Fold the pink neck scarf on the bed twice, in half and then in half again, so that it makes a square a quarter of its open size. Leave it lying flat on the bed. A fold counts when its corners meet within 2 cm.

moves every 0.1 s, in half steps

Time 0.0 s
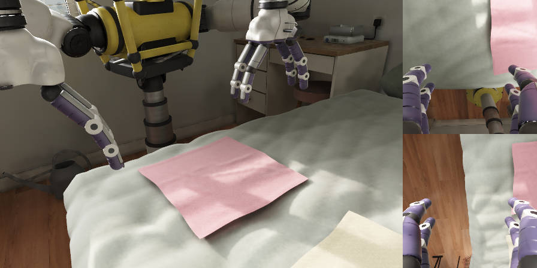C526 R424562352500600500591500542202t529383735i529616735m471616735r471384735e322468409 L549566468500600500409500458202t529617735i529383734m471383734r471617734e598508572

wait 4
R498498498
R498498498498502500500
R496498498498502498500
R496498498498502498500
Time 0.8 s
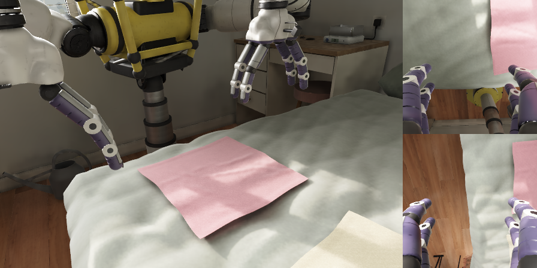C526 R424562351500600499591500542202t529383735i529616735m471616735r471384735e321468410 L549566468500600500409500458202t529617735i529383734m471383734r471617734e598508572

R496498496
R496498496500504498500e496494504
R494496496498504498500
R494496496498504498500
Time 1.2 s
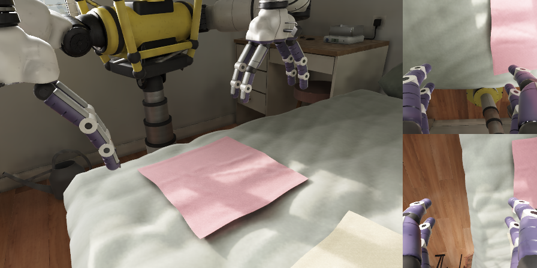C526 R423561351502600498592499540202t529383735i529616735m471616735r471384735e319468411 L549566468500600500409500458202t529617735i529383734m471383734r471617734e598508572

R494496496498504498500
R494498494498504498500e490498507
R492494497496504498500e491496509
R492492497496504498500e489498509
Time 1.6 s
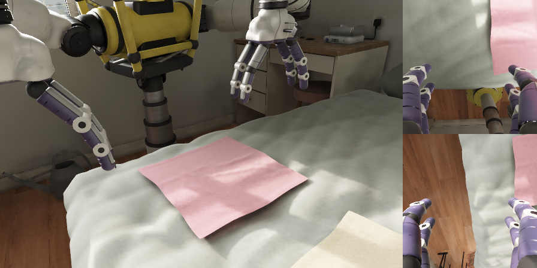C526 R421560350503600496593498537202t529383735i529616735m471616735r471384735e317468412 L549566468500600500409500458202t529617735i529383734m471383734r471617734e598508572

R492496495498504496500e486502507
R492496493498506496500e486500507
R492494495496506496500e486502507
R492492495496506496500e485502509
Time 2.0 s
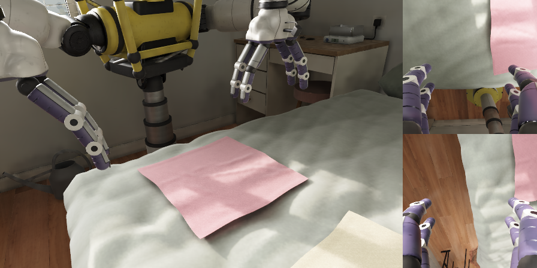C526 R420559348506600494594497533202t529383735i529616735m471616735r471384735e314468414 L549566468500600500409500458202t529617735i529383734m471383734r471617734e598508572

R490496495496506496500e485502509
R490494495496506496500e485502509
R490494495496506496500e483504509
R492494495498506496500e483506509
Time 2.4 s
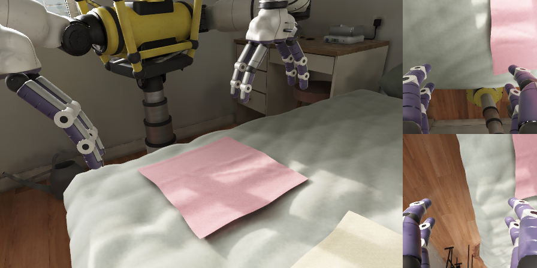C526 R418558347508599490596495529202t529383735i529616735m471616735r471384735e310469416 L549566468500600500409500458202t529617735i529383734m471383734r471617734e598508572

R492496495498506494500e483506509
R492494495496508494500e481506511
R492492495496508494500e481504511
R492494495496506494500e481508509
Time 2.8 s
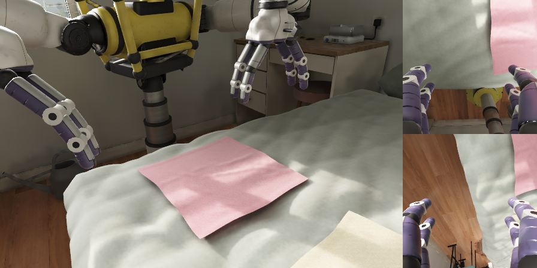C526 R416556346512599488597491524202t529383735i529616735m471616735r471384735e306471418 L549566468500600500409500458202t529617735i529383734m471383734r471617734e598508572

R492496495496506494500e481508509
R492496497496508494500e481512509
R494496494496508494500e481510511
R496496494496508492500
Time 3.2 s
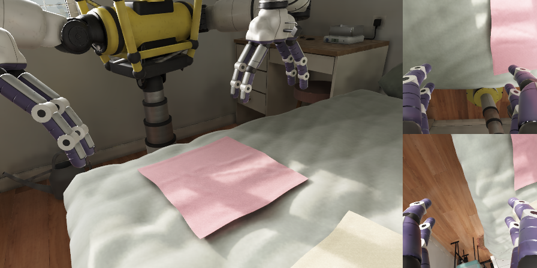C526 R415555344516597484597488519202t529383735i529616735m471616735r471384735e301473420 L549566468500600500409500458202t529617735i529383734m471383734r471617734e598508572

R498494496498508492500e481512509
R496494498498508492500
R496496496496508492500e481512511
R498498496495508490500
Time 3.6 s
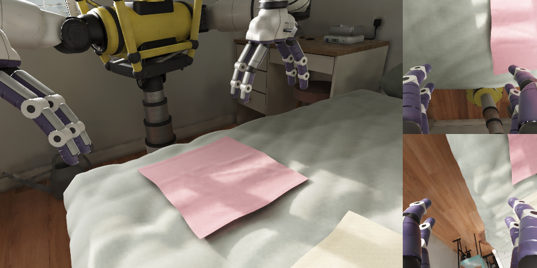C526 R414554343520596480597482513202t529383735i529616735m471616735r471384735e297476422 L549566468500600500409500457202t529617735i529383734m471383734r471617734e598508572

R500506496495510490500
R501532490496516492500e484530501
R505570480492522495500e491542491
R509596479490526495500e495554484
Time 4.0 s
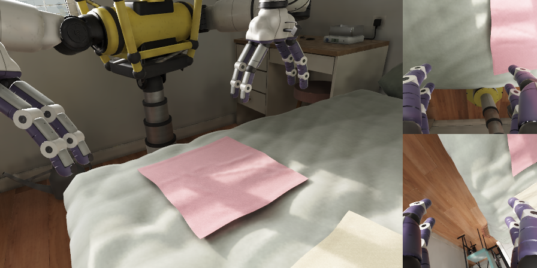C526 R415561341523594474597477503202t529383735i529616735m471616735r471384735e294482422 L549566468500600500409500458202t529617735i529383734m471383734r471617734e598508572

R515600485490526495500e493558484
R524592493487524491500e499556484
R538586496487522485500e499556486
R562576498489520477500
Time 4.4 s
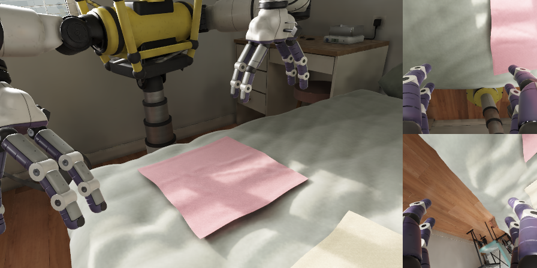C526 R419580337523590463594470487202t529383735i529616735m471616735r471384735e293495418 L549566468500600500409500458202t529617735i529383734m471383734r471617734e598508572

R590554500490516467500
R614532503493510456500
R628516504495504450500
R625508506495496448500
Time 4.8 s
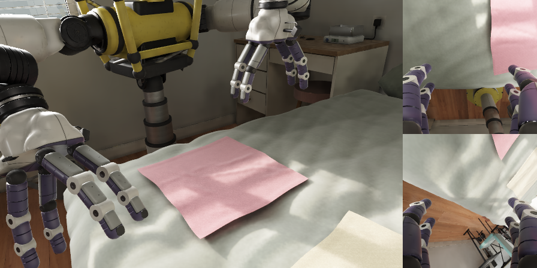C526 R442588337543579457581445479202t529383735i529616735m471616735r471383735e295515414 L549566468500600500409500458202t529617735i529383734m471383734r471617734e598508572

R617502509495490450500
R607496517495488452500
R618504529499488444500t504515506
R628506536502494434500t509530514e506534498 L502504498
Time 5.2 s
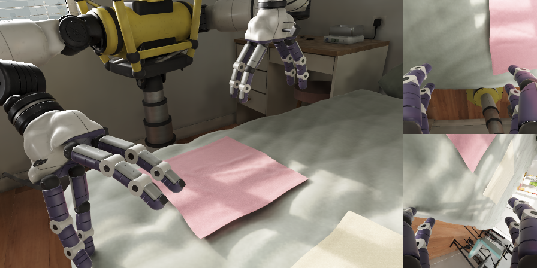C526 R461582339564565460566426487202t512342709i529617735m471617735r471383735e296525413 L548566467500600500409500458202t529617735i529383734m471383734r471617734e598508571

R622526555500488436500t519548528
R498504502502500502500t520569544 L504502502500500500500
Rt517572537
R471516486497502508500t504514505
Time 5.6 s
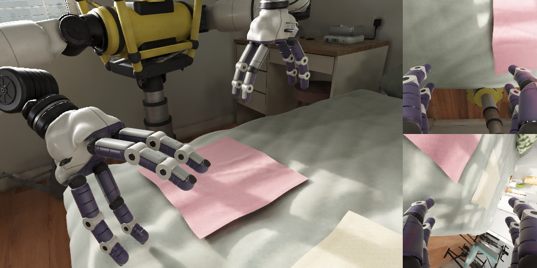C526 R472583344571560464561421488192t531400739i529617735m471617735r471388736e300529411 L551566469500600500410501457202t529617735i529383734m471383734r471617735e599508573

R463476458492506506500t500488497 L496496498500500500500
Rt498483495
R502508500503506492500t498498496i500492500m500492500r500507499 L504502504500498500500t500492500i500508500m500508500r500492500
R500490502504508498500t498509498i500488500m500488500r500511500 L496506494500494500500t500488500i500512500m500512500r500488500e498494498
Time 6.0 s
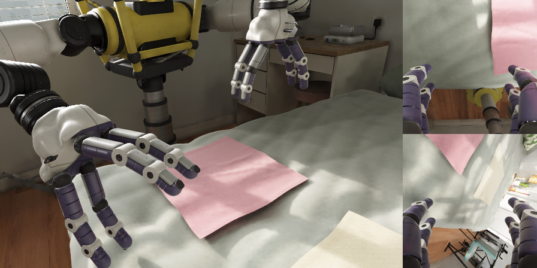C526 R466580339567562460564424489200t530388735i529614735m471614735r471386735e299527412 L550566468500600500410500457202t529614735i529386735m471386735r471614735e598508572

R497478514508510503500t499511500i500489500m500489500r500511500 L491506487500486500500t500489500i500511500m500511500r500489500e491480491
R498470526512510507500t500508500i500489500m500489500r500511500 L484512471500478500500t500492500i500511500m500511500r500489500e483472481
R496470536515512511500i500489500m500489500r500511500 L479518459500472500500t500495500i500511500m500511500r500489500e476478473
R498476538517514513500t500504500i500489500m500489500r500511500 L479516457498468500500t500495500i500511500m500511500r500489500
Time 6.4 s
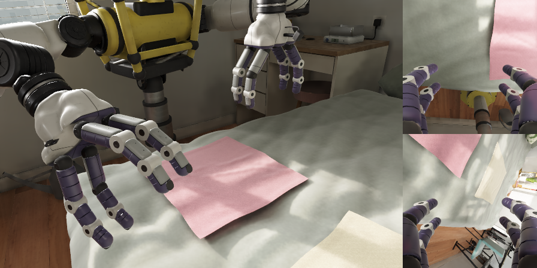C526 R465575344562568461566428478171t530401735i529597735m471598735r471403735e301531411 L547569463501600501417501444172t529601735i529402735m471402735r471598735e595504568

R500484538517514513500t500505500i500489500m500489500r500511500 L478512461498464500500t500494500i500511500m500511500r500489500
R502498530517514515500t500507500i500489500m500489500r500511500 L484514469498464500500t500492500i500511500m500511500r500489500
R501500520517512513500t500508500i500489500m500489500r500511500 L489510477498464500500t500492500i500511500m500511500r500489500
R503496520517512513500t500509500i500489500m500489500r500511500 L489506481496464500500t500492500i500511500m500511500r500489500
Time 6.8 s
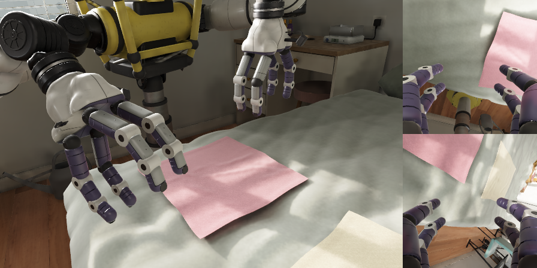C526 R465573350552577463568437463149t530409735i529583735m471583735r471417735e310541406 L543571456500600502435501424149t529591735i529417735m471417735r471584735e590504561

R501498520517512515500t500509500i500489500m500489500r500511500 L489506481496464500500t500491500i500511500m500511500r500489500
R501502522517512515500t500509500i500489500m500489500r500511500 L489510479498464500500t500491500i500512500m500512500r500489500
R501502522515512515500t500509500i500488500m500488500r500512500 L489508477498466500500t500491500i500512500m500512500r500488500
R501502524515512515500t500509500i500488500m500488500r500512500 L484508473498466500500t500490500i500512500m500512500r500488500
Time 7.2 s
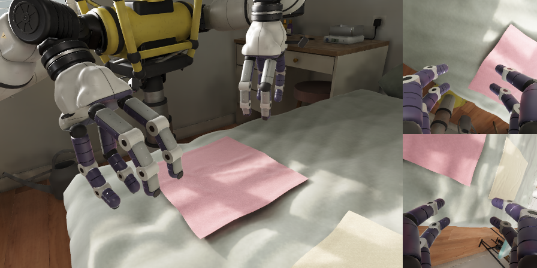C526 R464573354542585469569448450122t530421735i529569735m471569735r471431735e322547402 L540573451500600501458501409122t529579735i529431735m471431735r471569735e587504558

R502504526515512515500t500509500i500488500m500488500r500512500 L484508473498464498500t500490500i500512500m500512500r500488500
R500504526517512515500t500509500i500488500m500488500r500512500 L486510473498464498500t500490500i500512500m500512500r500488500
R500504528517512515500t500511500i500488500m500488500r500512500 L484508473498466500500t500489500i500512500m500512500r500488500
R502504526517512515500t500512500i500488500m500488500r500512500 L486510473498466500500t500489500i500512500m500512500r500488500
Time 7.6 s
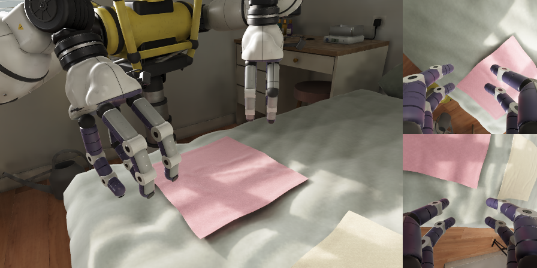C526 R463575360532592475568460439094t530434735i529554735m471554735r471446735e333550398 L537574445500600501484501401094t529566735i529446735m471446735r471554735e581504553

R501506524517512515500t500512500i500488500m500488500r500512500 L484510475498464500500t500488500i500512500m500512500r500488500
R501506524517512515500t500512500i500487500m500487500r500513500e549494483 L487510477498464498500t500488500i500512500m500512500r500487500
R501506522515512513500t500512500i500494500m500494500r500506500e537478484 L489510477498466498500t500488500i500506500m500506500r500494500
R501504520515512513500t500513500i500495500m500495500r500505500e531470484 L489510479496464500500t500487500i500505500m500505500r500495500
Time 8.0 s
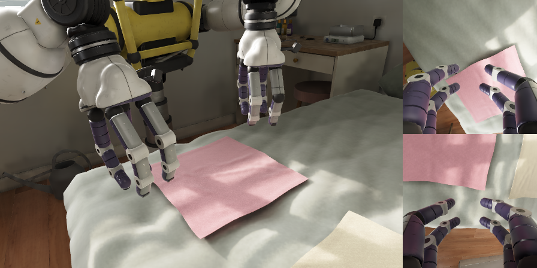C526 R463576365521596483565474429064t530451735i529540735m471540735r471460735e342549395 L534577440500600502512502401064t529550735i529460735m471460735r471540735e576505548

R501506518517512513500t500503499i500498499m500498499r500502499e529470484 L491510481496464500500t500497499
R501506516517512513500t500507498i500486497m500486497r500514497e525470486 L489510481498464500500t500493498i500514497m500514497r500486497
R499510520517512511500t500502500i500499500m500499500r500501500e521470489 L487514477498466498500t500498500i500502500m500502500r500498500
R498518534515510509500t500511498i500488497m500488497r500512497e505464492 L480526463498470498500t500489498i500512496m500512496r500488496
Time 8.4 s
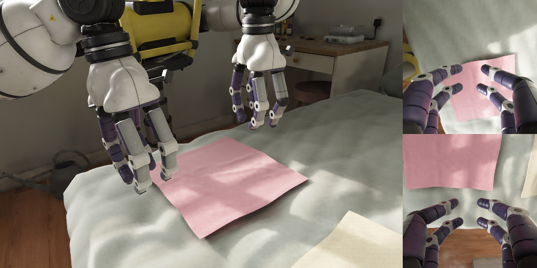C526 R463578369511599493559488421047t530460734i529532733m471532733r471468733e347543392 L532579436500600501538501407046t529541734i529469733m471469733r471531733e573505545

R499528546513508509500t500503501i500506501m500506501r500494501e496466494 L473540454498474500500t500497501i500494501m500494501r500506501
R497532542510508507500e496472496 L475546453498478500500
R498528534510506505500i500508502m500508502 L480540465498482498500
R499522522508504502500 L487530479496488498500
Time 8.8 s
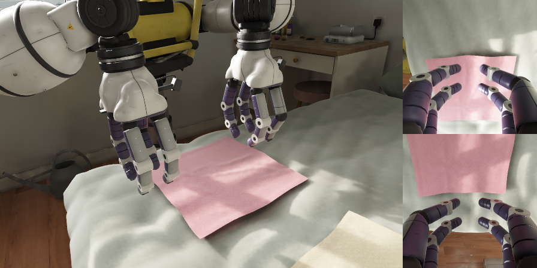C526 R462584378504600499555497416049t530463735i529537734m471537734r471463734e347538391 L527587427499600502553502415048t529538735i529464734m471464734r471536734e563510538

R501518512506502502500 L493520486496492498500
R498508506504502500500 L500510494
hold
Lm500499500
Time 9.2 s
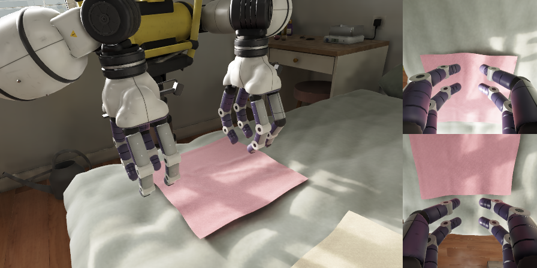C526 R462586380504600502553500415049t530462735i529537734m471537734r471463734e347539391 L526590425500600501556501417049t529538735i529463734m471463734r471537734e562511537

hold
R504502502 L500504500
R513510511500498502500 L500510504
R523522523 L504516506
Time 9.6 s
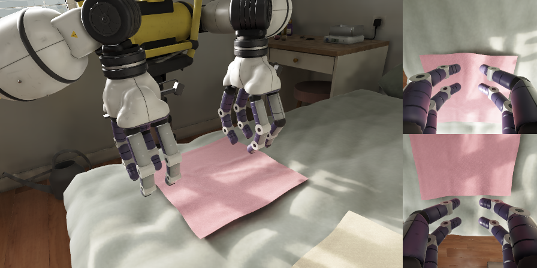C526 R463587381504600502554500416049t530462735i529537734m471537734r471463734e348539391 L526591426500600500556500417049t529538735i529463734m471462734r471537734e563511537

R532530530498498502500 L506520508
R538532536496498502500e534498494 L505522510
R541532540498498504500e536490492 L505526512498500500500
R536530536498498504500e536498494 L507524510
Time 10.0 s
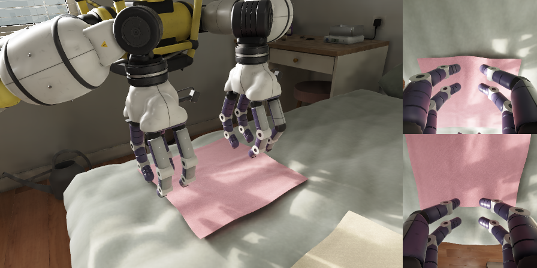C526 R470594388501600501555500416049t530463735i529537734m471537734r471463734e355540390 L528595427500600500556500417049t529538735i529463734m471462734r471537734e565514539

R534530532 L506522508
R528526526500498500500 L504518508
R521518523 L502514506
R513512513 L502508504
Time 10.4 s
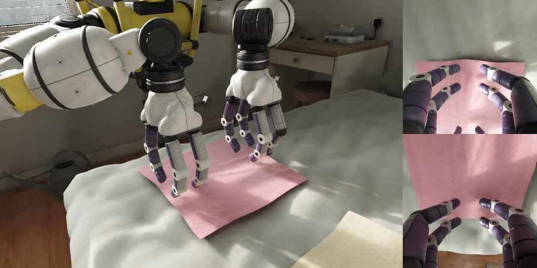C526 R476599394500600500556500417049t530462735i529537734m471537734r471463734e362543389 L529599429500600499556499417049t529538735i529463734m471462734r471537734e568516541

R506506506
hold
R500498500500500500500 L500500500500502500500
hold
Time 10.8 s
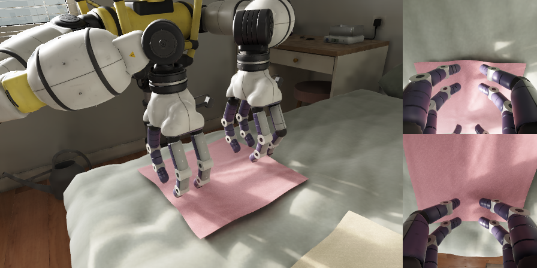C526 R477600395500600500556500417049t530462735i529537734m471537734r471463734e363543389 L529600429500600499556499417049t529538735i529463734m471462734r471537734e568516541

hold
R500502500 L500502500
R500506500 L500506500
R500510500 L500510500502498500500
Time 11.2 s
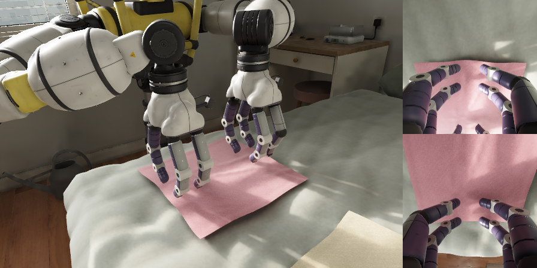C526 R477600395500600500556500417049t530462735i529537734m471537734r471463734e363543389 L529600429500600499555499417049t529538735i529463734m471462734r471537734e568516541

R500512500 L498512500
R500512500 L498512500
R500512500 L500512500
R498512500 L500512500
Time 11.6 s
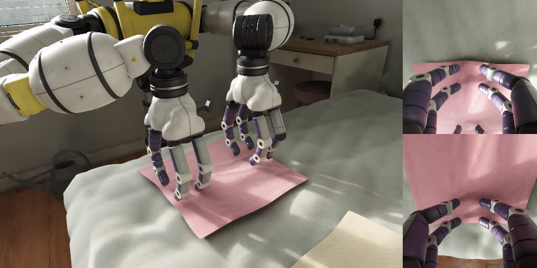C526 R477602395500600500556500417049t530462735i529537734m471537734r471463734e363544390 L529603429500600500556500417049t529538735i529463734m471462734r471537734e567518540

R498514500 L500512500
R500500500 L500500500i500499500
hold
hold
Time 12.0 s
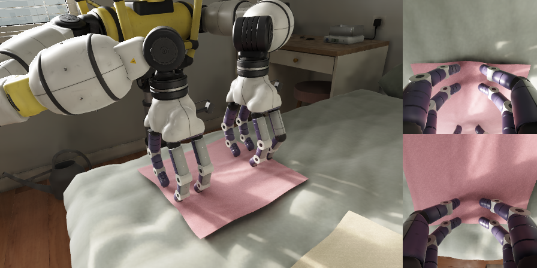C526 R477603394500600500556500417049t530463735i529537734m471537734r471463734e362544390 L529603429500600500556500417049t529537735i529463734m471462734r471537734e567518541

hold
hold
hold
Rt500501500i500499500m500499500 Lt500499499i500500501r500499500
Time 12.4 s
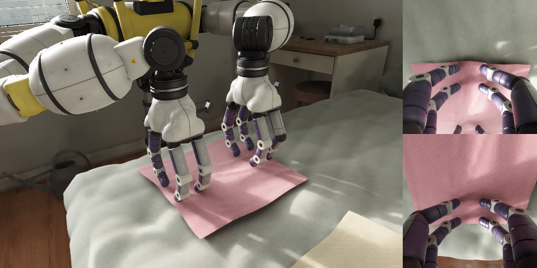C526 R477603395500600500556500417049t530463735i529537734m471537734r471463734e362544390 L529603429500600500556500417049t529537735i529463734m471462734r471537734e567518541

R500502500t500505500i500495500m500495500r500504500 L500502500t500495500i500504500m500504500r500496500
R500504500t500505500 L500504500
R500508500t500505500i500495500m500495500r500504500 L500506500t500496500i500505500m500504500r500496500
R500510500t500505500i500495500m500495500r500504500 Lt500495500i500505500m500504500r500496500
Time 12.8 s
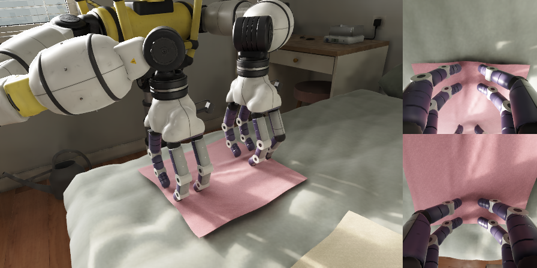C526 R477603394500600500556500417040t530468735i529533735m471533735r471467734e362545390 L529603429500600500556500417042t529533735i529465735m471466734r471533734e567518540

Rt500505500i500495500m500495500r500504500 L500508500t500495500i500505500m500504500r500496500
R500508500t500501500i500495500m500495500r500504501 Lt500495500i500505500m500504500r500496500
Ri500495500m500495500r500504501 Lt500495500i500501500m500504500r500496500
Ri500495500m500495500r500505500 Lt500495500i500499500m500504500r500496500
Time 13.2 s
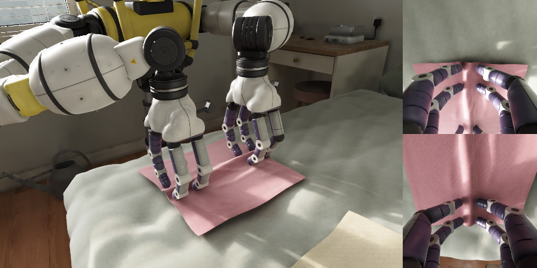C526 R477603395500600500556500417033t530470735i529528735m471528735r471470735e362545390 L529603429501600500556500417034t529527735i529468735m471471734r471529734e567518540

Ri500495500m500495500r500501500 Lt500495500m500504500r500496500
Ri500495500m500495500 Lt500499500m500504500r500496500
R498508500i500495500m500495500 Lm500504500r500496500
Ri500495500m500495500 Lm500505500r500496500
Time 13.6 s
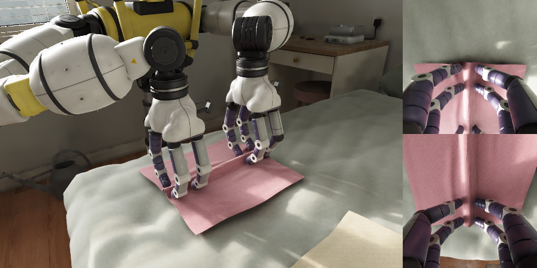C526 R477603394500600500556500417028t530469735i529523735m471523735r471471735e362545390 L529603429501600500556500417033t530526735i529467734m471474734r471524734e567518540

Ri500494500m500495500 Lm500499500r500495500
Ri500494500m500495500 Lm500499500r500495500
Ri500494500m500495500 Lr500495500
Ri500494500m500495500 Lr500495500
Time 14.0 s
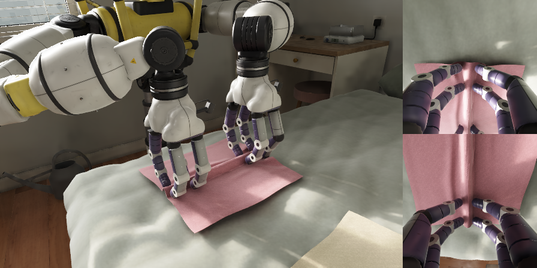C526 R477603394500600500556500417023t530469735i529517735m471518735r471471735e362545390 L529603429501600500556500417033t529526735i529467734m471474734r471519735e567518540

Ri500494500m500494500 Lr500495500
Ri500494500m500494500 Lr500495500
Ri500494500m500494500 Lr500495500
Ri500494500m500494500 Lr500494500
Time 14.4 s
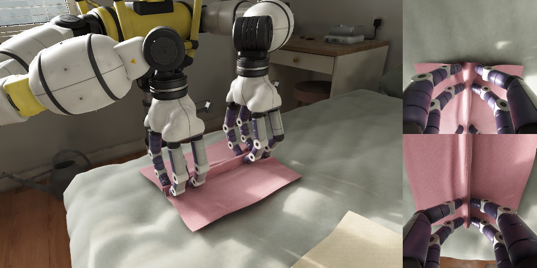C526 R477603394500600500556500417017t530469735i529512735m471511735r471471735e362545390 L529603429500600500556500417033t529525735i529467734m471474734r471515735e567518541

Ri500493500m500494500 Lt500494498i500509498m500508498r500491497
Rt500501500i500498499m500498499r500501500 Lt500483493i500524492m500523491r500478489
R498510502t500512496i500484492m500485492r500517494 Lt500474489i500537485m500536484r500466481
Rt500522492i500471484m500472485r500532488 Lt500478490i500531486m500535483r500467481
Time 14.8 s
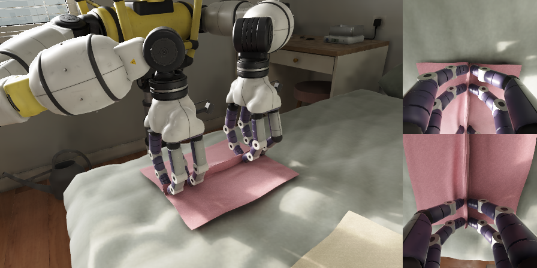C526 R477604395500600500556500417000t530475733i529501731m471503732r471477733e362545390 L528604429500600500556500417000t529510729i529485728m471481732r471507731e568519541

Rt500527489i500465479m500466480r500537483 Lt500485493i500523490m500535484r500467482
Ri500469482r500535484 L500506500
Lt500485493
R502506498 Lt500484493r500466482
R500508498m500467481 L500508500m500535484
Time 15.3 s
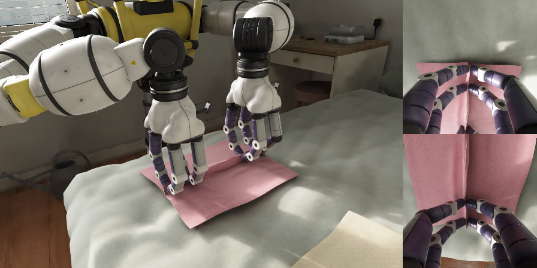C526 R477604395500600501556501417000t529476733i529500731m471503731r471477732e362545390 L528604429500600500556500417000t529510730i529486729m471481732r471507732e568519541

Li500524489
Lt500483493
Lm500536484
Lt500483492r500465482
Lt500483491i500526488m500537483r500464481
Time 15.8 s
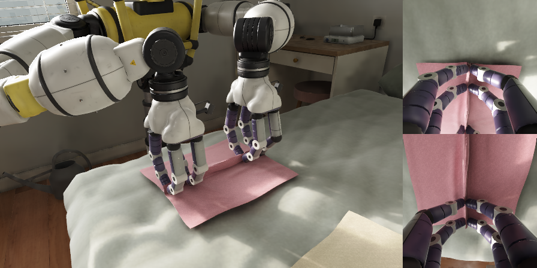C526 R477604395500600501556501417000t529476733i529501731m471502731r471477732e362545390 L528604429500600500556500417000t529510730i529485730m471482732r471507732e568519541

hold
hold
hold
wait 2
R500494502 L500496502
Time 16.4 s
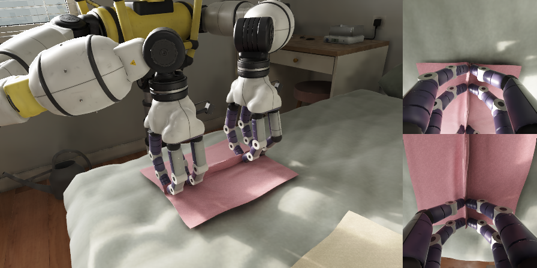C526 R477604395500600501556501417000t529476733i529501731m471502731r471477733e362545390 L528604429500600500556500417000t529510731i529485730m471482732r471507732e568519541

R502480508 L500480508
R503458520e510480495 L503460518502500500500t500482491
R504444532500500500500e509456491 L504444530
R505442544502500502500e513444489 L507442546502500502500i500527487
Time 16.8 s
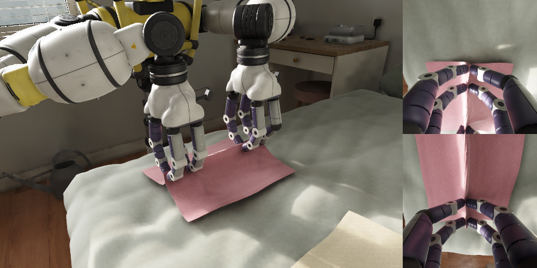C526 R478595400500600500556500417000t529476733i529501731m471502731r471477733e363540389 L529595434500600500556500417000t529510731i529485730m471482733r471507732e571515543

R505446556504500504500e523446491 L507446556504502504500
R508448566508500505500e532452492 L510448566508502505500
R508452570510502507500e532448492 L510452567512502507500
R509458574510502507500e536450494 L510456571512502507500
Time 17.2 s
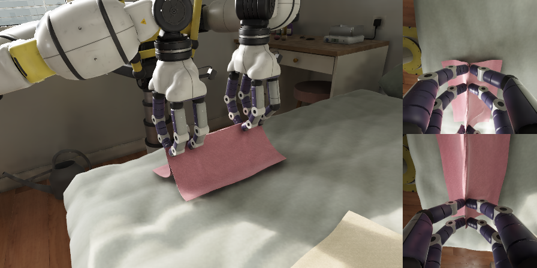C526 R479585413497600504555505416000t529476733i529501731m471502731r471477733e368529387 L530585448497600503555504417000t529510731i529485730m471481733r471507732e580509551

R509460576510500505500e534446496 L511458573512502507500
R509460576510500505500e536456498 L509460574512500505500
R507462574510502505500e534470498 L510462569512500505500
R509462576510500505500e538462500 L510462571512502505500
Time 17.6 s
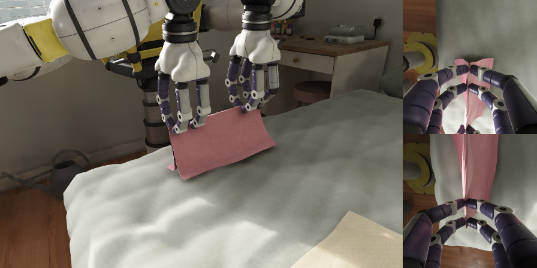C526 R480577429494599508554510416000t529476733i529501731m471502731r471477733e375520386 L532576463495600508555510417000t529510731i529485730m471481733r471507732e588506560

R509460576510500505500e534456500 L511460573512502507500
R509458574510502505500e542462503 L510460571512502505500e528458538
R509462574510502505500r500536484 L508462570512502505500m500538482e523446541
R508466568510500505500 L508462564510500505500r500464480
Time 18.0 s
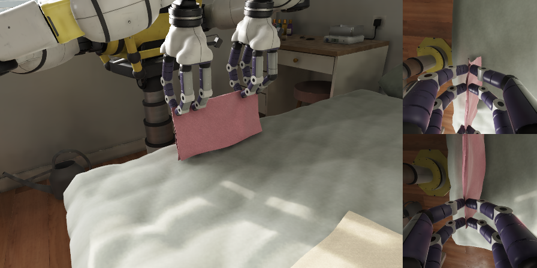C526 R482568445491599513553516417000t529476733i529501731m471502731r471477733e384513387 L534568478492599513553516417000t529510731i529485730m471482733r471507733e595499569

R508470562508500503500 L508468558510500505500
R505478546506500504500t500524490 L507478542508500505500r500463480e514482525
R502484530506500504500 L502484528e505478514
R501492514 L503490514e500482506
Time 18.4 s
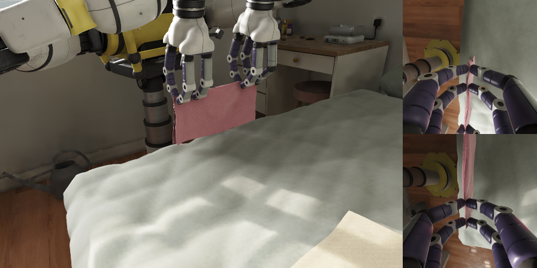C526 R483564454489598516552519417000t529476733i529501731m471502731r471477733e390510387 L535564486490598516553519417000t529510731i529485730m471481733r471507733e599494576

Le498496498
Ri500468481
R500502500502500500500
L500498500502500500500
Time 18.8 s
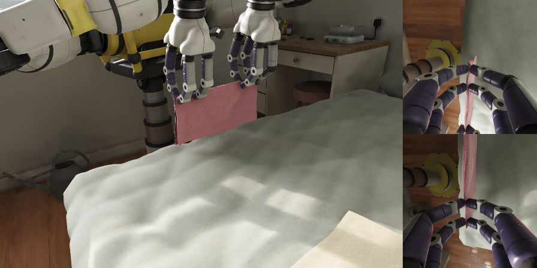C526 R483564454489598517552520417000t529476733i529501731m471502731r471477733e390511388 L535563487489598517553520417000t529510731i529485730m471481733r471507733e599494576

hold
hold
hold
hold
hold
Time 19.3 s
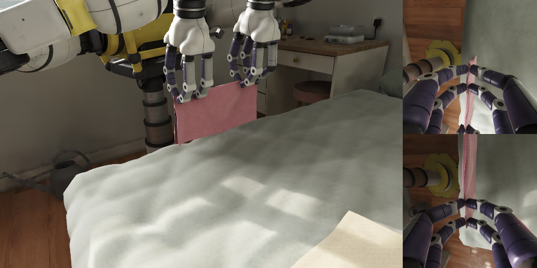C526 R483564454489598517552520417000t529476733i529501731m471502731r471477733e390511387 L535563487489598518553521418000t529510731i529485730m471481733r471507733e598494575

hold
hold
hold
hold
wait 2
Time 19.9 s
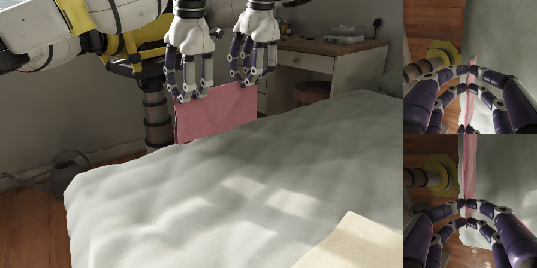C526 R483564454489598517552520417000t529476733i529501731m471502731r471477733e390511387 L535563487489598518553521418000t529510731i529485730m471481733r471507733e598494575

hold
hold
hold
hold
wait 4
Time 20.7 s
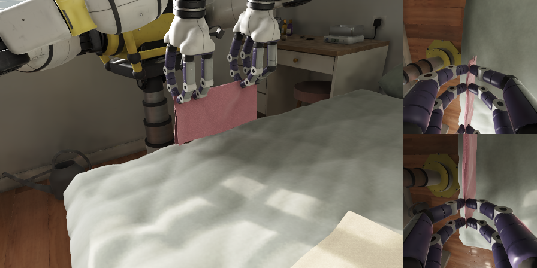C526 R483564454489598517552520417000t529476733i529501731m471502731r471477733e390511387 L535563487489598518553521418000t529510731i529485730m471481733r471507733e598494575

hold
hold
hold
hold
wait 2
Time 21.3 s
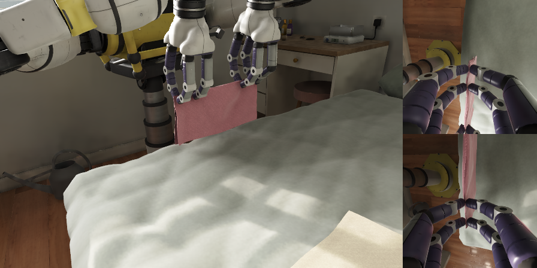C526 R483564454489598517552520417000t529476733i529501731m471502731r471477733e390511387 L535563487489598518553521418000t529510731i529485730m471481733r471507733e598494575

hold
hold
hold
hold
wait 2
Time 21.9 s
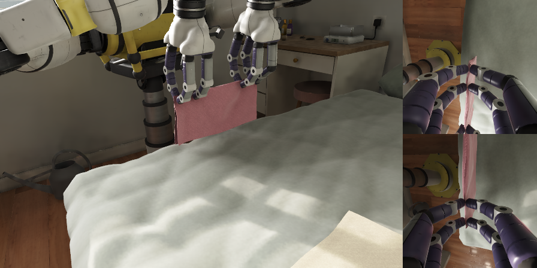C526 R483564454489598517552520417000t529476733i529501731m471502731r471477733e390511387 L535563487489598518553521418000t529510731i529485730m471481733r471507733e598494575

hold
hold
hold
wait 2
R505508492 L505510492
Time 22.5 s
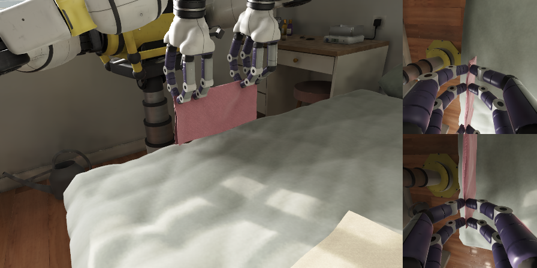C526 R483564454489598517552520417000t529476733i529501731m471502731r471477733e390511387 L535563487489598518553521418000t529510731i529485730m471481733r471507733e598494575

R511518481 L511518483
R518530471 L518530471
R524538464 L524538464
R529544456 L529546456500500500500
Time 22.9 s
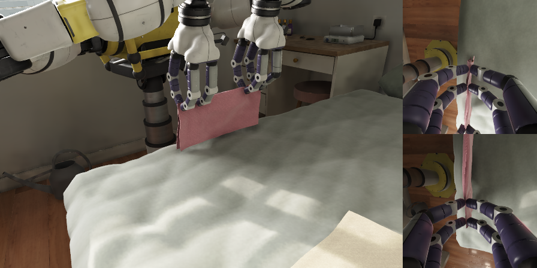C526 R486569448488598518552521417000t529476733i529501731m471502731r471477733e391514387 L539569481489598519553522418000t529510731i529485730m471481733r471507733e597497572

R531548452r500536483 L531550452
R531550448e500516500 L531550450
R531550450 L531552452
R533550448 L531552450496500498500
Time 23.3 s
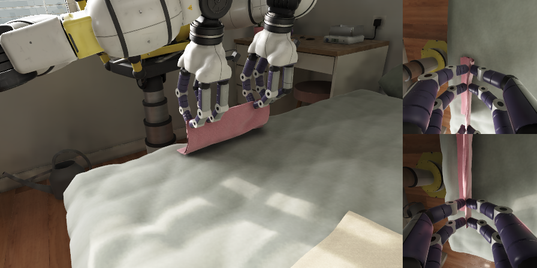C526 R493580438488598518552522418000t529476733i529501731m471502731r471477733e392518388 L545579471488597520552523418000t529510731i529485730m471481733r471507733e593503566

R531550450 L533554450
R531548450498500496500 L531552450
R533550448498500496500 L533550448
R533550448 L533550448
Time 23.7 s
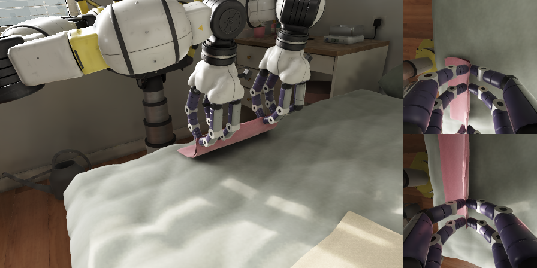C526 R499590428488597519552523418000t529476733i529501731m471502731r471477733e395523388 L552590461487597520552524418000t529510731i529485730m471481733r471507733e588509559

R535546446 L535548448
R533538448 L533540448496500496500
R531530450e516506503 L531532448
R527520456e516498503 L527522456
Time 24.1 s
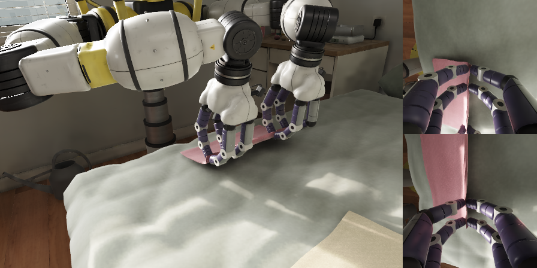C526 R506599417488597520552523418000t529476733i529501731m471502731r471477733e400527389 L558599450487597521552524418000t529510731i529485730m471481733r471507733e580514551

R524512462e510494501 L524514462
R518506473e508500502 L518506473
R513504481e502498500 L511506481
Re500498500 L507502490
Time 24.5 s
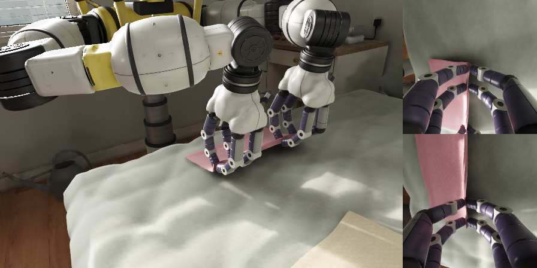C526 R510601411488598519552522418000t529476733i529501731m471502731r471477733e402527390 L562601444487597520552523418000t529510731i529485730m471481733r471507733e574516546

hold
hold
hold
hold
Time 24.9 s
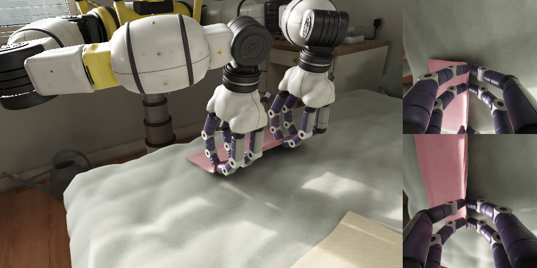C526 R510601410489598518552521417000t529476733i529501731m471502731r471477733e402527390 L563601444489598519552522418000t529510731i529485730m471481733r471507733e575515546

Ri500469482m500468482 Li500526488r500464480
Rt500515494i500485490m500483490r500524490 Lt500493496i500515493m500525488r500479488
Rt500498499i500515500m500513500r500502498 Lt500514501i500493501m500500497r500509498
Rt500486501i500536503m500535503r500486501 Lt500528504i500478505m500482501r500529502
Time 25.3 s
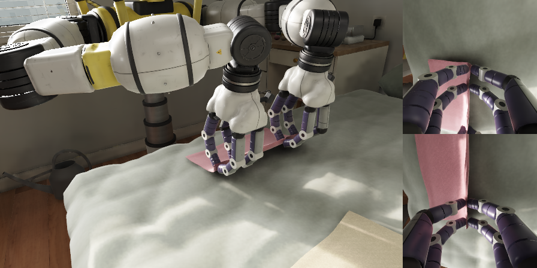C526 R510601410489598518552521417005t529477732i529508730m471508730r471479731e402527390 L563601444489598518552522418009t529518731i529483730m471482731r471512731e575515546

Rt500482503i500538505m500538504r500481503 Lt500529504i500473505m500477502r500532502
Ri500525503m500526503r500483503 Lt500516502i500482503
Rt500496501i500509501m500509501r500494501 Lt500504501i500494501m500493501r500509501
Ri500501500m500501500 Lr500501500
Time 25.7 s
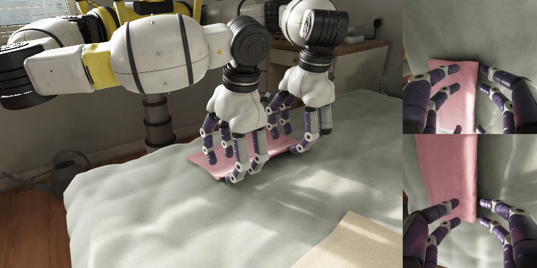C526 R510601410489598518552521417054t529460735i529540735m471540735r471461735e402527390 L563601444489598518552522418054t529540735i529461735m471460734r471541735e575515546

Rm500499500 Lt500499500r500499500
R500498498 L500498500
R502498498 L502498498
R504496496 L502496494
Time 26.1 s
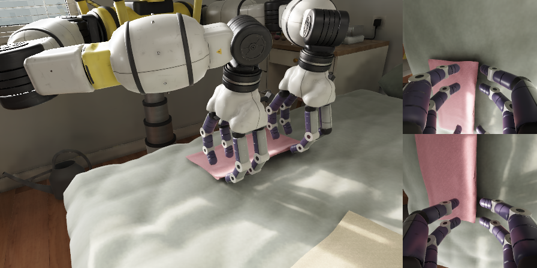C526 R511600410489598518553521417054t529460735i529539735m471540735r471461735e402526390 L563601443489598518552522417053t529539734i529461735m471460735r471540734e575515546

R506496494 L503496492
R507494488 L507494488
R511494481 L511492481
R514492475 L514492475
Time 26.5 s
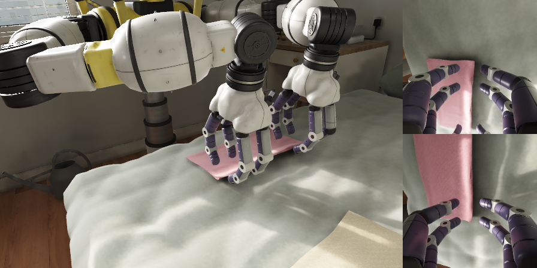C526 R513599407489598518553521418054t529460735i529539735m471540735r471461735e404526390 L564599440488597519552522418053t529539734i529461735m471460735r471540734e571515543

R516490473 L515490477
R517480479500490498500 L502482494500490496500
R517470487498478496500 L483470513498480494500
R523462491496470494500 L466460532498470492500
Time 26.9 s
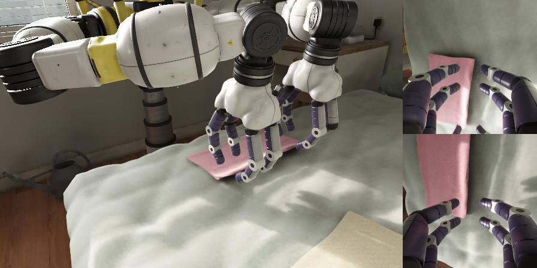C526 R516594403489598518561521424054t529460735i529539735m471540735r471461735e408524391 L563595440489598517560520423053t529539734i529461735m471460735r471540734e570513542

R530460492496466494500 L454458541498464494500
R528468492498464496500 L456466537498462496500
R524478497498462496500e529480508 L464476528500464500500
R522486497496462494500e522484507 L465484524500464502500
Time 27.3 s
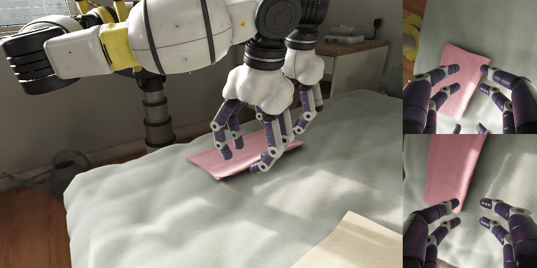C526 R522588401488598513580517443054t529460735i529539735m471540735r471461735e414520392 L555588447491599512580515442053t529539734i529461735m471460735r471540734e581507553

R524488499496464494500e520486507 L461488524500462500500
R526490502498464494500e520490507 L458488527500462500500
R526492502498464494500 L457490523500462500500
R526496504498464494500 L457494521502462500500
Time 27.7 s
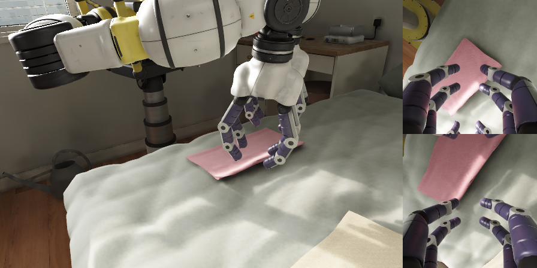C526 R527586401490599509594513467054t529460735i529539735m471540735r471461735e418518394 L546586451491599507594511467053t529539734i529461735m471460735r471540734e587504558

R527494508498464492500 L457494519502462498500
R527494510498464492500 L457496517500464498500
R527498512498462494500 L457498513500464498500
R527498516498462494500 L457498511500464498500
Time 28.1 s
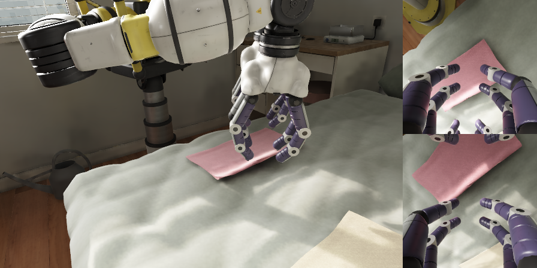C526 R533585404492600506599509494054t529460735i529539735m471540735r471461735e422518395 L537586454493600504600507494053t529539734i529461735m471460735r471540734e588501560

R525500518498464494500 L456498509500464498500
R523500519498464494500e512494505 L458500507500464496500
R521502519498464494500e508494503 L464502504500464496500
R519502519498464492500e506498502 L466502502500464496500
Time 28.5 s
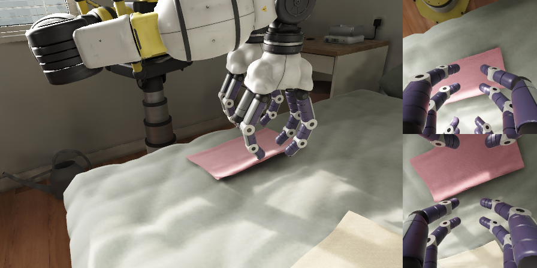C526 R538586407495600502598505521054t529460735i529539735m471540735r471461735e425517397 L529586456496600502598503521053t529539734i529461735m471460735r471540734e586498559

R519502521498464492500e506502502 L466502500498464498500
R521502523500466494500e506502504 L462502500498466498500
R522504525500470494500 L464504500500470496500
R517506523500474494500 L468504496500474496500
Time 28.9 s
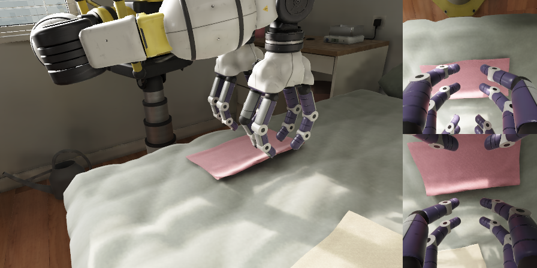C526 R542586412499600501590501544054t529460735i529539735m471540735r471461735e427518398 L522587455499600500589500545053t529539734i529461735m471460735r471540734e583495557

R511506519500480496500 L476506495500480498500
R507502514500486498500 L486502497498486500500
R505502510500490498500 L492500498498492500500
L496500500
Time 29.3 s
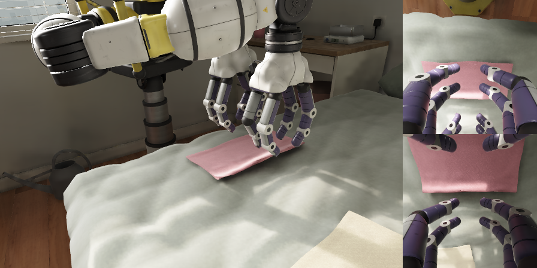C526 R544587415500600500585500553054t529460735i529539735m471540735r471461735e428518398 L519587455501600499585500553053t529539734i529461735m471460735r471540734e581494555

hold
R502500500
hold
R500500500
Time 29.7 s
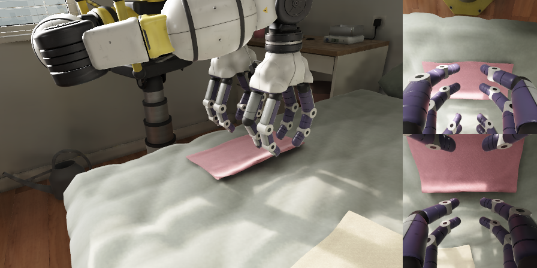C526 R544587415500600500585500553054t529460735i529539735m471540735r471461735e428519398 L519587455500600499585500553053t529539734i529461735m471460735r471540734e581494555

hold
hold
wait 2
R494508504 L493508508
R489518511 L485518517
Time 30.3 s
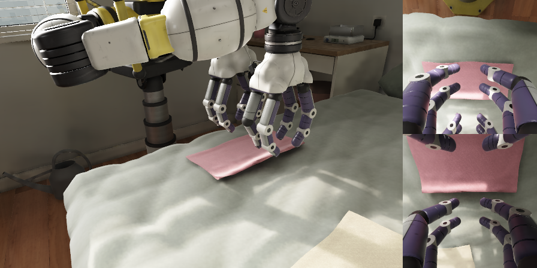C526 R544587415500600500585500553054t529460735i529539735m471540735r471461735e428519398 L518588455500600499585500553053t529539734i529461735m471460735r471540734e581494555

R485526515 L479526523
R485528515 L478528527
R483528517 L478530529502500502500
R483530519500500502500 L478532529
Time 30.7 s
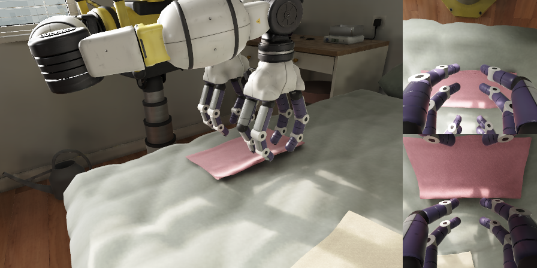C526 R540593418501600500585500553054t529460735i529539735m471540735r471461735e425522397 L514593461500600499585500553053t529539734i529461735m471460735r471540734e583496556

R485534517e490510497 L481532523
R487534513 L485528517
R492526506 L491524511
R496520504 L496520504
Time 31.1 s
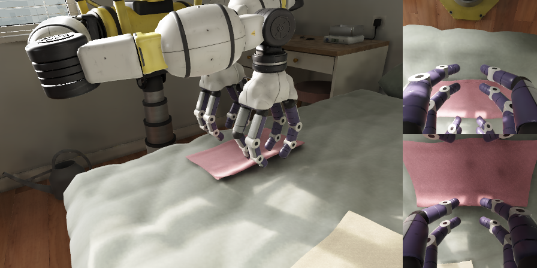C526 R538600421500600499585500553054t529460735i529539735m471540735r471461735e423525396 L511600465500600500585500553053t529539734i529461735m471460735r471540734e584499556

R500514500 L500514502
R498512500 L500512500
R500514500 L502512500
R500512500 L500512500
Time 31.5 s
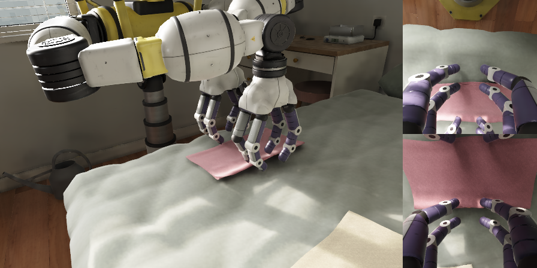C526 R538603421500600500585500553054t529460735i529539735m471540735r471461735e423526396 L511603465500600500585500553053t529539734i529461735m471460735r471540734e584500556

R500508500 L500508500
R500508500 L500506500
hold
Rt500501499
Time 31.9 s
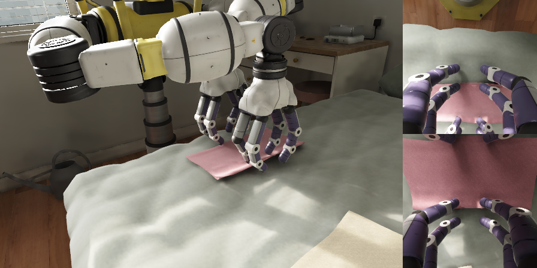C526 R538603421500600500585500553054t529460735i529539734m471540735r471461735e423527396 L511603465500600500585500553053t529539734i529461735m471461734r471540734e584501556

hold
hold
Rt500501500
Rt500504501i500496501m500495500r500506500 Lt500495500i500505500m500505500r500495500
hold
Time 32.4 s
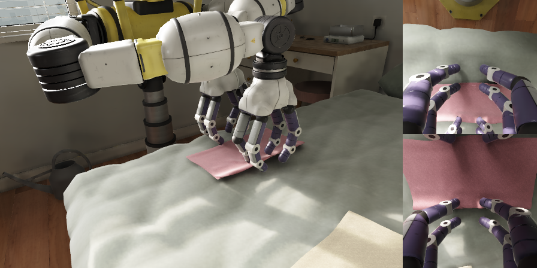C526 R538603421500600500585500553050t529462735i529538735m471537735r471463735e423527396 L511603465500600500585500553047t529536734i529463735m471462735r471538734e584501556

R498508498t500505500i500495500m500495500r500506500 Lt500495500i500505500
Rt500506500i500499500m500495500r500506500 Lt500495500i500505500m500505500r500495500
Rt500506500m500495500r500505500 Lt500495500i500505500m500505500
R500508500t500506500m500495500r500506500 Lt500495500i500505500m500505500r500495500
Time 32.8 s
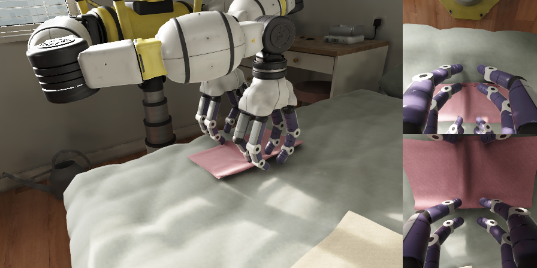C526 R537603421500600501585500553045t529467735i529538735m471531735r471470735e423527396 L511603465500600499585501553034t529530734i529469735m471466735r471534735e584501556

Rt500500499m500495500r500505500 Lt500495500i500505500m500505500r500495500
R500508500m500495500r500505500 Lt500495500i500505500m500505500r500495500
Rm500495500r500506500 Lt500495500i500505500m500505500r500495500
Rm500495500r500505500 Lt500496500i500505500m500505500r500495500
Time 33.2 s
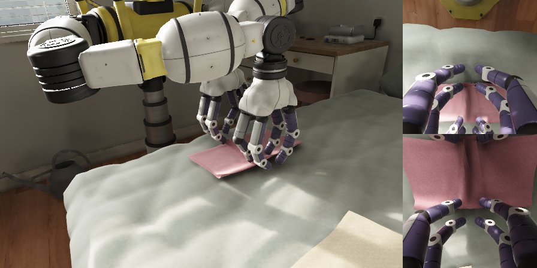C526 R538603421500600501585500553045t529467734i529537734m471525735r471477735e423527396 L511603465500600499585500553022t529523734i529476735m471470735r471529735e584501556

Rm500495500r500506500 Lt500496500i500505500m500505500r500495500
Rm500495500r500506500 Lt500496500i500505500m500505500r500495500
Rm500495500r500506500 Lt500496500i500505500m500506500r500494500
Rm500495500r500506500 Lt500496500i500505500m500506500r500494500
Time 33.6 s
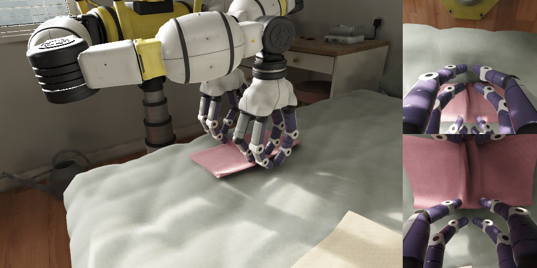C526 R538603421500600501585500553044t529467734i529537734m471519735r471484735e423527396 L511603465500600499585500553010t529518734i529482735m471475735r471524735e584501556

R500508500m500495500r500506500 Lt500496500i500506500m500506500r500494500
Rm500495500r500506500 Lt500496501i500506500m500506500r500494500
Rm500495500r500506500 Lt500496500i500506499m500506499r500494499
R498508498498500500500m500495500r500506500 Lt500495500i500506500m500506500r500493500
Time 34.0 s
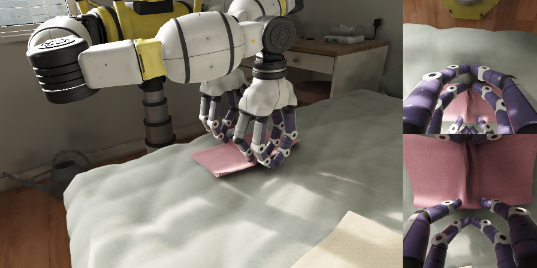C526 R538603421500600501585500553044t529467734i529537734m471514735r471490735e423527396 L511603465500600499585500553000t529513735i529489735m471481735r471518735e584501556

Rm500494499 Lt500494500i500505500m500506500r500494500
Rm500493499 L500508500t500494500i500505500m500505500r500494500
Rm500492499r500504499 Lt500493499i500506499m500506499r500493499
Lm500506499r500493499
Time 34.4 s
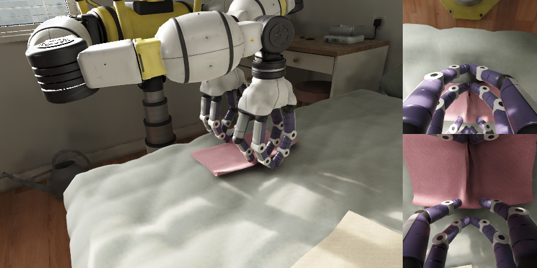C526 R538603421501600500585500553044t529467734i529537735m471512736r471490736e422527396 L511603465500600500585500553000t529510736i529489736m471486735r471511735e584501556

Rt500509497i500485496m500483492r500518492 L498508500m500506499r500494499
R500508498t500520493i500470489m500469483r500532483 Lr500494499
Rt500526490i500461484m500458475r500543474 Lt500486494i500518492m500515494r500485493
Rt500519493i500473489m500457476r500543475 L500508502t500476488i500533483m500529486r500471485
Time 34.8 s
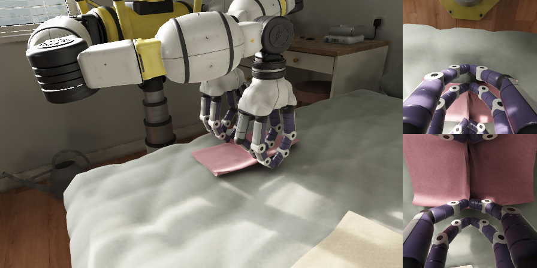C526 R538603421500600500585500553000t529487727i529507724m471510735r471492735e422527396 L511603465500600500585500553000t529509736i529489736m471487735r471509735e584501556

R500506500t500511497i500486495m500456476 Lt500468482i500544474m500540477r500460476
Lt500469483m500537479r500463478
Rt500511496i500487495
Rt500511495i500486494 L500506500
Rt500512495
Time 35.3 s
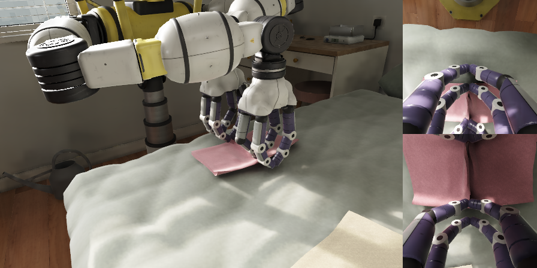C526 R538603421500600499585500553000t529488729i529507726m471510735r471492735e422527396 L511603465499600500585501553000t529508735i529490736m471490734r471507734e584501556

R500500500500500500500i500485493
Rt500513494i500484493
hold
Rm500456475
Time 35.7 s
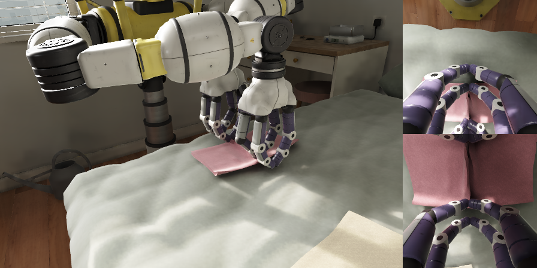C526 R538603421500600499585500553000t529488729i529507727m471510735r471492735e422527396 L511603465499600500585500553000t529508735i529490736m471489734r471508734e584501556

hold
Rt500505497i500493497m500469483r500529483
Rt500485502i500516504m500503495r500496495
Rt500470505i500536508m500532499r500473499
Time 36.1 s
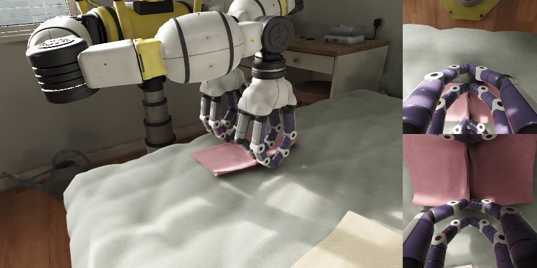C526 R538603421500600499585500553011t529479731i529515729m471512732r471489732e422527396 L511603465499600500585500553000t529508735i529490736m471489734r471508734e584501556

Rt500469505i500539508m500536501r500463501
Rt500480503m500530503r500468503
Ri500511501
Rt500496500i500507500m500505500
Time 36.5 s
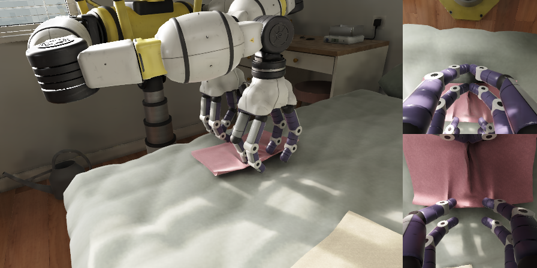C526 R538603421500600499585500553068t529453735i529546734m471547735r471453735e422527396 L511603465499600500585500553000t529508735i529490736m471489734r471508734e584501556

hold
Ri500504501
Ri500503501
R500504500t500501500
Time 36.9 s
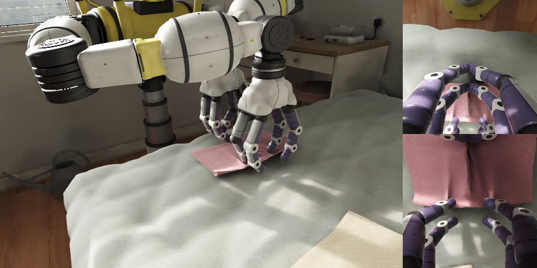C526 R538603421500600500585500553071t529452735i529548734m471548735r471453735e422527396 L511603465499600500585500553000t529508735i529490736m471489734r471508734e584501556

hold
hold
R500500500500500502500
R502494498
R502488498
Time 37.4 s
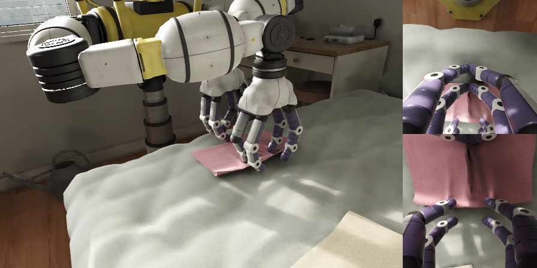C526 R538602421500600500585500553072t529452735i529550735m471548735r471453735e423527396 L511603465499600500585500553000t529508735i529490736m471489734r471508734e584501556

R502482496i500499500
R502482496i500498500
R504486496
R502490498
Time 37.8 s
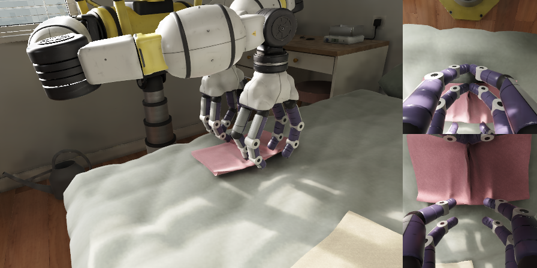C526 R538599420500600500585500553071t529452735i529549735m471548735r471453735e423525396 L511603465499600500585500553000t529508735i529490736m471489734r471508734e584501556

R502494500
R502496500
hold
hold
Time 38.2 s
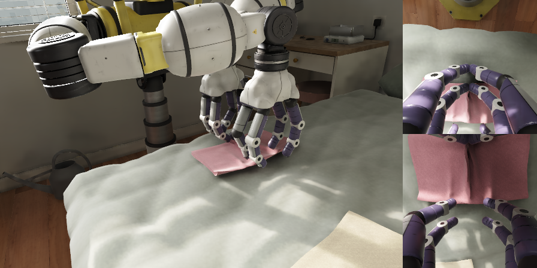C526 R538598420500600500585500553071t529452735i529549735m471548735r471453735e424525396 L511603465499600500585500553000t529508735i529490736m471489734r471508734e584501556

hold
R500500500
hold
R500506498
R502514496
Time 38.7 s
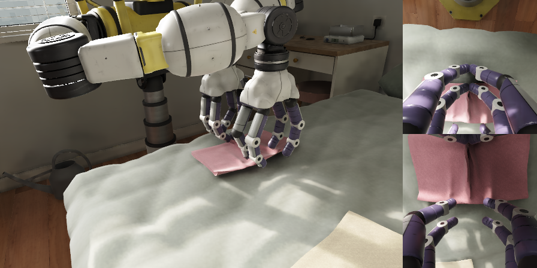C526 R538598420500600500585500553071t529452735i529549735m471548735r471453735e424525396 L511603465499600500585500553000t529508735i529490736m471489734r471508734e584501556

R502520496
R502520498
R500518500
R500514500
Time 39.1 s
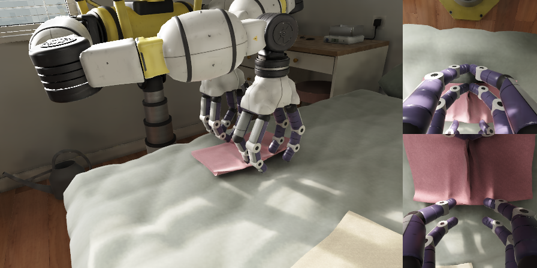C526 R539602420499600500585500553071t529452735i529549735m471548735r471453735e424527396 L511603465499600500585500553000t529508735i529490736m471489734r471508734e584501556

R500512498
R500510498i500499500
Ri500499500
hold
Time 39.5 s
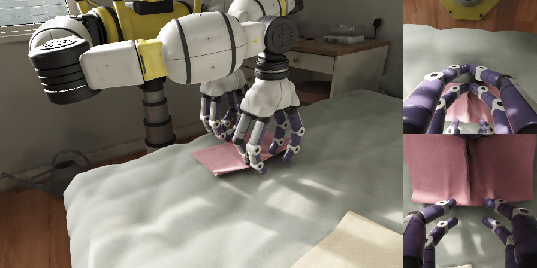C526 R539603420500600500585500553070t529452735i529548735m471548735r471453735e423528396 L511603465499600500585500553000t529508735i529490736m471489734r471508734e584501556

hold
Rt500505500i500495500m500495500r500506500
R500510498
Rt500505500m500494500
Rt500505500i500500501m500495500r500506500
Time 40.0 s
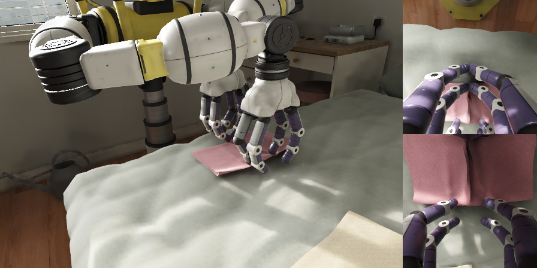C526 R539603420500600501585500553064t529457735i529547734m471542735r471458735e423528396 L511603465499600500585500553000t529508735i529490736m471489734r471508734e584501556

Rt500505500i500501500m500495500
Rt500505500m500495500r500505500
Rt500505500m500495500r500505500
Rt500505500m500495500r500505500
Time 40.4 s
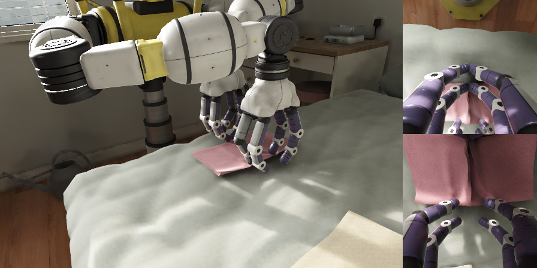C526 R539603419499600500585500553062t529461735i529548734m471536735r471464735e424528396 L511603465500600500585500553000t529508735i529490736m471489734r471508734e584501556

R500510500t500501500m500495500r500505500
Rm500495500r500505500
Rt500499500m500495500r500505500
Rm500495500r500505500
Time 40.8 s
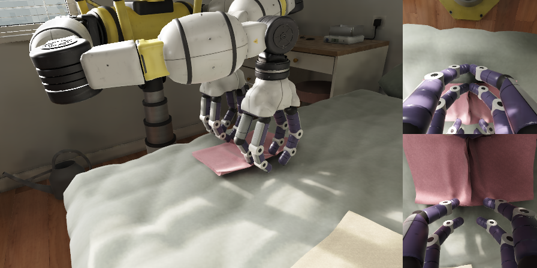C526 R539603420499600500585500553061t529461735i529548734m471530735r471470735e424528397 L511603465499600500585500553000t529508735i529490736m471489734r471508734e584501556

Rm500495500r500505500
Rm500495500r500505500
Rm500495500r500505500
Rm500495500r500505500
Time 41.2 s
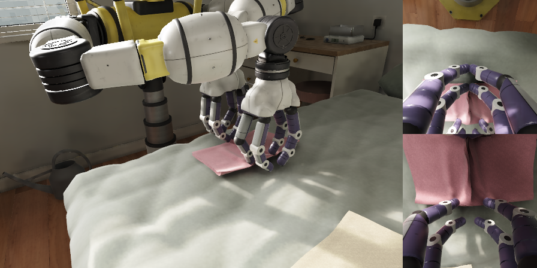C526 R539603420499600500585500553061t529461735i529548734m471524735r471476735e424528397 L511603465499600500585500553000t529508735i529490736m471489734r471508734e584501556

Rm500495500r500505500
Rm500495500r500505500
Rm500495500r500505500
Rm500495500r500505500
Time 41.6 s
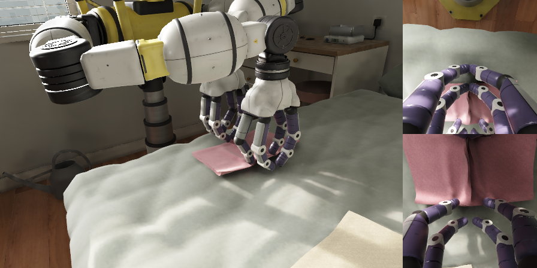C526 R539603420499600500585500553061t529461735i529548734m471518735r471482735e424528397 L511603465499600500585500553000t529508735i529490736m471489734r471508734e584501556

Rm500495500r500505500
Rm500495500r500506500
Rm500495500r500506500
Rm500495500r500506500
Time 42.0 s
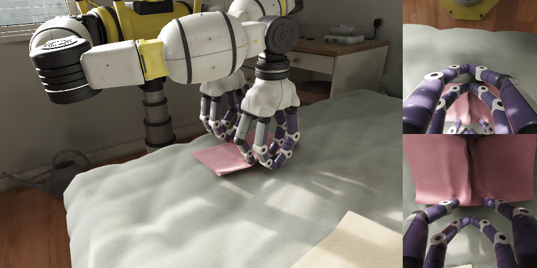C526 R539603420500600500585500553061t529461735i529548734m471512735r471489735e424528397 L511603465499600500585500553000t529508735i529490736m471489734r471508734e584501556

Rm500494500r500506500
Rm500494500r500506500
Rt500503499i500497500m500495498r500505498
Rt500514496i500481496m500480490r500521490
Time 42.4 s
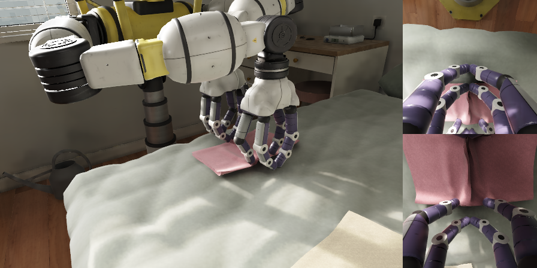C526 R539603420500600499585500553058t529463734i529546734m471511736r471490736e423527396 L511603465499600500585500553000t529508735i529490736m471489734r471508734e584501556

Rt500524492i500466490m500466481r500535481
Rt500526491i500462487m500458476r500542476
Rt500518494i500475491m500456476r500543476
Rt500510497i500488497
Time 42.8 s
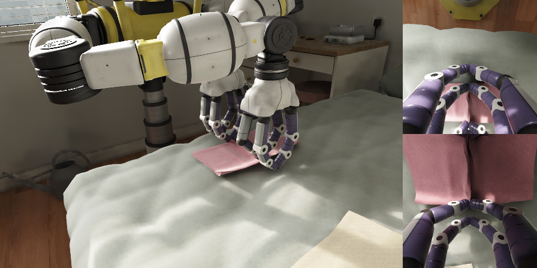C526 R539603419500600499585500553000t529488726i529511724m471510735r471491735e423528396 L511603465499600500585500553000t529508735i529490736m471489734r471508734e584501556

Rt500508498i500492499
Rt500508497i500491497
Rt500507498i500491497
Rt500508497i500490496 L500504500t500472485i500540477m500535481r500465480
L500498500t500488492i500521488m500517490r500483490
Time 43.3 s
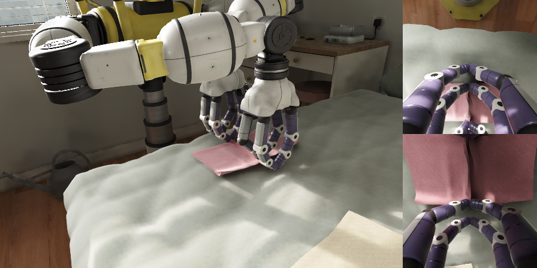C526 R539603419500600499585500553000t529490728i529510725m471509735r471491735e423528396 L511603465499600500585500553000t529508735i529490736m471489734r471508734e584501556

Rt500509496 L500494500t500511497i500494496m500493498r500510498
Ri500489495 L500494500t500515498i500480499m500481501r500522501
Lt500520501m500481502r500521502
hold
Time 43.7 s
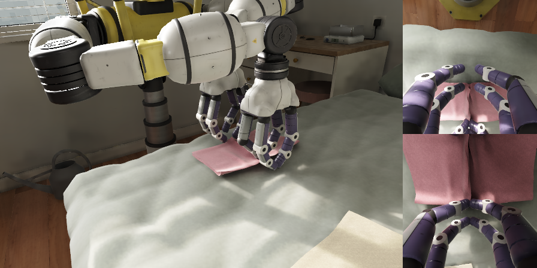C526 R539603419500600499585500553000t529490728i529510726m471509735r471491735e423528396 L510602465500600500585500553030t529528734i529472734m471472734r471528734e584500556

Li500495501
hold
Li500499500
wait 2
L502500502t500495500i500505500m500504500r500496500
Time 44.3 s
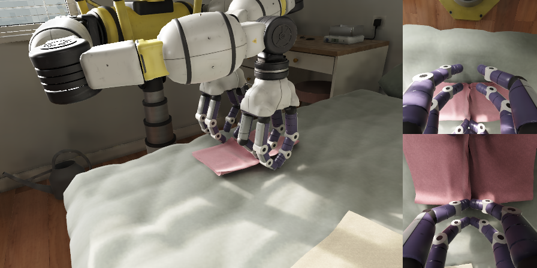C526 R539603419500600499585500553000t529490728i529510726m471509735r471491735e423528396 L510602465500600500585500553036t529531734i529470735m471469734r471530734e584500556

hold
L502504502m500504500r500496500
L500508500t500495498i500508497m500508497r500492497
L500510500t501500500i500501500m500500501r500499500
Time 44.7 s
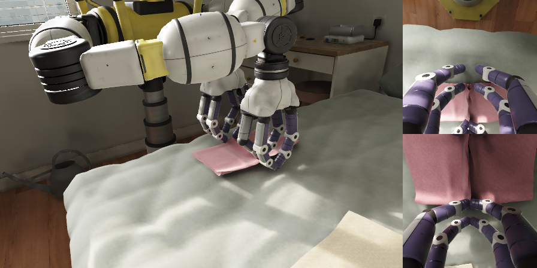C526 R539603419500600499585500553000t529490728i529510726m471509735r471491735e423528396 L511603465500600500585500553021t529524733i529478733m471477733r471523733e584501556

L500508500t500501501i500498501m500499501
L500506500
hold
Lm500497502r500502501
hold
L500500500m500496502r500502501
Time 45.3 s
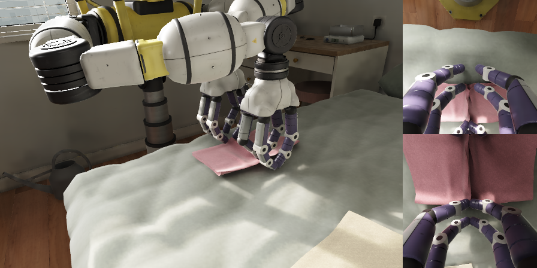C526 R539603419500600499585500553000t529490728i529510726m471509735r471491735e423528396 L511603465500600500585500553026t529526735i529474735m471476734r471525734e584501556

Lr500502501
hold
Lm500496501
L500500500r500500499
Lr500500499
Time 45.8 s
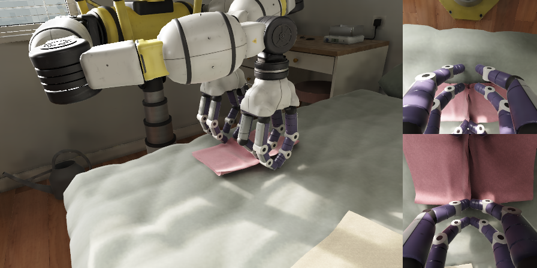C526 R539603419500600499585500553000t529490728i529510726m471509735r471491735e423528396 L511603465500600500585500553026t529526735i529474735m471473735r471526734e584501556

Lr500499500
Lr500500501
Lt500501500i500499500m500497501r500501501
R498506500 Lt500513500i500487500m500484500r500513500
R498504500 Lt500516500i500483500m500477500r500517500
R498500500 Lm500478499
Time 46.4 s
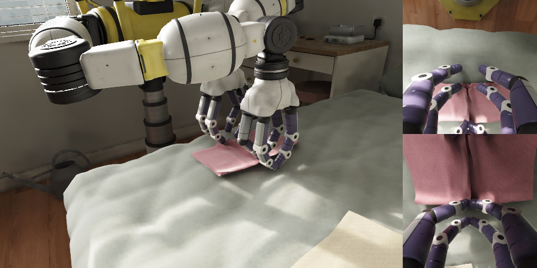C526 R539603419500600499585500553000t529490728i529510726m471509735r471491735e423528396 L511603465500600500585500553048t529538735i529464735m471461735r471536735e584501556

R498494500t500509496 Lm500485499
R500488500i500488495
R500482500 Lt500501500m500498500
R500482502 Lm500507501
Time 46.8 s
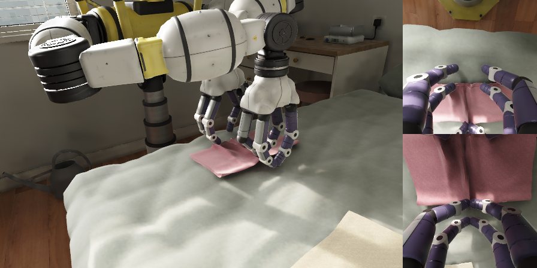C526 R538601420500600500585500553000t529490728i529511726m471509735r471491735e423527396 L511603465500600500585500553059t529542735i529457735m471447734r471542735e584501556

R500484502 Lm500510501
R500486502
R500488500 Lm500506500
R500492500 Lm500504500
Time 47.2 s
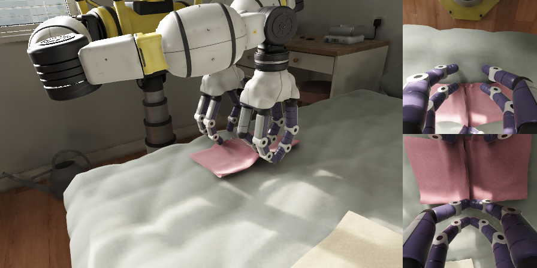C526 R538598420500600500585500553000t529490728i529510726m471509735r471491735e424525396 L511603465500600500585500553060t529543735i529457735m471456735r471543735e584501556

R500494500 Lm500503500
Rt500510496
Rt500492507i500511509m500496500r500504500
Rm500500499r500500499
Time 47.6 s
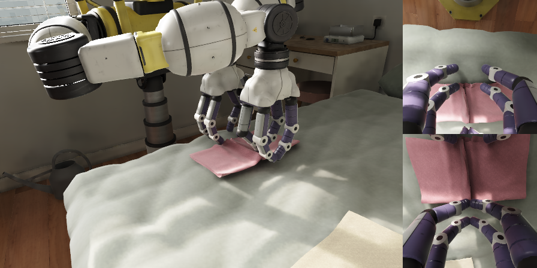C526 R538597420500600500585500553000t529489730i529512728m471510736r471490736e424525396 L511603465500600500585500553060t529543735i529457735m471458735r471543735e584501556

Rt500496504i500508506
Rt500497501i500500502m500507498r500493498 L500500500t500496500i500504500m500505500r500496500
Rt500486500i500510500m500518499r500481499 L500496498t500494500i500506500m500506500r500494500
R500498502498500498500t500477500i500519500m500527500r500473500 L500490498504500502500t500494500m500506500
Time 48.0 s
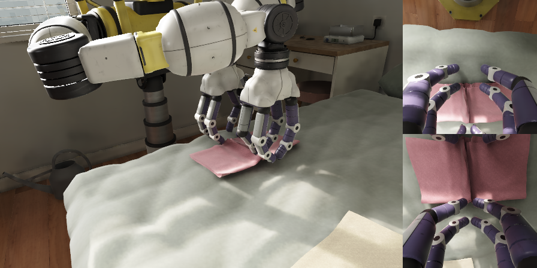C526 R538597420500600500585500553017t529479735i529521735m471518734r471482734e424525396 L511603465500600500585500553053t529539735i529461735m471462735r471539735e584501556

R500498502496500496500i500518500 L500490498t500498499i500503499m500503499r500497499
R500498502496500496500 L502494498504500502500t500491498i500512497m500512497r500488497
R500500500496500496500 L502498498504500502500t500497499i500504499m500504499r500496499
R500500500496500498500 L500500498504500502500t500493499i500509498m500510498r500490498
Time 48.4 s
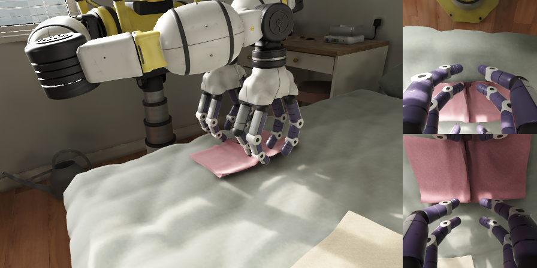C526 R539597420502600497585500553052t529461734i529539735m471539735r471461735e423525396 L511601465498600503585500553036t529531733i529470733m471471733r471530733e583501555

R500500502496500498500 L500500500504500502500t500503501i500496502m500494502r500504502
R500500502496500496500 L500498500504500504500r500505502
hold
R498504498
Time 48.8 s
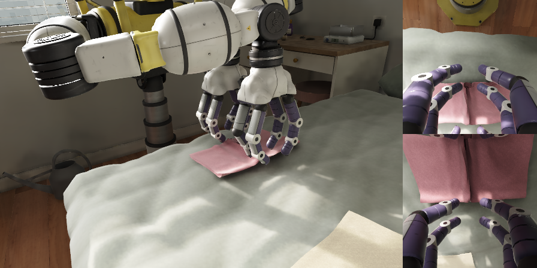C526 R539597420504600494585500553053t529461734i529539735m471539735r471461735e422524395 L511601465496600506585501553042t529534734i529466735m471466735r471534735e583502555

R500510500 L502502500i500499500m500499500r500501500
R500514500
R500518502 L500504500
R500520500 L500506500
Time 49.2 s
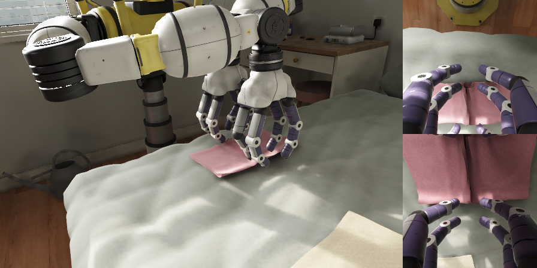C526 R539599420504600494585500553053t529461734i529539735m471539735r471461735e422526395 L511601465496600506585500553043t529534734i529466735m471465735r471535735e583502555

R500520500 L500508500
R500518500 L500508500
R500512500 L500508500
R500510500 L500510500
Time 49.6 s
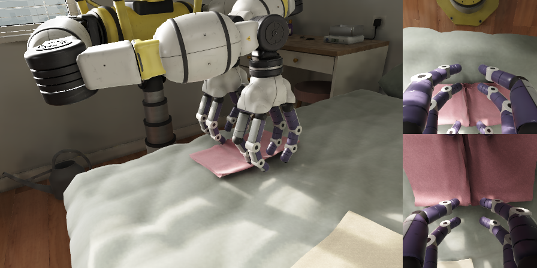C526 R539603420504600494585500553053t529461734i529539734m471539735r471461735e421528396 L511603465496600506585500553043t529534734i529465735m471466734r471535735e583503555

R500510500 Lm500499500
hold
L502510500502500500500
Lm500499501
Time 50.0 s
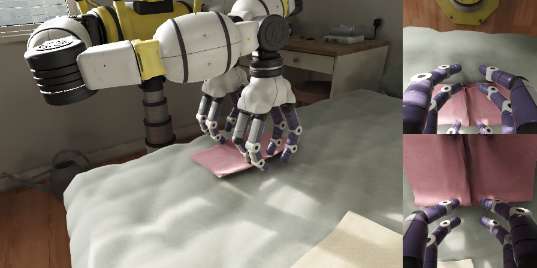C526 R539603420504600494585500553053t529461734i529539734m471539735r471461735e422528396 L511603465497600505585500553043t529534734i529465735m471466734r471535734e583503555

Rt500503501i500497501m500496500r500504500 L500508500t500497500i500504500m500502501r500497500
Rt500504501i500496501m500494500r500506500 Lt500496500i500505500m500503501r500495500
R500510500t500505500i500495500r500506500 Lt500496500i500505500m500504501
Rt500501500i500494500m500494500r500506500 Lt500496500i500505500m500504500r500495500
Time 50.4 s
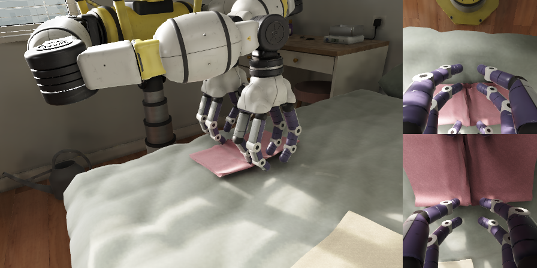C526 R539602420504600495585500553050t529462735i529538735m471534735r471466735e422528396 L511603465496600505585500553035t529530734i529470735m471467734r471532734e583503555

Ri500498500m500494500r500506500 Lt500496500i500505500m500499500r500495500
Rm500494500r500506500 Lt500496500i500505500m500499500r500495500
Rm500494500r500506500 Lt500496500i500505500r500495500
Rm500494500r500506500 Lt500496500i500505500m500499500r500495500
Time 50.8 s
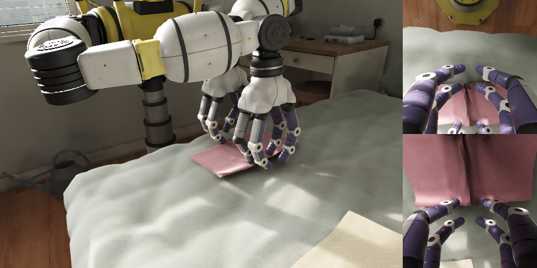C526 R539602420503600495585500553049t529462735i529536735m471527735r471473735e422528396 L511603465496600505585500553023t529525734i529476735m471466734r471528735e583503555

Rm500494500r500506500 Lt500496500i500505500r500495500
Rm500494500r500506500 Lt500496500i500505500r500495500
Rm500494500r500506500 Lt500496501i500505500m500499501r500500499
Rm500494500r500506500 Lt500496501i500505500r500501500
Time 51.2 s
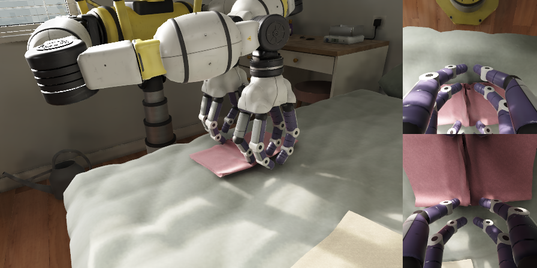C526 R539602420503600495585500553049t529462735i529536735m471520735r471481735e422528396 L511603465497600505585500553012t529520735i529482735m471465734r471525734e583502555

Rm500494500r500506500 Lt500495500i500506500
Rm500494500r500506500 L502508500t500494500i500506500
Rm500494500r500506500 Lt500494500i500506500
Rm500494500r500506500 Lt500494500i500506500
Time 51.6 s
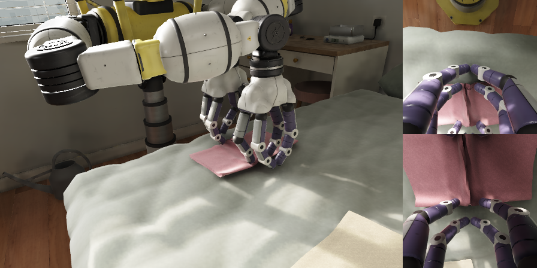C526 R539602420504600495585500553049t529462735i529536735m471513735r471488735e422528396 L511603465496600505585500553000t529513735i529489735m471466734r471525734e583503555

Rt500500499m500494499r500506499 Lt500494500i500506500
Rt500502500i500499500m500497499r500503499 Lt500493499i500506499
Rt500511497i500486496m500486493r500514493 Lt500492496i500511495m500507499r500492498
Rt500522493i500472490m500472485r500529485 Lt500494498i500506498m500501501r500499500
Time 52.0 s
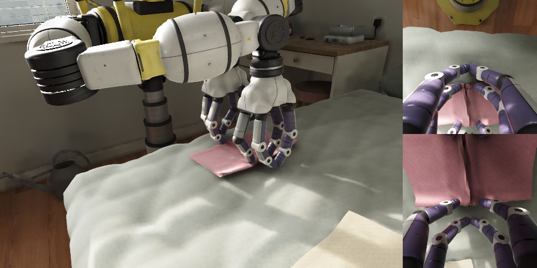C526 R539603420504600495585500553044t529464734i529533734m471511735r471490735e422528396 L511603465496600505585501553000t529510736i529489737m471466734r471524734e583503555

Rt500529489i500461484m500459476r500541476 Lm500499501r500496501
Rt500521492i500472488m500459477r500542477 L502508502r500498501
R500500500t500512496i500484494m500457477r500543476 Lr500497501
Ri500484494 Lr500496500
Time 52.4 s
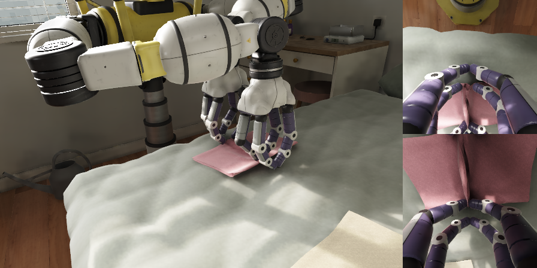C526 R539604420504600494585500553000t529484728i529510726m471510735r471491735e422528396 L511603465496600505585501553000t529510736i529489737m471466734r471520734e583503555

Rt500513495i500483493m500456476 Lr500495500
Rt500513495i500482492m500457476r500543476 L500510500r500495500
R500500500t500508497i500490496m500468482r500532482 Lr500495500
Rt500493502i500508503m500498494r500503494 Lr500495500
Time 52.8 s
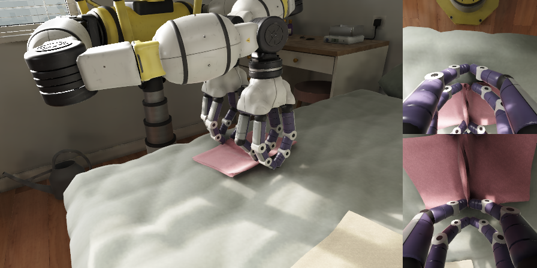C526 R538603420504600494585500553000t529484729i529510727m471509735r471490735e421528396 L511603465496600505585500553000t529510736i529489737m471466734r471516735e583503555

R502500500t500482505i500524507m500523499r500477499 L500508500r500495500
Rt500479505i500528507m500528500r500473500 Lr500495500
Rt500482504 Lr500495500
Rt500487503i500511502 L500506500r500494499
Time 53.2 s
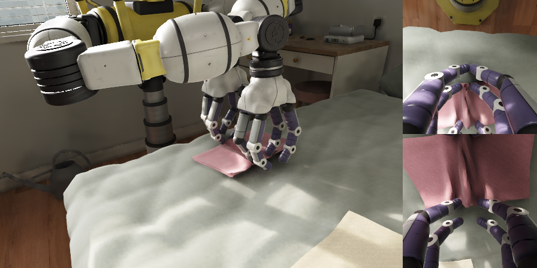C526 R539603420504600494585500553043t529465734i529534734m471534734r471466734e422528396 L511603465497600505585500553000t529510736i529489737m471466734r471512735e583503555

Rt500491502i500507502m500503501 Lr500494499
Rt500492502 Li500507497m500501500r500498499
R498506498i500505501 Lt500485493i500522490m500516496r500486494
Rt500496501 Lt500475487i500536481m500530489r500473485
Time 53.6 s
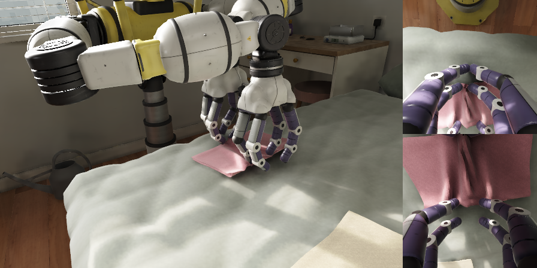C526 R539603420504600494585500553052t529460735i529537734m471538735r471463734e422528396 L511603465496600505585500553000t529509736i529489737m471470733r471504733e583503555

Rt501500500i500499500m500497499r500502500 Lt500468483i500545474m500537485r500467480
Rt500505499i500492499m500492498r500507499 Lm500531487r500472483
Rt500509498i500487497m500488497r500511497 Lm500529487
Rt500510498i500488497m500489497r500510497
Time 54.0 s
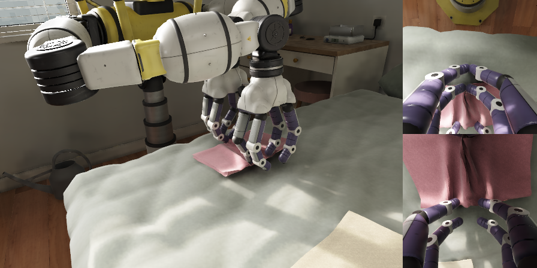C526 R539603420504600494585500553041t530464734i529531733m471530733r471470733e422528396 L511603465496600506584500554000t529508735i529490736m471478731r471499729e583503554

Rt500506499i500494499m500495499r500505499 L500500500i500545474
Rt500502500i500500501m500500501r500500501
Rm500502502r500498502
Ri500502501m500502501r500498501
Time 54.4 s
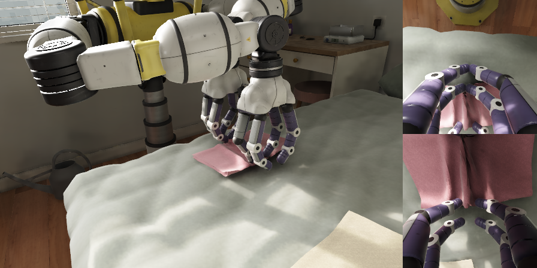C526 R538603420503600494585500553032t530469733i529526733m471526733r471473733e421528396 L511603465496600506585500553000t529508735i529490736m471478731r471499729e583503554

Rt500500501i500502501m500502501r500498501
R502498500t500498501i500505501m500504501r500496501 L500496500t500479488i500534481m500521491r500483490
R502492500t500493501i500510501m500509501r500491501 L500492500t500503496i500505493m500504499r500509500
R502486500t500490501i500514501m500513501r500487501 L502490500t500524500i500480498m500489503r500532505
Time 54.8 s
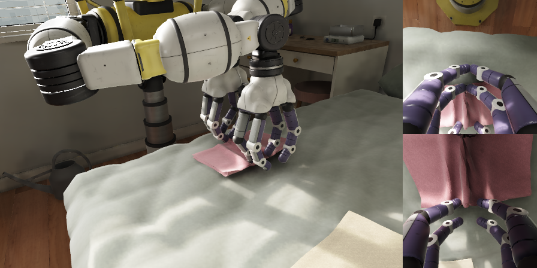C526 R539602420504600494585500553044t530464734i529534734m471533734r471466734e422528396 L511602465496600506585500553000t529512733i529490733m471479731r471504730e583502555

R500482500t500491501i500512501m500512501r500489501 L500492500t500521500i500474500m500485503r500536505
R502486502i500507501m500507500 L500494500t500519501m500486503
R502492502 Lt500508500m500494501r500511501
R504496502r500499500 Lr500502500
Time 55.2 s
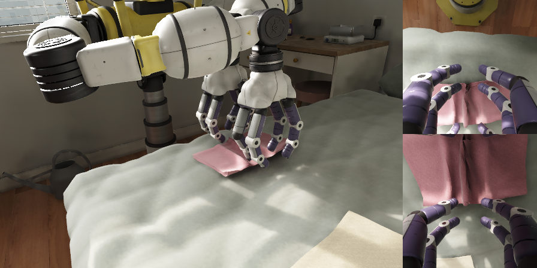C526 R539599420504600494585500553060t530457735i529543735m471543734r471458735e422526396 L511601465496600506585500553045t529535735i529465735m471464734r471536735e583502555

R504496502
hold
hold
hold
L502502502500496500500t500502500i500498500m500498500r500501500
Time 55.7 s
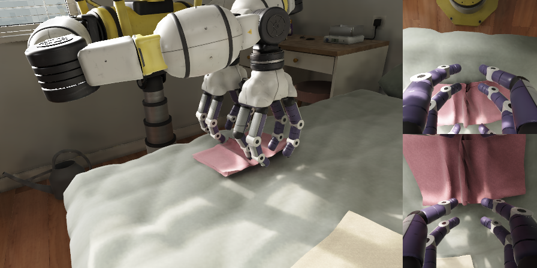C526 R539599421504600494585500553060t530457735i529543735m471543734r471457735e422526396 L511601465496600506585500553046t529536735i529464735m471464734r471536735e583502555

L504502502500490500500
L504506502500490500500
L500508500500492500500
L498510500
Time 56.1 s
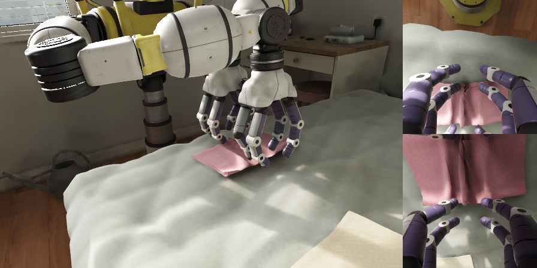C526 R539599421504600494585500553060t530457735i529543735m471543734r471457735e422526396 L511602465496600506581500558049t529538735i529463735m471463734r471537735e583502555

L500508500
L500506500
hold
Lm500500501
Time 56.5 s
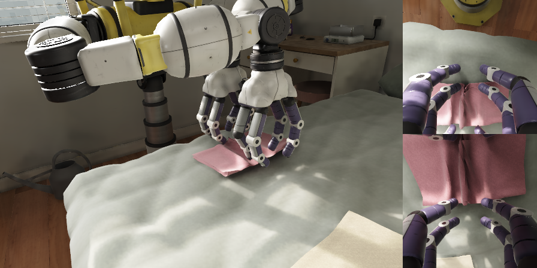C526 R539599421504600494585500553060t530457735i529543735m471543734r471457735e422526396 L511603465496600505581500559049t529538735i529463735m471463734r471537734e583502555

L500506500500500502500
hold
L502506502t500506500i500494500m500493501r500506500
L504506502502502500500t500518500i500482500m500478500r500521500
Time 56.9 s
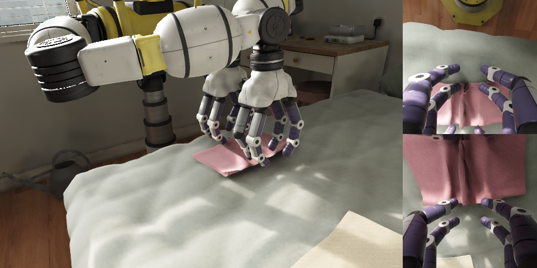C526 R539599421504600494585500553060t530457735i529543735m471543734r471457735e422526396 L512603465496600505581500559057t529542735i529459735m471461734r471539734e584502556

L506506502502504500500t500528500i500472500m500462500r500537500
L506506502502506502500t500523500i500476500m500459499r500539499
L506506504502506502500m500466498r500531498
L506506502502506500500m500479498r500518498
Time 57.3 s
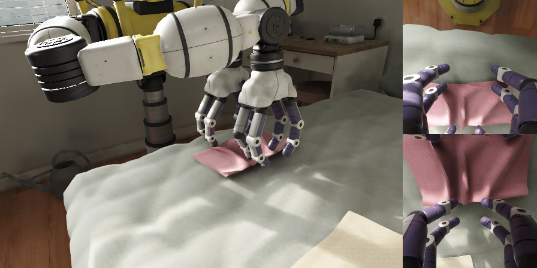C526 R539599421504600494585500553060t530457735i529543735m471543734r471457735e422526396 L513603466496600506583500555110t529568735i529432735m471418733r471579733e584503556

R500500500 L506504502500506500500m500493499
L508502502500506500500m500510501r500503500
L510500501500504500500m500516502r500498501
L508500500500504500500m500515502r500494502
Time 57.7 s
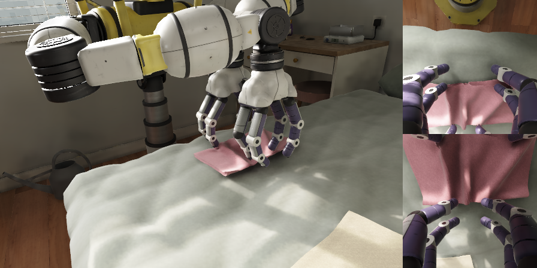C526 R539599421504600494585500553060t530457735i529543735m471543734r471457735e422526396 L515603466496600506585500552111t529569735i529432735m471424734r471583733e585503556

L508502500500506500500m500512501r500491501
L508502500502506500500m500510501r500490501
L508504500502506500500r500490501
L506504500m500506500r500491501
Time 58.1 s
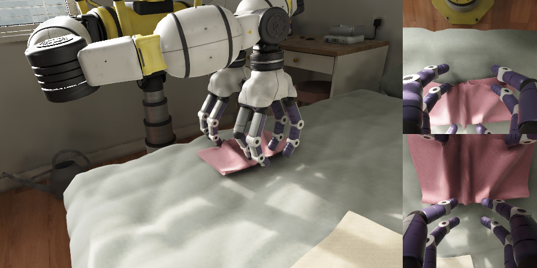C526 R539599421504600494585500553060t530457735i529543735m471543734r471457735e422526396 L516603465496600506587500548111t529569735i529432735m471432735r471574734e585503557

Lr500492501
Lr500492501
Lr500493500
Lm500502500r500493500
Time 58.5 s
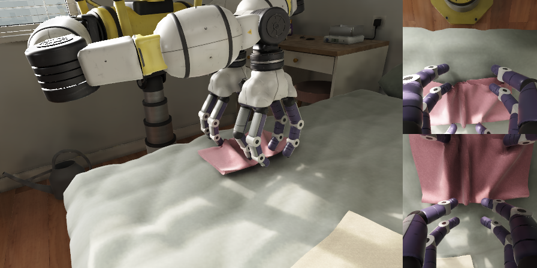C526 R539599421504600494585500553060t530457735i529543735m471543734r471457735e422526396 L516603465497600506587500548111t529569735i529432735m471434735r471569735e585503557

L500504500500500502500m500501500
L500504500
Lm500500501
Lm500499500r500497500
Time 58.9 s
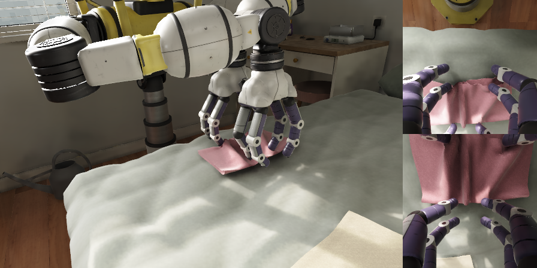C526 R539599421504600494585500553060t530457735i529543735m471543734r471457735e422526396 L517603465497600506587500549111t529569735i529432735m471434735r471567735e585503557

R500492500 L498496500
R502482498 L498486498m500498500r500498500
R504470494 L500472494r500499500
R505462488502500502500 L501462486m500498500r500503500
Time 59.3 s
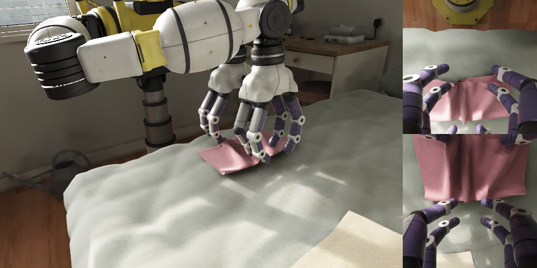C526 R540594420504600494585500553060t530457735i529543735m471543734r471457735e423525396 L516599465496600506587500549111t529569735i529432735m471433735r471565735e585501557

R509460477506502506500 L503458476498498498500
R512462469508502507500 L502458468494496496500r500503500
R510476475508502505500 L500462466494494496500
R507488486 L502468468494496496500
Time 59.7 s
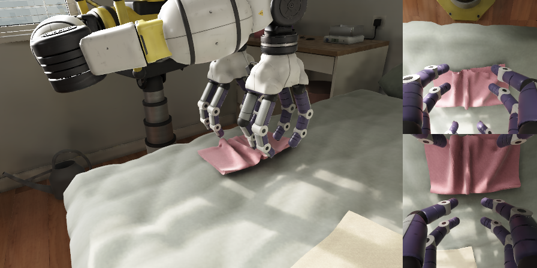C526 R542588415500600501585500552060t530457735i529543735m471543734r471457735e426521397 L517590458498600503586500551111t529569735i529432735m471432735r471568735e582497555

R503496492 L502478474494498496500
R502496496498500500500 L501486482496498498500
L499492490
hold
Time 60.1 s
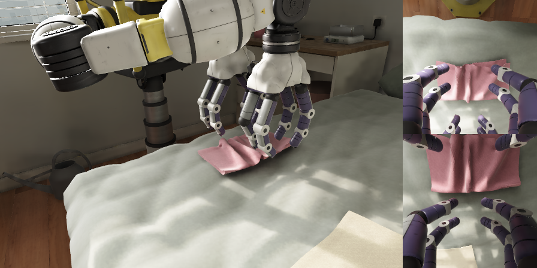C526 R542587414499600500585500552060t530457735i529543735m471543734r471457735e427521398 L517588455499600501585500552111t529569735i529432735m471432735r471568735e580495554

hold
hold
hold
R486502501 L506500508t500495500i500504500m500505500r500495500
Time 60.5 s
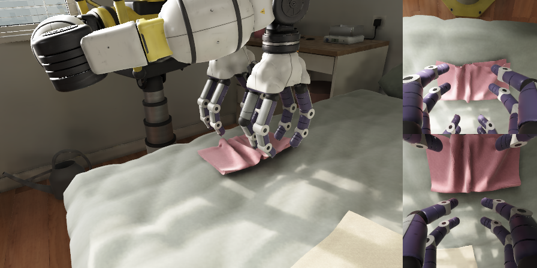C526 R542587414500600500585500552060t530457735i529543735m471543734r471457735e427521398 L517588455499600500585500552111t529569735i529432735m471432735r471568735e581495554

R470502502498500500500e471496488 L515502517t500488500i500512500m500512500r500488500
R450504501496500500500e453496481 L524504529502500500500t500488500m500512500r500488500
R436504504496500500500e447500479 L530504536504500500500t500488500i500512500m500512500r500488500
R424506505496500502500e437502478 L537504544506500500500t500488500i500512500m500512500r500488500
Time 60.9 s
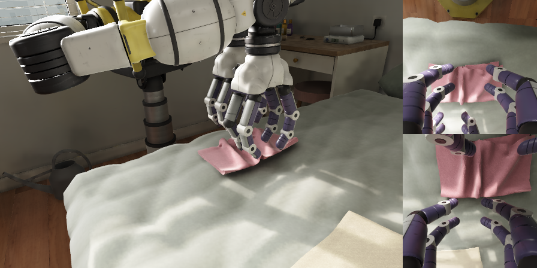C526 R531588415500600496585502552060t530457735i529543735m471543734r471457735e418521394 L522588461500600501585500552082t529553735i529446735m471446735r471554735e585494559

R418506507496500502500 L541506550506500500500t500488500i500513500m500512500r500488500
R415508511494500504500 L548510559506500500500t500496499i500506499m500505499r500495499
R417510519494500504500 L548514559508500500500t500487497i500519496m500518496r500482496
R420512533496500506500 L545516553t500496499i500506499m500505499r500495499
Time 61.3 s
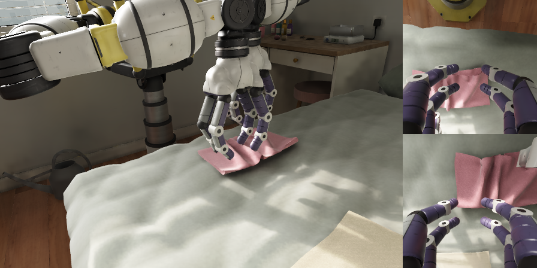C526 R513590418501599490585505552060t530457735i529543735m471543734r471457735e403521390 L532591473500600504585498552050t529539733i529463733m471462732r471538732e593494568

R427514545496500506500 L533514540508500500500t500489498i500515497m500515497r500486497
R431516552496500506500e470500494 L522510527t500505501i500493501m500494502r500506502
R433516552496500506500 L515510519i500492502
R441522546496500506500 L517522523504500498500
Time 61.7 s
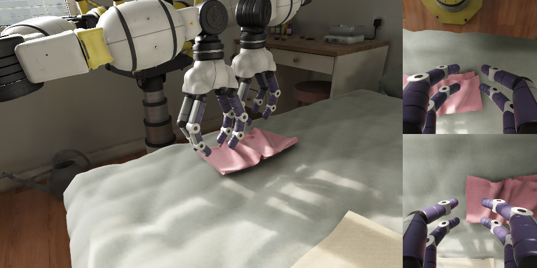C526 R499593428500599485586508551060t530457735i529543735m471543734r471457735e395522388 L537593479500600506585496552057t529542734i529459734m471459734r471541734e598496574

R454532535498500506500 L524536529506500498500t500502501
R475534520 L519538521
R491530509 L509532509
R498522502 L500522502
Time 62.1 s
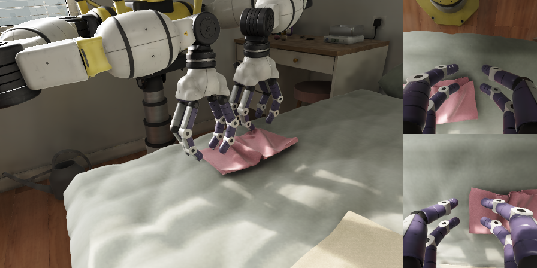C526 R494599432498599484585510551060t530457735i529543735m471543734r471457735e392525388 L540600483501600508585495552060t529543735i529458735m471458734r471542734e600499576

R500518500 L500516500
R500512500 L500512500
R500510500 L500510500
R500508500 L500508500
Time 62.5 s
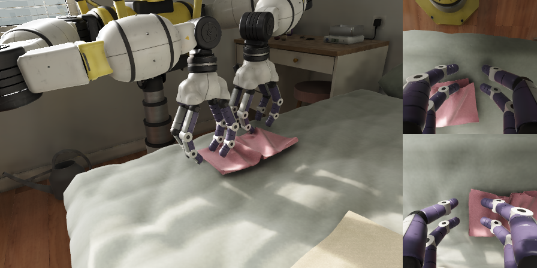C526 R494601432498599485585510551059t530457735i529542734m471543734r471457735e393527388 L540602483501600508585495552060t529543735i529458735m471458734r471542734e600500575

R500510500
Lm500499501
Ri500502501
Ri500503501 Lm500498501
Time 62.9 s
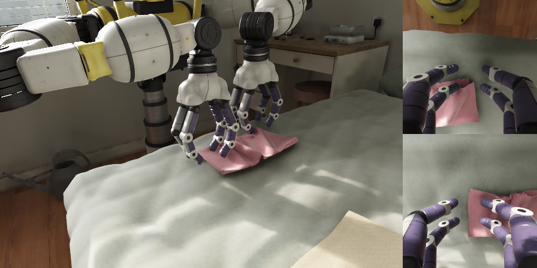C526 R494602432498599486585509551058t530457735i529541734m471543734r471457735e392527388 L540603483501600508586495552060t529543735i529458735m471458734r471542734e600500576

hold
Lm500498501
Ri500504502 L504504504
L508504507m500497501
L515506511m500498501
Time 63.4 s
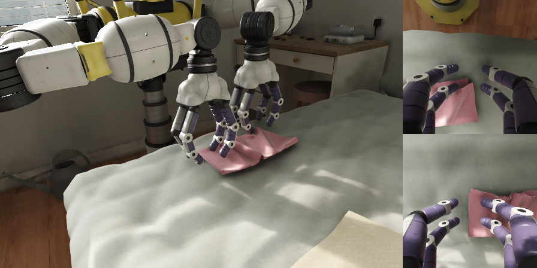C526 R494602432498599486585509551059t530457735i529541734m471543734r471457735e392527388 L541602483501600507586495552060t529543735i529458735m471455735r471542734e601500577

Ri500505502 L519506515
L523506519m500502501
R498508500 L525506520m500504500
L525506520m500505500
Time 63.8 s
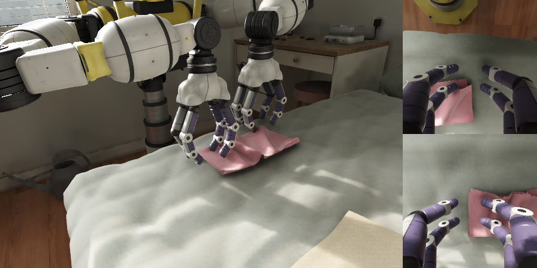C526 R494602431498599486585509551059t530457735i529542734m471543734r471457735e392527388 L545602487501600507586496551060t529543735i529458735m471453735r471542734e603500581

Ri500505502 L527506522m500506500
Ri500506502 L525506520m500506500
L525506520m500506500
L525506520
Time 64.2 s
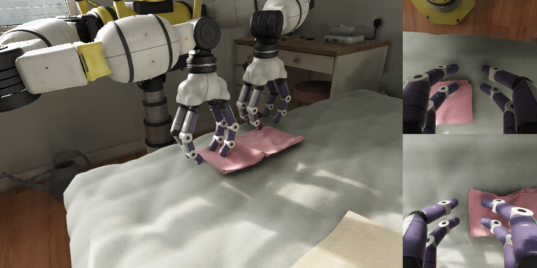C526 R494601431498599486585509551059t530457735i529542734m471543734r471457735e392527388 L550602491501600507586496551060t529543735i529458735m471456735r471542734e606501586

Ri500506503 L525506518m500505499
L523506517
L521506515m500504499
Ri500507502 L515504513
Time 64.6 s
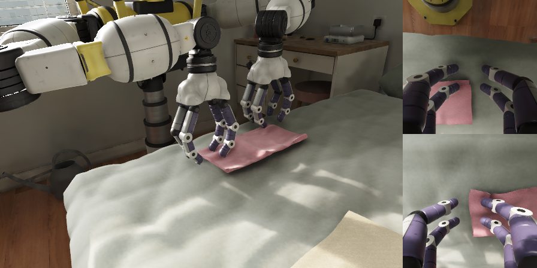C526 R494601431498599486585509551059t530457735i529542735m471543734r471457735e392527388 L554603494501600507586496552060t529543735i529458735m471458734r471542734e608501590

L513504509
L508504505
Lm500502500
Ri500507502
hold
R500506500t500498500i500510502m500502500r500498500 L502502504t500506500i500494500m500495500r500506500
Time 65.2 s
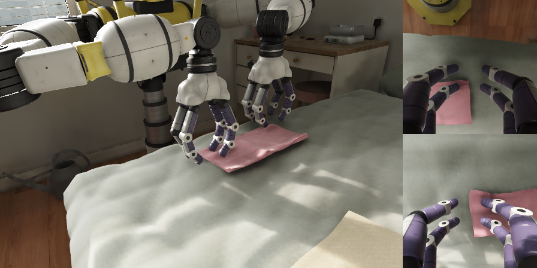C526 R494601431498599486585509551059t530457735i529542735m471543734r471457735e392527388 L555603494501600507586496551060t529543735i529458735m471458734r471542734e609501591

R500496500 L502492504t500518500i500482500m500480500r500518500
R502482500i500511502 L500478500t500526500i500474500m500467500r500527500
R516468497498500500500i500508501 L488462493500500500500m500472500
R534462494500500498500i500499499e524476503 L471458484498500500500m500489500r500511500
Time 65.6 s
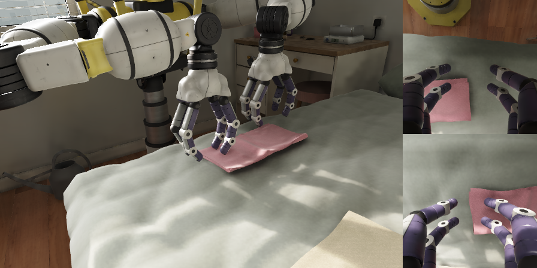C526 R495598431498599486585509551071t530455735i529552737m471544735r471456735e393525388 L554598494501600508585495552109t529568735i529434735m471429735r471567734e608498591

R557474488502500498500i500494498 L454472477496500500500m500500499
R573490485504500496500i500493498 L444488471496500500500m500503500
R579502483506500496500 L444498471496500500500i500499500e480492465
R581502483504500494500 L444496469494500500500e480492467
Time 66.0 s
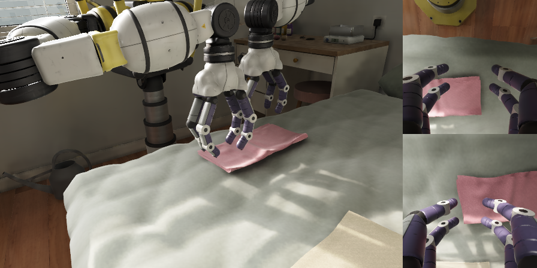C526 R509595429499599489585506552065t530455735i529546734m471545735r471455735e403524390 L543594489501600505585496552114t529570735i529430735m471429734r471570734e604496584

R583500483503500492500 L444494471492500500500e480492469
R581502483503500490500 L442496472494502502500
R571512484 L436498466494502502500
R553522489502500492500 L434498464494500502500
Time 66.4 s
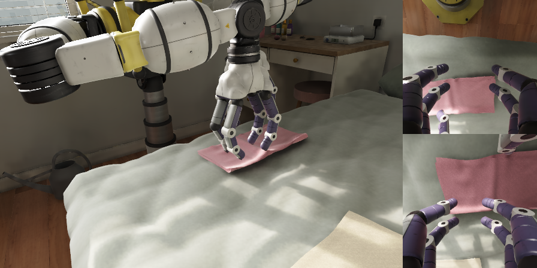C526 R526595425502600493586502552064t530455735i529545734m471545735r471455735e414525393 L531593482501600502586498552114t529570735i529430735m471429734r471570734e599494575

R532526494 L438498464
R512524495e494506498 L442498468
R502516500 L456500475
R500508500 L471500484
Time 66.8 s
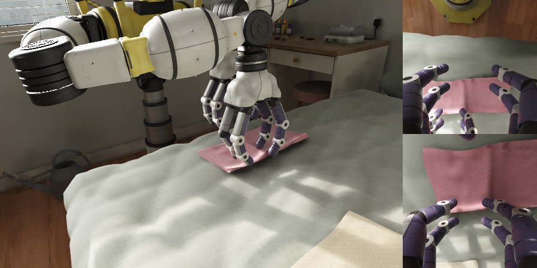C526 R530600425504600493586500552064t530455735i529545734m471545735r471455735e415527393 L519593475501600501585499552114t529570735i529430735m471429734r471570734e592494566

R498508500 L488500493
R498512500
R500512500
R500510500 L502502500
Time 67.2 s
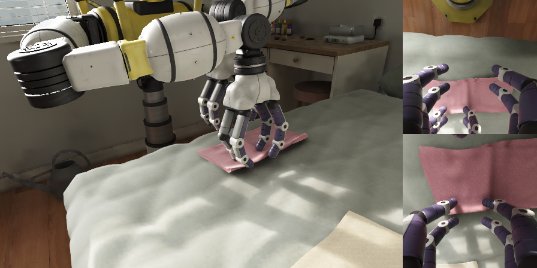C526 R530602425505600493586500552064t530455735i529545734m471545735r471455735e414528393 L517593474501600500585500552114t529570735i529430735m471429734r471570734e591494565

R500508500
R500506500
R500506500
hold
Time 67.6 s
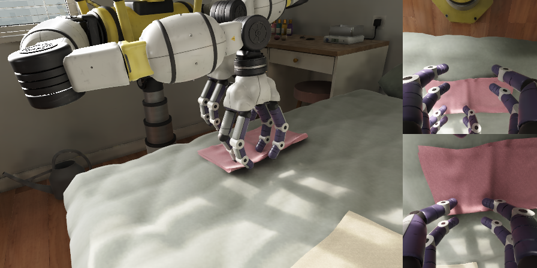C526 R530602425504600493586500552064t530455735i529545734m471545735r471455735e415528393 L517593474500600500585500552114t529570735i529430735m471429734r471570734e591495565

hold
hold
R502506496
R503506492
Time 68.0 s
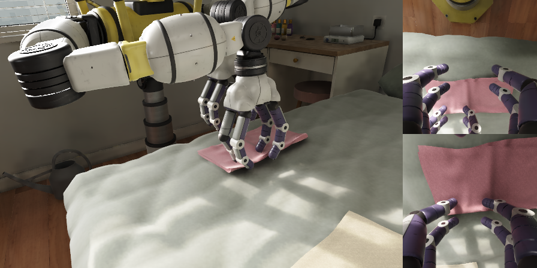C526 R530602424504600493586500552064t530455735i529545734m471545735r471455735e415528393 L517593474500600500585500552114t529570735i529430735m471429734r471570734e591495565

R507506488t500500499i500500501
R509506485 L500500500
R509506483i500500501
R509506483
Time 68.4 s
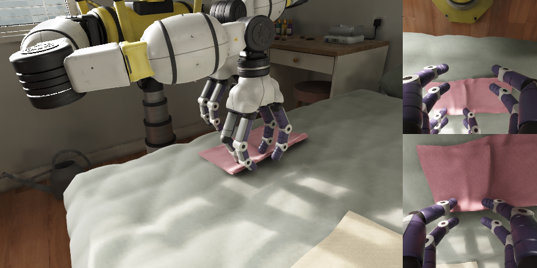C526 R532603422504600494585499552063t530455734i529544734m471545735r471455735e415529393 L517593474500600500585500552114t529570735i529430735m471429734r471570734e591495565

R507504488
R505504492t499500501
R502506494i500502501
hold
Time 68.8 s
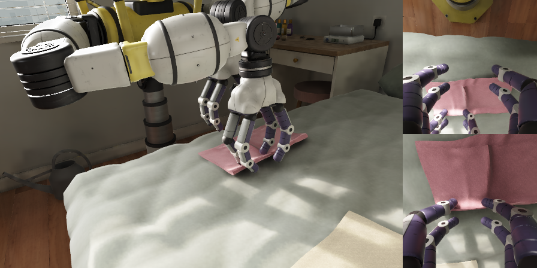C526 R532602420505600494585499552062t529456734i529544735m471545735r471455735e415529393 L517593474500600500585500552114t529570735i529430735m471429734r471570734e591495565

hold
Rt500499500i500502500
R502506498 L502500500
L510502499500500502500
Ri500502501 L522502499500500506500
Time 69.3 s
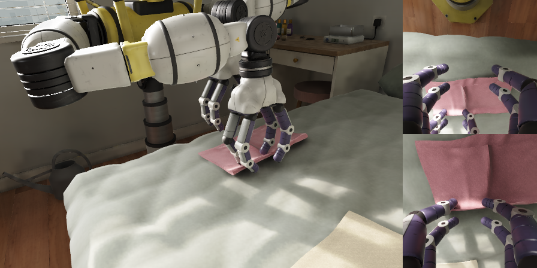C526 R533603420504600494586499552063t529456734i529544734m471545735r471455735e416529394 L519593474500600500585501552114t529570735i529430735m471429734r471570734e592495566

Rt500499501i500503501 L538504500500500508500
L548504499501500510500
L556504499501500512500
L558506500501500514500
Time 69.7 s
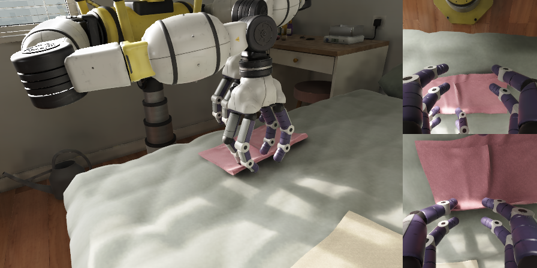C526 R533602420504600494586500552063t529456735i529545735m471545735r471455735e416528394 L528594474492600500585507552115t529570735i529430735m471429734r471570734e597499572

Rt500498500 L554512501501500512500
L548518499501500510500
L526522498500500506500
L510520499
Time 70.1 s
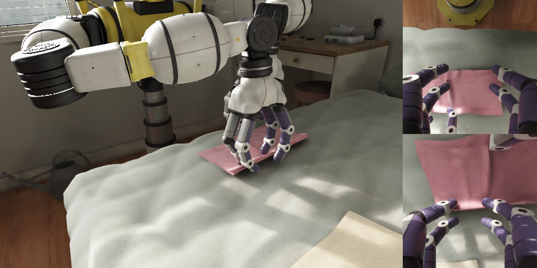C526 R533602420505600494586499552064t529455734i529544734m471545735r471455735e416528394 L536597474484599501585513551115t529570735i529430735m471430734r471570734e602505578

Ri500503501 L500518500
L498514500
L500512500
L500510500
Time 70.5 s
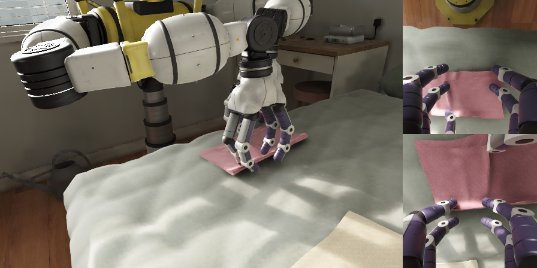C526 R533602420505600494585499552064t529455734i529544734m471545735r471455735e416528394 L536600474485599501585512552115t529570735i529430735m471430734r471570734e602507578

L500506500
L500504500
Ri500504501 L502504504
L504504508
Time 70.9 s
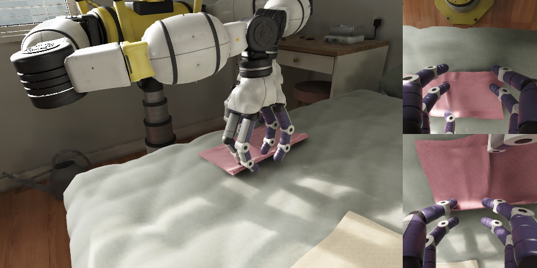C526 R533602420505600494585499552064t529455734i529545735m471545735r471455735e416528394 L536601475486599501585512551115t529570735i529430735m471430734r471569734e602507578

L507504512r500502500
L509504513
L509504513
L507502512r500504501
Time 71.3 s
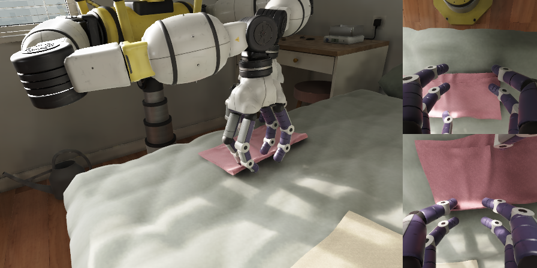C526 R533602420505600494585499552064t529455734i529545735m471545735r471455735e416529394 L538601477486599500585512551115t529570735i529430735m471430734r471567734e604507581

L504500508r500505501
L502496504r500506501
Rt501499501 L502486500
L502480500
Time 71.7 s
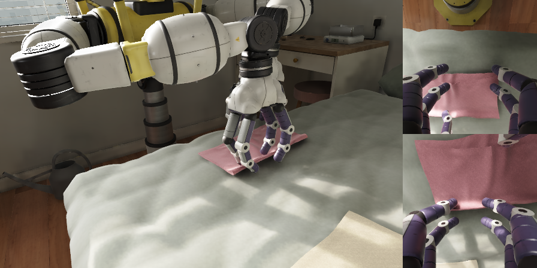C526 R533602420505600494585499552064t530455735i529545735m471545735r471455735e416529394 L538599478486599500585512551115t529570735i529430735m471430734r471573735e605506582

L500484500r500499500
Lr500498500
hold
Rt499498500 Lr500498500
R500506500t499505500i500496500m500495500r500506500 Lt500494500i500506500m500506500r500495500
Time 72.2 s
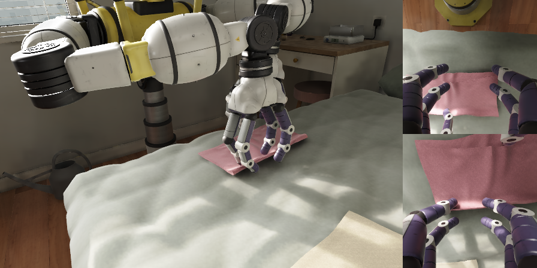C526 R533602420504600494585500552064t530455735i529545735m471544735r471456735e416528394 L538598478485599501585512551114t529570735i529430735m471430735r471571735e604505582

R500500500i500495500 L498496498t500488500i500512500m500512500r500489500
R500492500t500506500i500495500m500495500r500506500 L496490496t500488500i500512500m500512500r500488500
R500480500t500506500i500495500m500495500r500504500 L492482495t500488500i500512500m500512500r500488500
R502470500i500495500 L486478493t500488500i500512500m500512500r500488500
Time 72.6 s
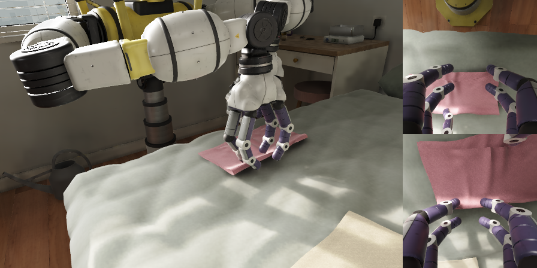C526 R533600420505600493586499552051t529463735i529539735m471538734r471463735e416528393 L537595477485599501585512552083t529554735i529445735m471445735r471557735e604504581

R510470501t500506498i500492498m500492498r500509498 L477478491500500498500t500488500i500512500m500512500r500488500
R520474503502498502500t500500499i500497500m500499500r500501500 L469482490500498496500t500488500i500512500m500512500r500487500
R530482506t500499500 L463488490500496494500t500488500i500513500m500512500r500487500
R537490508504496504500 L461494492499496490500t500495500i500511500m500511500r500487500
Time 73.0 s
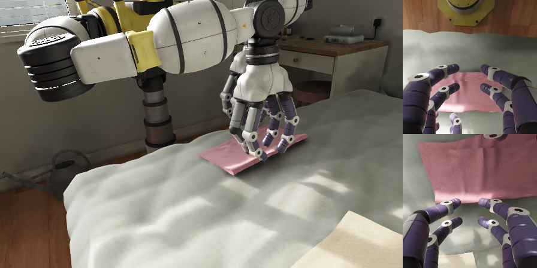C526 R537595421504600495585499553045t529465734i529536735m471535734r471465735e420525395 L530592475489599500584509553051t529538735i529461735m471460735r471540735e601501577

R539496510504496504500 L461500492499496490500t500495500i500506500m500505500r500494500
R539496508504496502500e543492517 L461500492500496492500t500499500i500501500m500501500r500498500
R541494509502496502500e539490518 L464500494500496492500t500493498i500507498m500507498r500492497
R541494508502496500500e539492518 L464500494500496492500t500499500i500501500m500501500r500498499
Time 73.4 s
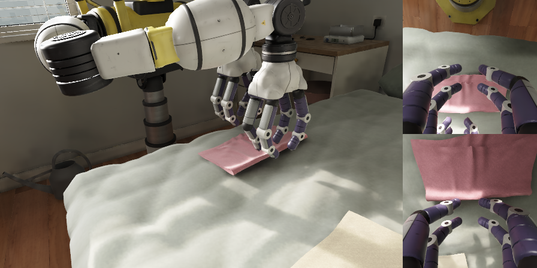C526 R546594423501600499583500556046t529464734i529536735m471536734r471465735e429524399 L523592474496600500583503556040t529533734i529468734m471467734r471532734e595497570

R537496508502496500500e533496516 L468502496500496492500t500496499i500507498m500507498r500493498
R530498506502496500500 L470502496498498494500t500501501i500498501m500499501r500503501
R522498507 L478500497498498496500r500503501
R516498503 L486500497t500502501
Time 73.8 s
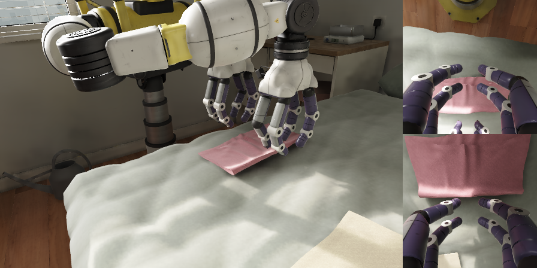C526 R551593424500600501582500557046t529464734i529536735m471536734r471465735e436523402 L517592473500600499582500558041t529534735i529467735m471467734r471534734e591494565

R508500502500500498500 L494500498500500500500
hold
L500500500
hold
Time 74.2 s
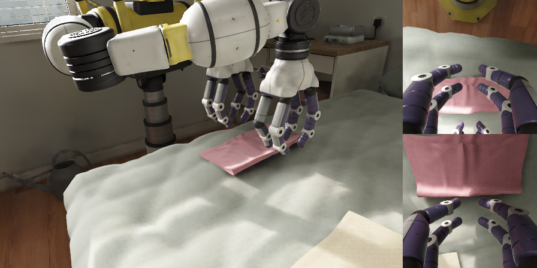C526 R552593424500600501582499557046t529464734i529536735m471536734r471465735e437523403 L517592473500600499582500558042t529534735i529466735m471466735r471534734e590494564

R498502500 L502502498
R491506511496498498500 L505512492502500502500
R481514521494498496500 L509522485506498504500
R480524525494498494500 L511534483508498505500
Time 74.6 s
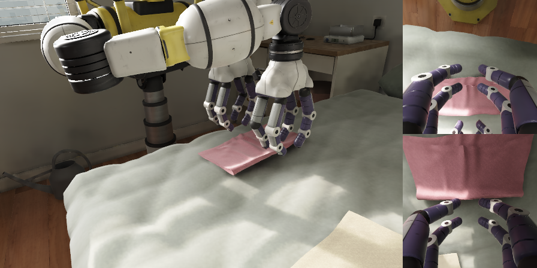C526 R550595427502600497581500558046t529464734i529536735m471536734r471465735e435524401 L518595471498600502581500558042t529534735i529466735m471466735r471534734e590496563

R481530521494498496500 L511536485506498504500
R489528513498498498500 L505532492502500502500
R494522506 L502520496
R498516500 L500514498
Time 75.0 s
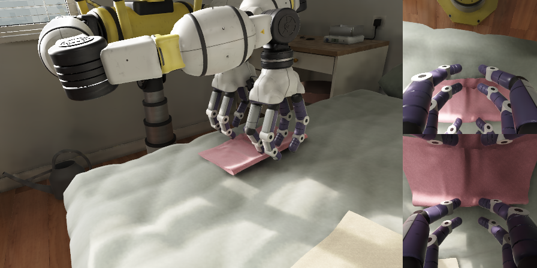C526 R548600429504600495581500559046t529464734i529536735m471536734r471465735e432527400 L519601469496600505581500558042t529534735i529466735m471466735r471534734e589501561

R502514500 L500512500
R502514500 L500512500
R500510500 L500510500
R500506500 L500508500
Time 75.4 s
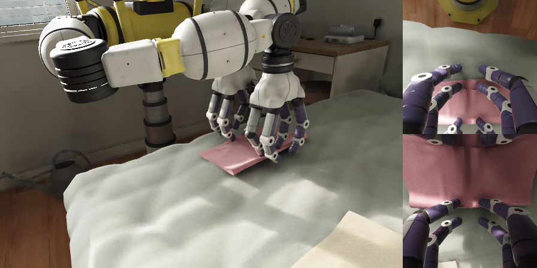C526 R548603429504600496581499559046t529464734i529536735m471536734r471465735e432529400 L519603469497600504581500558042t529534735i529466735m471466734r471534734e589502561

R500504500
Lm500499500
L500504500
hold
hold
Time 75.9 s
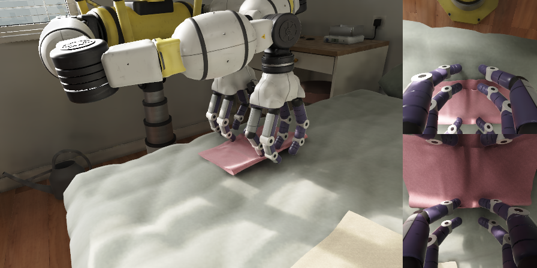C526 R548603429504600496581499559046t529464734i529536735m471536734r471465735e432529400 L519603469497600504581500558042t529534735i529466735m471466734r471534734e589502561

R500506502498500502500t500511500i500488500m500489500r500512500 Lt500494500i500505500m500510501r500490501
R500508502496500502500 L500504500
R500508500496500502500t500504499i500492498m500493498r500507498 Lt500494500i500506500m500505500r500495500
Rt500514495i500476492m500478492r500522492 Lt500495500i500505500m500504499r500495499
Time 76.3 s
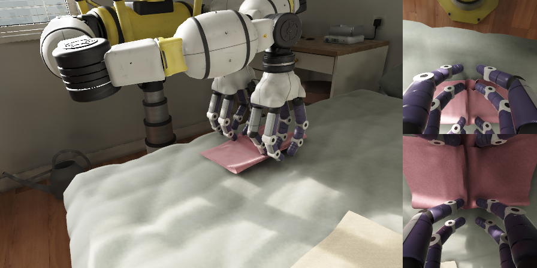C526 R548603430503600495581501559029t529474734i529528734m471526734r471475734e433529401 L519603469497600504581500558031t529528735i529471735m471473735r471528735e589502561

Rt500524490i500464485m500466485r500534485 Lt500498499i500503499m500505498r500495498
Rt500525490i500465484m500467485r500533484 L500506500t500491496i500513495m500516495r500484495
R500500500t500515495i500480492m500480492r500521491 Lt500485494i500522491m500525491r500475491
Rt500509497i500487496m500487496r500513495 Lt500501502i500499502m500496502r500502502
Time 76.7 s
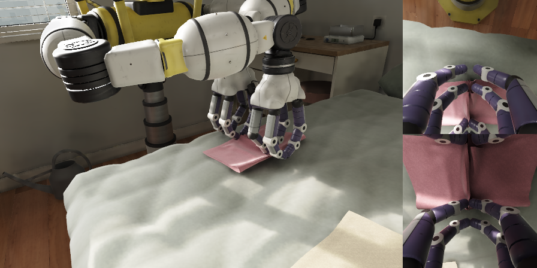C526 R548604429502600495581501559000t529486730i529510728m471510728r471491728e433529401 L519604469497600504581500558005t529517731i529486730m471489730r471512730e589503561

Rt500504499i500494499m500494499r500507499 Lt500507504
Rt500502500i500498500m500498500r500502500 Lr500513505
Rt500500501i500501502m500501502r500500501 Li500496501m500492502
Rt500499501i500503502m500502502r500498501 Lm500494502r500507502
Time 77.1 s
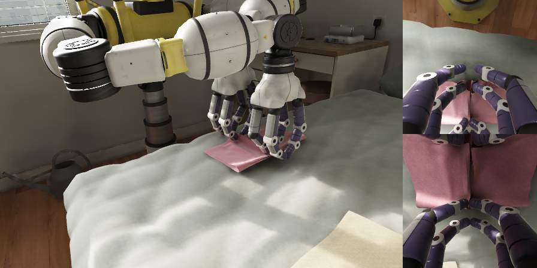C526 R548603429502600494581502559001t529485732i529511731m471512731r471489731e433529401 L519603469497600504581500558021t529524735i529477735m471478734r471520734e589502561

R500502500t500498502i500503502m500503502r500498502 Lr500507502
Lm500495502r500507502
Ri500503501m500503501r500498501
Ri500503501m500502501r500498501 Lr500506502
Rm500502501
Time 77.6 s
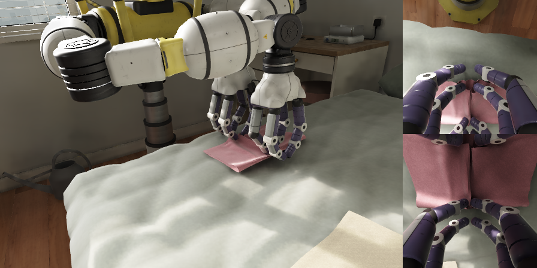C526 R548603430502600494581502559004t529485733i529514732m471516733r471486733e433528401 L519603469497600504581500558022t529524735i529476735m471477734r471524734e589502561

Ri500502502r500498501 Lm500495502
Rt500497502i500503502m500502501 Lt500494500i500505500m500503501r500497501
Lm500504500r500496500
Lt500494500i500505500m500505500r500495500
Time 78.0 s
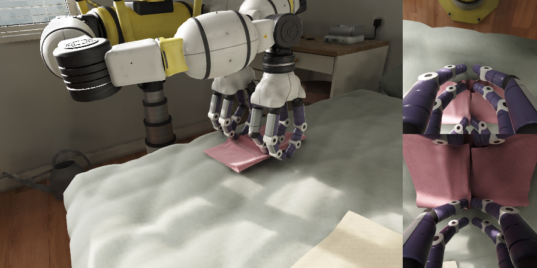C526 R548603430502600495581502559004t529485733i529514733m471517734r471484734e433528401 L519603469497600504581500558012t529518735i529480735m471478735r471522735e589502561

Rt500498501i500502501 Lt500494500i500505500m500506500r500494500
Lt500494500i500505500m500506500r500495500
Lt500494500i500505500m500506500r500495500
Lt500494500i500505500m500506500r500494500
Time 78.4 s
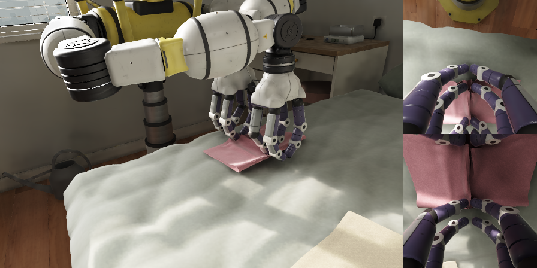C526 R548603430502600495581501559004t529485733i529514733m471517734r471484734e433528401 L519603469497600503581501558000t529511735i529486735m471483735r471516735e589502561

Lt500494500i500505500m500501500r500495500
Li500506500r500494500
L502508502t500496499i500507499r500494500
Li500509499r500494500
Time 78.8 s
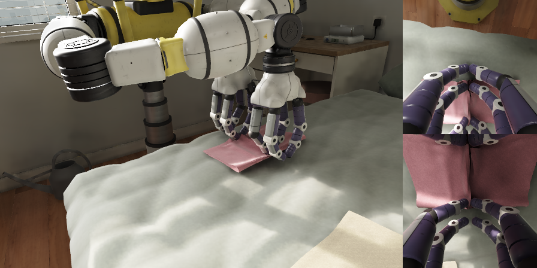C526 R548603430502600495581502559004t529485733i529514733m471517734r471484734e433528401 L519603469497600503581500558000t529509736i529487737m471483735r471511735e589502562

L500510500t500494497i500508496m500505498r500495498
Lt500485493i500520490m500518493r500484492
L498512500t500475488i500533482m500530486r500472485
Lt500469483i500543475m500537480r500464479
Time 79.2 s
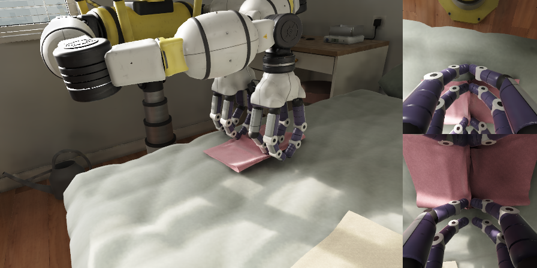C526 R548603430502600495581501559004t529485733i529515733m471517734r471484734e433528401 L519603469497600503581500558000t529507735i529488736m471488733r471507733e589502561

Lr500464479
hold
Li500543476
hold
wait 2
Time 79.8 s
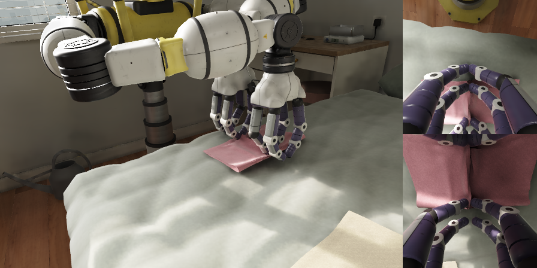C526 R548603430502600495581501559004t529485733i529514733m471517734r471484734e433528401 L519603469497600503581500558000t529507735i529488736m471488733r471507733e589502561

hold
hold
hold
hold
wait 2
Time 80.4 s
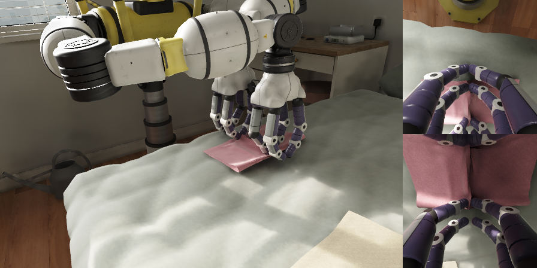C526 R548603430502600495581501559004t529485733i529515733m471517734r471484734e433528401 L519603469497600503581500558000t529507735i529488736m471488733r471507733e589502561

hold
hold
hold
hold
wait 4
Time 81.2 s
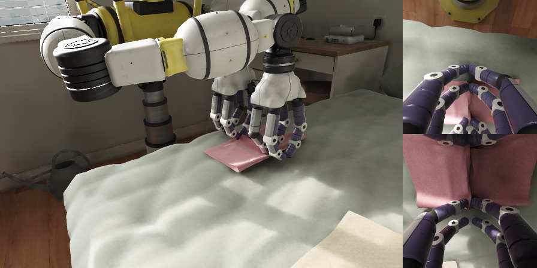C526 R548603430502600495581501559004t529485733i529514733m471517734r471484734e433528401 L519603469497600503581500558000t529507735i529488736m471488733r471507733e589502561

hold
hold
hold
hold
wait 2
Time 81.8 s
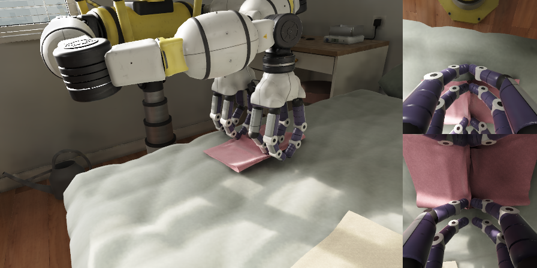C526 R548603430502600495581501559004t529485733i529515733m471517734r471484734e433528401 L519603469497600503581500558000t529507735i529488736m471488733r471507733e589502561

L500496502
L500486502
L500486500
hold
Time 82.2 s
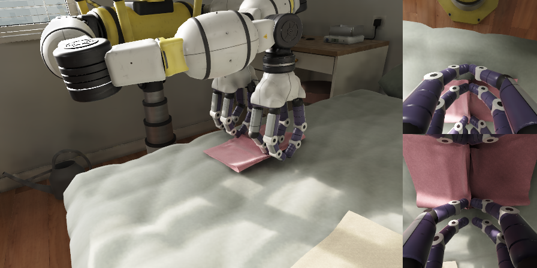C526 R548603430502600495581501559004t529485733i529515733m471517734r471484734e433528401 L519601469497600504581500558000t529507735i529488736m471488733r471507733e589501562

hold
hold
hold
hold
L500496500t500471484
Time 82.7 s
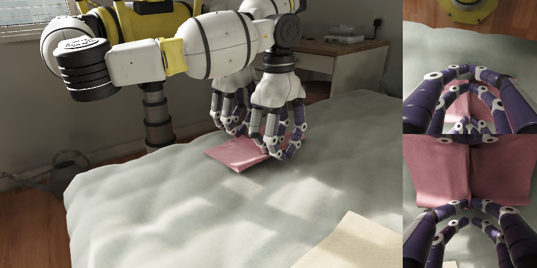C526 R548603430502600495581502559004t529485733i529514733m471517734r471484734e433528401 L519601469497600504581500558000t529507735i529488736m471488733r471507733e589501561

L500492500t500481488i500532482m500526486r500475485
L500492500t500505496i500504493m500501496r500501496
Lt500519499i500480499m500479501r500525501
Lt500527501i500473501m500475503r500529503
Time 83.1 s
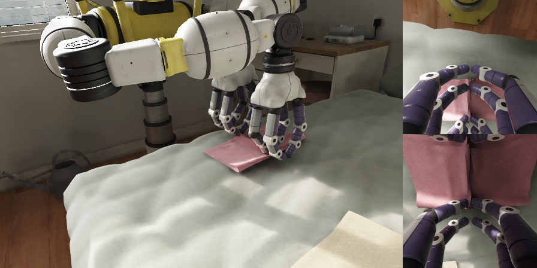C526 R548603430502600495581502559004t529485733i529514733m471517734r471484734e433528401 L519600469497600504581500558015t529521733i529480733m471478732r471521733e589501562

Li500477503m500479503
Lm500491501r500510501
hold
hold
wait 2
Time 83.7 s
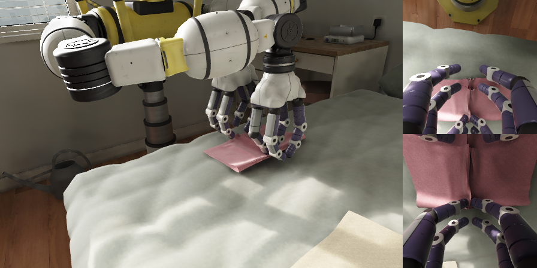C526 R548603430502600495581502559004t529485733i529514733m471517734r471484734e433528401 L519600469497600504581500558047t529536734i529463735m471463734r471537735e589501562

R500498500t500497501i500503501
R500492500t500496501i500504501m500502500r500497500e498488498
R500486500t500495501i500505501m500503500r500495501
R500484498i500504501
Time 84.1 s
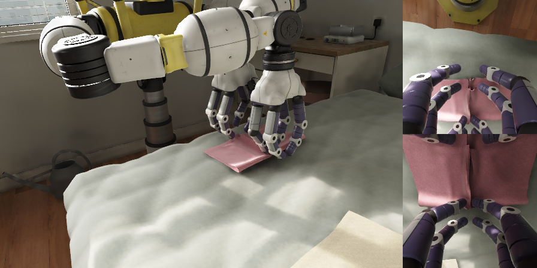C526 R548601430502600494581501559013t529480735i529519734m471519734r471481734e433527401 L519600469497600504581500558047t529536734i529463735m471463734r471537735e589501562

hold
hold
hold
hold
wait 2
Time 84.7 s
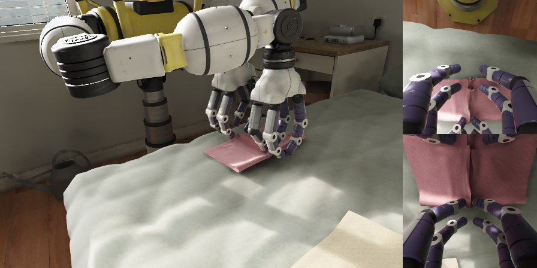C526 R548600429502600494581501559015t529479735i529520735m471520734r471480735e433526401 L519600469497600504581500558047t529536734i529463735m471463734r471537735e589501562

R508498503498500502500t500488500i500512500m500512500r500488500
R514496507496500502500t500486500i500515500m500515500r500485500
R514496507t500489500
hold
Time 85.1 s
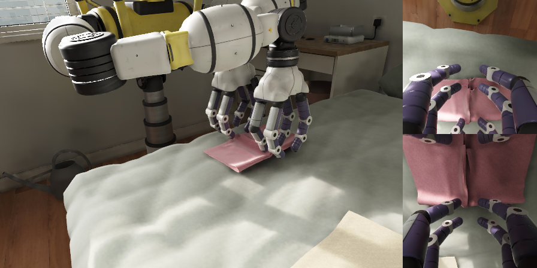C526 R550600430501600493581503559043t529465735i529534735m471534734r471466735e436525402 L519600469497600504581500558047t529536734i529463735m471463734r471537735e589501562

hold
R500504498
R500508500
R500514500
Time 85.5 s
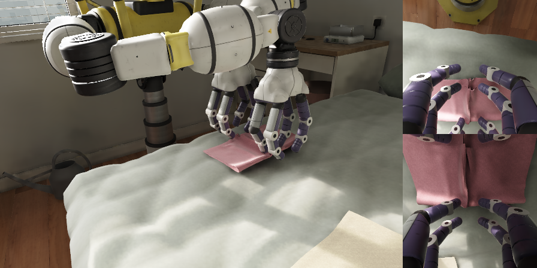C526 R550601430501600493581503559045t529465735i529535735m471535734r471465735e436526403 L519600469497600504581500558047t529536734i529463735m471463734r471537735e589501562

R500514500
R500514500
R500510500
R498510500
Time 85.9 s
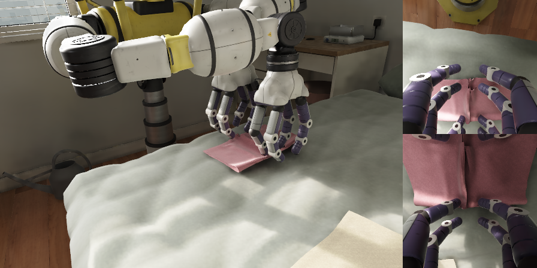C526 R550603430502600493581503559044t529465735i529534734m471535734r471465735e436527403 L519600469497600504581500558047t529536734i529463735m471463734r471537735e589501562

hold
Ri500502501
hold
hold
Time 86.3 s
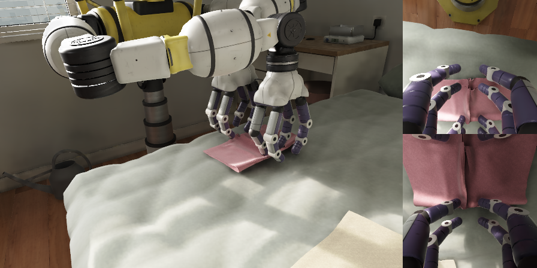C526 R550603430502600494581502559044t529465735i529534734m471535734r471465735e436527402 L519600469497600504581500558047t529536734i529463735m471463734r471537735e589501562

Rt500505500i500497501m500496500r500505500
hold
Rt500505500i500497501m500496501r500505500
Rt500505500i500501501m500496501r500505500
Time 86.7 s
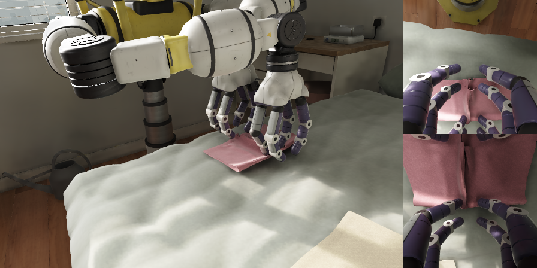C526 R550603430502600494581502559037t529471735i529533734m471531735r471470735e436527402 L519600469497600504581500558047t529536734i529463735m471463734r471537735e589501562

Rt500505500m500495500r500505500
Rt500505500m500494500r500505500
Rt500506500i500501500m500494500r500505500
Rt500506500m500494500r500505500
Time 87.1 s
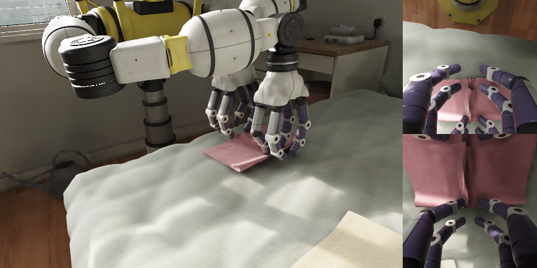C526 R550603430502600494581502559031t529477735i529534734m471524735r471477735e436527402 L519600469497600504581500558047t529536734i529463735m471463734r471537735e589501562

Rt500506500m500494500r500505500
Rt500506500i500501501m500494500r500505500
Rt500506500m500494500r500505500
Rt500506500m500494500r500505500
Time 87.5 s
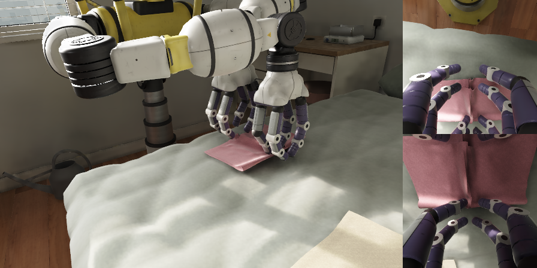C526 R550602430502600494581503559025t529484735i529535734m471517735r471483735e436527402 L519600469497600504581500558047t529536734i529463735m471463734r471537735e589501562

Rt500507500m500494500r500505500
Rt500507500m500494500r500505500
Rt500502499m500494499r500505500
Rm500494499r500506500
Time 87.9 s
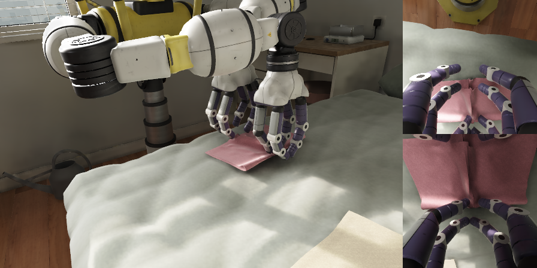C526 R550602430501600493581503559021t529489735i529535734m471511735r471488735e436527402 L519600469497600504581500558047t529536734i529463735m471463734r471537735e589501562

Rm500494499r500506499
Rr500507499
Rt500510496i500487497m500485493r500516493
Rt500520490i500472490m500470484r500530484
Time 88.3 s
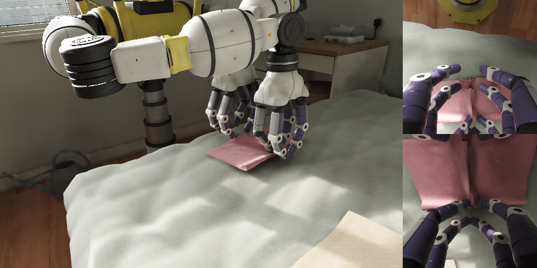C526 R550603430502600494581502559008t529494732i529528733m471510735r471490736e436527402 L519600469497600504581500558047t529536734i529463735m471463734r471537735e589501562

Rt500526486i500461484m500459475r500541475
Ri500470487m500459476r500541476
Rt500519490i500471488
hold
hold
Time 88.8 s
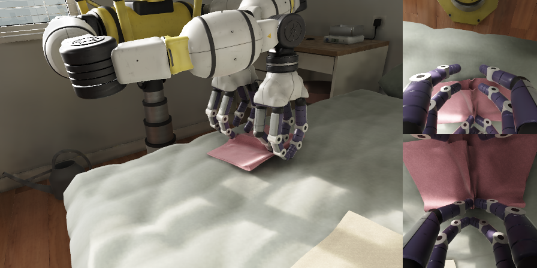C526 R550603430501600493581503559000t529498731i529524731m471509735r471491735e436527402 L519600469497600504581500558047t529536734i529463735m471463734r471537735e589501562

hold
hold
R500504500
R500506500
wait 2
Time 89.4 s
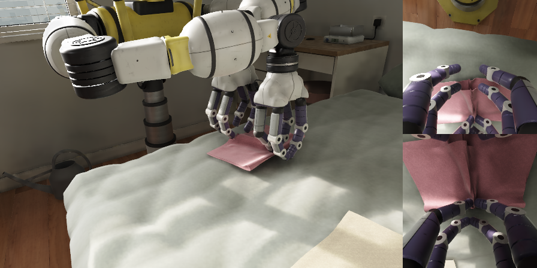C526 R550603430501600493581503559000t529498731i529524731m471509735r471491735e436527403 L519600469497600504581500558047t529536734i529463735m471463734r471537735e589501562

hold
R498506500
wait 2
R498498500500500498500
R498492498502500498500
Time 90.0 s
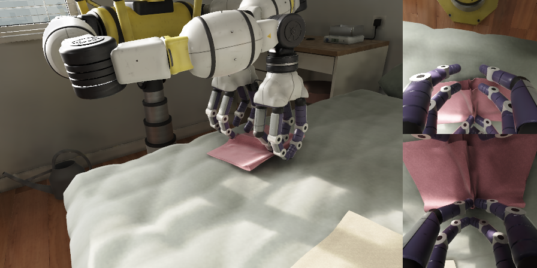C526 R550603430502600493581503559000t529498731i529524731m471509735r471491735e436528402 L519600469497600504581500558047t529536734i529463735m471463734r471537735e589501562

R494484496
R492478497
R488476497
R486478495
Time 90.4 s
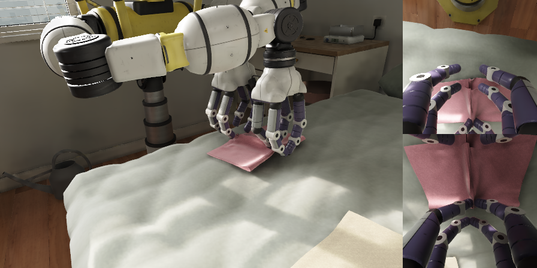C526 R548599430503600494581502559000t529498731i529524731m471509735r471491735e434526401 L519600469497600504581500558047t529536734i529463735m471463734r471537735e589501562

R486482495500500500500
R488486495
hold
hold
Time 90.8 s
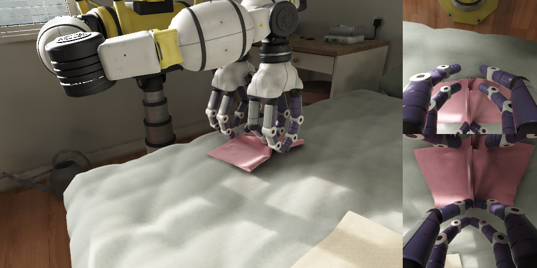C526 R546596429503600494581501559000t529498731i529524731m471509735r471491735e431525400 L519600469497600504581500558047t529536734i529463735m471463734r471537735e589501562

hold
hold
L504500500500498500500t500505500i500495500m500495500r500505500
L508502502
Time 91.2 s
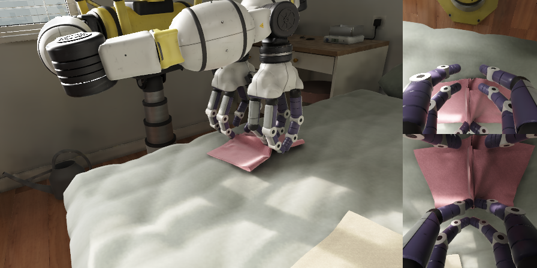C526 R546596429503600494581501559000t529498731i529524731m471509735r471491735e431525400 L519600469497600504581500559050t529538734i529462735m471462735r471538735e589501562

L508508502500498500500t500504500
L502514502
L500514500
L500512500
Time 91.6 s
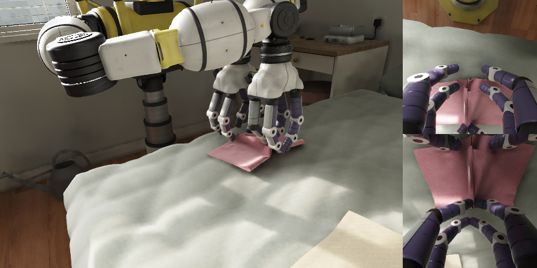C526 R546596429503600494581502559000t529498731i529524731m471509735r471491735e431525400 L520602470497600504580500559057t529542734i529459735m471459735r471541735e590502562

L500508500
L500506500
R500500500 L500506500
Lm500499500
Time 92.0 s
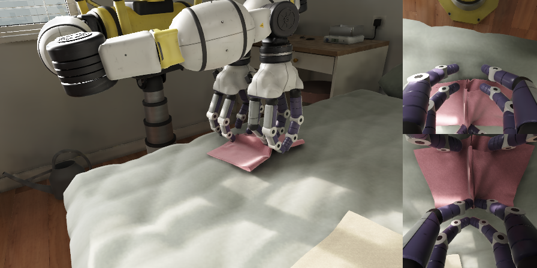C526 R546596429503600494581502559000t529498731i529524731m471509735r471491735e431525400 L520603469497600504580500559057t529542734i529459735m471459734r471541734e590502562

hold
Lr500501500
Lt500495500i500506500m500504500r500496500
hold
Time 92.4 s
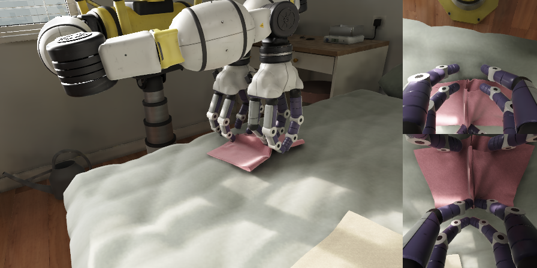C526 R546596429503600494581502559000t529498731i529524731m471509735r471491735e431525400 L520603469497600504580500559051t529539734i529462735m471459734r471541734e590502562

Lt500495500i500505500
Lt500495500i500506500m500504500r500495500
Lt500495500i500505500m500504500
Lt500495500i500505500m500504500r500495500
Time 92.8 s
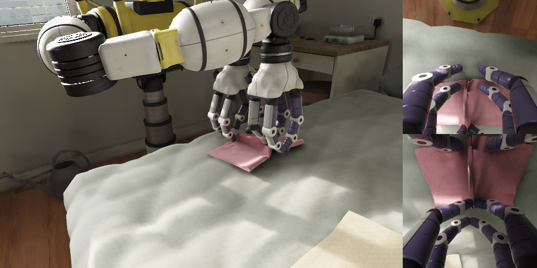C526 R546596429503600494581502559000t529498731i529524731m471509735r471491735e431525400 L520603469497600504580500559038t529532734i529468735m471463734r471538734e590502562

L500506500t500495500i500505500m500504500r500495500
Lt500495500i500505500m500504500
Lt500495500i500505500m500504500r500495500
Lt500496500i500505500m500505500r500495500
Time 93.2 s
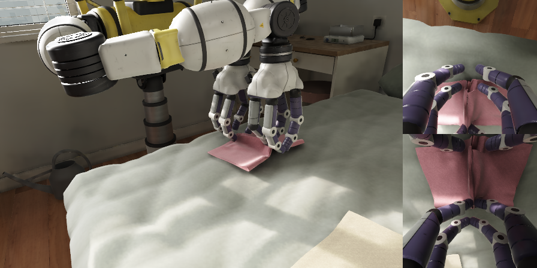C526 R546596429503600494581502559000t529498731i529524731m471509735r471491735e431525400 L520603469497600504580500559026t529526734i529474735m471466734r471535734e590502562

Lt500496500i500505500r500495500
Lt500496500i500506500m500505500r500495500
Lt500496500i500506500m500505500r500501500
Lt500496500i500506500m500505500r500501500
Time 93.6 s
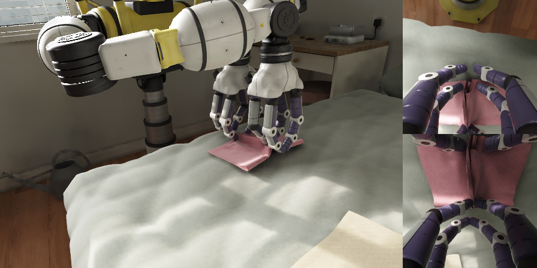C526 R546596429503600494581502559000t529498731i529524731m471509735r471491735e431525400 L520603469497600504580500559013t529520734i529481735m471470735r471533734e590502562

Lt500496500i500506500m500505500
Lt500496500i500506500m500505500
Lt500496500i500506500m500505500
Lt500496500i500506500m500505500
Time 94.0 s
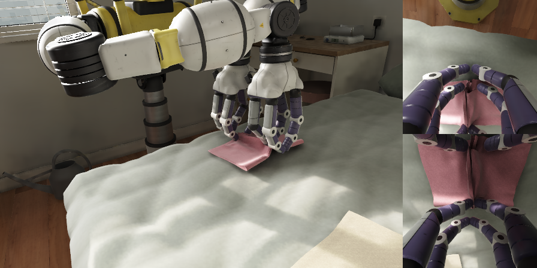C526 R546596429503600494581502559000t529498731i529524731m471509735r471491735e431525400 L520603469497600503581500559001t529515734i529489735m471474735r471534734e590502562

Lt500496500i500506500m500505500
Lt500496500i500506500m500506500
Lt500495500i500505499m500501500
Lt500494500
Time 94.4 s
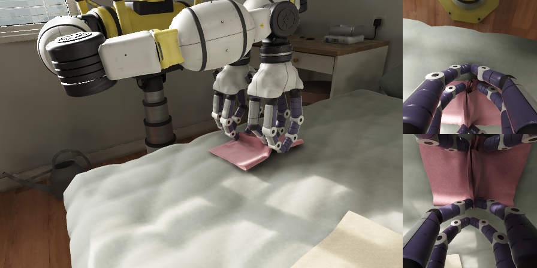C526 R546596429503600494581502559000t529498731i529524731m471509735r471491735e431525400 L520603469497600503581501559000t529513736i529491736m471476735r471534734e590502562

Lt500493499
Lt500496499i500506498m500502500r500499500
Lt500490495i500516493m500512496r500489497
Lt500494498i500506498m500505500r500496500
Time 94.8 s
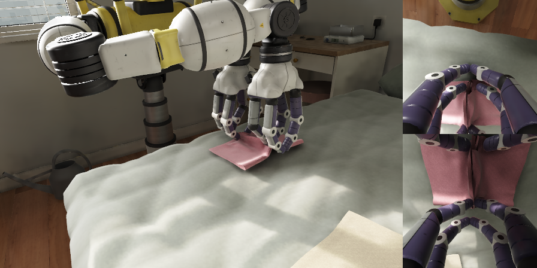C526 R546596429503600494581502559000t529498731i529524731m471509735r471491735e431525400 L520603469497600504580500559000t529511736i529490736m471482733r471529733e590502562

Li500505498m500503501r500497501
Lt500494499m500501502r500499502
Lm500503501r500498501
L500506500m500504500r500496500
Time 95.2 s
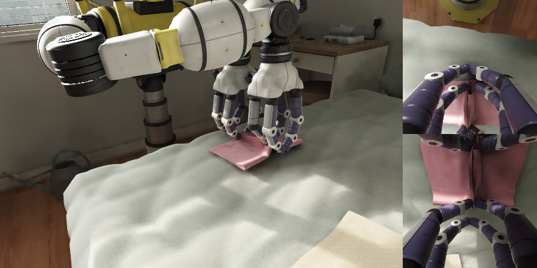C526 R546596429503600494581502559000t529498731i529524731m471509735r471491735e431525400 L520603469497600504580500559000t529510737i529489737m471484735r471527734e590502562

Lm500505500r500495500
Lm500505500
Lm500505500r500495500
L500508500m500501500r500495500
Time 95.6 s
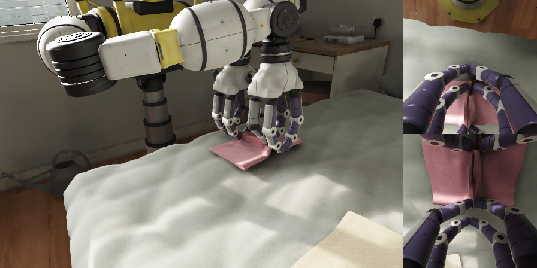C526 R546596429503600494581502559000t529498731i529524731m471509735r471491735e431525400 L520603469497600504580500559000t529510737i529488737m471488735r471523735e590502562

Lr500495500
L500510502m500499500r500495500
Lt500486494i500519491m500514494r500487495
L500510500502500502500t500476488i500534482m500529486r500473488
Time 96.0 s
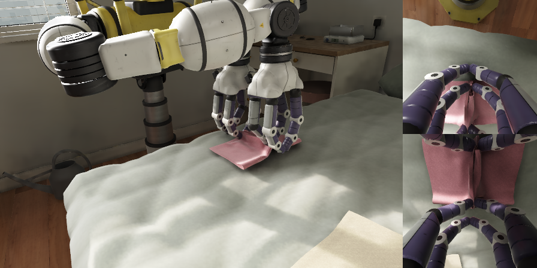C526 R546596429503600494581502559000t529498731i529524731m471509735r471491735e431525400 L520603469497600504580500560000t529509736i529489736m471491733r471517733e590502562

Lt500468482i500545473m500538479r500464481
Lt500469483i500545474
hold
hold
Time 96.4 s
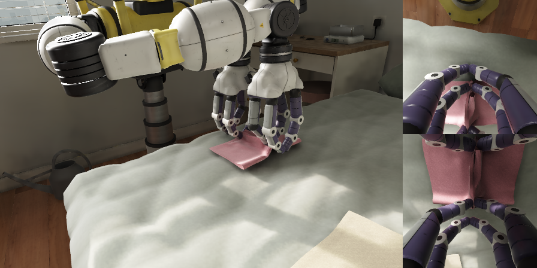C526 R546596429503600494581502559000t529498731i529524731m471509735r471491735e431525400 L520603469497600504580500560000t529508735i529489736m471491733r471517733e590503562

hold
hold
hold
hold
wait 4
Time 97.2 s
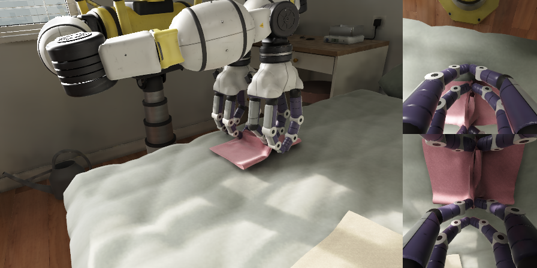C526 R546596429503600494581502559000t529498731i529524731m471509735r471491735e431525400 L520603469497600504580500560000t529508735i529489736m471491733r471517733e590503562

hold
hold
hold
hold
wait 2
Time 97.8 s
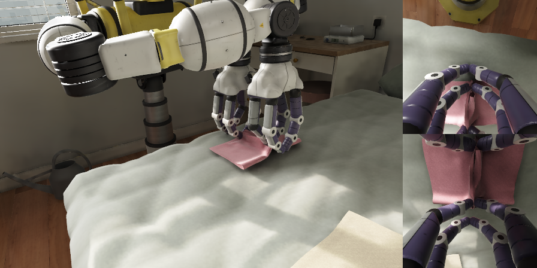C526 R546596429503600494581502559000t529498731i529524731m471509735r471491735e431525400 L520603469497600504580500560000t529508735i529489736m471491733r471517733e590503562

hold
hold
hold
hold
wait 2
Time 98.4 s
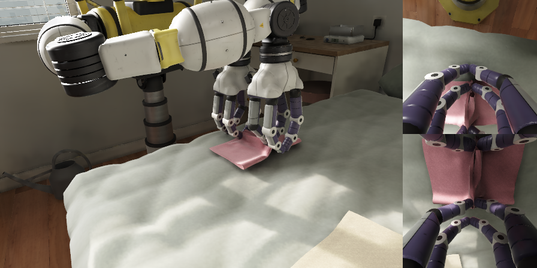C526 R546596429503600494581502559000t529498731i529524731m471509735r471491735e431525400 L520603469497600504580500560000t529508735i529489736m471491733r471517733e590503562

hold
hold
hold
hold
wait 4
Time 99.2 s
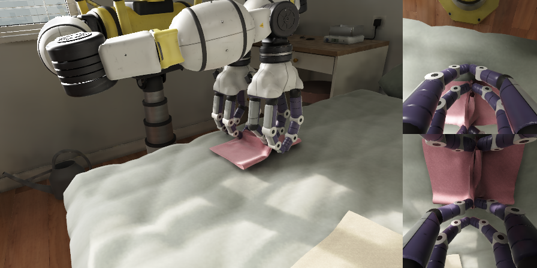C526 R546596429503600494581502559000t529498731i529524731m471509735r471491735e431525400 L520603469497600504580500560000t529508735i529489736m471491733r471517733e590503562

hold
hold
hold
R500498500 L500502502
R500496500 L500496502
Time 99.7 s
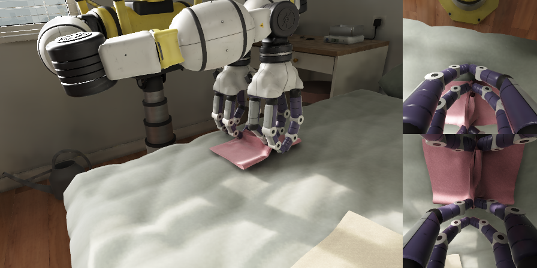C526 R546596429503600494581502559000t529498731i529524731m471509735r471491735e431525400 L520603469497600504580500560000t529508735i529489736m471491733r471517733e590503562

R500492500502502500500 L500486502500502500500
R500488498 L500476500
R500488498 L500470500500502500500
R502488500502502500500 L500470500
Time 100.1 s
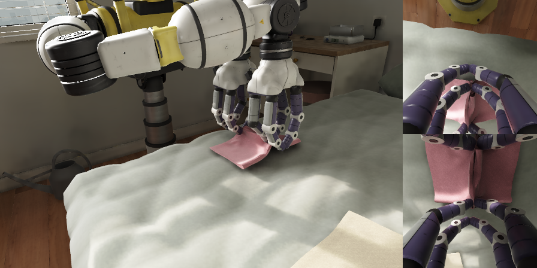C526 R546594429503600495581501558000t529498731i529524731m471509735r471491735e431524400 L520598469497600504581500558000t529508735i529489736m471491733r471517733e590500563

R502488500e496490498 L500468500500504500500
R500486498502502500500e498486498 L500468500
R500486498 L498470502
R500492500500502500500 L498478502500502500500
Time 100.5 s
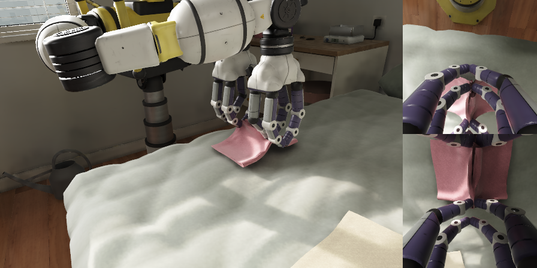C526 R546591428503600496582500557000t529498731i529524731m471509735r471491735e431522400 L520592470497600503582501557000t529508735i529489736m471491733r471517733e590497563

R500494500500502500500 L500484500
R500494500 L500486500
hold
hold
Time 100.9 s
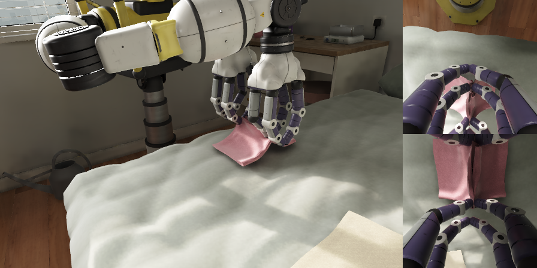C526 R546590428503600496583500556000t529498731i529524731m471509735r471491735e431522400 L520590470497600503583501556000t529508735i529489736m471491733r471517733e590495564

hold
hold
hold
R502500502
hold
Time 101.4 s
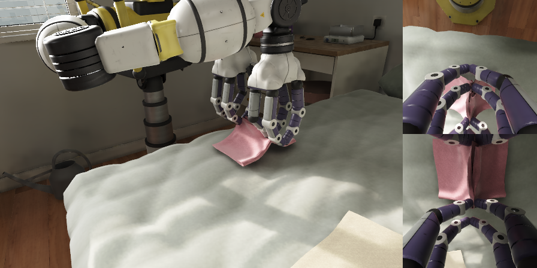C526 R546590428503600496583500556000t529498731i529524731m471509735r471491735e431522400 L520590470497600504583501556000t529508735i529489736m471491733r471517733e590496564

hold
hold
hold
hold
hold
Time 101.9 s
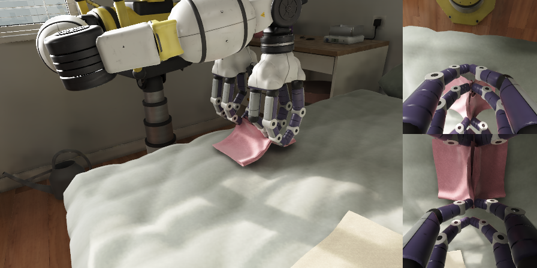C526 R546590429503600496583500556000t529498731i529524731m471509735r471491735e432522400 L520590470497600504583501556000t529508735i529489736m471491733r471517733e590496564

hold
hold
hold
hold
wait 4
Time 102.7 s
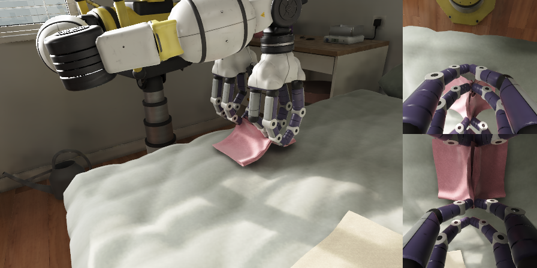C526 R546590429503600496583500556000t529498731i529524731m471509735r471491735e432522400 L520590470497600504583501556000t529508735i529489736m471491733r471517733e590496564

hold
hold
hold
hold
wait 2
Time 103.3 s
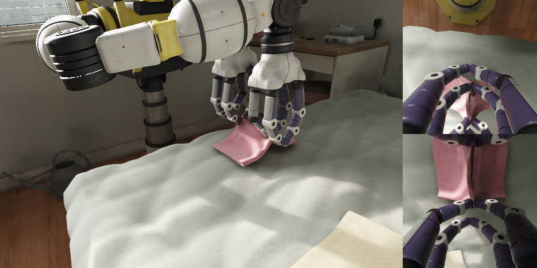C526 R546590429503600496583500556000t529498731i529524731m471509735r471491735e432522400 L520590470497600504583501556000t529508735i529489736m471491733r471517733e590496564

hold
hold
hold
hold
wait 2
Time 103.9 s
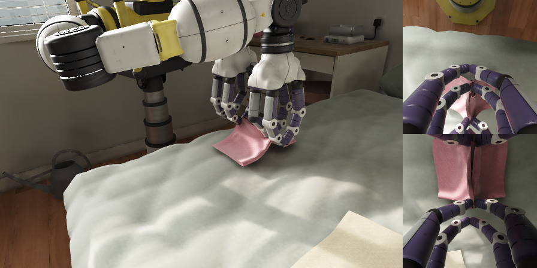C526 R546590429503600496583500556000t529498731i529524731m471509735r471491735e432522400 L520590470497600504583501556000t529508735i529489736m471491733r471517733e590496564

hold
hold
hold
hold
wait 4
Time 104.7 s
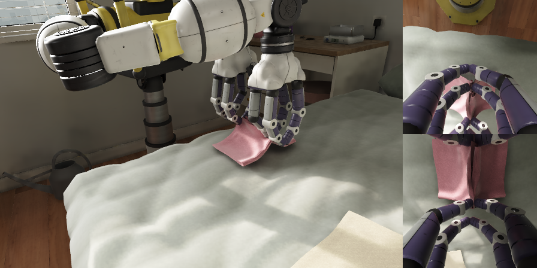C526 R546590429503600496583500556000t529498731i529524731m471509735r471491735e432522400 L520590470497600503583501556000t529508735i529489736m471491733r471517733e590496564

hold
hold
hold
hold
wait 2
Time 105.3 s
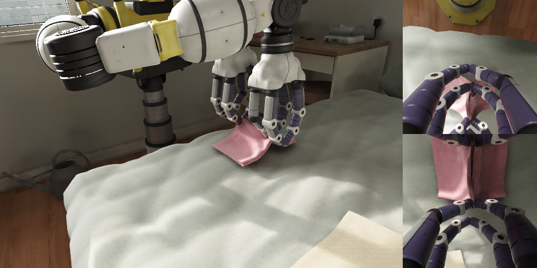C526 R546590429503600496583500556000t529498731i529524731m471509735r471491735e432522400 L520590470497600504583501556000t529508735i529489736m471491733r471517733e590496564

hold
hold
hold
hold
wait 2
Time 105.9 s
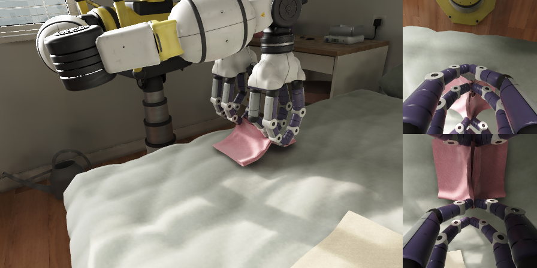C526 R546590429503600496583500556000t529498731i529524731m471509735r471491735e432522400 L520590470497600504583501556000t529508735i529489736m471491733r471517733e590496564

hold
hold
hold
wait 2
R502488502 L502488502502500498500
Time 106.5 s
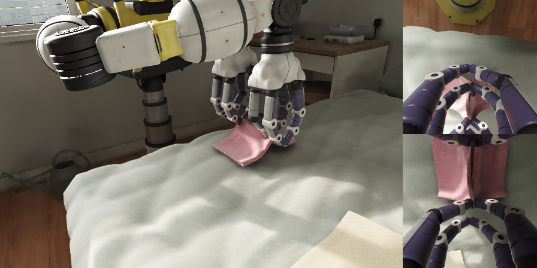C526 R546590429503600496583500556000t529498731i529524731m471509735r471491735e432522400 L520590470497600504583501556000t529508735i529489736m471491733r471517733e590496564

R506474504502500498500 L506474504
R510456505 L510456505
R514448507502500498500 L517448509500500498500
R525442512502500498500 L523444515502500498500
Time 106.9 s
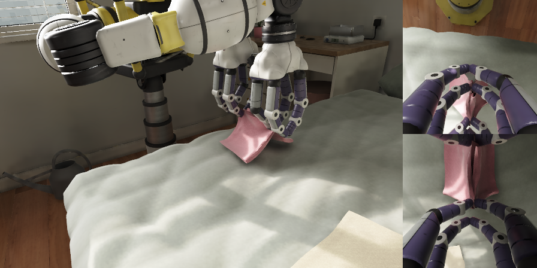C526 R548582430504600497583498556000t529498731i529524731m471509735r471491735e433518400 L522582471498600504583499556000t529508735i529489736m471491733r471517733e590491565

R531442518 L529442518504500498500
R542446523502500498500 L542446523504500498500
R550454529502500496500e542470525 L548454529504500496500e514466533
R554468533502502496500 L554466533504502496500
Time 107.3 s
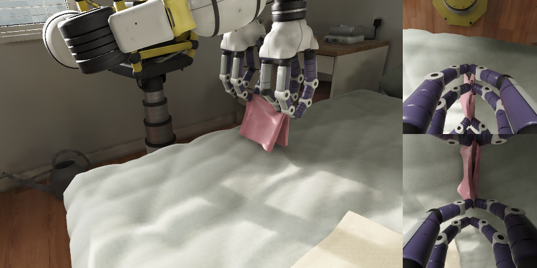C526 R557571435506600499583496556000t529498731i529524731m471509735r471491735e441513405 L531570476500600505582497557000t529508735i529489736m471491733r471517733e593484572

R556478537502502494500 L556478535506502494500
R560488536502500492500 L562490536506500494500
R562494536502500492500 L564494538506500494500
R562496538502500494500 L562496538506500496500
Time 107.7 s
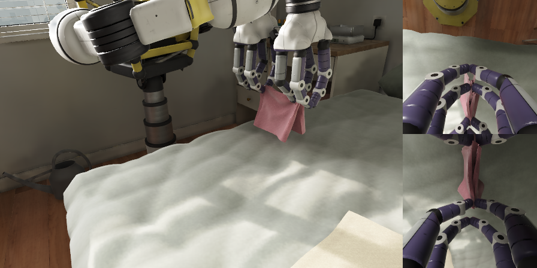C526 R569567442509600501583492555000t529498731i529524731m471509735r471491735e451511412 L543567484504600508583492556000t529508735i529489736m471491733r471517733e598481580

R563498540502500494500e544496535 L562498538504500496500
R562498538502502492500e540494534 L563498540504500494500
R562498538502502492500e538496534 L565498540504500494500
R560498538502500492500e540498536 L562498538506502494500
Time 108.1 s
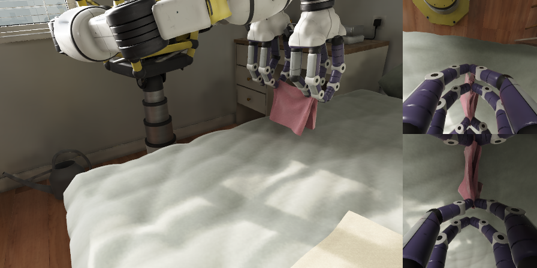C526 R583567451512599503583488555000t529498731i529524731m471509735r471491735e461510420 L557566492507599509583489555000t529508735i529489736m471491733r471517733e603481590

R560502536502500494500e538500538 L562500538
R558496534502502492500 L558496534504500496500
R554496533502502492500 L554496533504500494500
R546500527 L546500527
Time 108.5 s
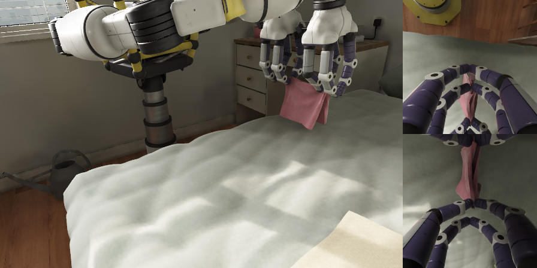C526 R595566458515599505583485554000t529498731i529524731m471509735r471491735e470509429 L569566500510599512583485554000t529508735i529489736m471492733r471517733e607481599

R535502520500500494500 L535500522504500496500
R525498516500500494500 L523498517
R517498509 L515498509
L508500505
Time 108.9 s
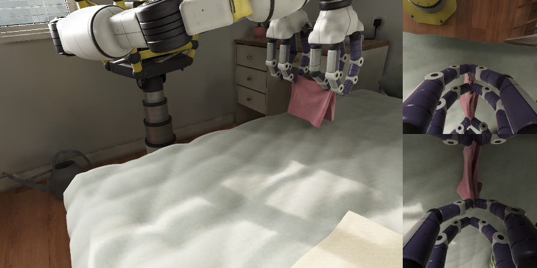C526 R601566462517598506583483554000t529498731i529524731m471509735r471491735e474509434 L575566503511599513583484554000t529508735i529489736m471492733r471517733e609481603

hold
hold
R500500500500500498500
hold
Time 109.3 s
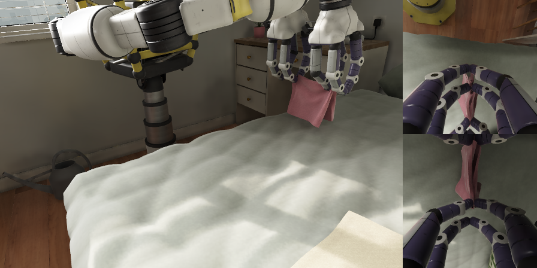C526 R601566462518598505583482554000t529498731i529524731m471509735r471491735e474510434 L576566504512598513582483554000t529508735i529489736m471492733r471517733e609481603

hold
hold
hold
hold
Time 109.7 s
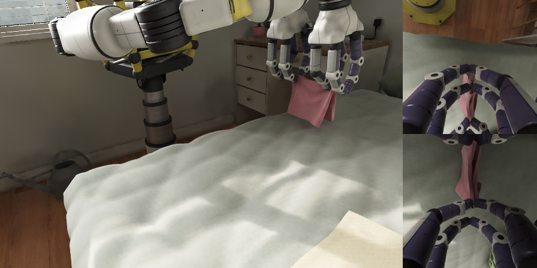C526 R601566462518598505582482554000t529498731i529524731m471509735r471491735e474510434 L576566504512598513582483554000t529508735i529489736m471492733r471517733e609481603

hold
hold
hold
hold
hold
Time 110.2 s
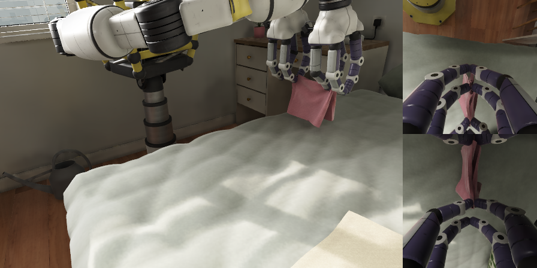C526 R601566462518598505582482554000t529498731i529524731m471509735r471491735e474510434 L576566504512598513582483554000t529508735i529489736m471492733r471517733e609481603

hold
hold
hold
hold
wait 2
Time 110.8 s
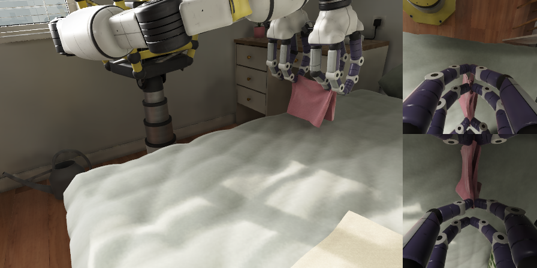C526 R601566462518598505582482554000t529498731i529524731m471509735r471491735e474510434 L576566504512598513582483554000t529508735i529489736m471492733r471517733e609481603

hold
hold
hold
hold
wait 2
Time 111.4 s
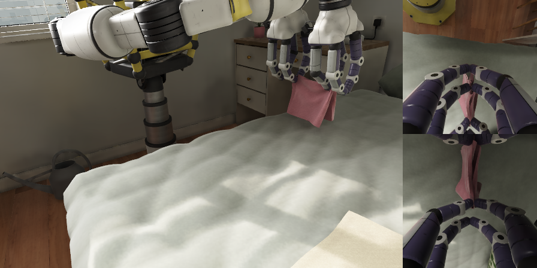C526 R601566462518598505582482554000t529498731i529524731m471509735r471491735e474510434 L576566504512598513582483554000t529508735i529489736m471492733r471517733e609481603

hold
hold
hold
hold
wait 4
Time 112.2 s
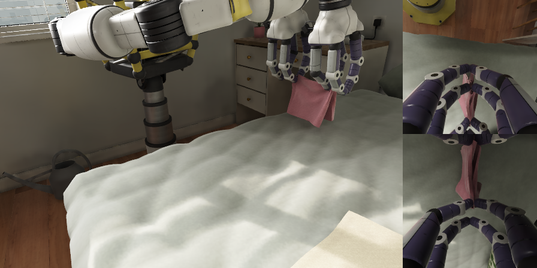C526 R601566462518598505582482554000t529498731i529524731m471509735r471491735e474510434 L576566504512598513582483554000t529508735i529489736m471492733r471517733e609481603

hold
hold
hold
hold
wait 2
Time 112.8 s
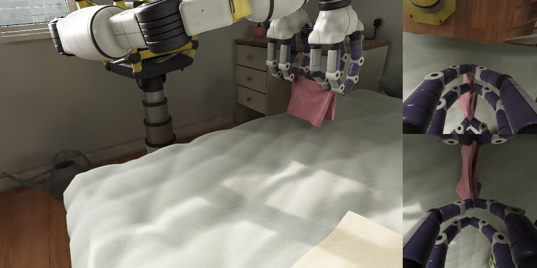C526 R601566462518598505582482554000t529498731i529524731m471509735r471491735e474510434 L576566504512598513582483554000t529508735i529489736m471492733r471517733e609481603

hold
hold
hold
hold
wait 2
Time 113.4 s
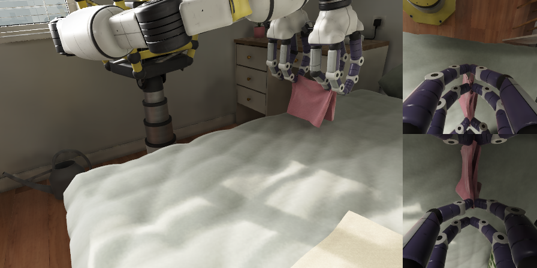C526 R601566462518598505582482554000t529498731i529524731m471509735r471491735e474510434 L576566504512598513582483554000t529508735i529489736m471492733r471517733e609481603

hold
hold
hold
hold
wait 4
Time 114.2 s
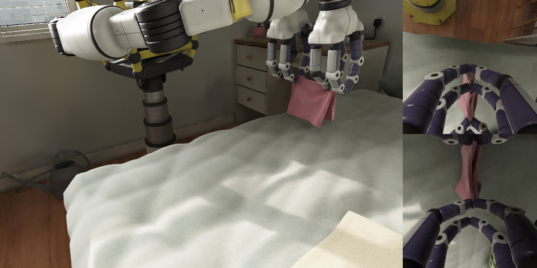C526 R601566462518598505582482554000t529498731i529524731m471509735r471491735e474510434 L576566504512598513582483554000t529508735i529489736m471492733r471517733e609481603

hold
hold
hold
hold
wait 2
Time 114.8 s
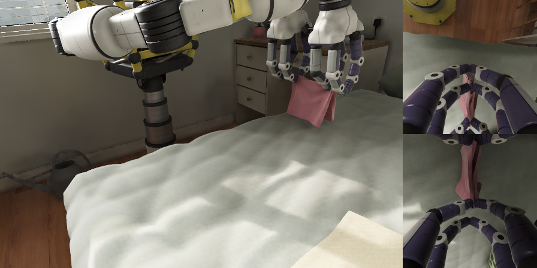C526 R601566462518598505582482554000t529498731i529524731m471509735r471491735e474510434 L576566504512598513582483554000t529508735i529489736m471492733r471517733e609481603

hold
hold
hold
hold
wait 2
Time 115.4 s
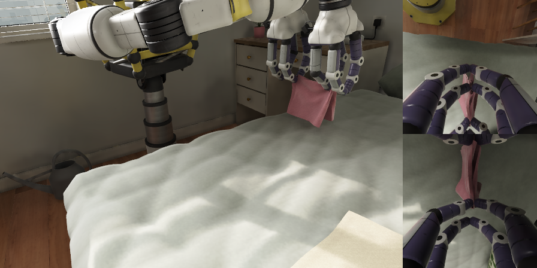C526 R601566462518598505582482554000t529498731i529524731m471509735r471491735e474510434 L576566504512598513582483554000t529508735i529489736m471492733r471517733e609481603

hold
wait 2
R494508496 L494508496
R485518491502500500500 L485516491502500498500
R475528484502500498500 L475526484
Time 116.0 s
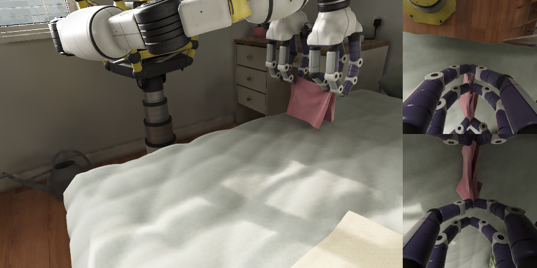C526 R600568461518598505582482554000t529498731i529524731m471509735r471491735e472511432 L574568503512598514582483554000t529508735i529489736m471492733r471517733e608482601

R467532478504500498500e459520454 L466530476502500496500
R458530473504500496500e448524445 L458532473502500496500
R452526467506500496500 L452528467504500494500
R446524463506500494500 L444524465504500494500
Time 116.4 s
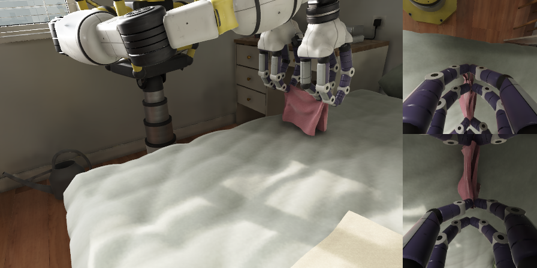C526 R592574456521598506582479553000t529498731i529524731m471509735r471491735e462516421 L566574498515598516582479554000t529508735i529489736m471492733r471517733e604483591

R442520462508500494500 L442518462504500494500
R442512464508498494500 L444510465504500494500
R444512463508498496500 L444512463504502494500
R446518463508500496500e431522454 L446516463503502492500
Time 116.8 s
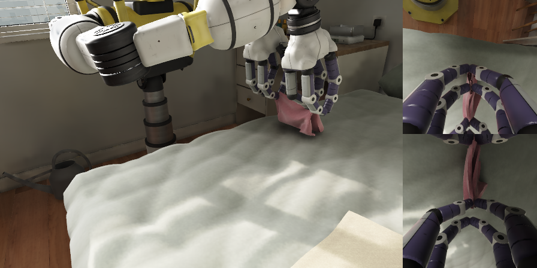C526 R580577448527596510580472553000t529498731i529524731m471509735r471491735e447523409 L555577490520596519580473553000t529508735i529489736m471492733r471517733e596483576

R448522465508500496500 L446522465503500492500
R448530465508498496500 L448530465504500494500
R452538469508498496500 L452536469504500494500e446488443
R456546471506500496500 L458544473504500494500e441474448
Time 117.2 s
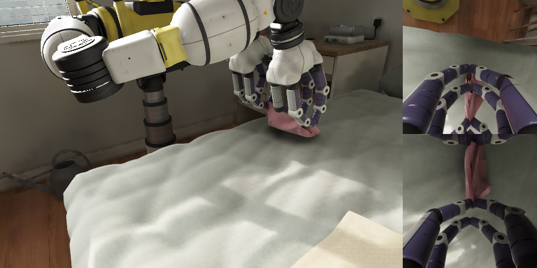C526 R570584441531594514579466552000t529498731i529524731m471509735r471491735e432529400 L544583483525594523579467552000t529508735i529489736m471492733r471517733e585483562

R458548475506500494500 L458544473502502494500e445488449
R460550474506500494500 L460550474502502494500
R462552474506500494500 L462550474502500494500
R460544474506500494500 L460544476502500494500
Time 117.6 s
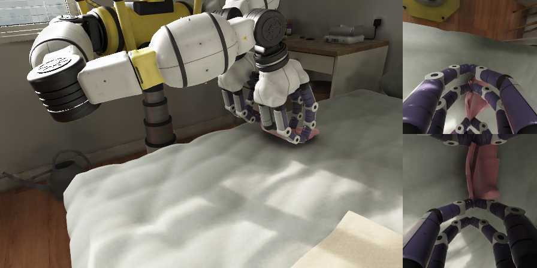C526 R561594436536592517577461550000t529498731i529524731m471509735r471491735e418538396 L536593478529592526577461551000t529508735i529489736m471492733r471517733e573485551

R462540474504500496500 L462538476502502494500
R469532480504500498500 L469530478
R475522484 L475522484
R479516487 L481516487498500500500
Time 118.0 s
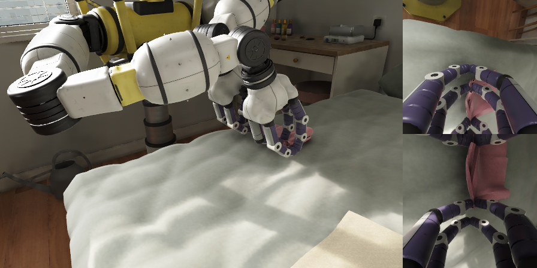C526 R555601432538590519576458549000t529498731i529524731m471509735r471491735e408543393 L529600473532591528576458550000t529508735i529489736m471492733r471517733e565489543

R485508491500500500500 L487508491
hold
R498502498 L498500498
hold
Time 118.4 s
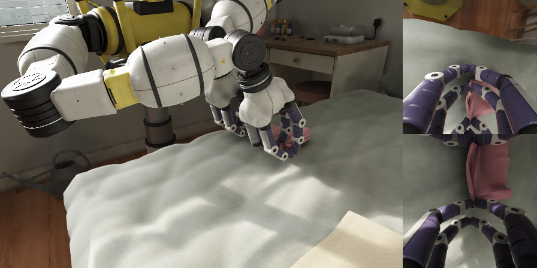C526 R553602431538590519576457549000t529498731i529524731m471509735r471491735e406544393 L527601472532591527576458550000t529508735i529489736m471492733r471517733e564490542

hold
hold
hold
hold
hold
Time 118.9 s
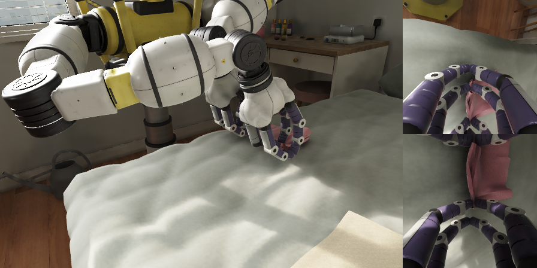C526 R553602431538590519576458549000t529498731i529524731m471509735r471491735e406544393 L527601472532591527576458550000t529508735i529489736m471492733r471517733e564490542

hold
hold
hold
hold
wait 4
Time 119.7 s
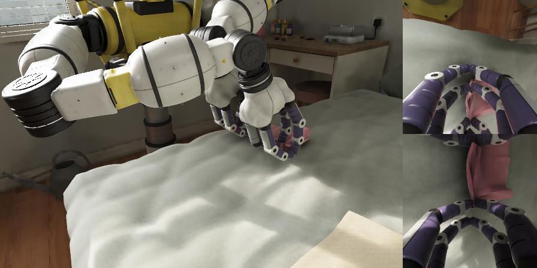C526 R553602431538590519576458549000t529498731i529524731m471509735r471491735e406544393 L527601472532591527576458550000t529508735i529489736m471492733r471517733e564490542

hold
hold
hold
hold
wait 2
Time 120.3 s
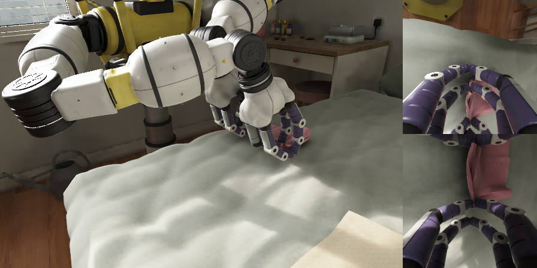C526 R553602431538590519576458549000t529498731i529524731m471509735r471491735e406544393 L527601472532591527576458550000t529508735i529489736m471492733r471517733e564490542

hold
hold
hold
hold
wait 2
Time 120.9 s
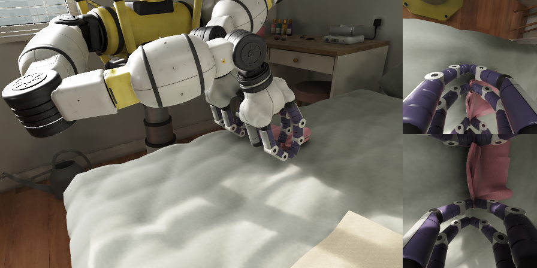C526 R553602431538590519576458549000t529498731i529524731m471509735r471491735e406544393 L527601472532591527576458550000t529508735i529489736m471492733r471517733e564490542

hold
hold
hold
hold
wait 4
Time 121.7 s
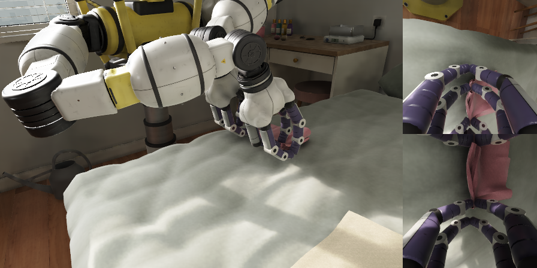C526 R553602431538590519576458549000t529498731i529524731m471509735r471491735e406544393 L527601472532591527576458550000t529508735i529489736m471492733r471517733e564490542

hold
hold
hold
hold
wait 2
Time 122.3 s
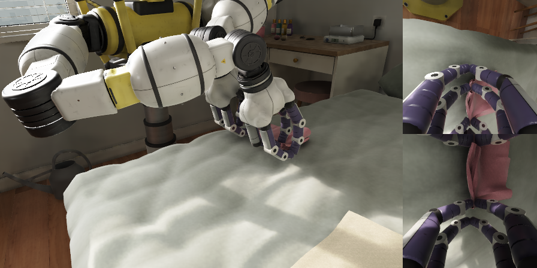C526 R553602431538590519576458549000t529498731i529524731m471509735r471491735e406544393 L527601472532591527576458550000t529508735i529489736m471492733r471517733e564490542

hold
hold
hold
hold
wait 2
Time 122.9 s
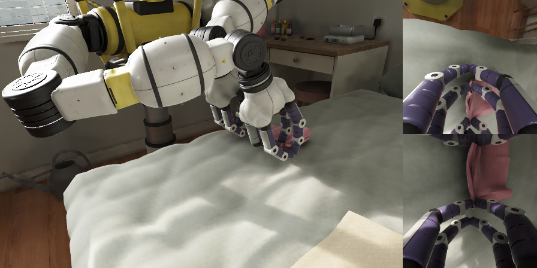C526 R553602431538590519576458549000t529498731i529524731m471509735r471491735e406544393 L527601472532591527576458550000t529508735i529489736m471492733r471517733e564490542

hold
hold
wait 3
Rm500460477r500540477 Lt500471484i500543475m500535481r500466483
Rt500505496i500482493m500476486r500524486 Lt500486491i500526485m500518489r500480490
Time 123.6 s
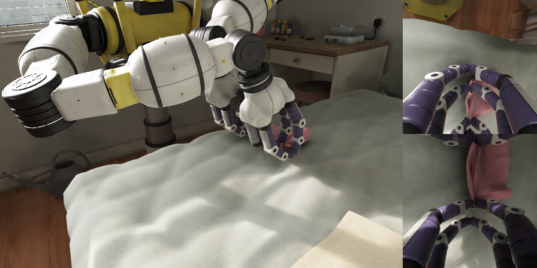C526 R553602431538590519576458549000t529498731i529524731m471509735r471491735e406544393 L527601472532591527576458550000t529508735i529489736m471492733r471517733e564490542

Rt500479502i500502500m500508497r500492497 Lt500514498i500491496m500486499r500508499
Rt500467503i500517503m500528499r500472499 Lt500534500i500467499m500463502r500528501
Rt500466504i500524505m500532502r500468502 Lt500530501i500464501m500459503r500533503
Rt500475503i500517503m500525502r500476502 L500500500500500498500t500524500i500472501m500473502r500523502
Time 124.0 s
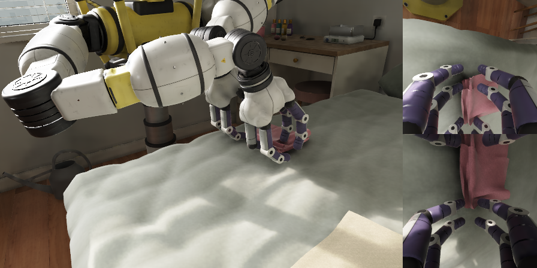C526 R553601431538590519576457549039t529472732i529537734m471532734r471468734e406544393 L527601472532591527576458550048t529538735i529464734m471465733r471540734e564490542

Rt500479503i500506501 Li500489500m500484502r500508501
Rt500481503r500493501 Li500493501m500488502
Rt500481504r500494501 Li500493501m500487502
R498514498t500480504r500494501 Li500492502m500486503
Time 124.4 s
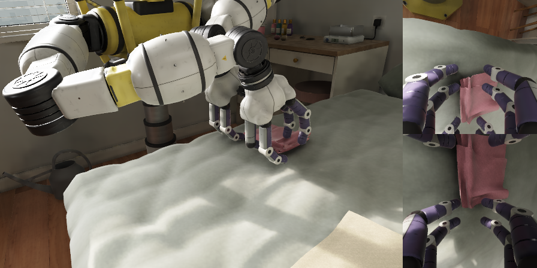C526 R553600431538590519576458549054t529463732i529543735m471543734r471459734e407543393 L528600472533591526575458550066t529548734i529456734m471458733r471548735e564489542

Rt500480504 Li500492502m500485503
R496516498t500480505r500495501 Li500491502m500484503
R494516496t500479505r500495501 L496508498m500484503
R490514495 L492508497i500491501m500483503
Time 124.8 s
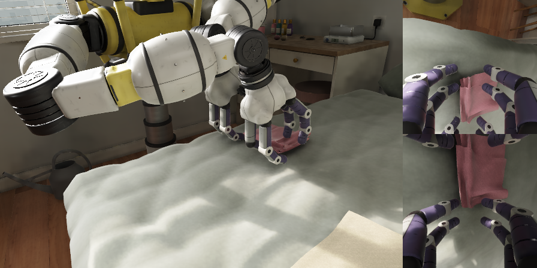C526 R553600431538591519576458549057t529461733i529543735m471543734r471457734e407543393 L527600472533591526575458550068t529548734i529455734m471456733r471548735e564489542

R487514491t500479505 L488506493i500491501m500483503
R481512487t500479505e474500494 L483504489i500491501m500482503
R477510483t500479504e467498492 L477502487m500483503
R471508480r500502500e463500492 L473500484m500484503
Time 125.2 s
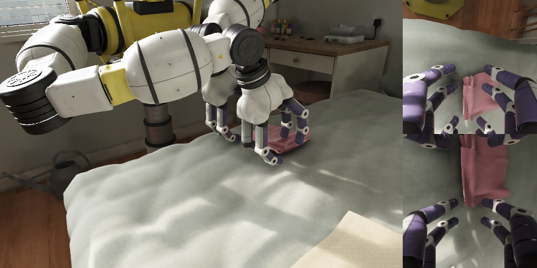C526 R550599429538591519577458548061t530457734i529543735m471543734r471454735e404542392 L524599470533591526575458551074t529548734i529448735m471451734r471548735e562489541

R469504480t500481503r500503499e463498492 L471494482502502502500i500497501
R469486480494498504500 L477478483498502506500i500500501
R473466480491498511500t500486503r500502500 L487458491493502512500i500505500m500491501
R470446474489498515500t500495501 L508442498487502519500i500506499m500505499
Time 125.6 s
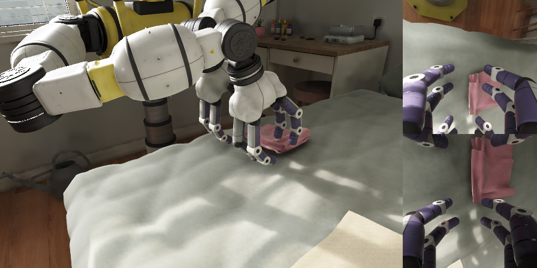C526 R544595425534592517578462550078t530439738i529543735m471543734r471456734e400538391 L520594466529592524577462551075t529548734i529447736m471438737r471548735e560487540

R460436466489500519500t500513498 L520438503483502521500i500505499m500512498
R453438459491500521500t500516497 L520460505489502515500m500512498
R451440453491500521500t500513498 L516480505495500510500
R449442451491500523500t500506499 L529482508495502512500
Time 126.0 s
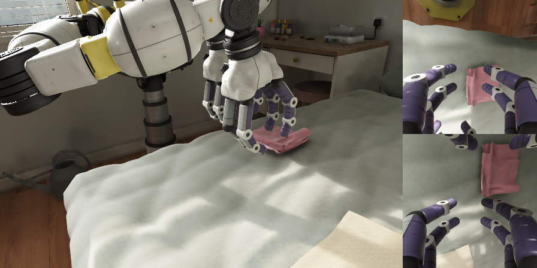C526 R534583416523597511582474552063t530455735i529543735m471543734r471457735e401528390 L522585467520597515581475552071t529548734i529451735m471451735r471548735e572483550

R449444455491502523500e512444499 L557470516487502515500
R454448463491502523500e514448501 L580470523485502517500m500501500
R456456467491500521500e518454503 L586486525489502517500
R466468470491500519500e516464503 L586498523491502517500
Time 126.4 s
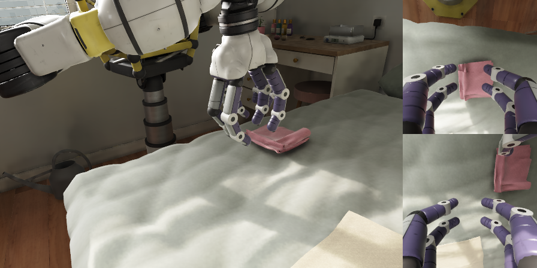C526 R523572407511599505585488552061t530457735i529543735m471543734r471457735e401519389 L536580470510599506585489552071t529548734i529451735m471452735r471548735e588483566

R473476478493502516500e514472503 L580502523493500514500
R479480485495502512500 L567500520495500510500
R483482489497500510500 L553500515496500506500
R487488491497500508500e510476503 L535500510498500504500
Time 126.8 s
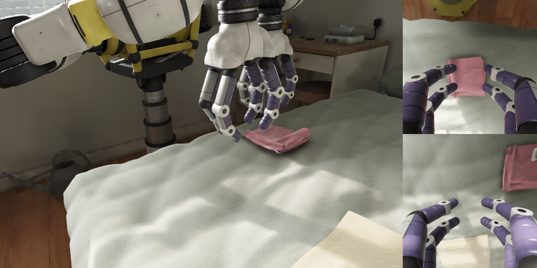C526 R518568403503600502586497552061t530457735i529543735m471543734r471457735e403515389 L550581474501600500586499552071t529548734i529451735m471452735r471548735e600487580

R494492494e504476502 L524500506498500502500
R496498496e504480502 L512500503
Re500492500 L504502502
hold
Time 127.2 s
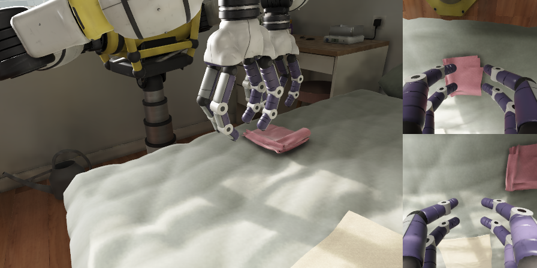C526 R517567402501600501586499552061t530457735i529543735m471543734r471457735e403511390 L554580475500600499586501552071t529548734i529451735m471452735r471548735e602488583

hold
L502506506
L503512516502500500500
L506522526506500500500
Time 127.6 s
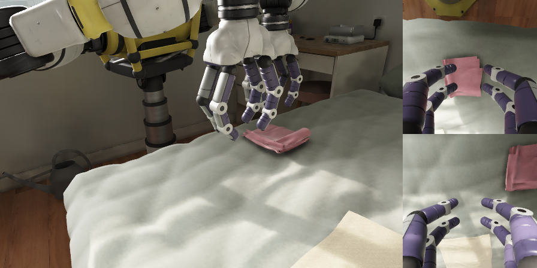C526 R517567402501600501586499552061t530457735i529543735m471543734r471457735e402511390 L553582477500600500586500552071t529548734i529451735m471452735r471548735e602488584

L506528532508500500500
R500500500 L506532540508500500500
L509534544508500500500
L511536543510500499500
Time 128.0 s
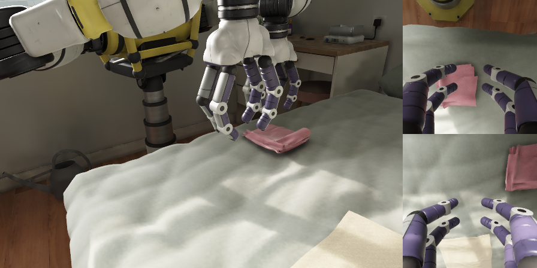C526 R517567402501600501586499552061t530457735i529543735m471543734r471457735e402511390 L555588485501600505586497552071t529548734i529451735m471452735r471548735e604491587

R500500500500500502500 L508536540510498499500
L506538534508500500500
L505538524506500500500
L503530512
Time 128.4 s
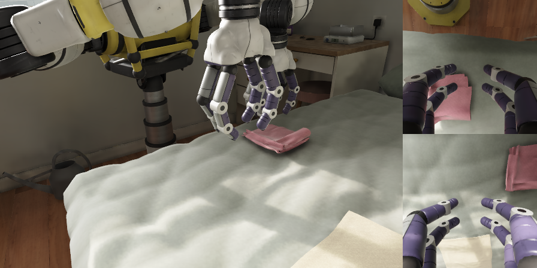C526 R517567403500600501586500552061t530457735i529543735m471543734r471457735e403511390 L557596492501599510585494552071t529548734i529451735m471452735r471548735e606494589

L500524504
L500518500
L500516500
L500514500
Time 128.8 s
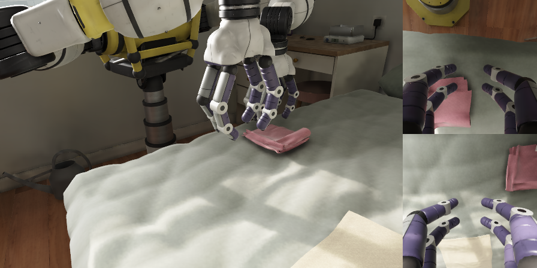C526 R517567402500600501586500552061t530457735i529543735m471543734r471457735e403511390 L557600493501599511585493552071t529548734i529451735m471452735r471548735e606496588

L500512500
L500508500
L502504500
L506504500
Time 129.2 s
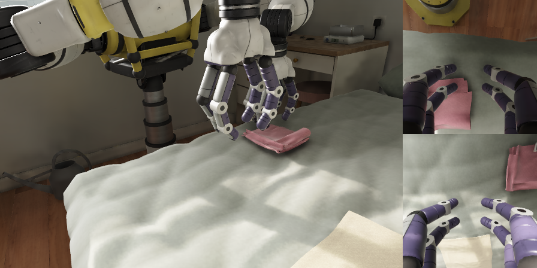C526 R517567402500600501586500552061t530457735i529543735m471543734r471457735e403511390 L557602492501599511585494552071t529548734i529451735m471452734r471548735e607497588

L510504499
L514504499
L516504497
L516502497
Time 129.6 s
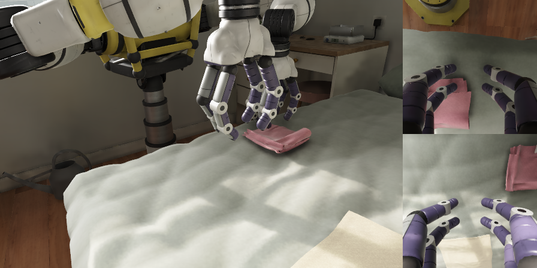C526 R517567402500600501586500552061t530457735i529543735m471543734r471457735e403511390 L559602492501599510586494551071t529548734i529451735m471451734r471548735e607497589

L512502497
L508500500m500501501
L502494500
L500486500m500502501
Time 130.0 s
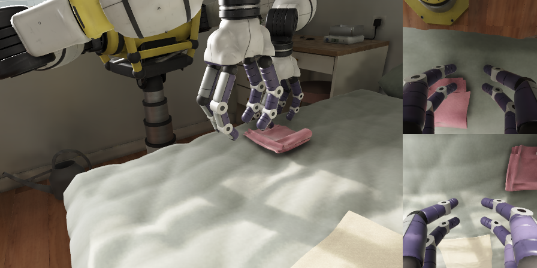C526 R517567402500600501586500552061t530457735i529543735m471543734r471457735e403511390 L561601492501599510585494552071t529548734i529451735m471451735r471548735e607497589

L500478500500500498500m500502500
L502470498m500500499
L506466496
L517466489
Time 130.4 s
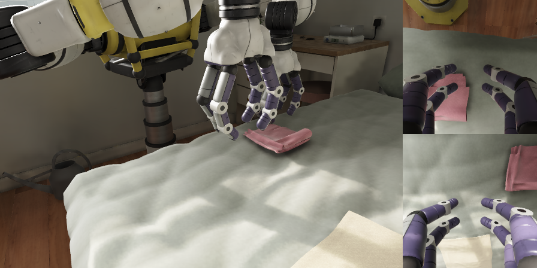C526 R517567402500600501586500552061t530457735i529543735m471543734r471457735e403511390 L561595491502599510585493552071t529548734i529451735m471453735r471548735e607494590

L529470482
L533476478
L531482480
L523488487
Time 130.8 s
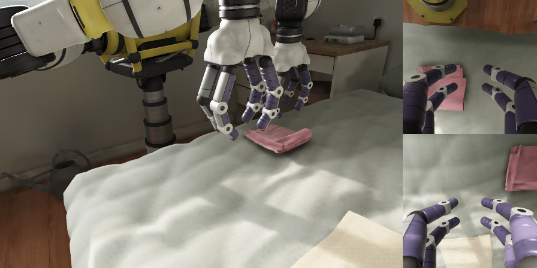C526 R517567402500600501586500552061t530457735i529543735m471543734r471457735e403511390 L567590487501599511586494551071t529548734i529451735m471452734r471548735e606493589

L517492491
L508496494
hold
hold
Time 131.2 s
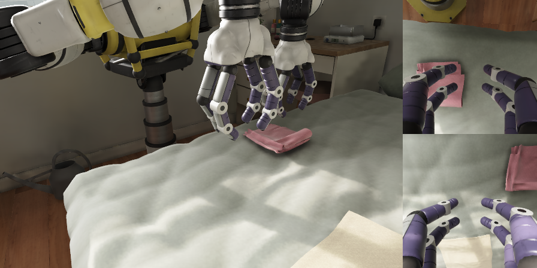C526 R517567402500600501586500552061t530457735i529543735m471543734r471457735e403511390 L569589486501599511585493552071t529548734i529451735m471452734r471548735e606493588

hold
L504512496502500500500
L506526494504500502500
L507538492504500504500
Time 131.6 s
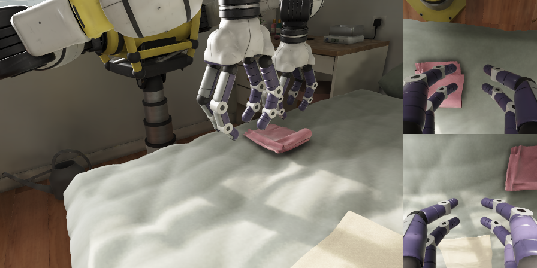C526 R517567402500600501586500552061t530457735i529543735m471543734r471457735e403511390 L570591485501599512585493551071t529548734i529451735m471452734r471548735e605494587

L505538492
L504528494502500500500
L500520498
L500516500
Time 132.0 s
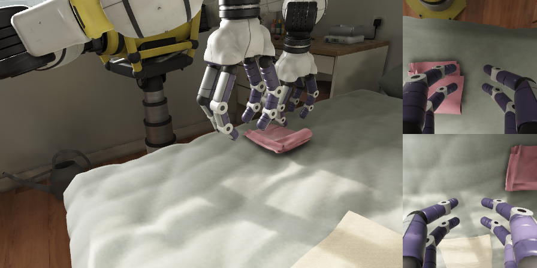C526 R517567402500600501586500552061t530457735i529543735m471543734r471457735e403511390 L571598484500599514586493551071t529548734i529451735m471452734r471548735e605498584

L500516502
L500514500
L500512500
L500508500
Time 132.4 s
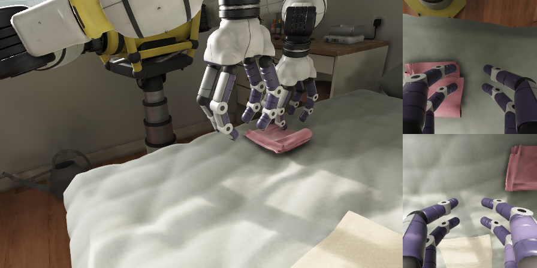C526 R517567402500600501586500552061t530457735i529543735m471543734r471457735e403511390 L571601484500599514586493551071t529548734i529451735m471452734r471548735e605499584

L500506500
L496504504
L492502506
L489502509m500499501
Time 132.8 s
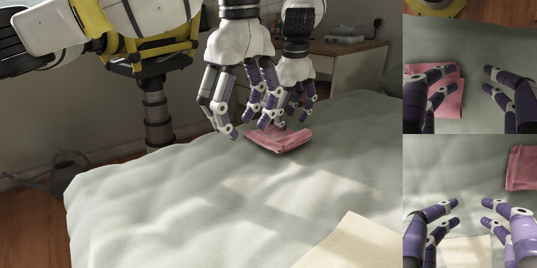C526 R517567402500600501586500552061t530457735i529543735m471543734r471457735e403511390 L570601485500599513585493552071t529548734i529451735m471453734r471548735e605500585

L487502511500500500500
L485502513
L485502513m500498501
L488502507
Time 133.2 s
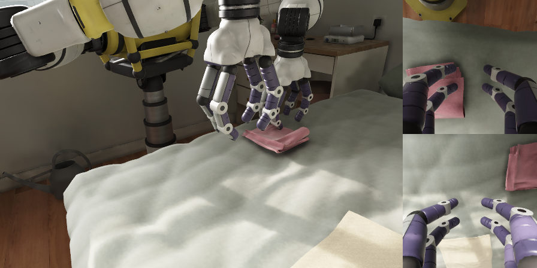C526 R517567402500600501586500552061t530457735i529543735m471543734r471457735e403511390 L567601487500599513585493552071t529548734i529451735m471453734r471548735e606499586

hold
hold
Lm500497501
L500502500
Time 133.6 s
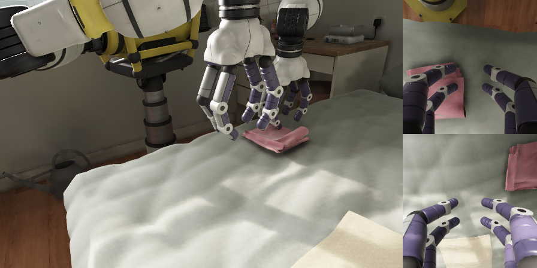C526 R517567402500600501586500552061t530457735i529543735m471543734r471457735e403511390 L567601487500599513585493552071t529548734i529451735m471453735r471548735e606499586

L504502498
L508502496
L511502491
L515502487m500498500
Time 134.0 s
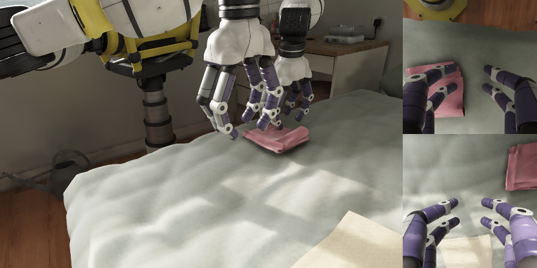C526 R517567402500600501586500552061t530457735i529543735m471543734r471457735e403511390 L568601486500599513586494551071t529548734i529451735m471451735r471548735e606499586

L517502487
L517502487
L515502489
L513502489
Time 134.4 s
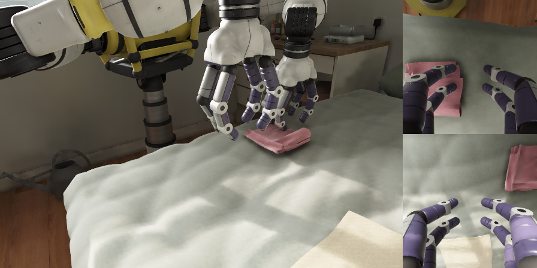C526 R517567402500600501586500552061t530457735i529543735m471543734r471457735e403511390 L571601484499599513586494551071t529548734i529451735m471450735r471548735e605500585

L510498493m500501500
L506492498e496490494
L502484500e496480498
L500478500m500502500e498484502
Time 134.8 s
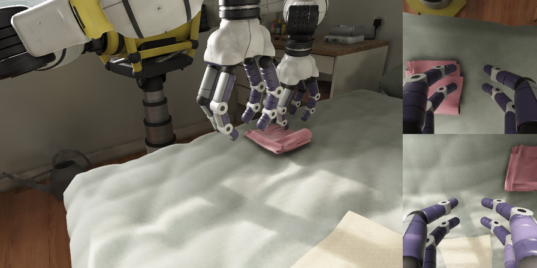C526 R517567402500600501586500552061t530457735i529543735m471543734r471457735e403511390 L572599483500599513585493551071t529548734i529451735m471451735r471548735e605499584

L500482500e498488500
Lm500501500
hold
hold
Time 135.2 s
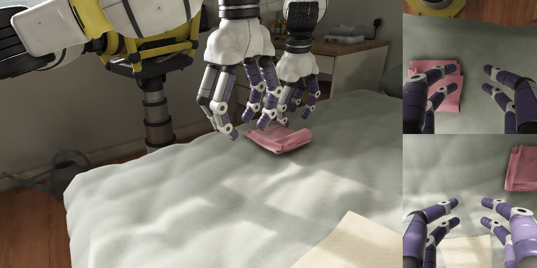C526 R517567403500600501586500552061t530457735i529543735m471543734r471457735e403511390 L572597483500599513585493551071t529548734i529451735m471452735r471548735e605497584

L500490500t500506501i500494500m500494500r500506500
R500502500 L500478500t500518501i500482500m500482500r500518500
L498464500496500500500t500528500i500472500m500471500r500529500
L498460502494500500500t500524500i500475500m500475500r500525500
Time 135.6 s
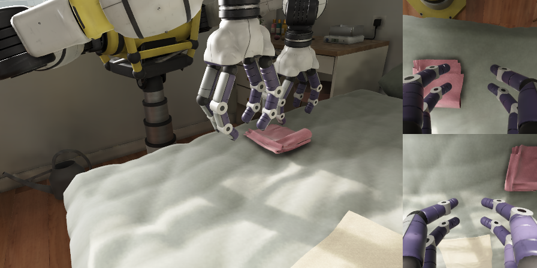C526 R517567402500600501586500552061t530457735i529543735m471543734r471457735e403511390 L572592483500599512585494552117t529572735i529429735m471429735r471571735e605495585

L496464506488500501500
L495468508482500501500
L497476508484500501500
L498482504488500501500
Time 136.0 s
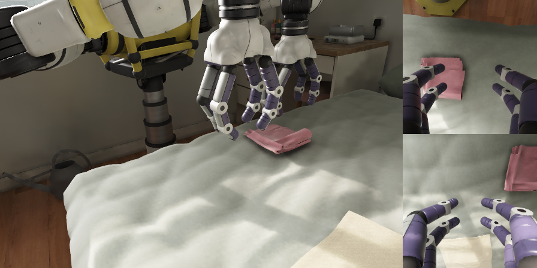C526 R517567403500600501586500552061t530457735i529543735m471543734r471457735e403511390 L571586484501600501585499552134t529580735i529420735m471420735r471580735e608491594

L498494500
hold
hold
L500500500
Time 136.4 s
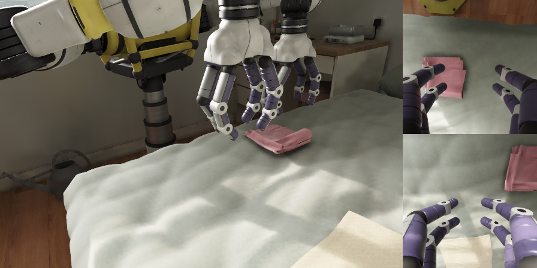C526 R517567403500600501586500552061t530457735i529543735m471543734r471457735e403511390 L571586484500600499585500552134t529580735i529420735m471420735r471580735e609491596

R502500500t500494500i500505500m500506500r500494500
R512504505t500483500i500517500m500518500r500482500
R525508510t500472500i500528500m500528500r500472500
R541514517498500500500t500468500i500533500m500533500r500467500
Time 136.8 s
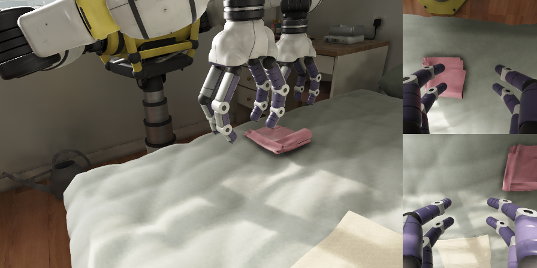C526 R520568404500600501586500551107t530433735i529565735m471566735r471434735e405511390 L571585484500600500585500552134t529580735i529420735m471420735r471580735e609491596

R554518523
R564522528496500498500i500512499
R570524530496500498500
R572524532496500498500
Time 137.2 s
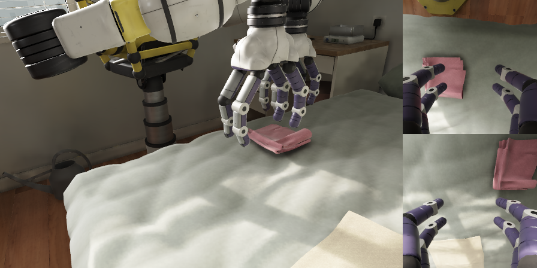C526 R534573409499600499586501551140t530417735i529583735m471582734r471418735e418513394 L571585484500600500585500552134t529580735i529420735m471420735r471580735e609491596

R572524532496500498500e566500526
R574524533496498496500e560500526
R576524531494498496500
R574524531
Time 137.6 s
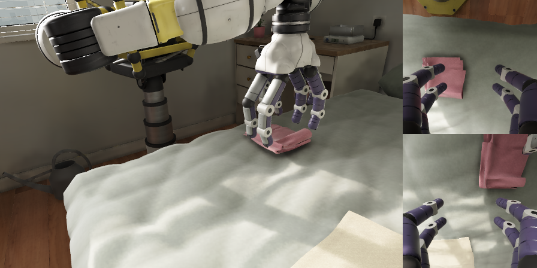C526 R549578416499600497585503552140t530417735i529583735m471583734r471417735e433513401 L571585484500600500585500552134t529580735i529420735m471420735r471580735e609491596

R572526532496500496500
R566530534
R560536536496500496500
R549540541e534512524
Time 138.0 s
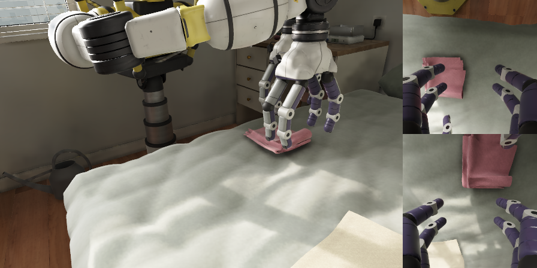C526 R563585423498600496586503552140t530417735i529583735m471583734r471417735e447516409 L571585484500600500585500552134t529580735i529420735m471420735r471580735e609491596

R532540538
R520530529
R511526521
R501524516500500496500
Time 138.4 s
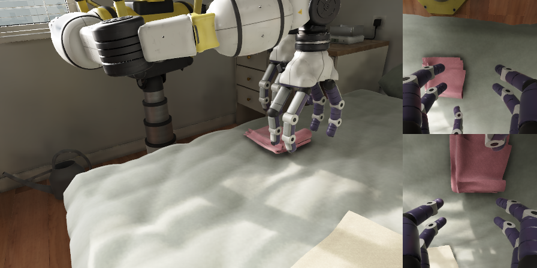C526 R567591429499600495586503552140t530417735i529583735m471583734r471417735e452518412 L571586484500600500585500552134t529580735i529420735m471420735r471580735e609491596

R491524517
R487526517
R489526517
R493522514
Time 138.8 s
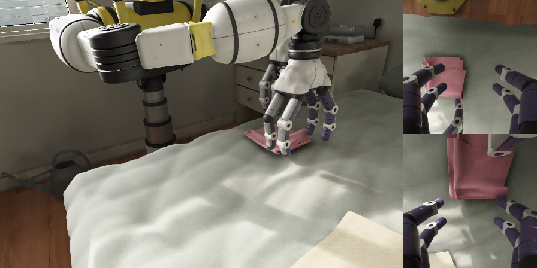C526 R564597432501600494586502552140t530417735i529583735m471583734r471417735e449522410 L571586484500600500585500552134t529580735i529420735m471420735r471580735e609491596

R493520516
R493520514
R493520512
R495516508
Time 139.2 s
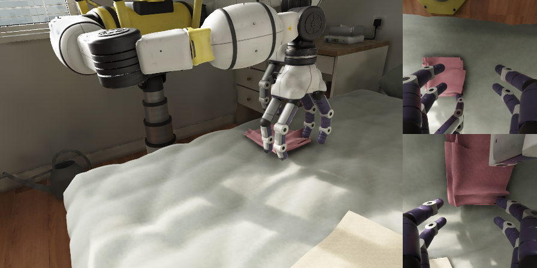C526 R563601435501600495586502552140t530417735i529583735m471583734r471417735e448525410 L571586484500600500585500552134t529580735i529420735m471420735r471580735e609491596

R494512506
R496510504
R498510502
hold
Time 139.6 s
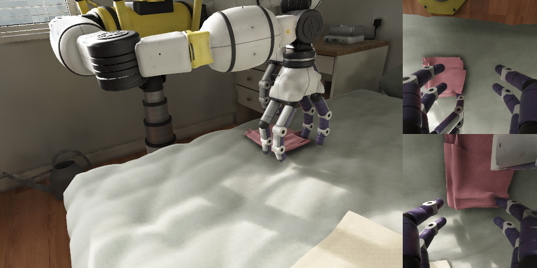C526 R562602436501600495586501551140t530417735i529583734m471583734r471417735e448526410 L571585484500600500585500552134t529580735i529420735m471420735r471580735e609491596

hold
R500506500
R502506498
R504506494
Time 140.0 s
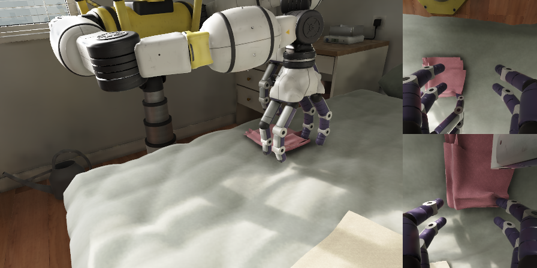C526 R563602436502600496586501552140t530417735i529583734m471583734r471417735e448526409 L571585484500600500585500552134t529580735i529420735m471420735r471580735e609491596

R505506492i500500501
R507506488
R509506487e512488507
R509506485e512488507
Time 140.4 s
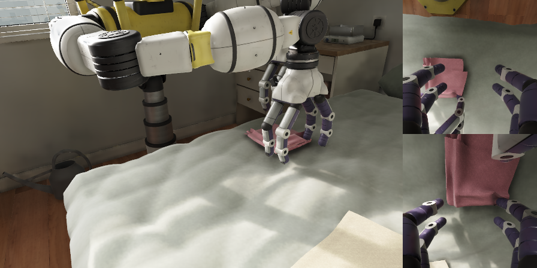C526 R564602434501600497585501552141t530417735i529584735m471583734r471417735e448526410 L571585484500600500585500552134t529580735i529420735m471420735r471580735e609491596

R509504487e510494507
Ri500498501
R502504496
hold
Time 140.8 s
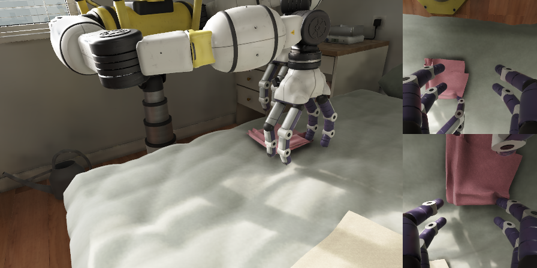C526 R565602433501600496585501552141t530417735i529584735m471583734r471417735e449525410 L571585484500600500585500552134t529580735i529420735m471420735r471580735e609491596

Ri500497500
L502502500
L508516498506500502500
L514534495512500501500
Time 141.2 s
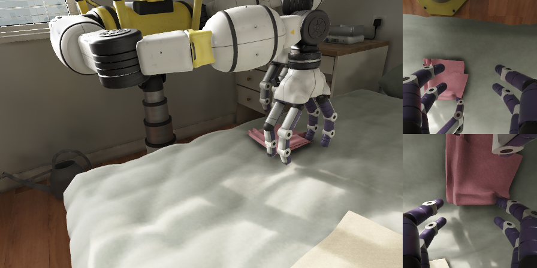C526 R565602433502600496585501552141t530417735i529584735m471583734r471417735e449525410 L572587484500600502585499552135t529580735i529420735m471420735r471580735e609492595

R500506498i500497500 L522552493520500503500
L522556493522500505500
L516550495
L506536498
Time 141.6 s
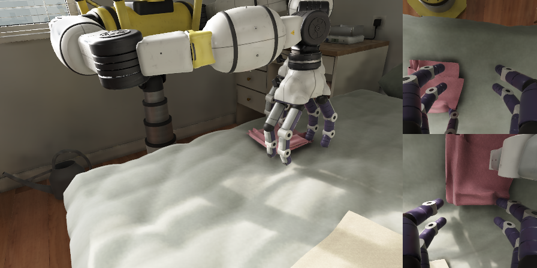C526 R565602433502600496585500552140t530417735i529583734m471583734r471417735e449525410 L576598484496599515586496552135t529580735i529420735m471420735r471580735e606499586

Ri500497501 L500524500500500496500
L498518500
L500510500
L500502500
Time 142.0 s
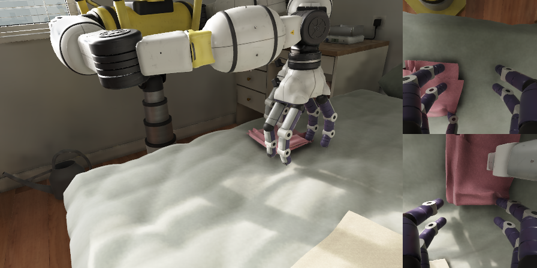C526 R565602433502600496585501552141t530417735i529583734m471583734r471417735e449525410 L575601484497599514586495552135t529580735i529420735m471421735r471580735e605500585

Ri500496501 L496502502m500499500
L492502506
L489500511m500498500
L487502511500500500500
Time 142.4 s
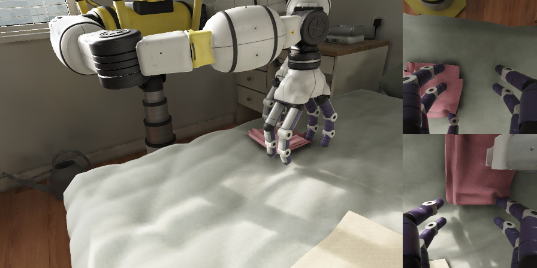C526 R565602433502600496585500552140t530417735i529583735m471583734r471417735e449525410 L574601485498599514585495552135t529580735i529420735m471420735r471580735e606500586

L485502511
L487502511
L487500511
L491502509
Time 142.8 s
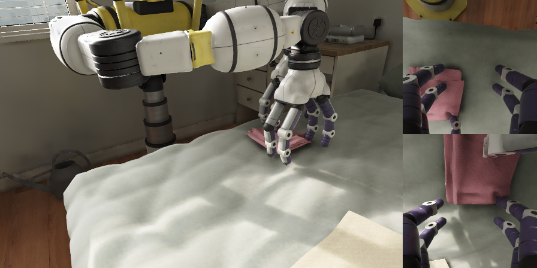C526 R565602433502600496585500552140t530417735i529583735m471583734r471417735e449525410 L571601487498599513585495552135t529580735i529420735m471420735r471580735e607500587

L494502504
hold
hold
hold
hold
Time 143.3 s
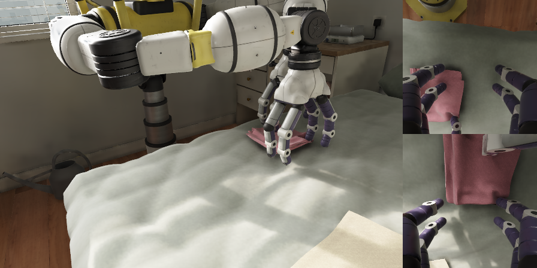C526 R565602433502600496585500552140t530417735i529583735m471583734r471417735e449525410 L570601488497599514585495552135t529580735i529420735m471419735r471580735e607500588

L498500502
L494500506m500500499
L491502509
L489502511
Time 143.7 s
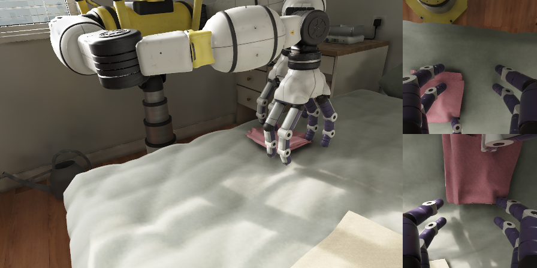C526 R565602433502600496585500552140t530417735i529583735m471583734r471417735e449525410 L569601489497599514585495552135t529580735i529420735m471420734r471580735e607500588

L487500511
L487500511
L489502509m500500501
L491502509
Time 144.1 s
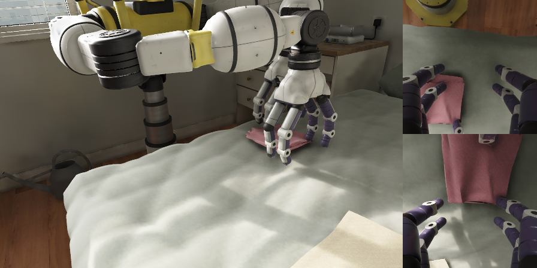C526 R565602433502600496585500552140t530417735i529583735m471583734r471417735e449525410 L566601491498599513585495552135t529580735i529420735m471420734r471580735e608499589

hold
hold
hold
hold
hold
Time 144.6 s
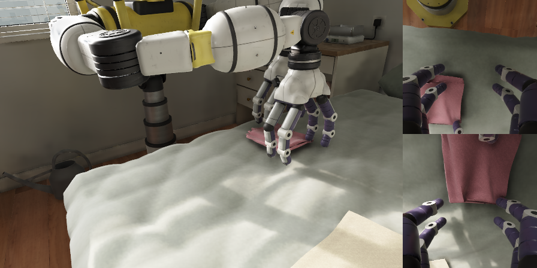C526 R565602433502600496585500552140t530417735i529583735m471583734r471417735e449525410 L566601491497599514585495552135t529580735i529420735m471420735r471580735e608499590

L500494500
L500484500
L506478502
Ri500496500 L514478503
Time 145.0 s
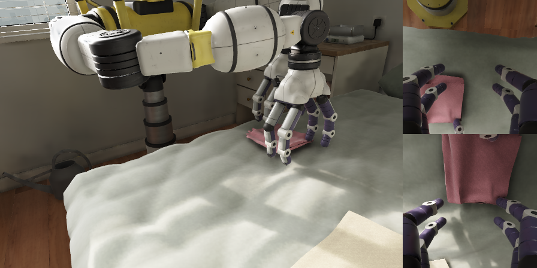C526 R565602433502600496585500552140t530417735i529583735m471583734r471417735e449525410 L566598492497599514585495552135t529580735i529420735m471419735r471580735e608498590

L530484504
L544490505
L553498507
L546508505
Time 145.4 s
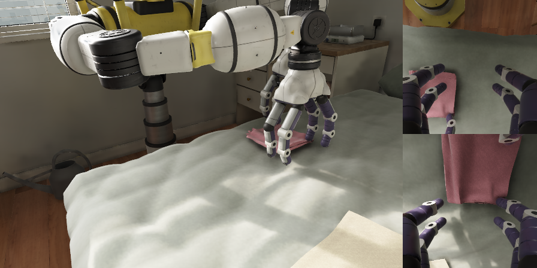C526 R565602433502600496585500552140t530417735i529583734m471583734r471417735e449525410 L574596493497599514586495552135t529580735i529420735m471419735r471580735e609497594

L532518502
L518522501
L508524502
Ri500496501 L502520500
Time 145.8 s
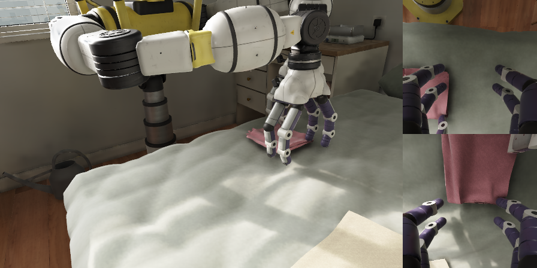C526 R565602433502600496585500552140t530417735i529583734m471583734r471417735e449525410 L579600493497599514586495552135t529580735i529420735m471420735r471580735e610500595

hold
hold
L498504504
Ri500497501 L495504508
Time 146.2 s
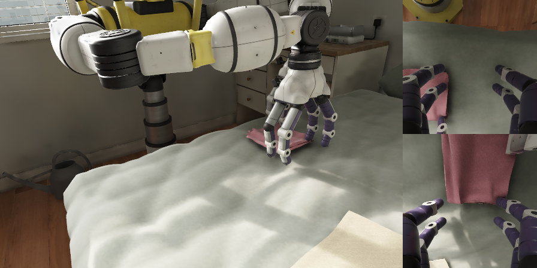C526 R565602433502600496585500552140t530417735i529583734m471583734r471417735e449525410 L579601493497599514586495552135t529580735i529420735m471420735r471580735e611500595

L493502510
L493502512
L491502511
L493504510
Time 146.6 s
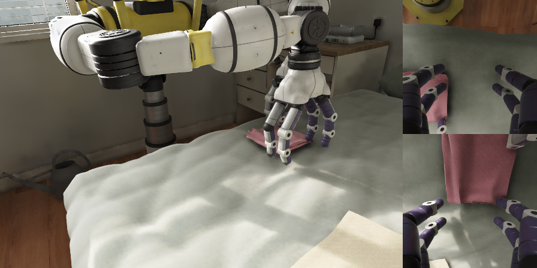C526 R565602433502600496585500552140t530417735i529583735m471583734r471417735e449525410 L577601496497599513585495552135t529580735i529420735m471419735r471580735e611500597

hold
L498502504
hold
hold
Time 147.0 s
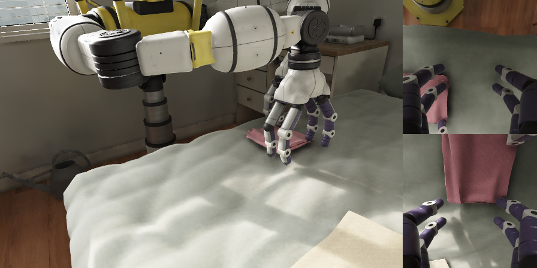C526 R565602433502600496585500552140t530417735i529583735m471583734r471417735e449525410 L577601496497599513585495552135t529580735i529420735m471419734r471580735e611500598

L500504500m500501500
R500504498 Lm500502500
R500496498
R500486498
R502476496
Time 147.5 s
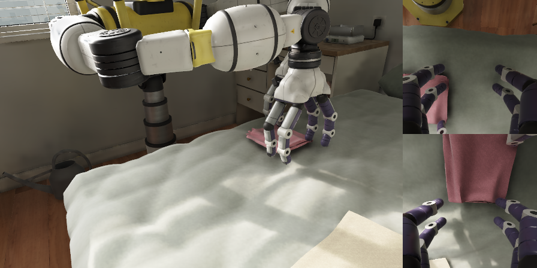C526 R565601432501600496586501552138t530417735i529581735m471583734r471417735e449525410 L577601496497599513585496552135t529580735i529420735m471419734r471580735e611500598

R502468496i500499500
R503466492i500502499 L500502500
R503470490 Lm500502501
R503482492
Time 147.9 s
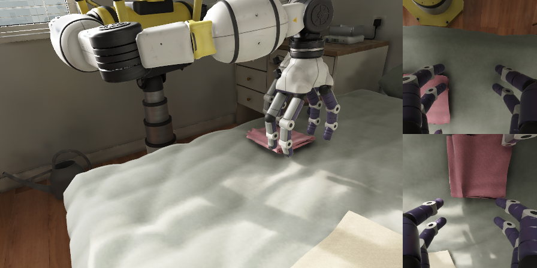C526 R566594431501600495586502552139t530417735i529582735m471583734r471417735e450521411 L577601496497599513585496552135t529580735i529420735m471419734r471580735e611500597

Ri500501500
hold
hold
R502498504t500494500i500506500m500506500r500494500
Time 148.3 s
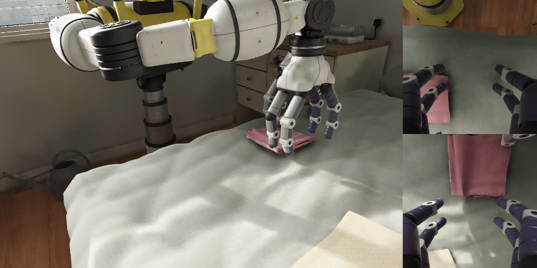C526 R566594430501600495586502552140t530417735i529582735m471583734r471417735e450521411 L577601496497599513585496552135t529580735i529420735m471420735r471580735e611500597

R504498508498500502500t500483500i500518500m500518500r500482500
R509498511t500478500i500524500m500524500r500476500
R513502513
R513504513t500492499
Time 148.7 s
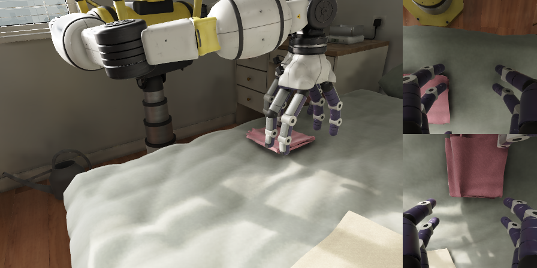C526 R567593432500600494586503552186t530395735i529606735m471606735r471394735e453520413 L577601496497599513585496552135t529580735i529420735m471420735r471580735e611500597

R513506513
R509506511
R507506510
R504508508
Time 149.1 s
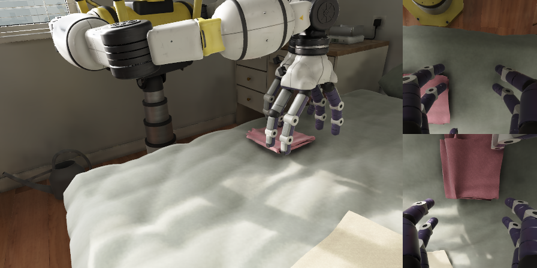C526 R569595435499600494586504552190t530392734i529608735m471608735r471392735e455521415 L577601496497599513585496552135t529580735i529420735m471420735r471580735e611500597

R504510504
R502512504
R500514504
R498516502 Lm500501500
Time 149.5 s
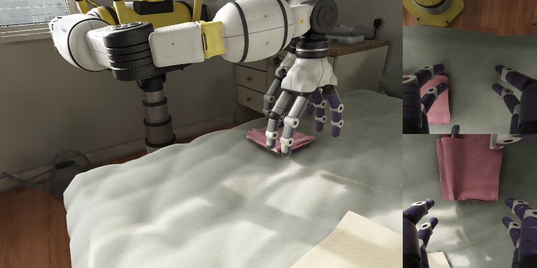C526 R570597436500600494586503552190t530392734i529608735m471608735r471392735e455522415 L577601496497599513585496552135t529580735i529420735m471420735r471580735e611500598

R498518500e494504496
R500518500e494500496
R500514500e496504498 Le494492494
R496514498
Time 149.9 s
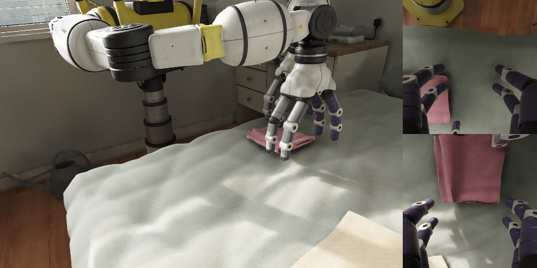C526 R570600436500600494586503552190t530392734i529608735m471608735r471392735e455523415 L577601496497599513585496552135t529580735i529420735m471420735r471580735e611500597

R494512494 Lm500502500
R490508493
R487502491
R485500491
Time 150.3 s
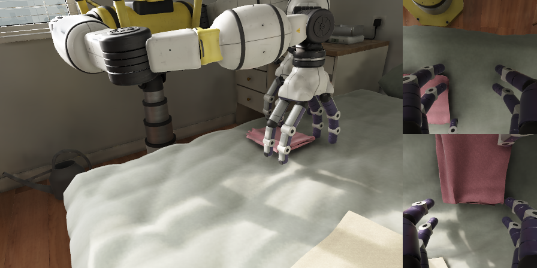C526 R568602435500600494586503552190t530392734i529608735m471608735r471392735e453524413 L577601496497599513586496552135t529580735i529420735m471420734r471580735e611499597

R487500491
R488500493
R488500493
R490500495
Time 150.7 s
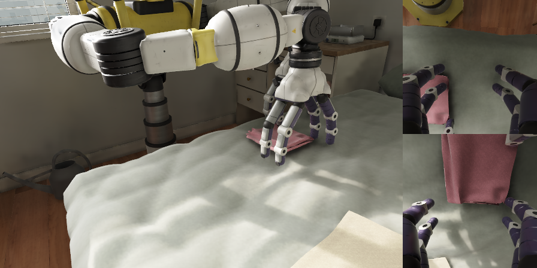C526 R565602433500600494586503552190t530392734i529608735m471608735r471392735e450525411 L577601496497599513585496552135t529580735i529420735m471420734r471580735e611499597

R494500494
R498500498
hold
hold
R500500500
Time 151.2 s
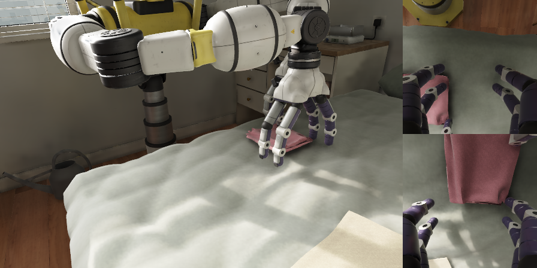C526 R564602432500600494586503552190t530392734i529608735m471608735r471392735e449525411 L577601496497599513585496552135t529580735i529420735m471420734r471580735e611499597

R500498500
R504492504
R508482505
R502470504 Lm500501501
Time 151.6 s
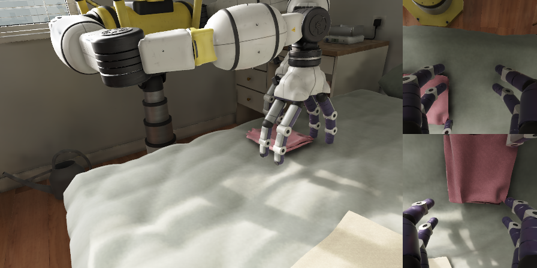C526 R565600433500600494586503552190t530392734i529608735m471608735r471392735e450524411 L577601496497599513586496552135t529580735i529420735m471420734r471580735e611499597

R490462497
R469468488e469480478 Lm500502501
R453480481
R442494476
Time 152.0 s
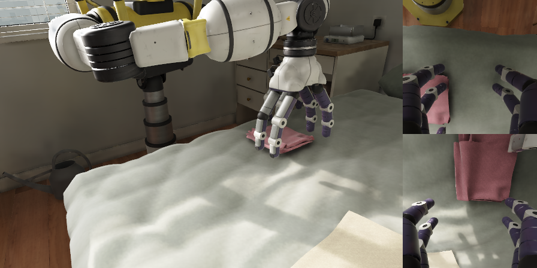C526 R559594431500600493586503552190t530392734i529608735m471608735r471392735e445521408 L577601496497599513585496552135t529580735i529420735m471420735r471580735e611499597

R442504474
R454520477
R467530482
R481532489
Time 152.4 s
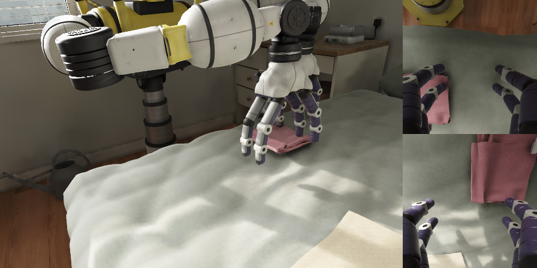C526 R550597426501600494586502552190t530392734i529608735m471608735r471392735e435523402 L577601496497599513585496552135t529580735i529420735m471420735r471580735e611499598

R492528495
R498522498 Lm500501500
R498516500
R498508500
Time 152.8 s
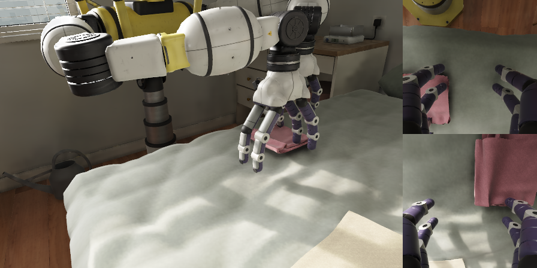C526 R548602426500600494586503552190t530392734i529608735m471608735r471392735e434526401 L577601496497599513586496552135t529580735i529420735m471420735r471580735e611499597

R496502496
R490502495
R486502493
R485502491e481496491
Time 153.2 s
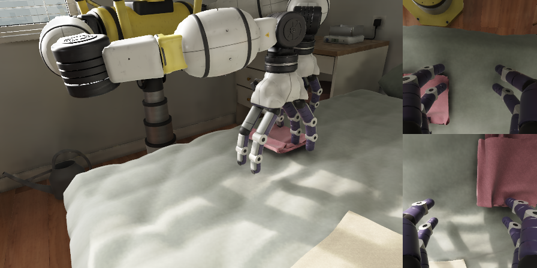C526 R546602425500600494586503552191t530392734i529609734m471608735r471392735e432526400 L577601496497599513585496552135t529580735i529420735m471420735r471580735e611499597

R485500489e481494491
R485500491e486496493
R485500491i500498500
R488500493
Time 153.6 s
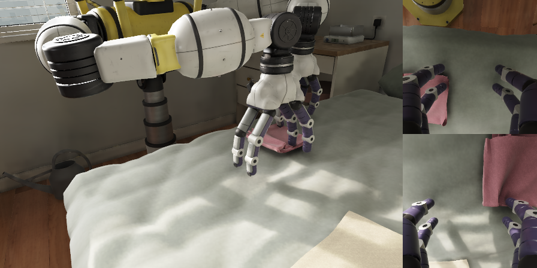C526 R544602423500600494586503552191t530392734i529609734m471608735r471392735e429525399 L577601496497599513585496552135t529580735i529420735m471420735r471580735e611499597

R492500495
hold
hold
R500500500
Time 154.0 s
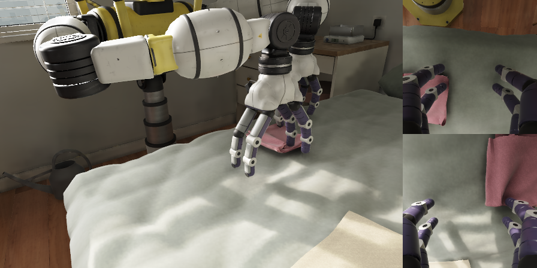C526 R542602422500600494586503552190t530392734i529608734m471608735r471392735e428525398 L577601496497599513585496552135t529580735i529420735m471420735r471580735e611499597

Ri500499501 Lm500502500
R500500500
R502492502 L500504500
R504484506
R509472511500498500500 L502504500m500501500
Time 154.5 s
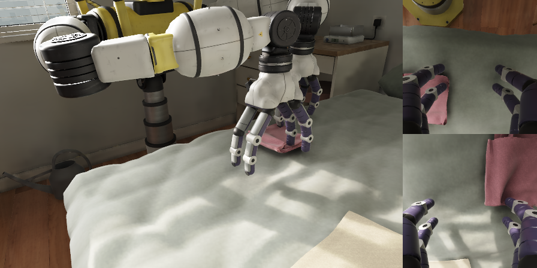C526 R543600423500600494586503552190t530392734i529607735m471608735r471392735e429525398 L577601496497599513586496552135t529580735i529420735m471420734r471580735e611499597

R509468519502496500500i500500499
R496468532504492500500
R481474543504488502500i500501500 L500504500
R465484554504486504500i500501500
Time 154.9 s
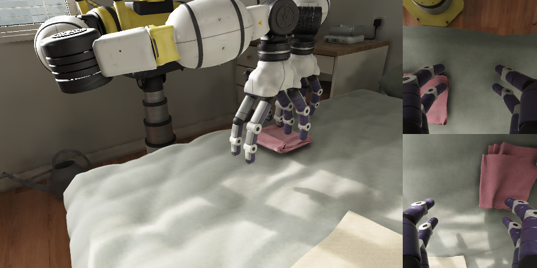C526 R542594429500600496583502556190t530392734i529607734m471608735r471392735e429523399 L577601496497599513586496551135t529580735i529420735m471420734r471580735e611499597

R460494559504486504500e486494493
R459508557504488504500
R465514548504490504500
R474522534504492504500
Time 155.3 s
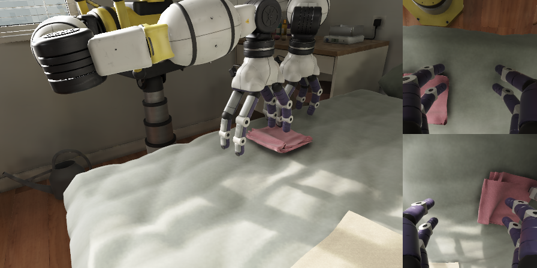C526 R534594441500600497577502564190t530392734i529608734m471608735r471392735e426523397 L577601496497599513586496552135t529580735i529420735m471420734r471580735e611500597

R483528521504494504500 Lm500502501
R493530508
R498530502
R500522500 Lm500501501
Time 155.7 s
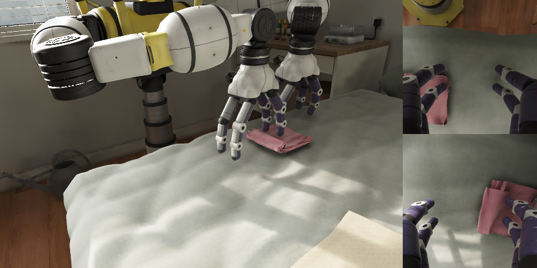C526 R532600443498600498575502566190t530392734i529608734m471608735r471392735e426526397 L577601496497599513586496551135t529580735i529420735m471420734r471580735e611500598

R500518500
hold
hold
R500500500
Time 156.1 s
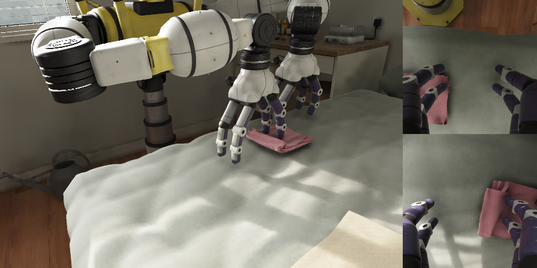C526 R532602443498600499575502566190t530392734i529608734m471608735r471392735e425527397 L577601496497599513586496551135t529580735i529420735m471420735r471580735e611500598

hold
hold
R496502498
R494502496500502500500
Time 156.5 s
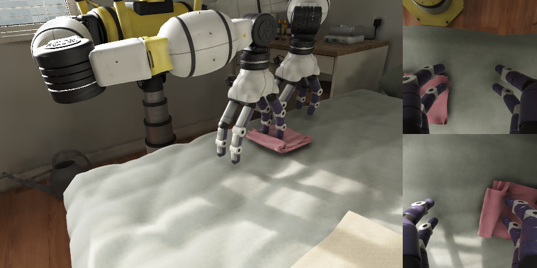C526 R531602443498600499576502566190t530392734i529608734m471608735r471392735e425528397 L577601496497599513586496552135t529580735i529420735m471420735r471580735e611500598

R490502493500506500500
R485502491500508500500
R481502487500508500500
R479500485500510500500
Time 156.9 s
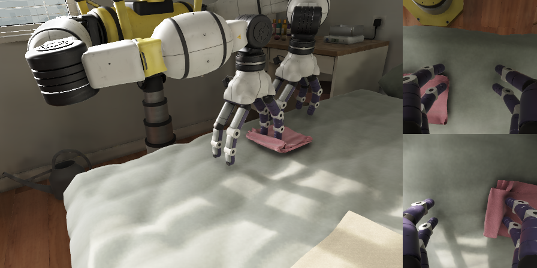C526 R528603441499600499579502561191t530392734i529608734m471608734r471392735e422528396 L577601496497599513586496552135t529580735i529420735m471420735r471580735e611500598

R477500485500510502500
R477500487500510502500
R479500485500510502500
R479500485500510502500i500497501
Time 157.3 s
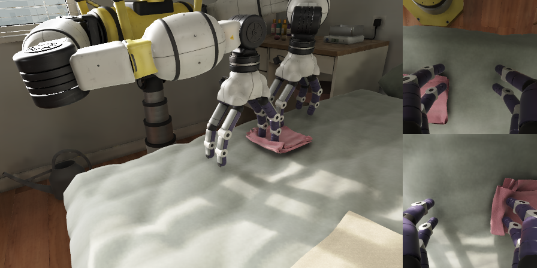C526 R523602438499600499584502555192t530392734i529610734m471608734r471392735e417528394 L577601496497599513586496552135t529580735i529420735m471420735r471580735e611500598

R483502489500508502500 Lm500501500
R485502491500506502500i500497501e486490495
Ri500497501e496490498
Ri500496501m500499500
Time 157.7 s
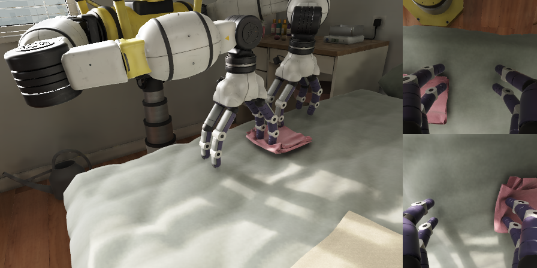C526 R521602437498600500586502552191t530392734i529608734m471609734r471392735e413527393 L577601496497599513586496552135t529580735i529420735m471420735r471580735e611499598

Ri500497501
R500500500i500497501
hold
R494502500498502500500
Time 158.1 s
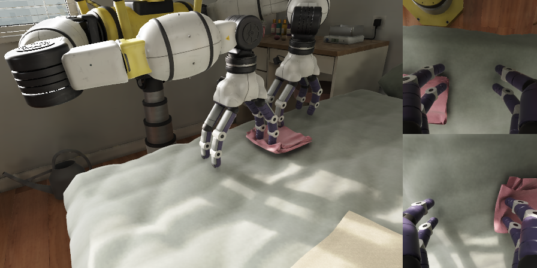C526 R521602437498600500586502551190t530392734i529607735m471608734r471392735e413527393 L577601496497599513586496552135t529580735i529420735m471420734r471580735e611499598

R488502501498504500500m500499501
R482502501500506500500
R476502501500508502500m500498501
R472502504500508502500
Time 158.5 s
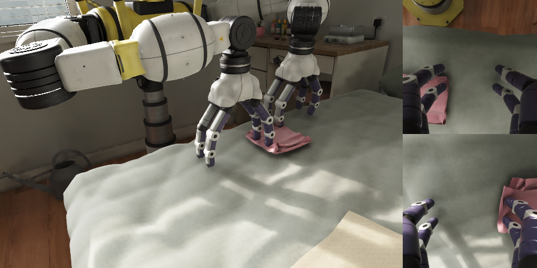C526 R517602437499600499588501547190t530392734i529607735m471608735r471392735e410528392 L577601496497599513586496551135t529580735i529420735m471420734r471580735e611500598

R474500504500508502500m500498500
R476502503500506502500i500501500
R480500501500506502500
R488500501m500501500
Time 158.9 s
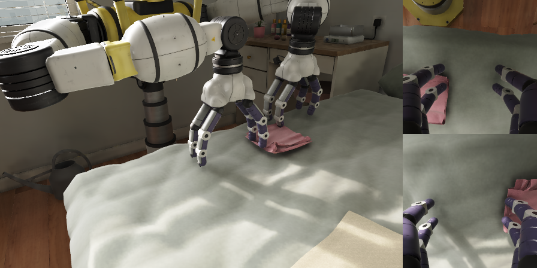C526 R512602438499600499591501542190t530392734i529608735m471607735r471392735e406528391 L577601496497599513586496552135t529580735i529420735m471420734r471580735e611500598

R496500500
hold
R500502500500500502500
R500500500 Lm500500501
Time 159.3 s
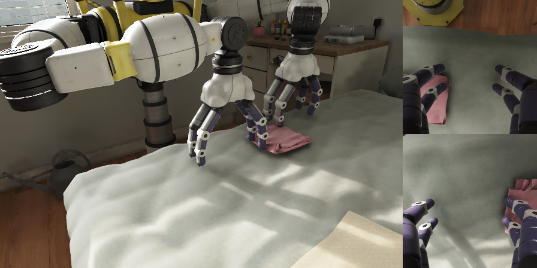C526 R512603438498600499591502542190t530392734i529608735m471608735r471392735e406528391 L577601496497599513586496552135t529580735i529420735m471420734r471580735e611499598

R500492498
R500482496
R509472491498498500500
R525468486496496498500
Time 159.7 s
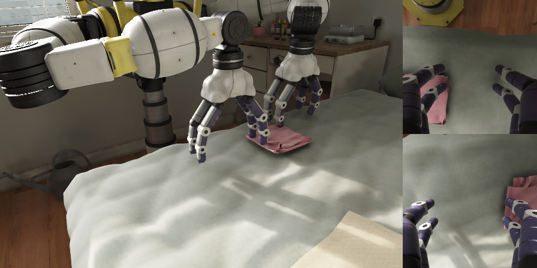C526 R513598437498600499590502543190t530392734i529608735m471608735r471392735e406527391 L577601496497599513586496552135t529580735i529420735m471420735r471580735e611499598

R553470481496492498500
R572480473494490496500 Lm500500499
R584496469494490496500e559488518
R582508469492492497500e555490519
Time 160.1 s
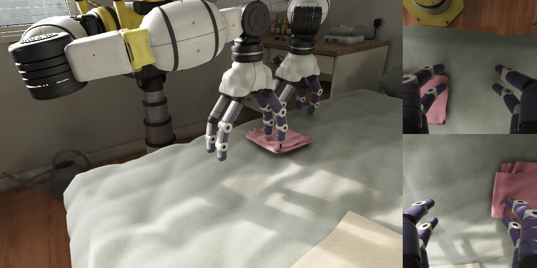C526 R528595431499600496587503549190t530392734i529608735m471608735r471392735e416524393 L577601496497599513586496552135t529580735i529420735m471419734r471580735e611500597

R564518472492494495500 Lm500501501
R539526480492496495500
R517530487
R505526492
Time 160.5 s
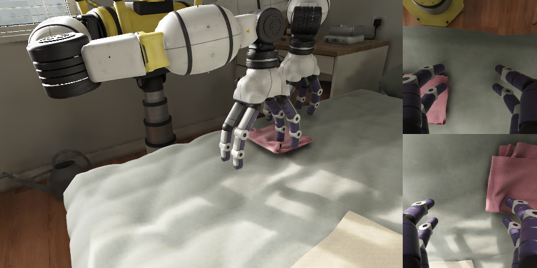C526 R536600427500600492586504551190t530392734i529608735m471608735r471392735e424524396 L577601496497599513586496551135t529580735i529420735m471420734r471580735e611499597

R497518490
R495510486
R493504480
R489502477500500498500
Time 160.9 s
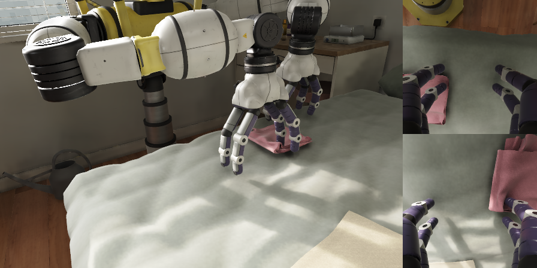C526 R534602424502600492586503551190t530392734i529608735m471608735r471392735e421526395 L577601496497599513586496552135t529580735i529420735m471420734r471580735e611499598

R486502471
R486502471
R486500469
R484500471
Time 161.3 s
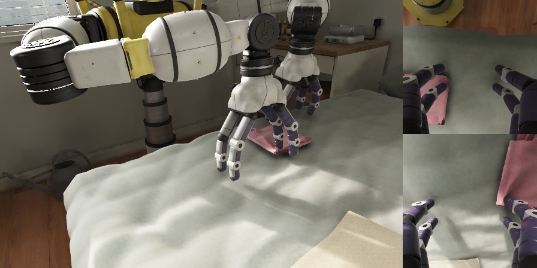C526 R532602417503600492586502552191t530392734i529608735m471608735r471392735e416526394 L577601496497599513586496552135t529580735i529420735m471420734r471580735e611499598

R484500471i500499500
R484502473
R489502477i500498500e486492495
R491502483
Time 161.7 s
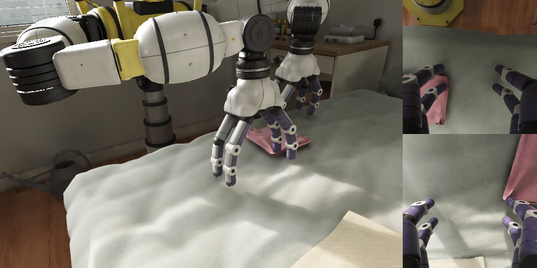C526 R529602412503600492586501552192t530392734i529610734m471608735r471392735e412526392 L577601496497599513586496552135t529580735i529420735m471420734r471580735e611500598

R495502488i500496501
hold
R500500500
hold
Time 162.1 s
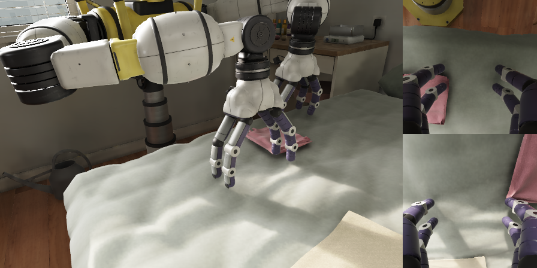C526 R528602411503600492586502551190t530392734i529607734m471608735r471392735e411525392 L577601496497599513586496552135t529580735i529420735m471420735r471580735e611500598

R500498500i500501500
R500492500
R498480500
R498468506
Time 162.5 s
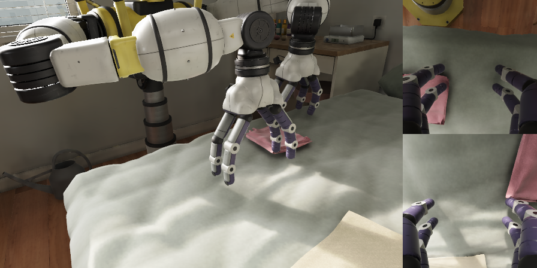C526 R528599411503600492586502551191t530392734i529608734m471608735r471392735e411525392 L577601496497599513586496551135t529580735i529420735m471420735r471580735e611500598

R497462518i500499500
R495464546
R495470574
R494480597e527488508
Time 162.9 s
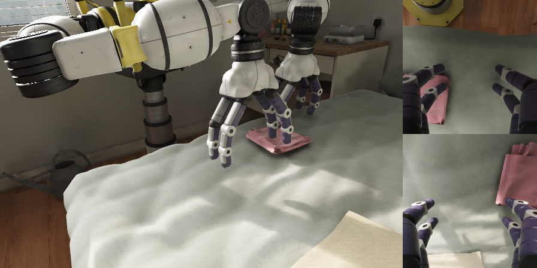C526 R527592423503600491586502551190t530392734i529607734m471608735r471392735e412522392 L577601496497599513586496552135t529580735i529420735m471420734r471580735e611500598

R492488605e531490510
R491496611e539496514 Lm500501501
R492504605e539504514
R496508592
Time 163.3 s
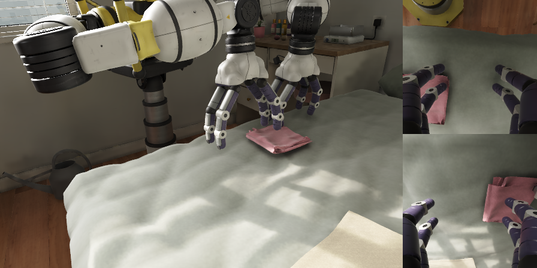C526 R525591445503599490586502551190t530392734i529607734m471608735r471392735e419521394 L577601496496599513586496552135t529580735i529420735m471420735r471580735e611499598

R496508572
R499510548
R500510526
R501508512
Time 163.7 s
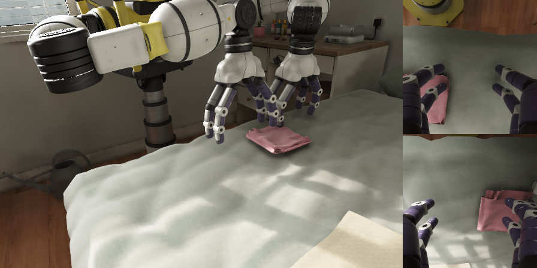C526 R525593454503600491586503551190t530392734i529607734m471608735r471392735e425522397 L577601496496599513586496551135t529580735i529420735m471420735r471580735e611499598

hold
hold
hold
R513500483
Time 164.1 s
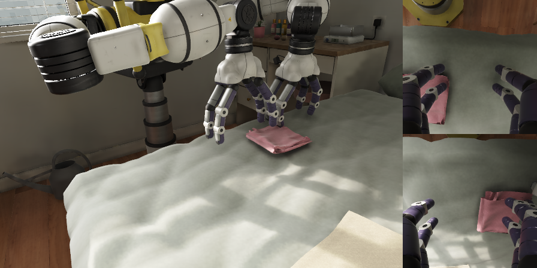C526 R525593454502600492586502551190t530392734i529607734m471608735r471392735e425522397 L577601496497599513586496552135t529580735i529420735m471420735r471580735e611499598

R530500466 Lm500500499
R553500453
R571502448e531494514
R583508449e545492521 Lm500500501
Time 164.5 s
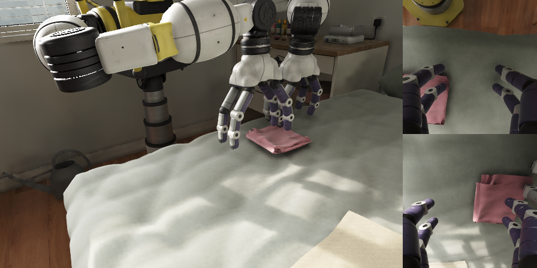C526 R537593444501600493586503552190t530392734i529607734m471608735r471392735e429522399 L577601496497599513586496552135t529580735i529420735m471419734r471580735e611499597

R587512456
R580522467 Lm500501501
R567528476
R543530485
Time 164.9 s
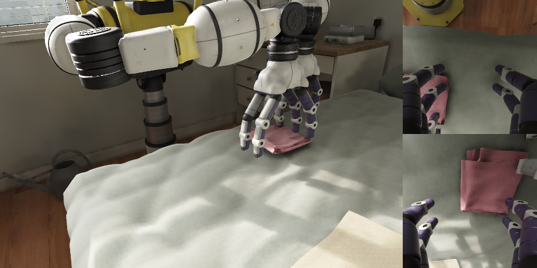C526 R552598438500600494586503552190t530392734i529607734m471608735r471392735e440523405 L577601496497599513586496552135t529580735i529420735m471419734r471580735e611499597

R525528488
R515520487
R511510485
R511504481
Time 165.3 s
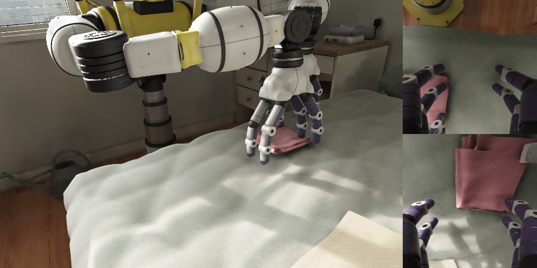C526 R555602435502600492586503552190t530392734i529608734m471608735r471392735e442525406 L577601496497599513586496552135t529580735i529420735m471420734r471580735e611499598

R513502477
R512502475
R513502477
R511504481
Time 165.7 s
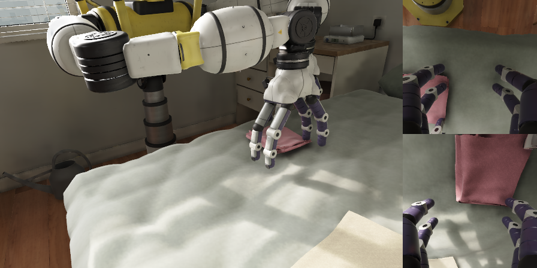C526 R558602430502600493586502552190t530392734i529608734m471608735r471392735e442525406 L577601496497599513586496552135t529580735i529420735m471420734r471580735e611499598

R511504485
R507504490i500500501e504492502
hold
R502492498
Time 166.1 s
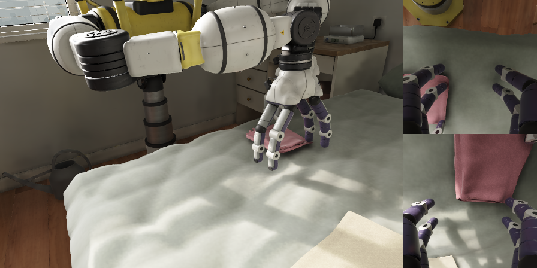C526 R559602428503600493585501552191t530392734i529608735m471608735r471392735e443525406 L577601496497599513586496552135t529580735i529420735m471420734r471580735e611499598

R498482496
R492468495i500499500 Lm500501501
R481460491
R459464483
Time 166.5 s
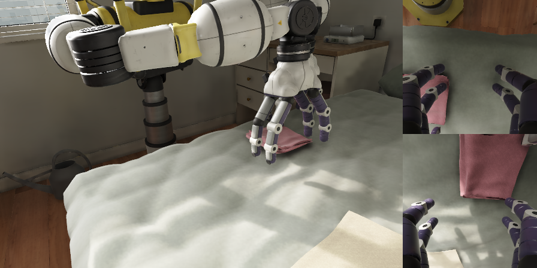C526 R556595427503600491586502551190t530392734i529607735m471608735r471392735e441522405 L577601496496599513586496552135t529580735i529420735m471420735r471580735e611499598

R436472470
R420486463e425492461
R413494459e413494459 Lm500501500
R413504461
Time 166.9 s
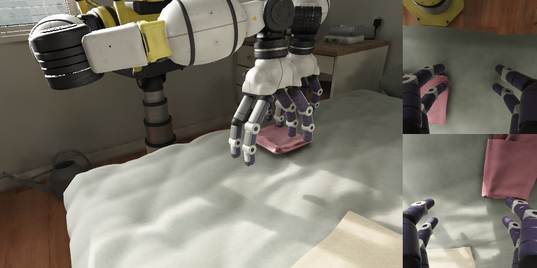C526 R540592419504599491586501551190t530392734i529607735m471608735r471392735e426520397 L577601496497599513586496551135t529580735i529420735m471420735r471580735e611499598

R424512467
R442522478
R465528486
R484532493
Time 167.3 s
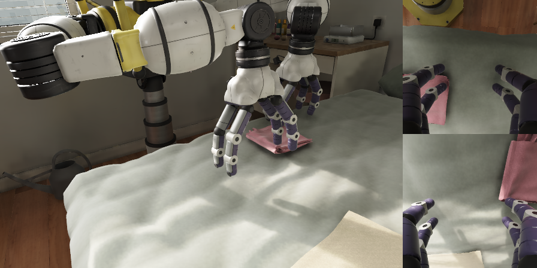C526 R529597415504600492586501552190t530392734i529607735m471608735r471392735e413523392 L577601496497599513586496552135t529580735i529420735m471420735r471580735e611499598

R492534497
R496528496
R498522496
R500514498
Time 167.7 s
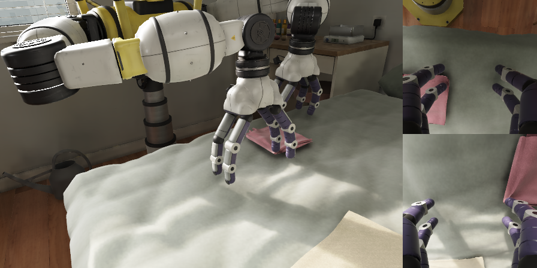C526 R529602414503600492586502551191t530392734i529608735m471608735r471392735e412526392 L577601496497599513586496551135t529580735i529420735m471420735r471580735e611499598

R500510500
R498508500
hold
hold
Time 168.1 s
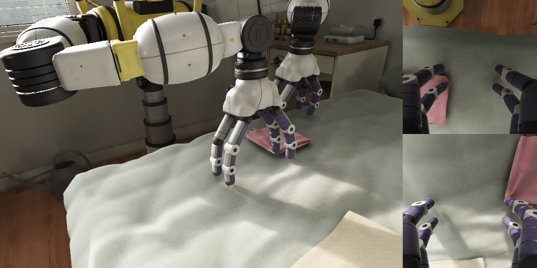C526 R528602414504600493586501551191t530392734i529608735m471608735r471392735e411526392 L577601496497599513586496552135t529580735i529420735m471420735r471580735e611499598

Ri500499500
R500504500
R500500500 L500500500
R500492500 L500494500m500501500
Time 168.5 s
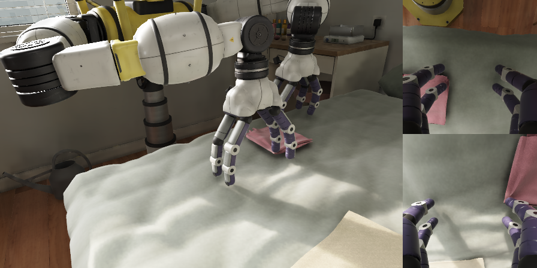C526 R528602414503600493586501551191t530392734i529608734m471608735r471392735e411527392 L577601496497599513586496552135t529580735i529420735m471420735r471580735e611499598

R500484500 L500486500m500501500
R500476498 L500480500m500501500
R498468500e504476500 L500472498m500499500
R492458500 L502466496
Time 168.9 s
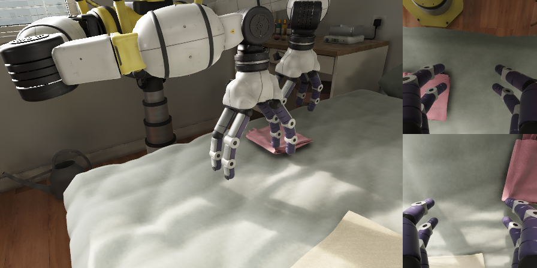C526 R528597414503600492586502551190t530392734i529608734m471608735r471392735e412524392 L577596496497599514585495552135t529580735i529420735m471420735r471580735e611497597

R482444503 L499456488
R472436504 L495452480
R460434506 L490454471
R453436511 L488460469
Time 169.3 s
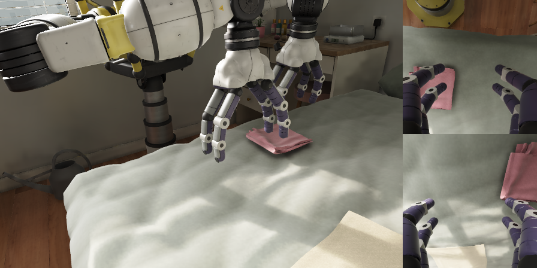C526 R521583416503600491586502551190t530392734i529608734m471608735r471392735e408518391 L576587492497599514585495552135t529580735i529420735m471420735r471580735e609493594

R449442513e465470492 L488464469
R453452515e470472494 L488470473
R465464512 L493480480
R475478510 L493490486
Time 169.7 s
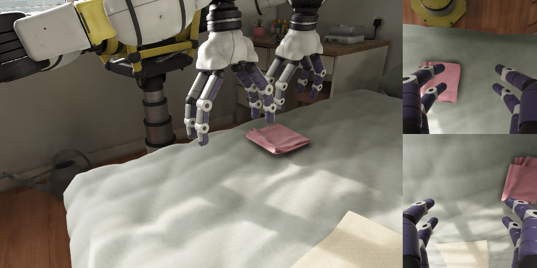C526 R513574418504600491586501551190t530392734i529608734m471608735r471392735e400513389 L574581487497599514585495552135t529580735i529420735m471420735r471580735e606490589

R488490505
R496498500 L500498498
hold
hold
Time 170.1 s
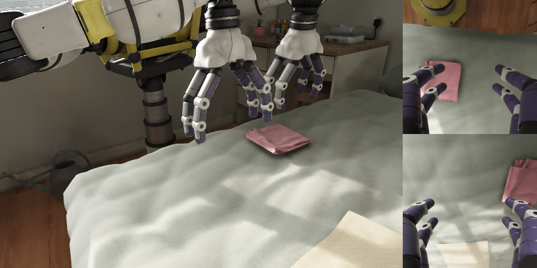C526 R511573418503600492586502551190t530392734i529608734m471608735r471392735e399512389 L574581486497599514585495552135t529580735i529420735m471420735r471580735e605490588

R484486497 L511482513
R468470494 L524462529
R453456489 L537440540
R445454487e448460495 L541434546
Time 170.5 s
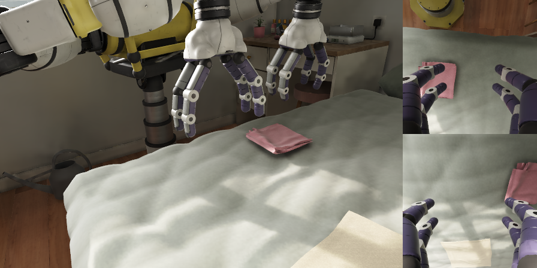C526 R504567417503600491586502551190t530392734i529608734m471608735r471392735e394510388 L579572492498599513585495552135t529580735i529420735m471420735r471580735e607486594

R441452486 L545434549
R441448488e444456499 L545432551
R447454489e454466501 L541434546
R455462489 L534446538
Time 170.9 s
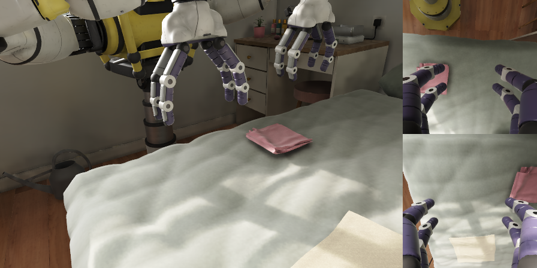C526 R493557414504600491586501551190t530392734i529608734m471608735r471392735e381502388 L588558502497599512586496552135t529580735i529420735m471420735r471580735e610481606

R465472492 L528460530
R478478493 L519472519
R488490497 L509486509e496484502
R496498498
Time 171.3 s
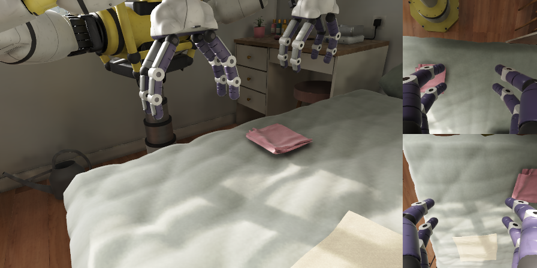C526 R488553413503600492586502551190t530392734i529608734m471608735r471392735e377501388 L591553505497599513585495552135t529580735i529420735m471420735r471580735e611478611

L500500500
hold
hold
hold
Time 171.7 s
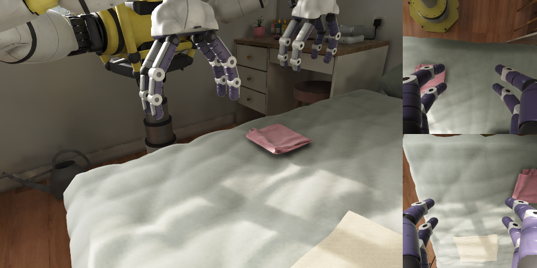C526 R488553413502600492586502551190t530392734i529608734m471608735r471392735e377500388 L591553505497599514585495552135t529580735i529420735m471420735r471580735e610478610

hold
hold
hold
hold
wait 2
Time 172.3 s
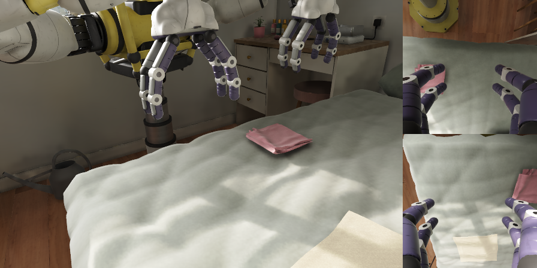C526 R488553413502600492586502551190t530392734i529608734m471608735r471392735e377500388 L591553505497599514585495552135t529580735i529420735m471420735r471580735e610478610

hold
hold
hold
hold
hold
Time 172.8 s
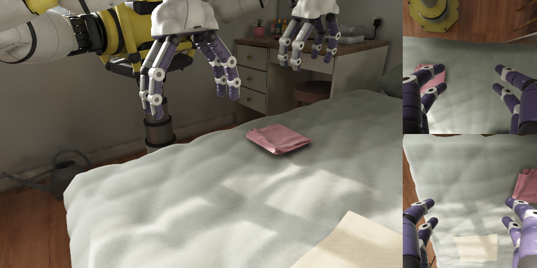C526 R488553413502600492586502551190t530392734i529608734m471608735r471392735e377500388 L591553505497599514585495552135t529580735i529420735m471420735r471580735e610478610

done
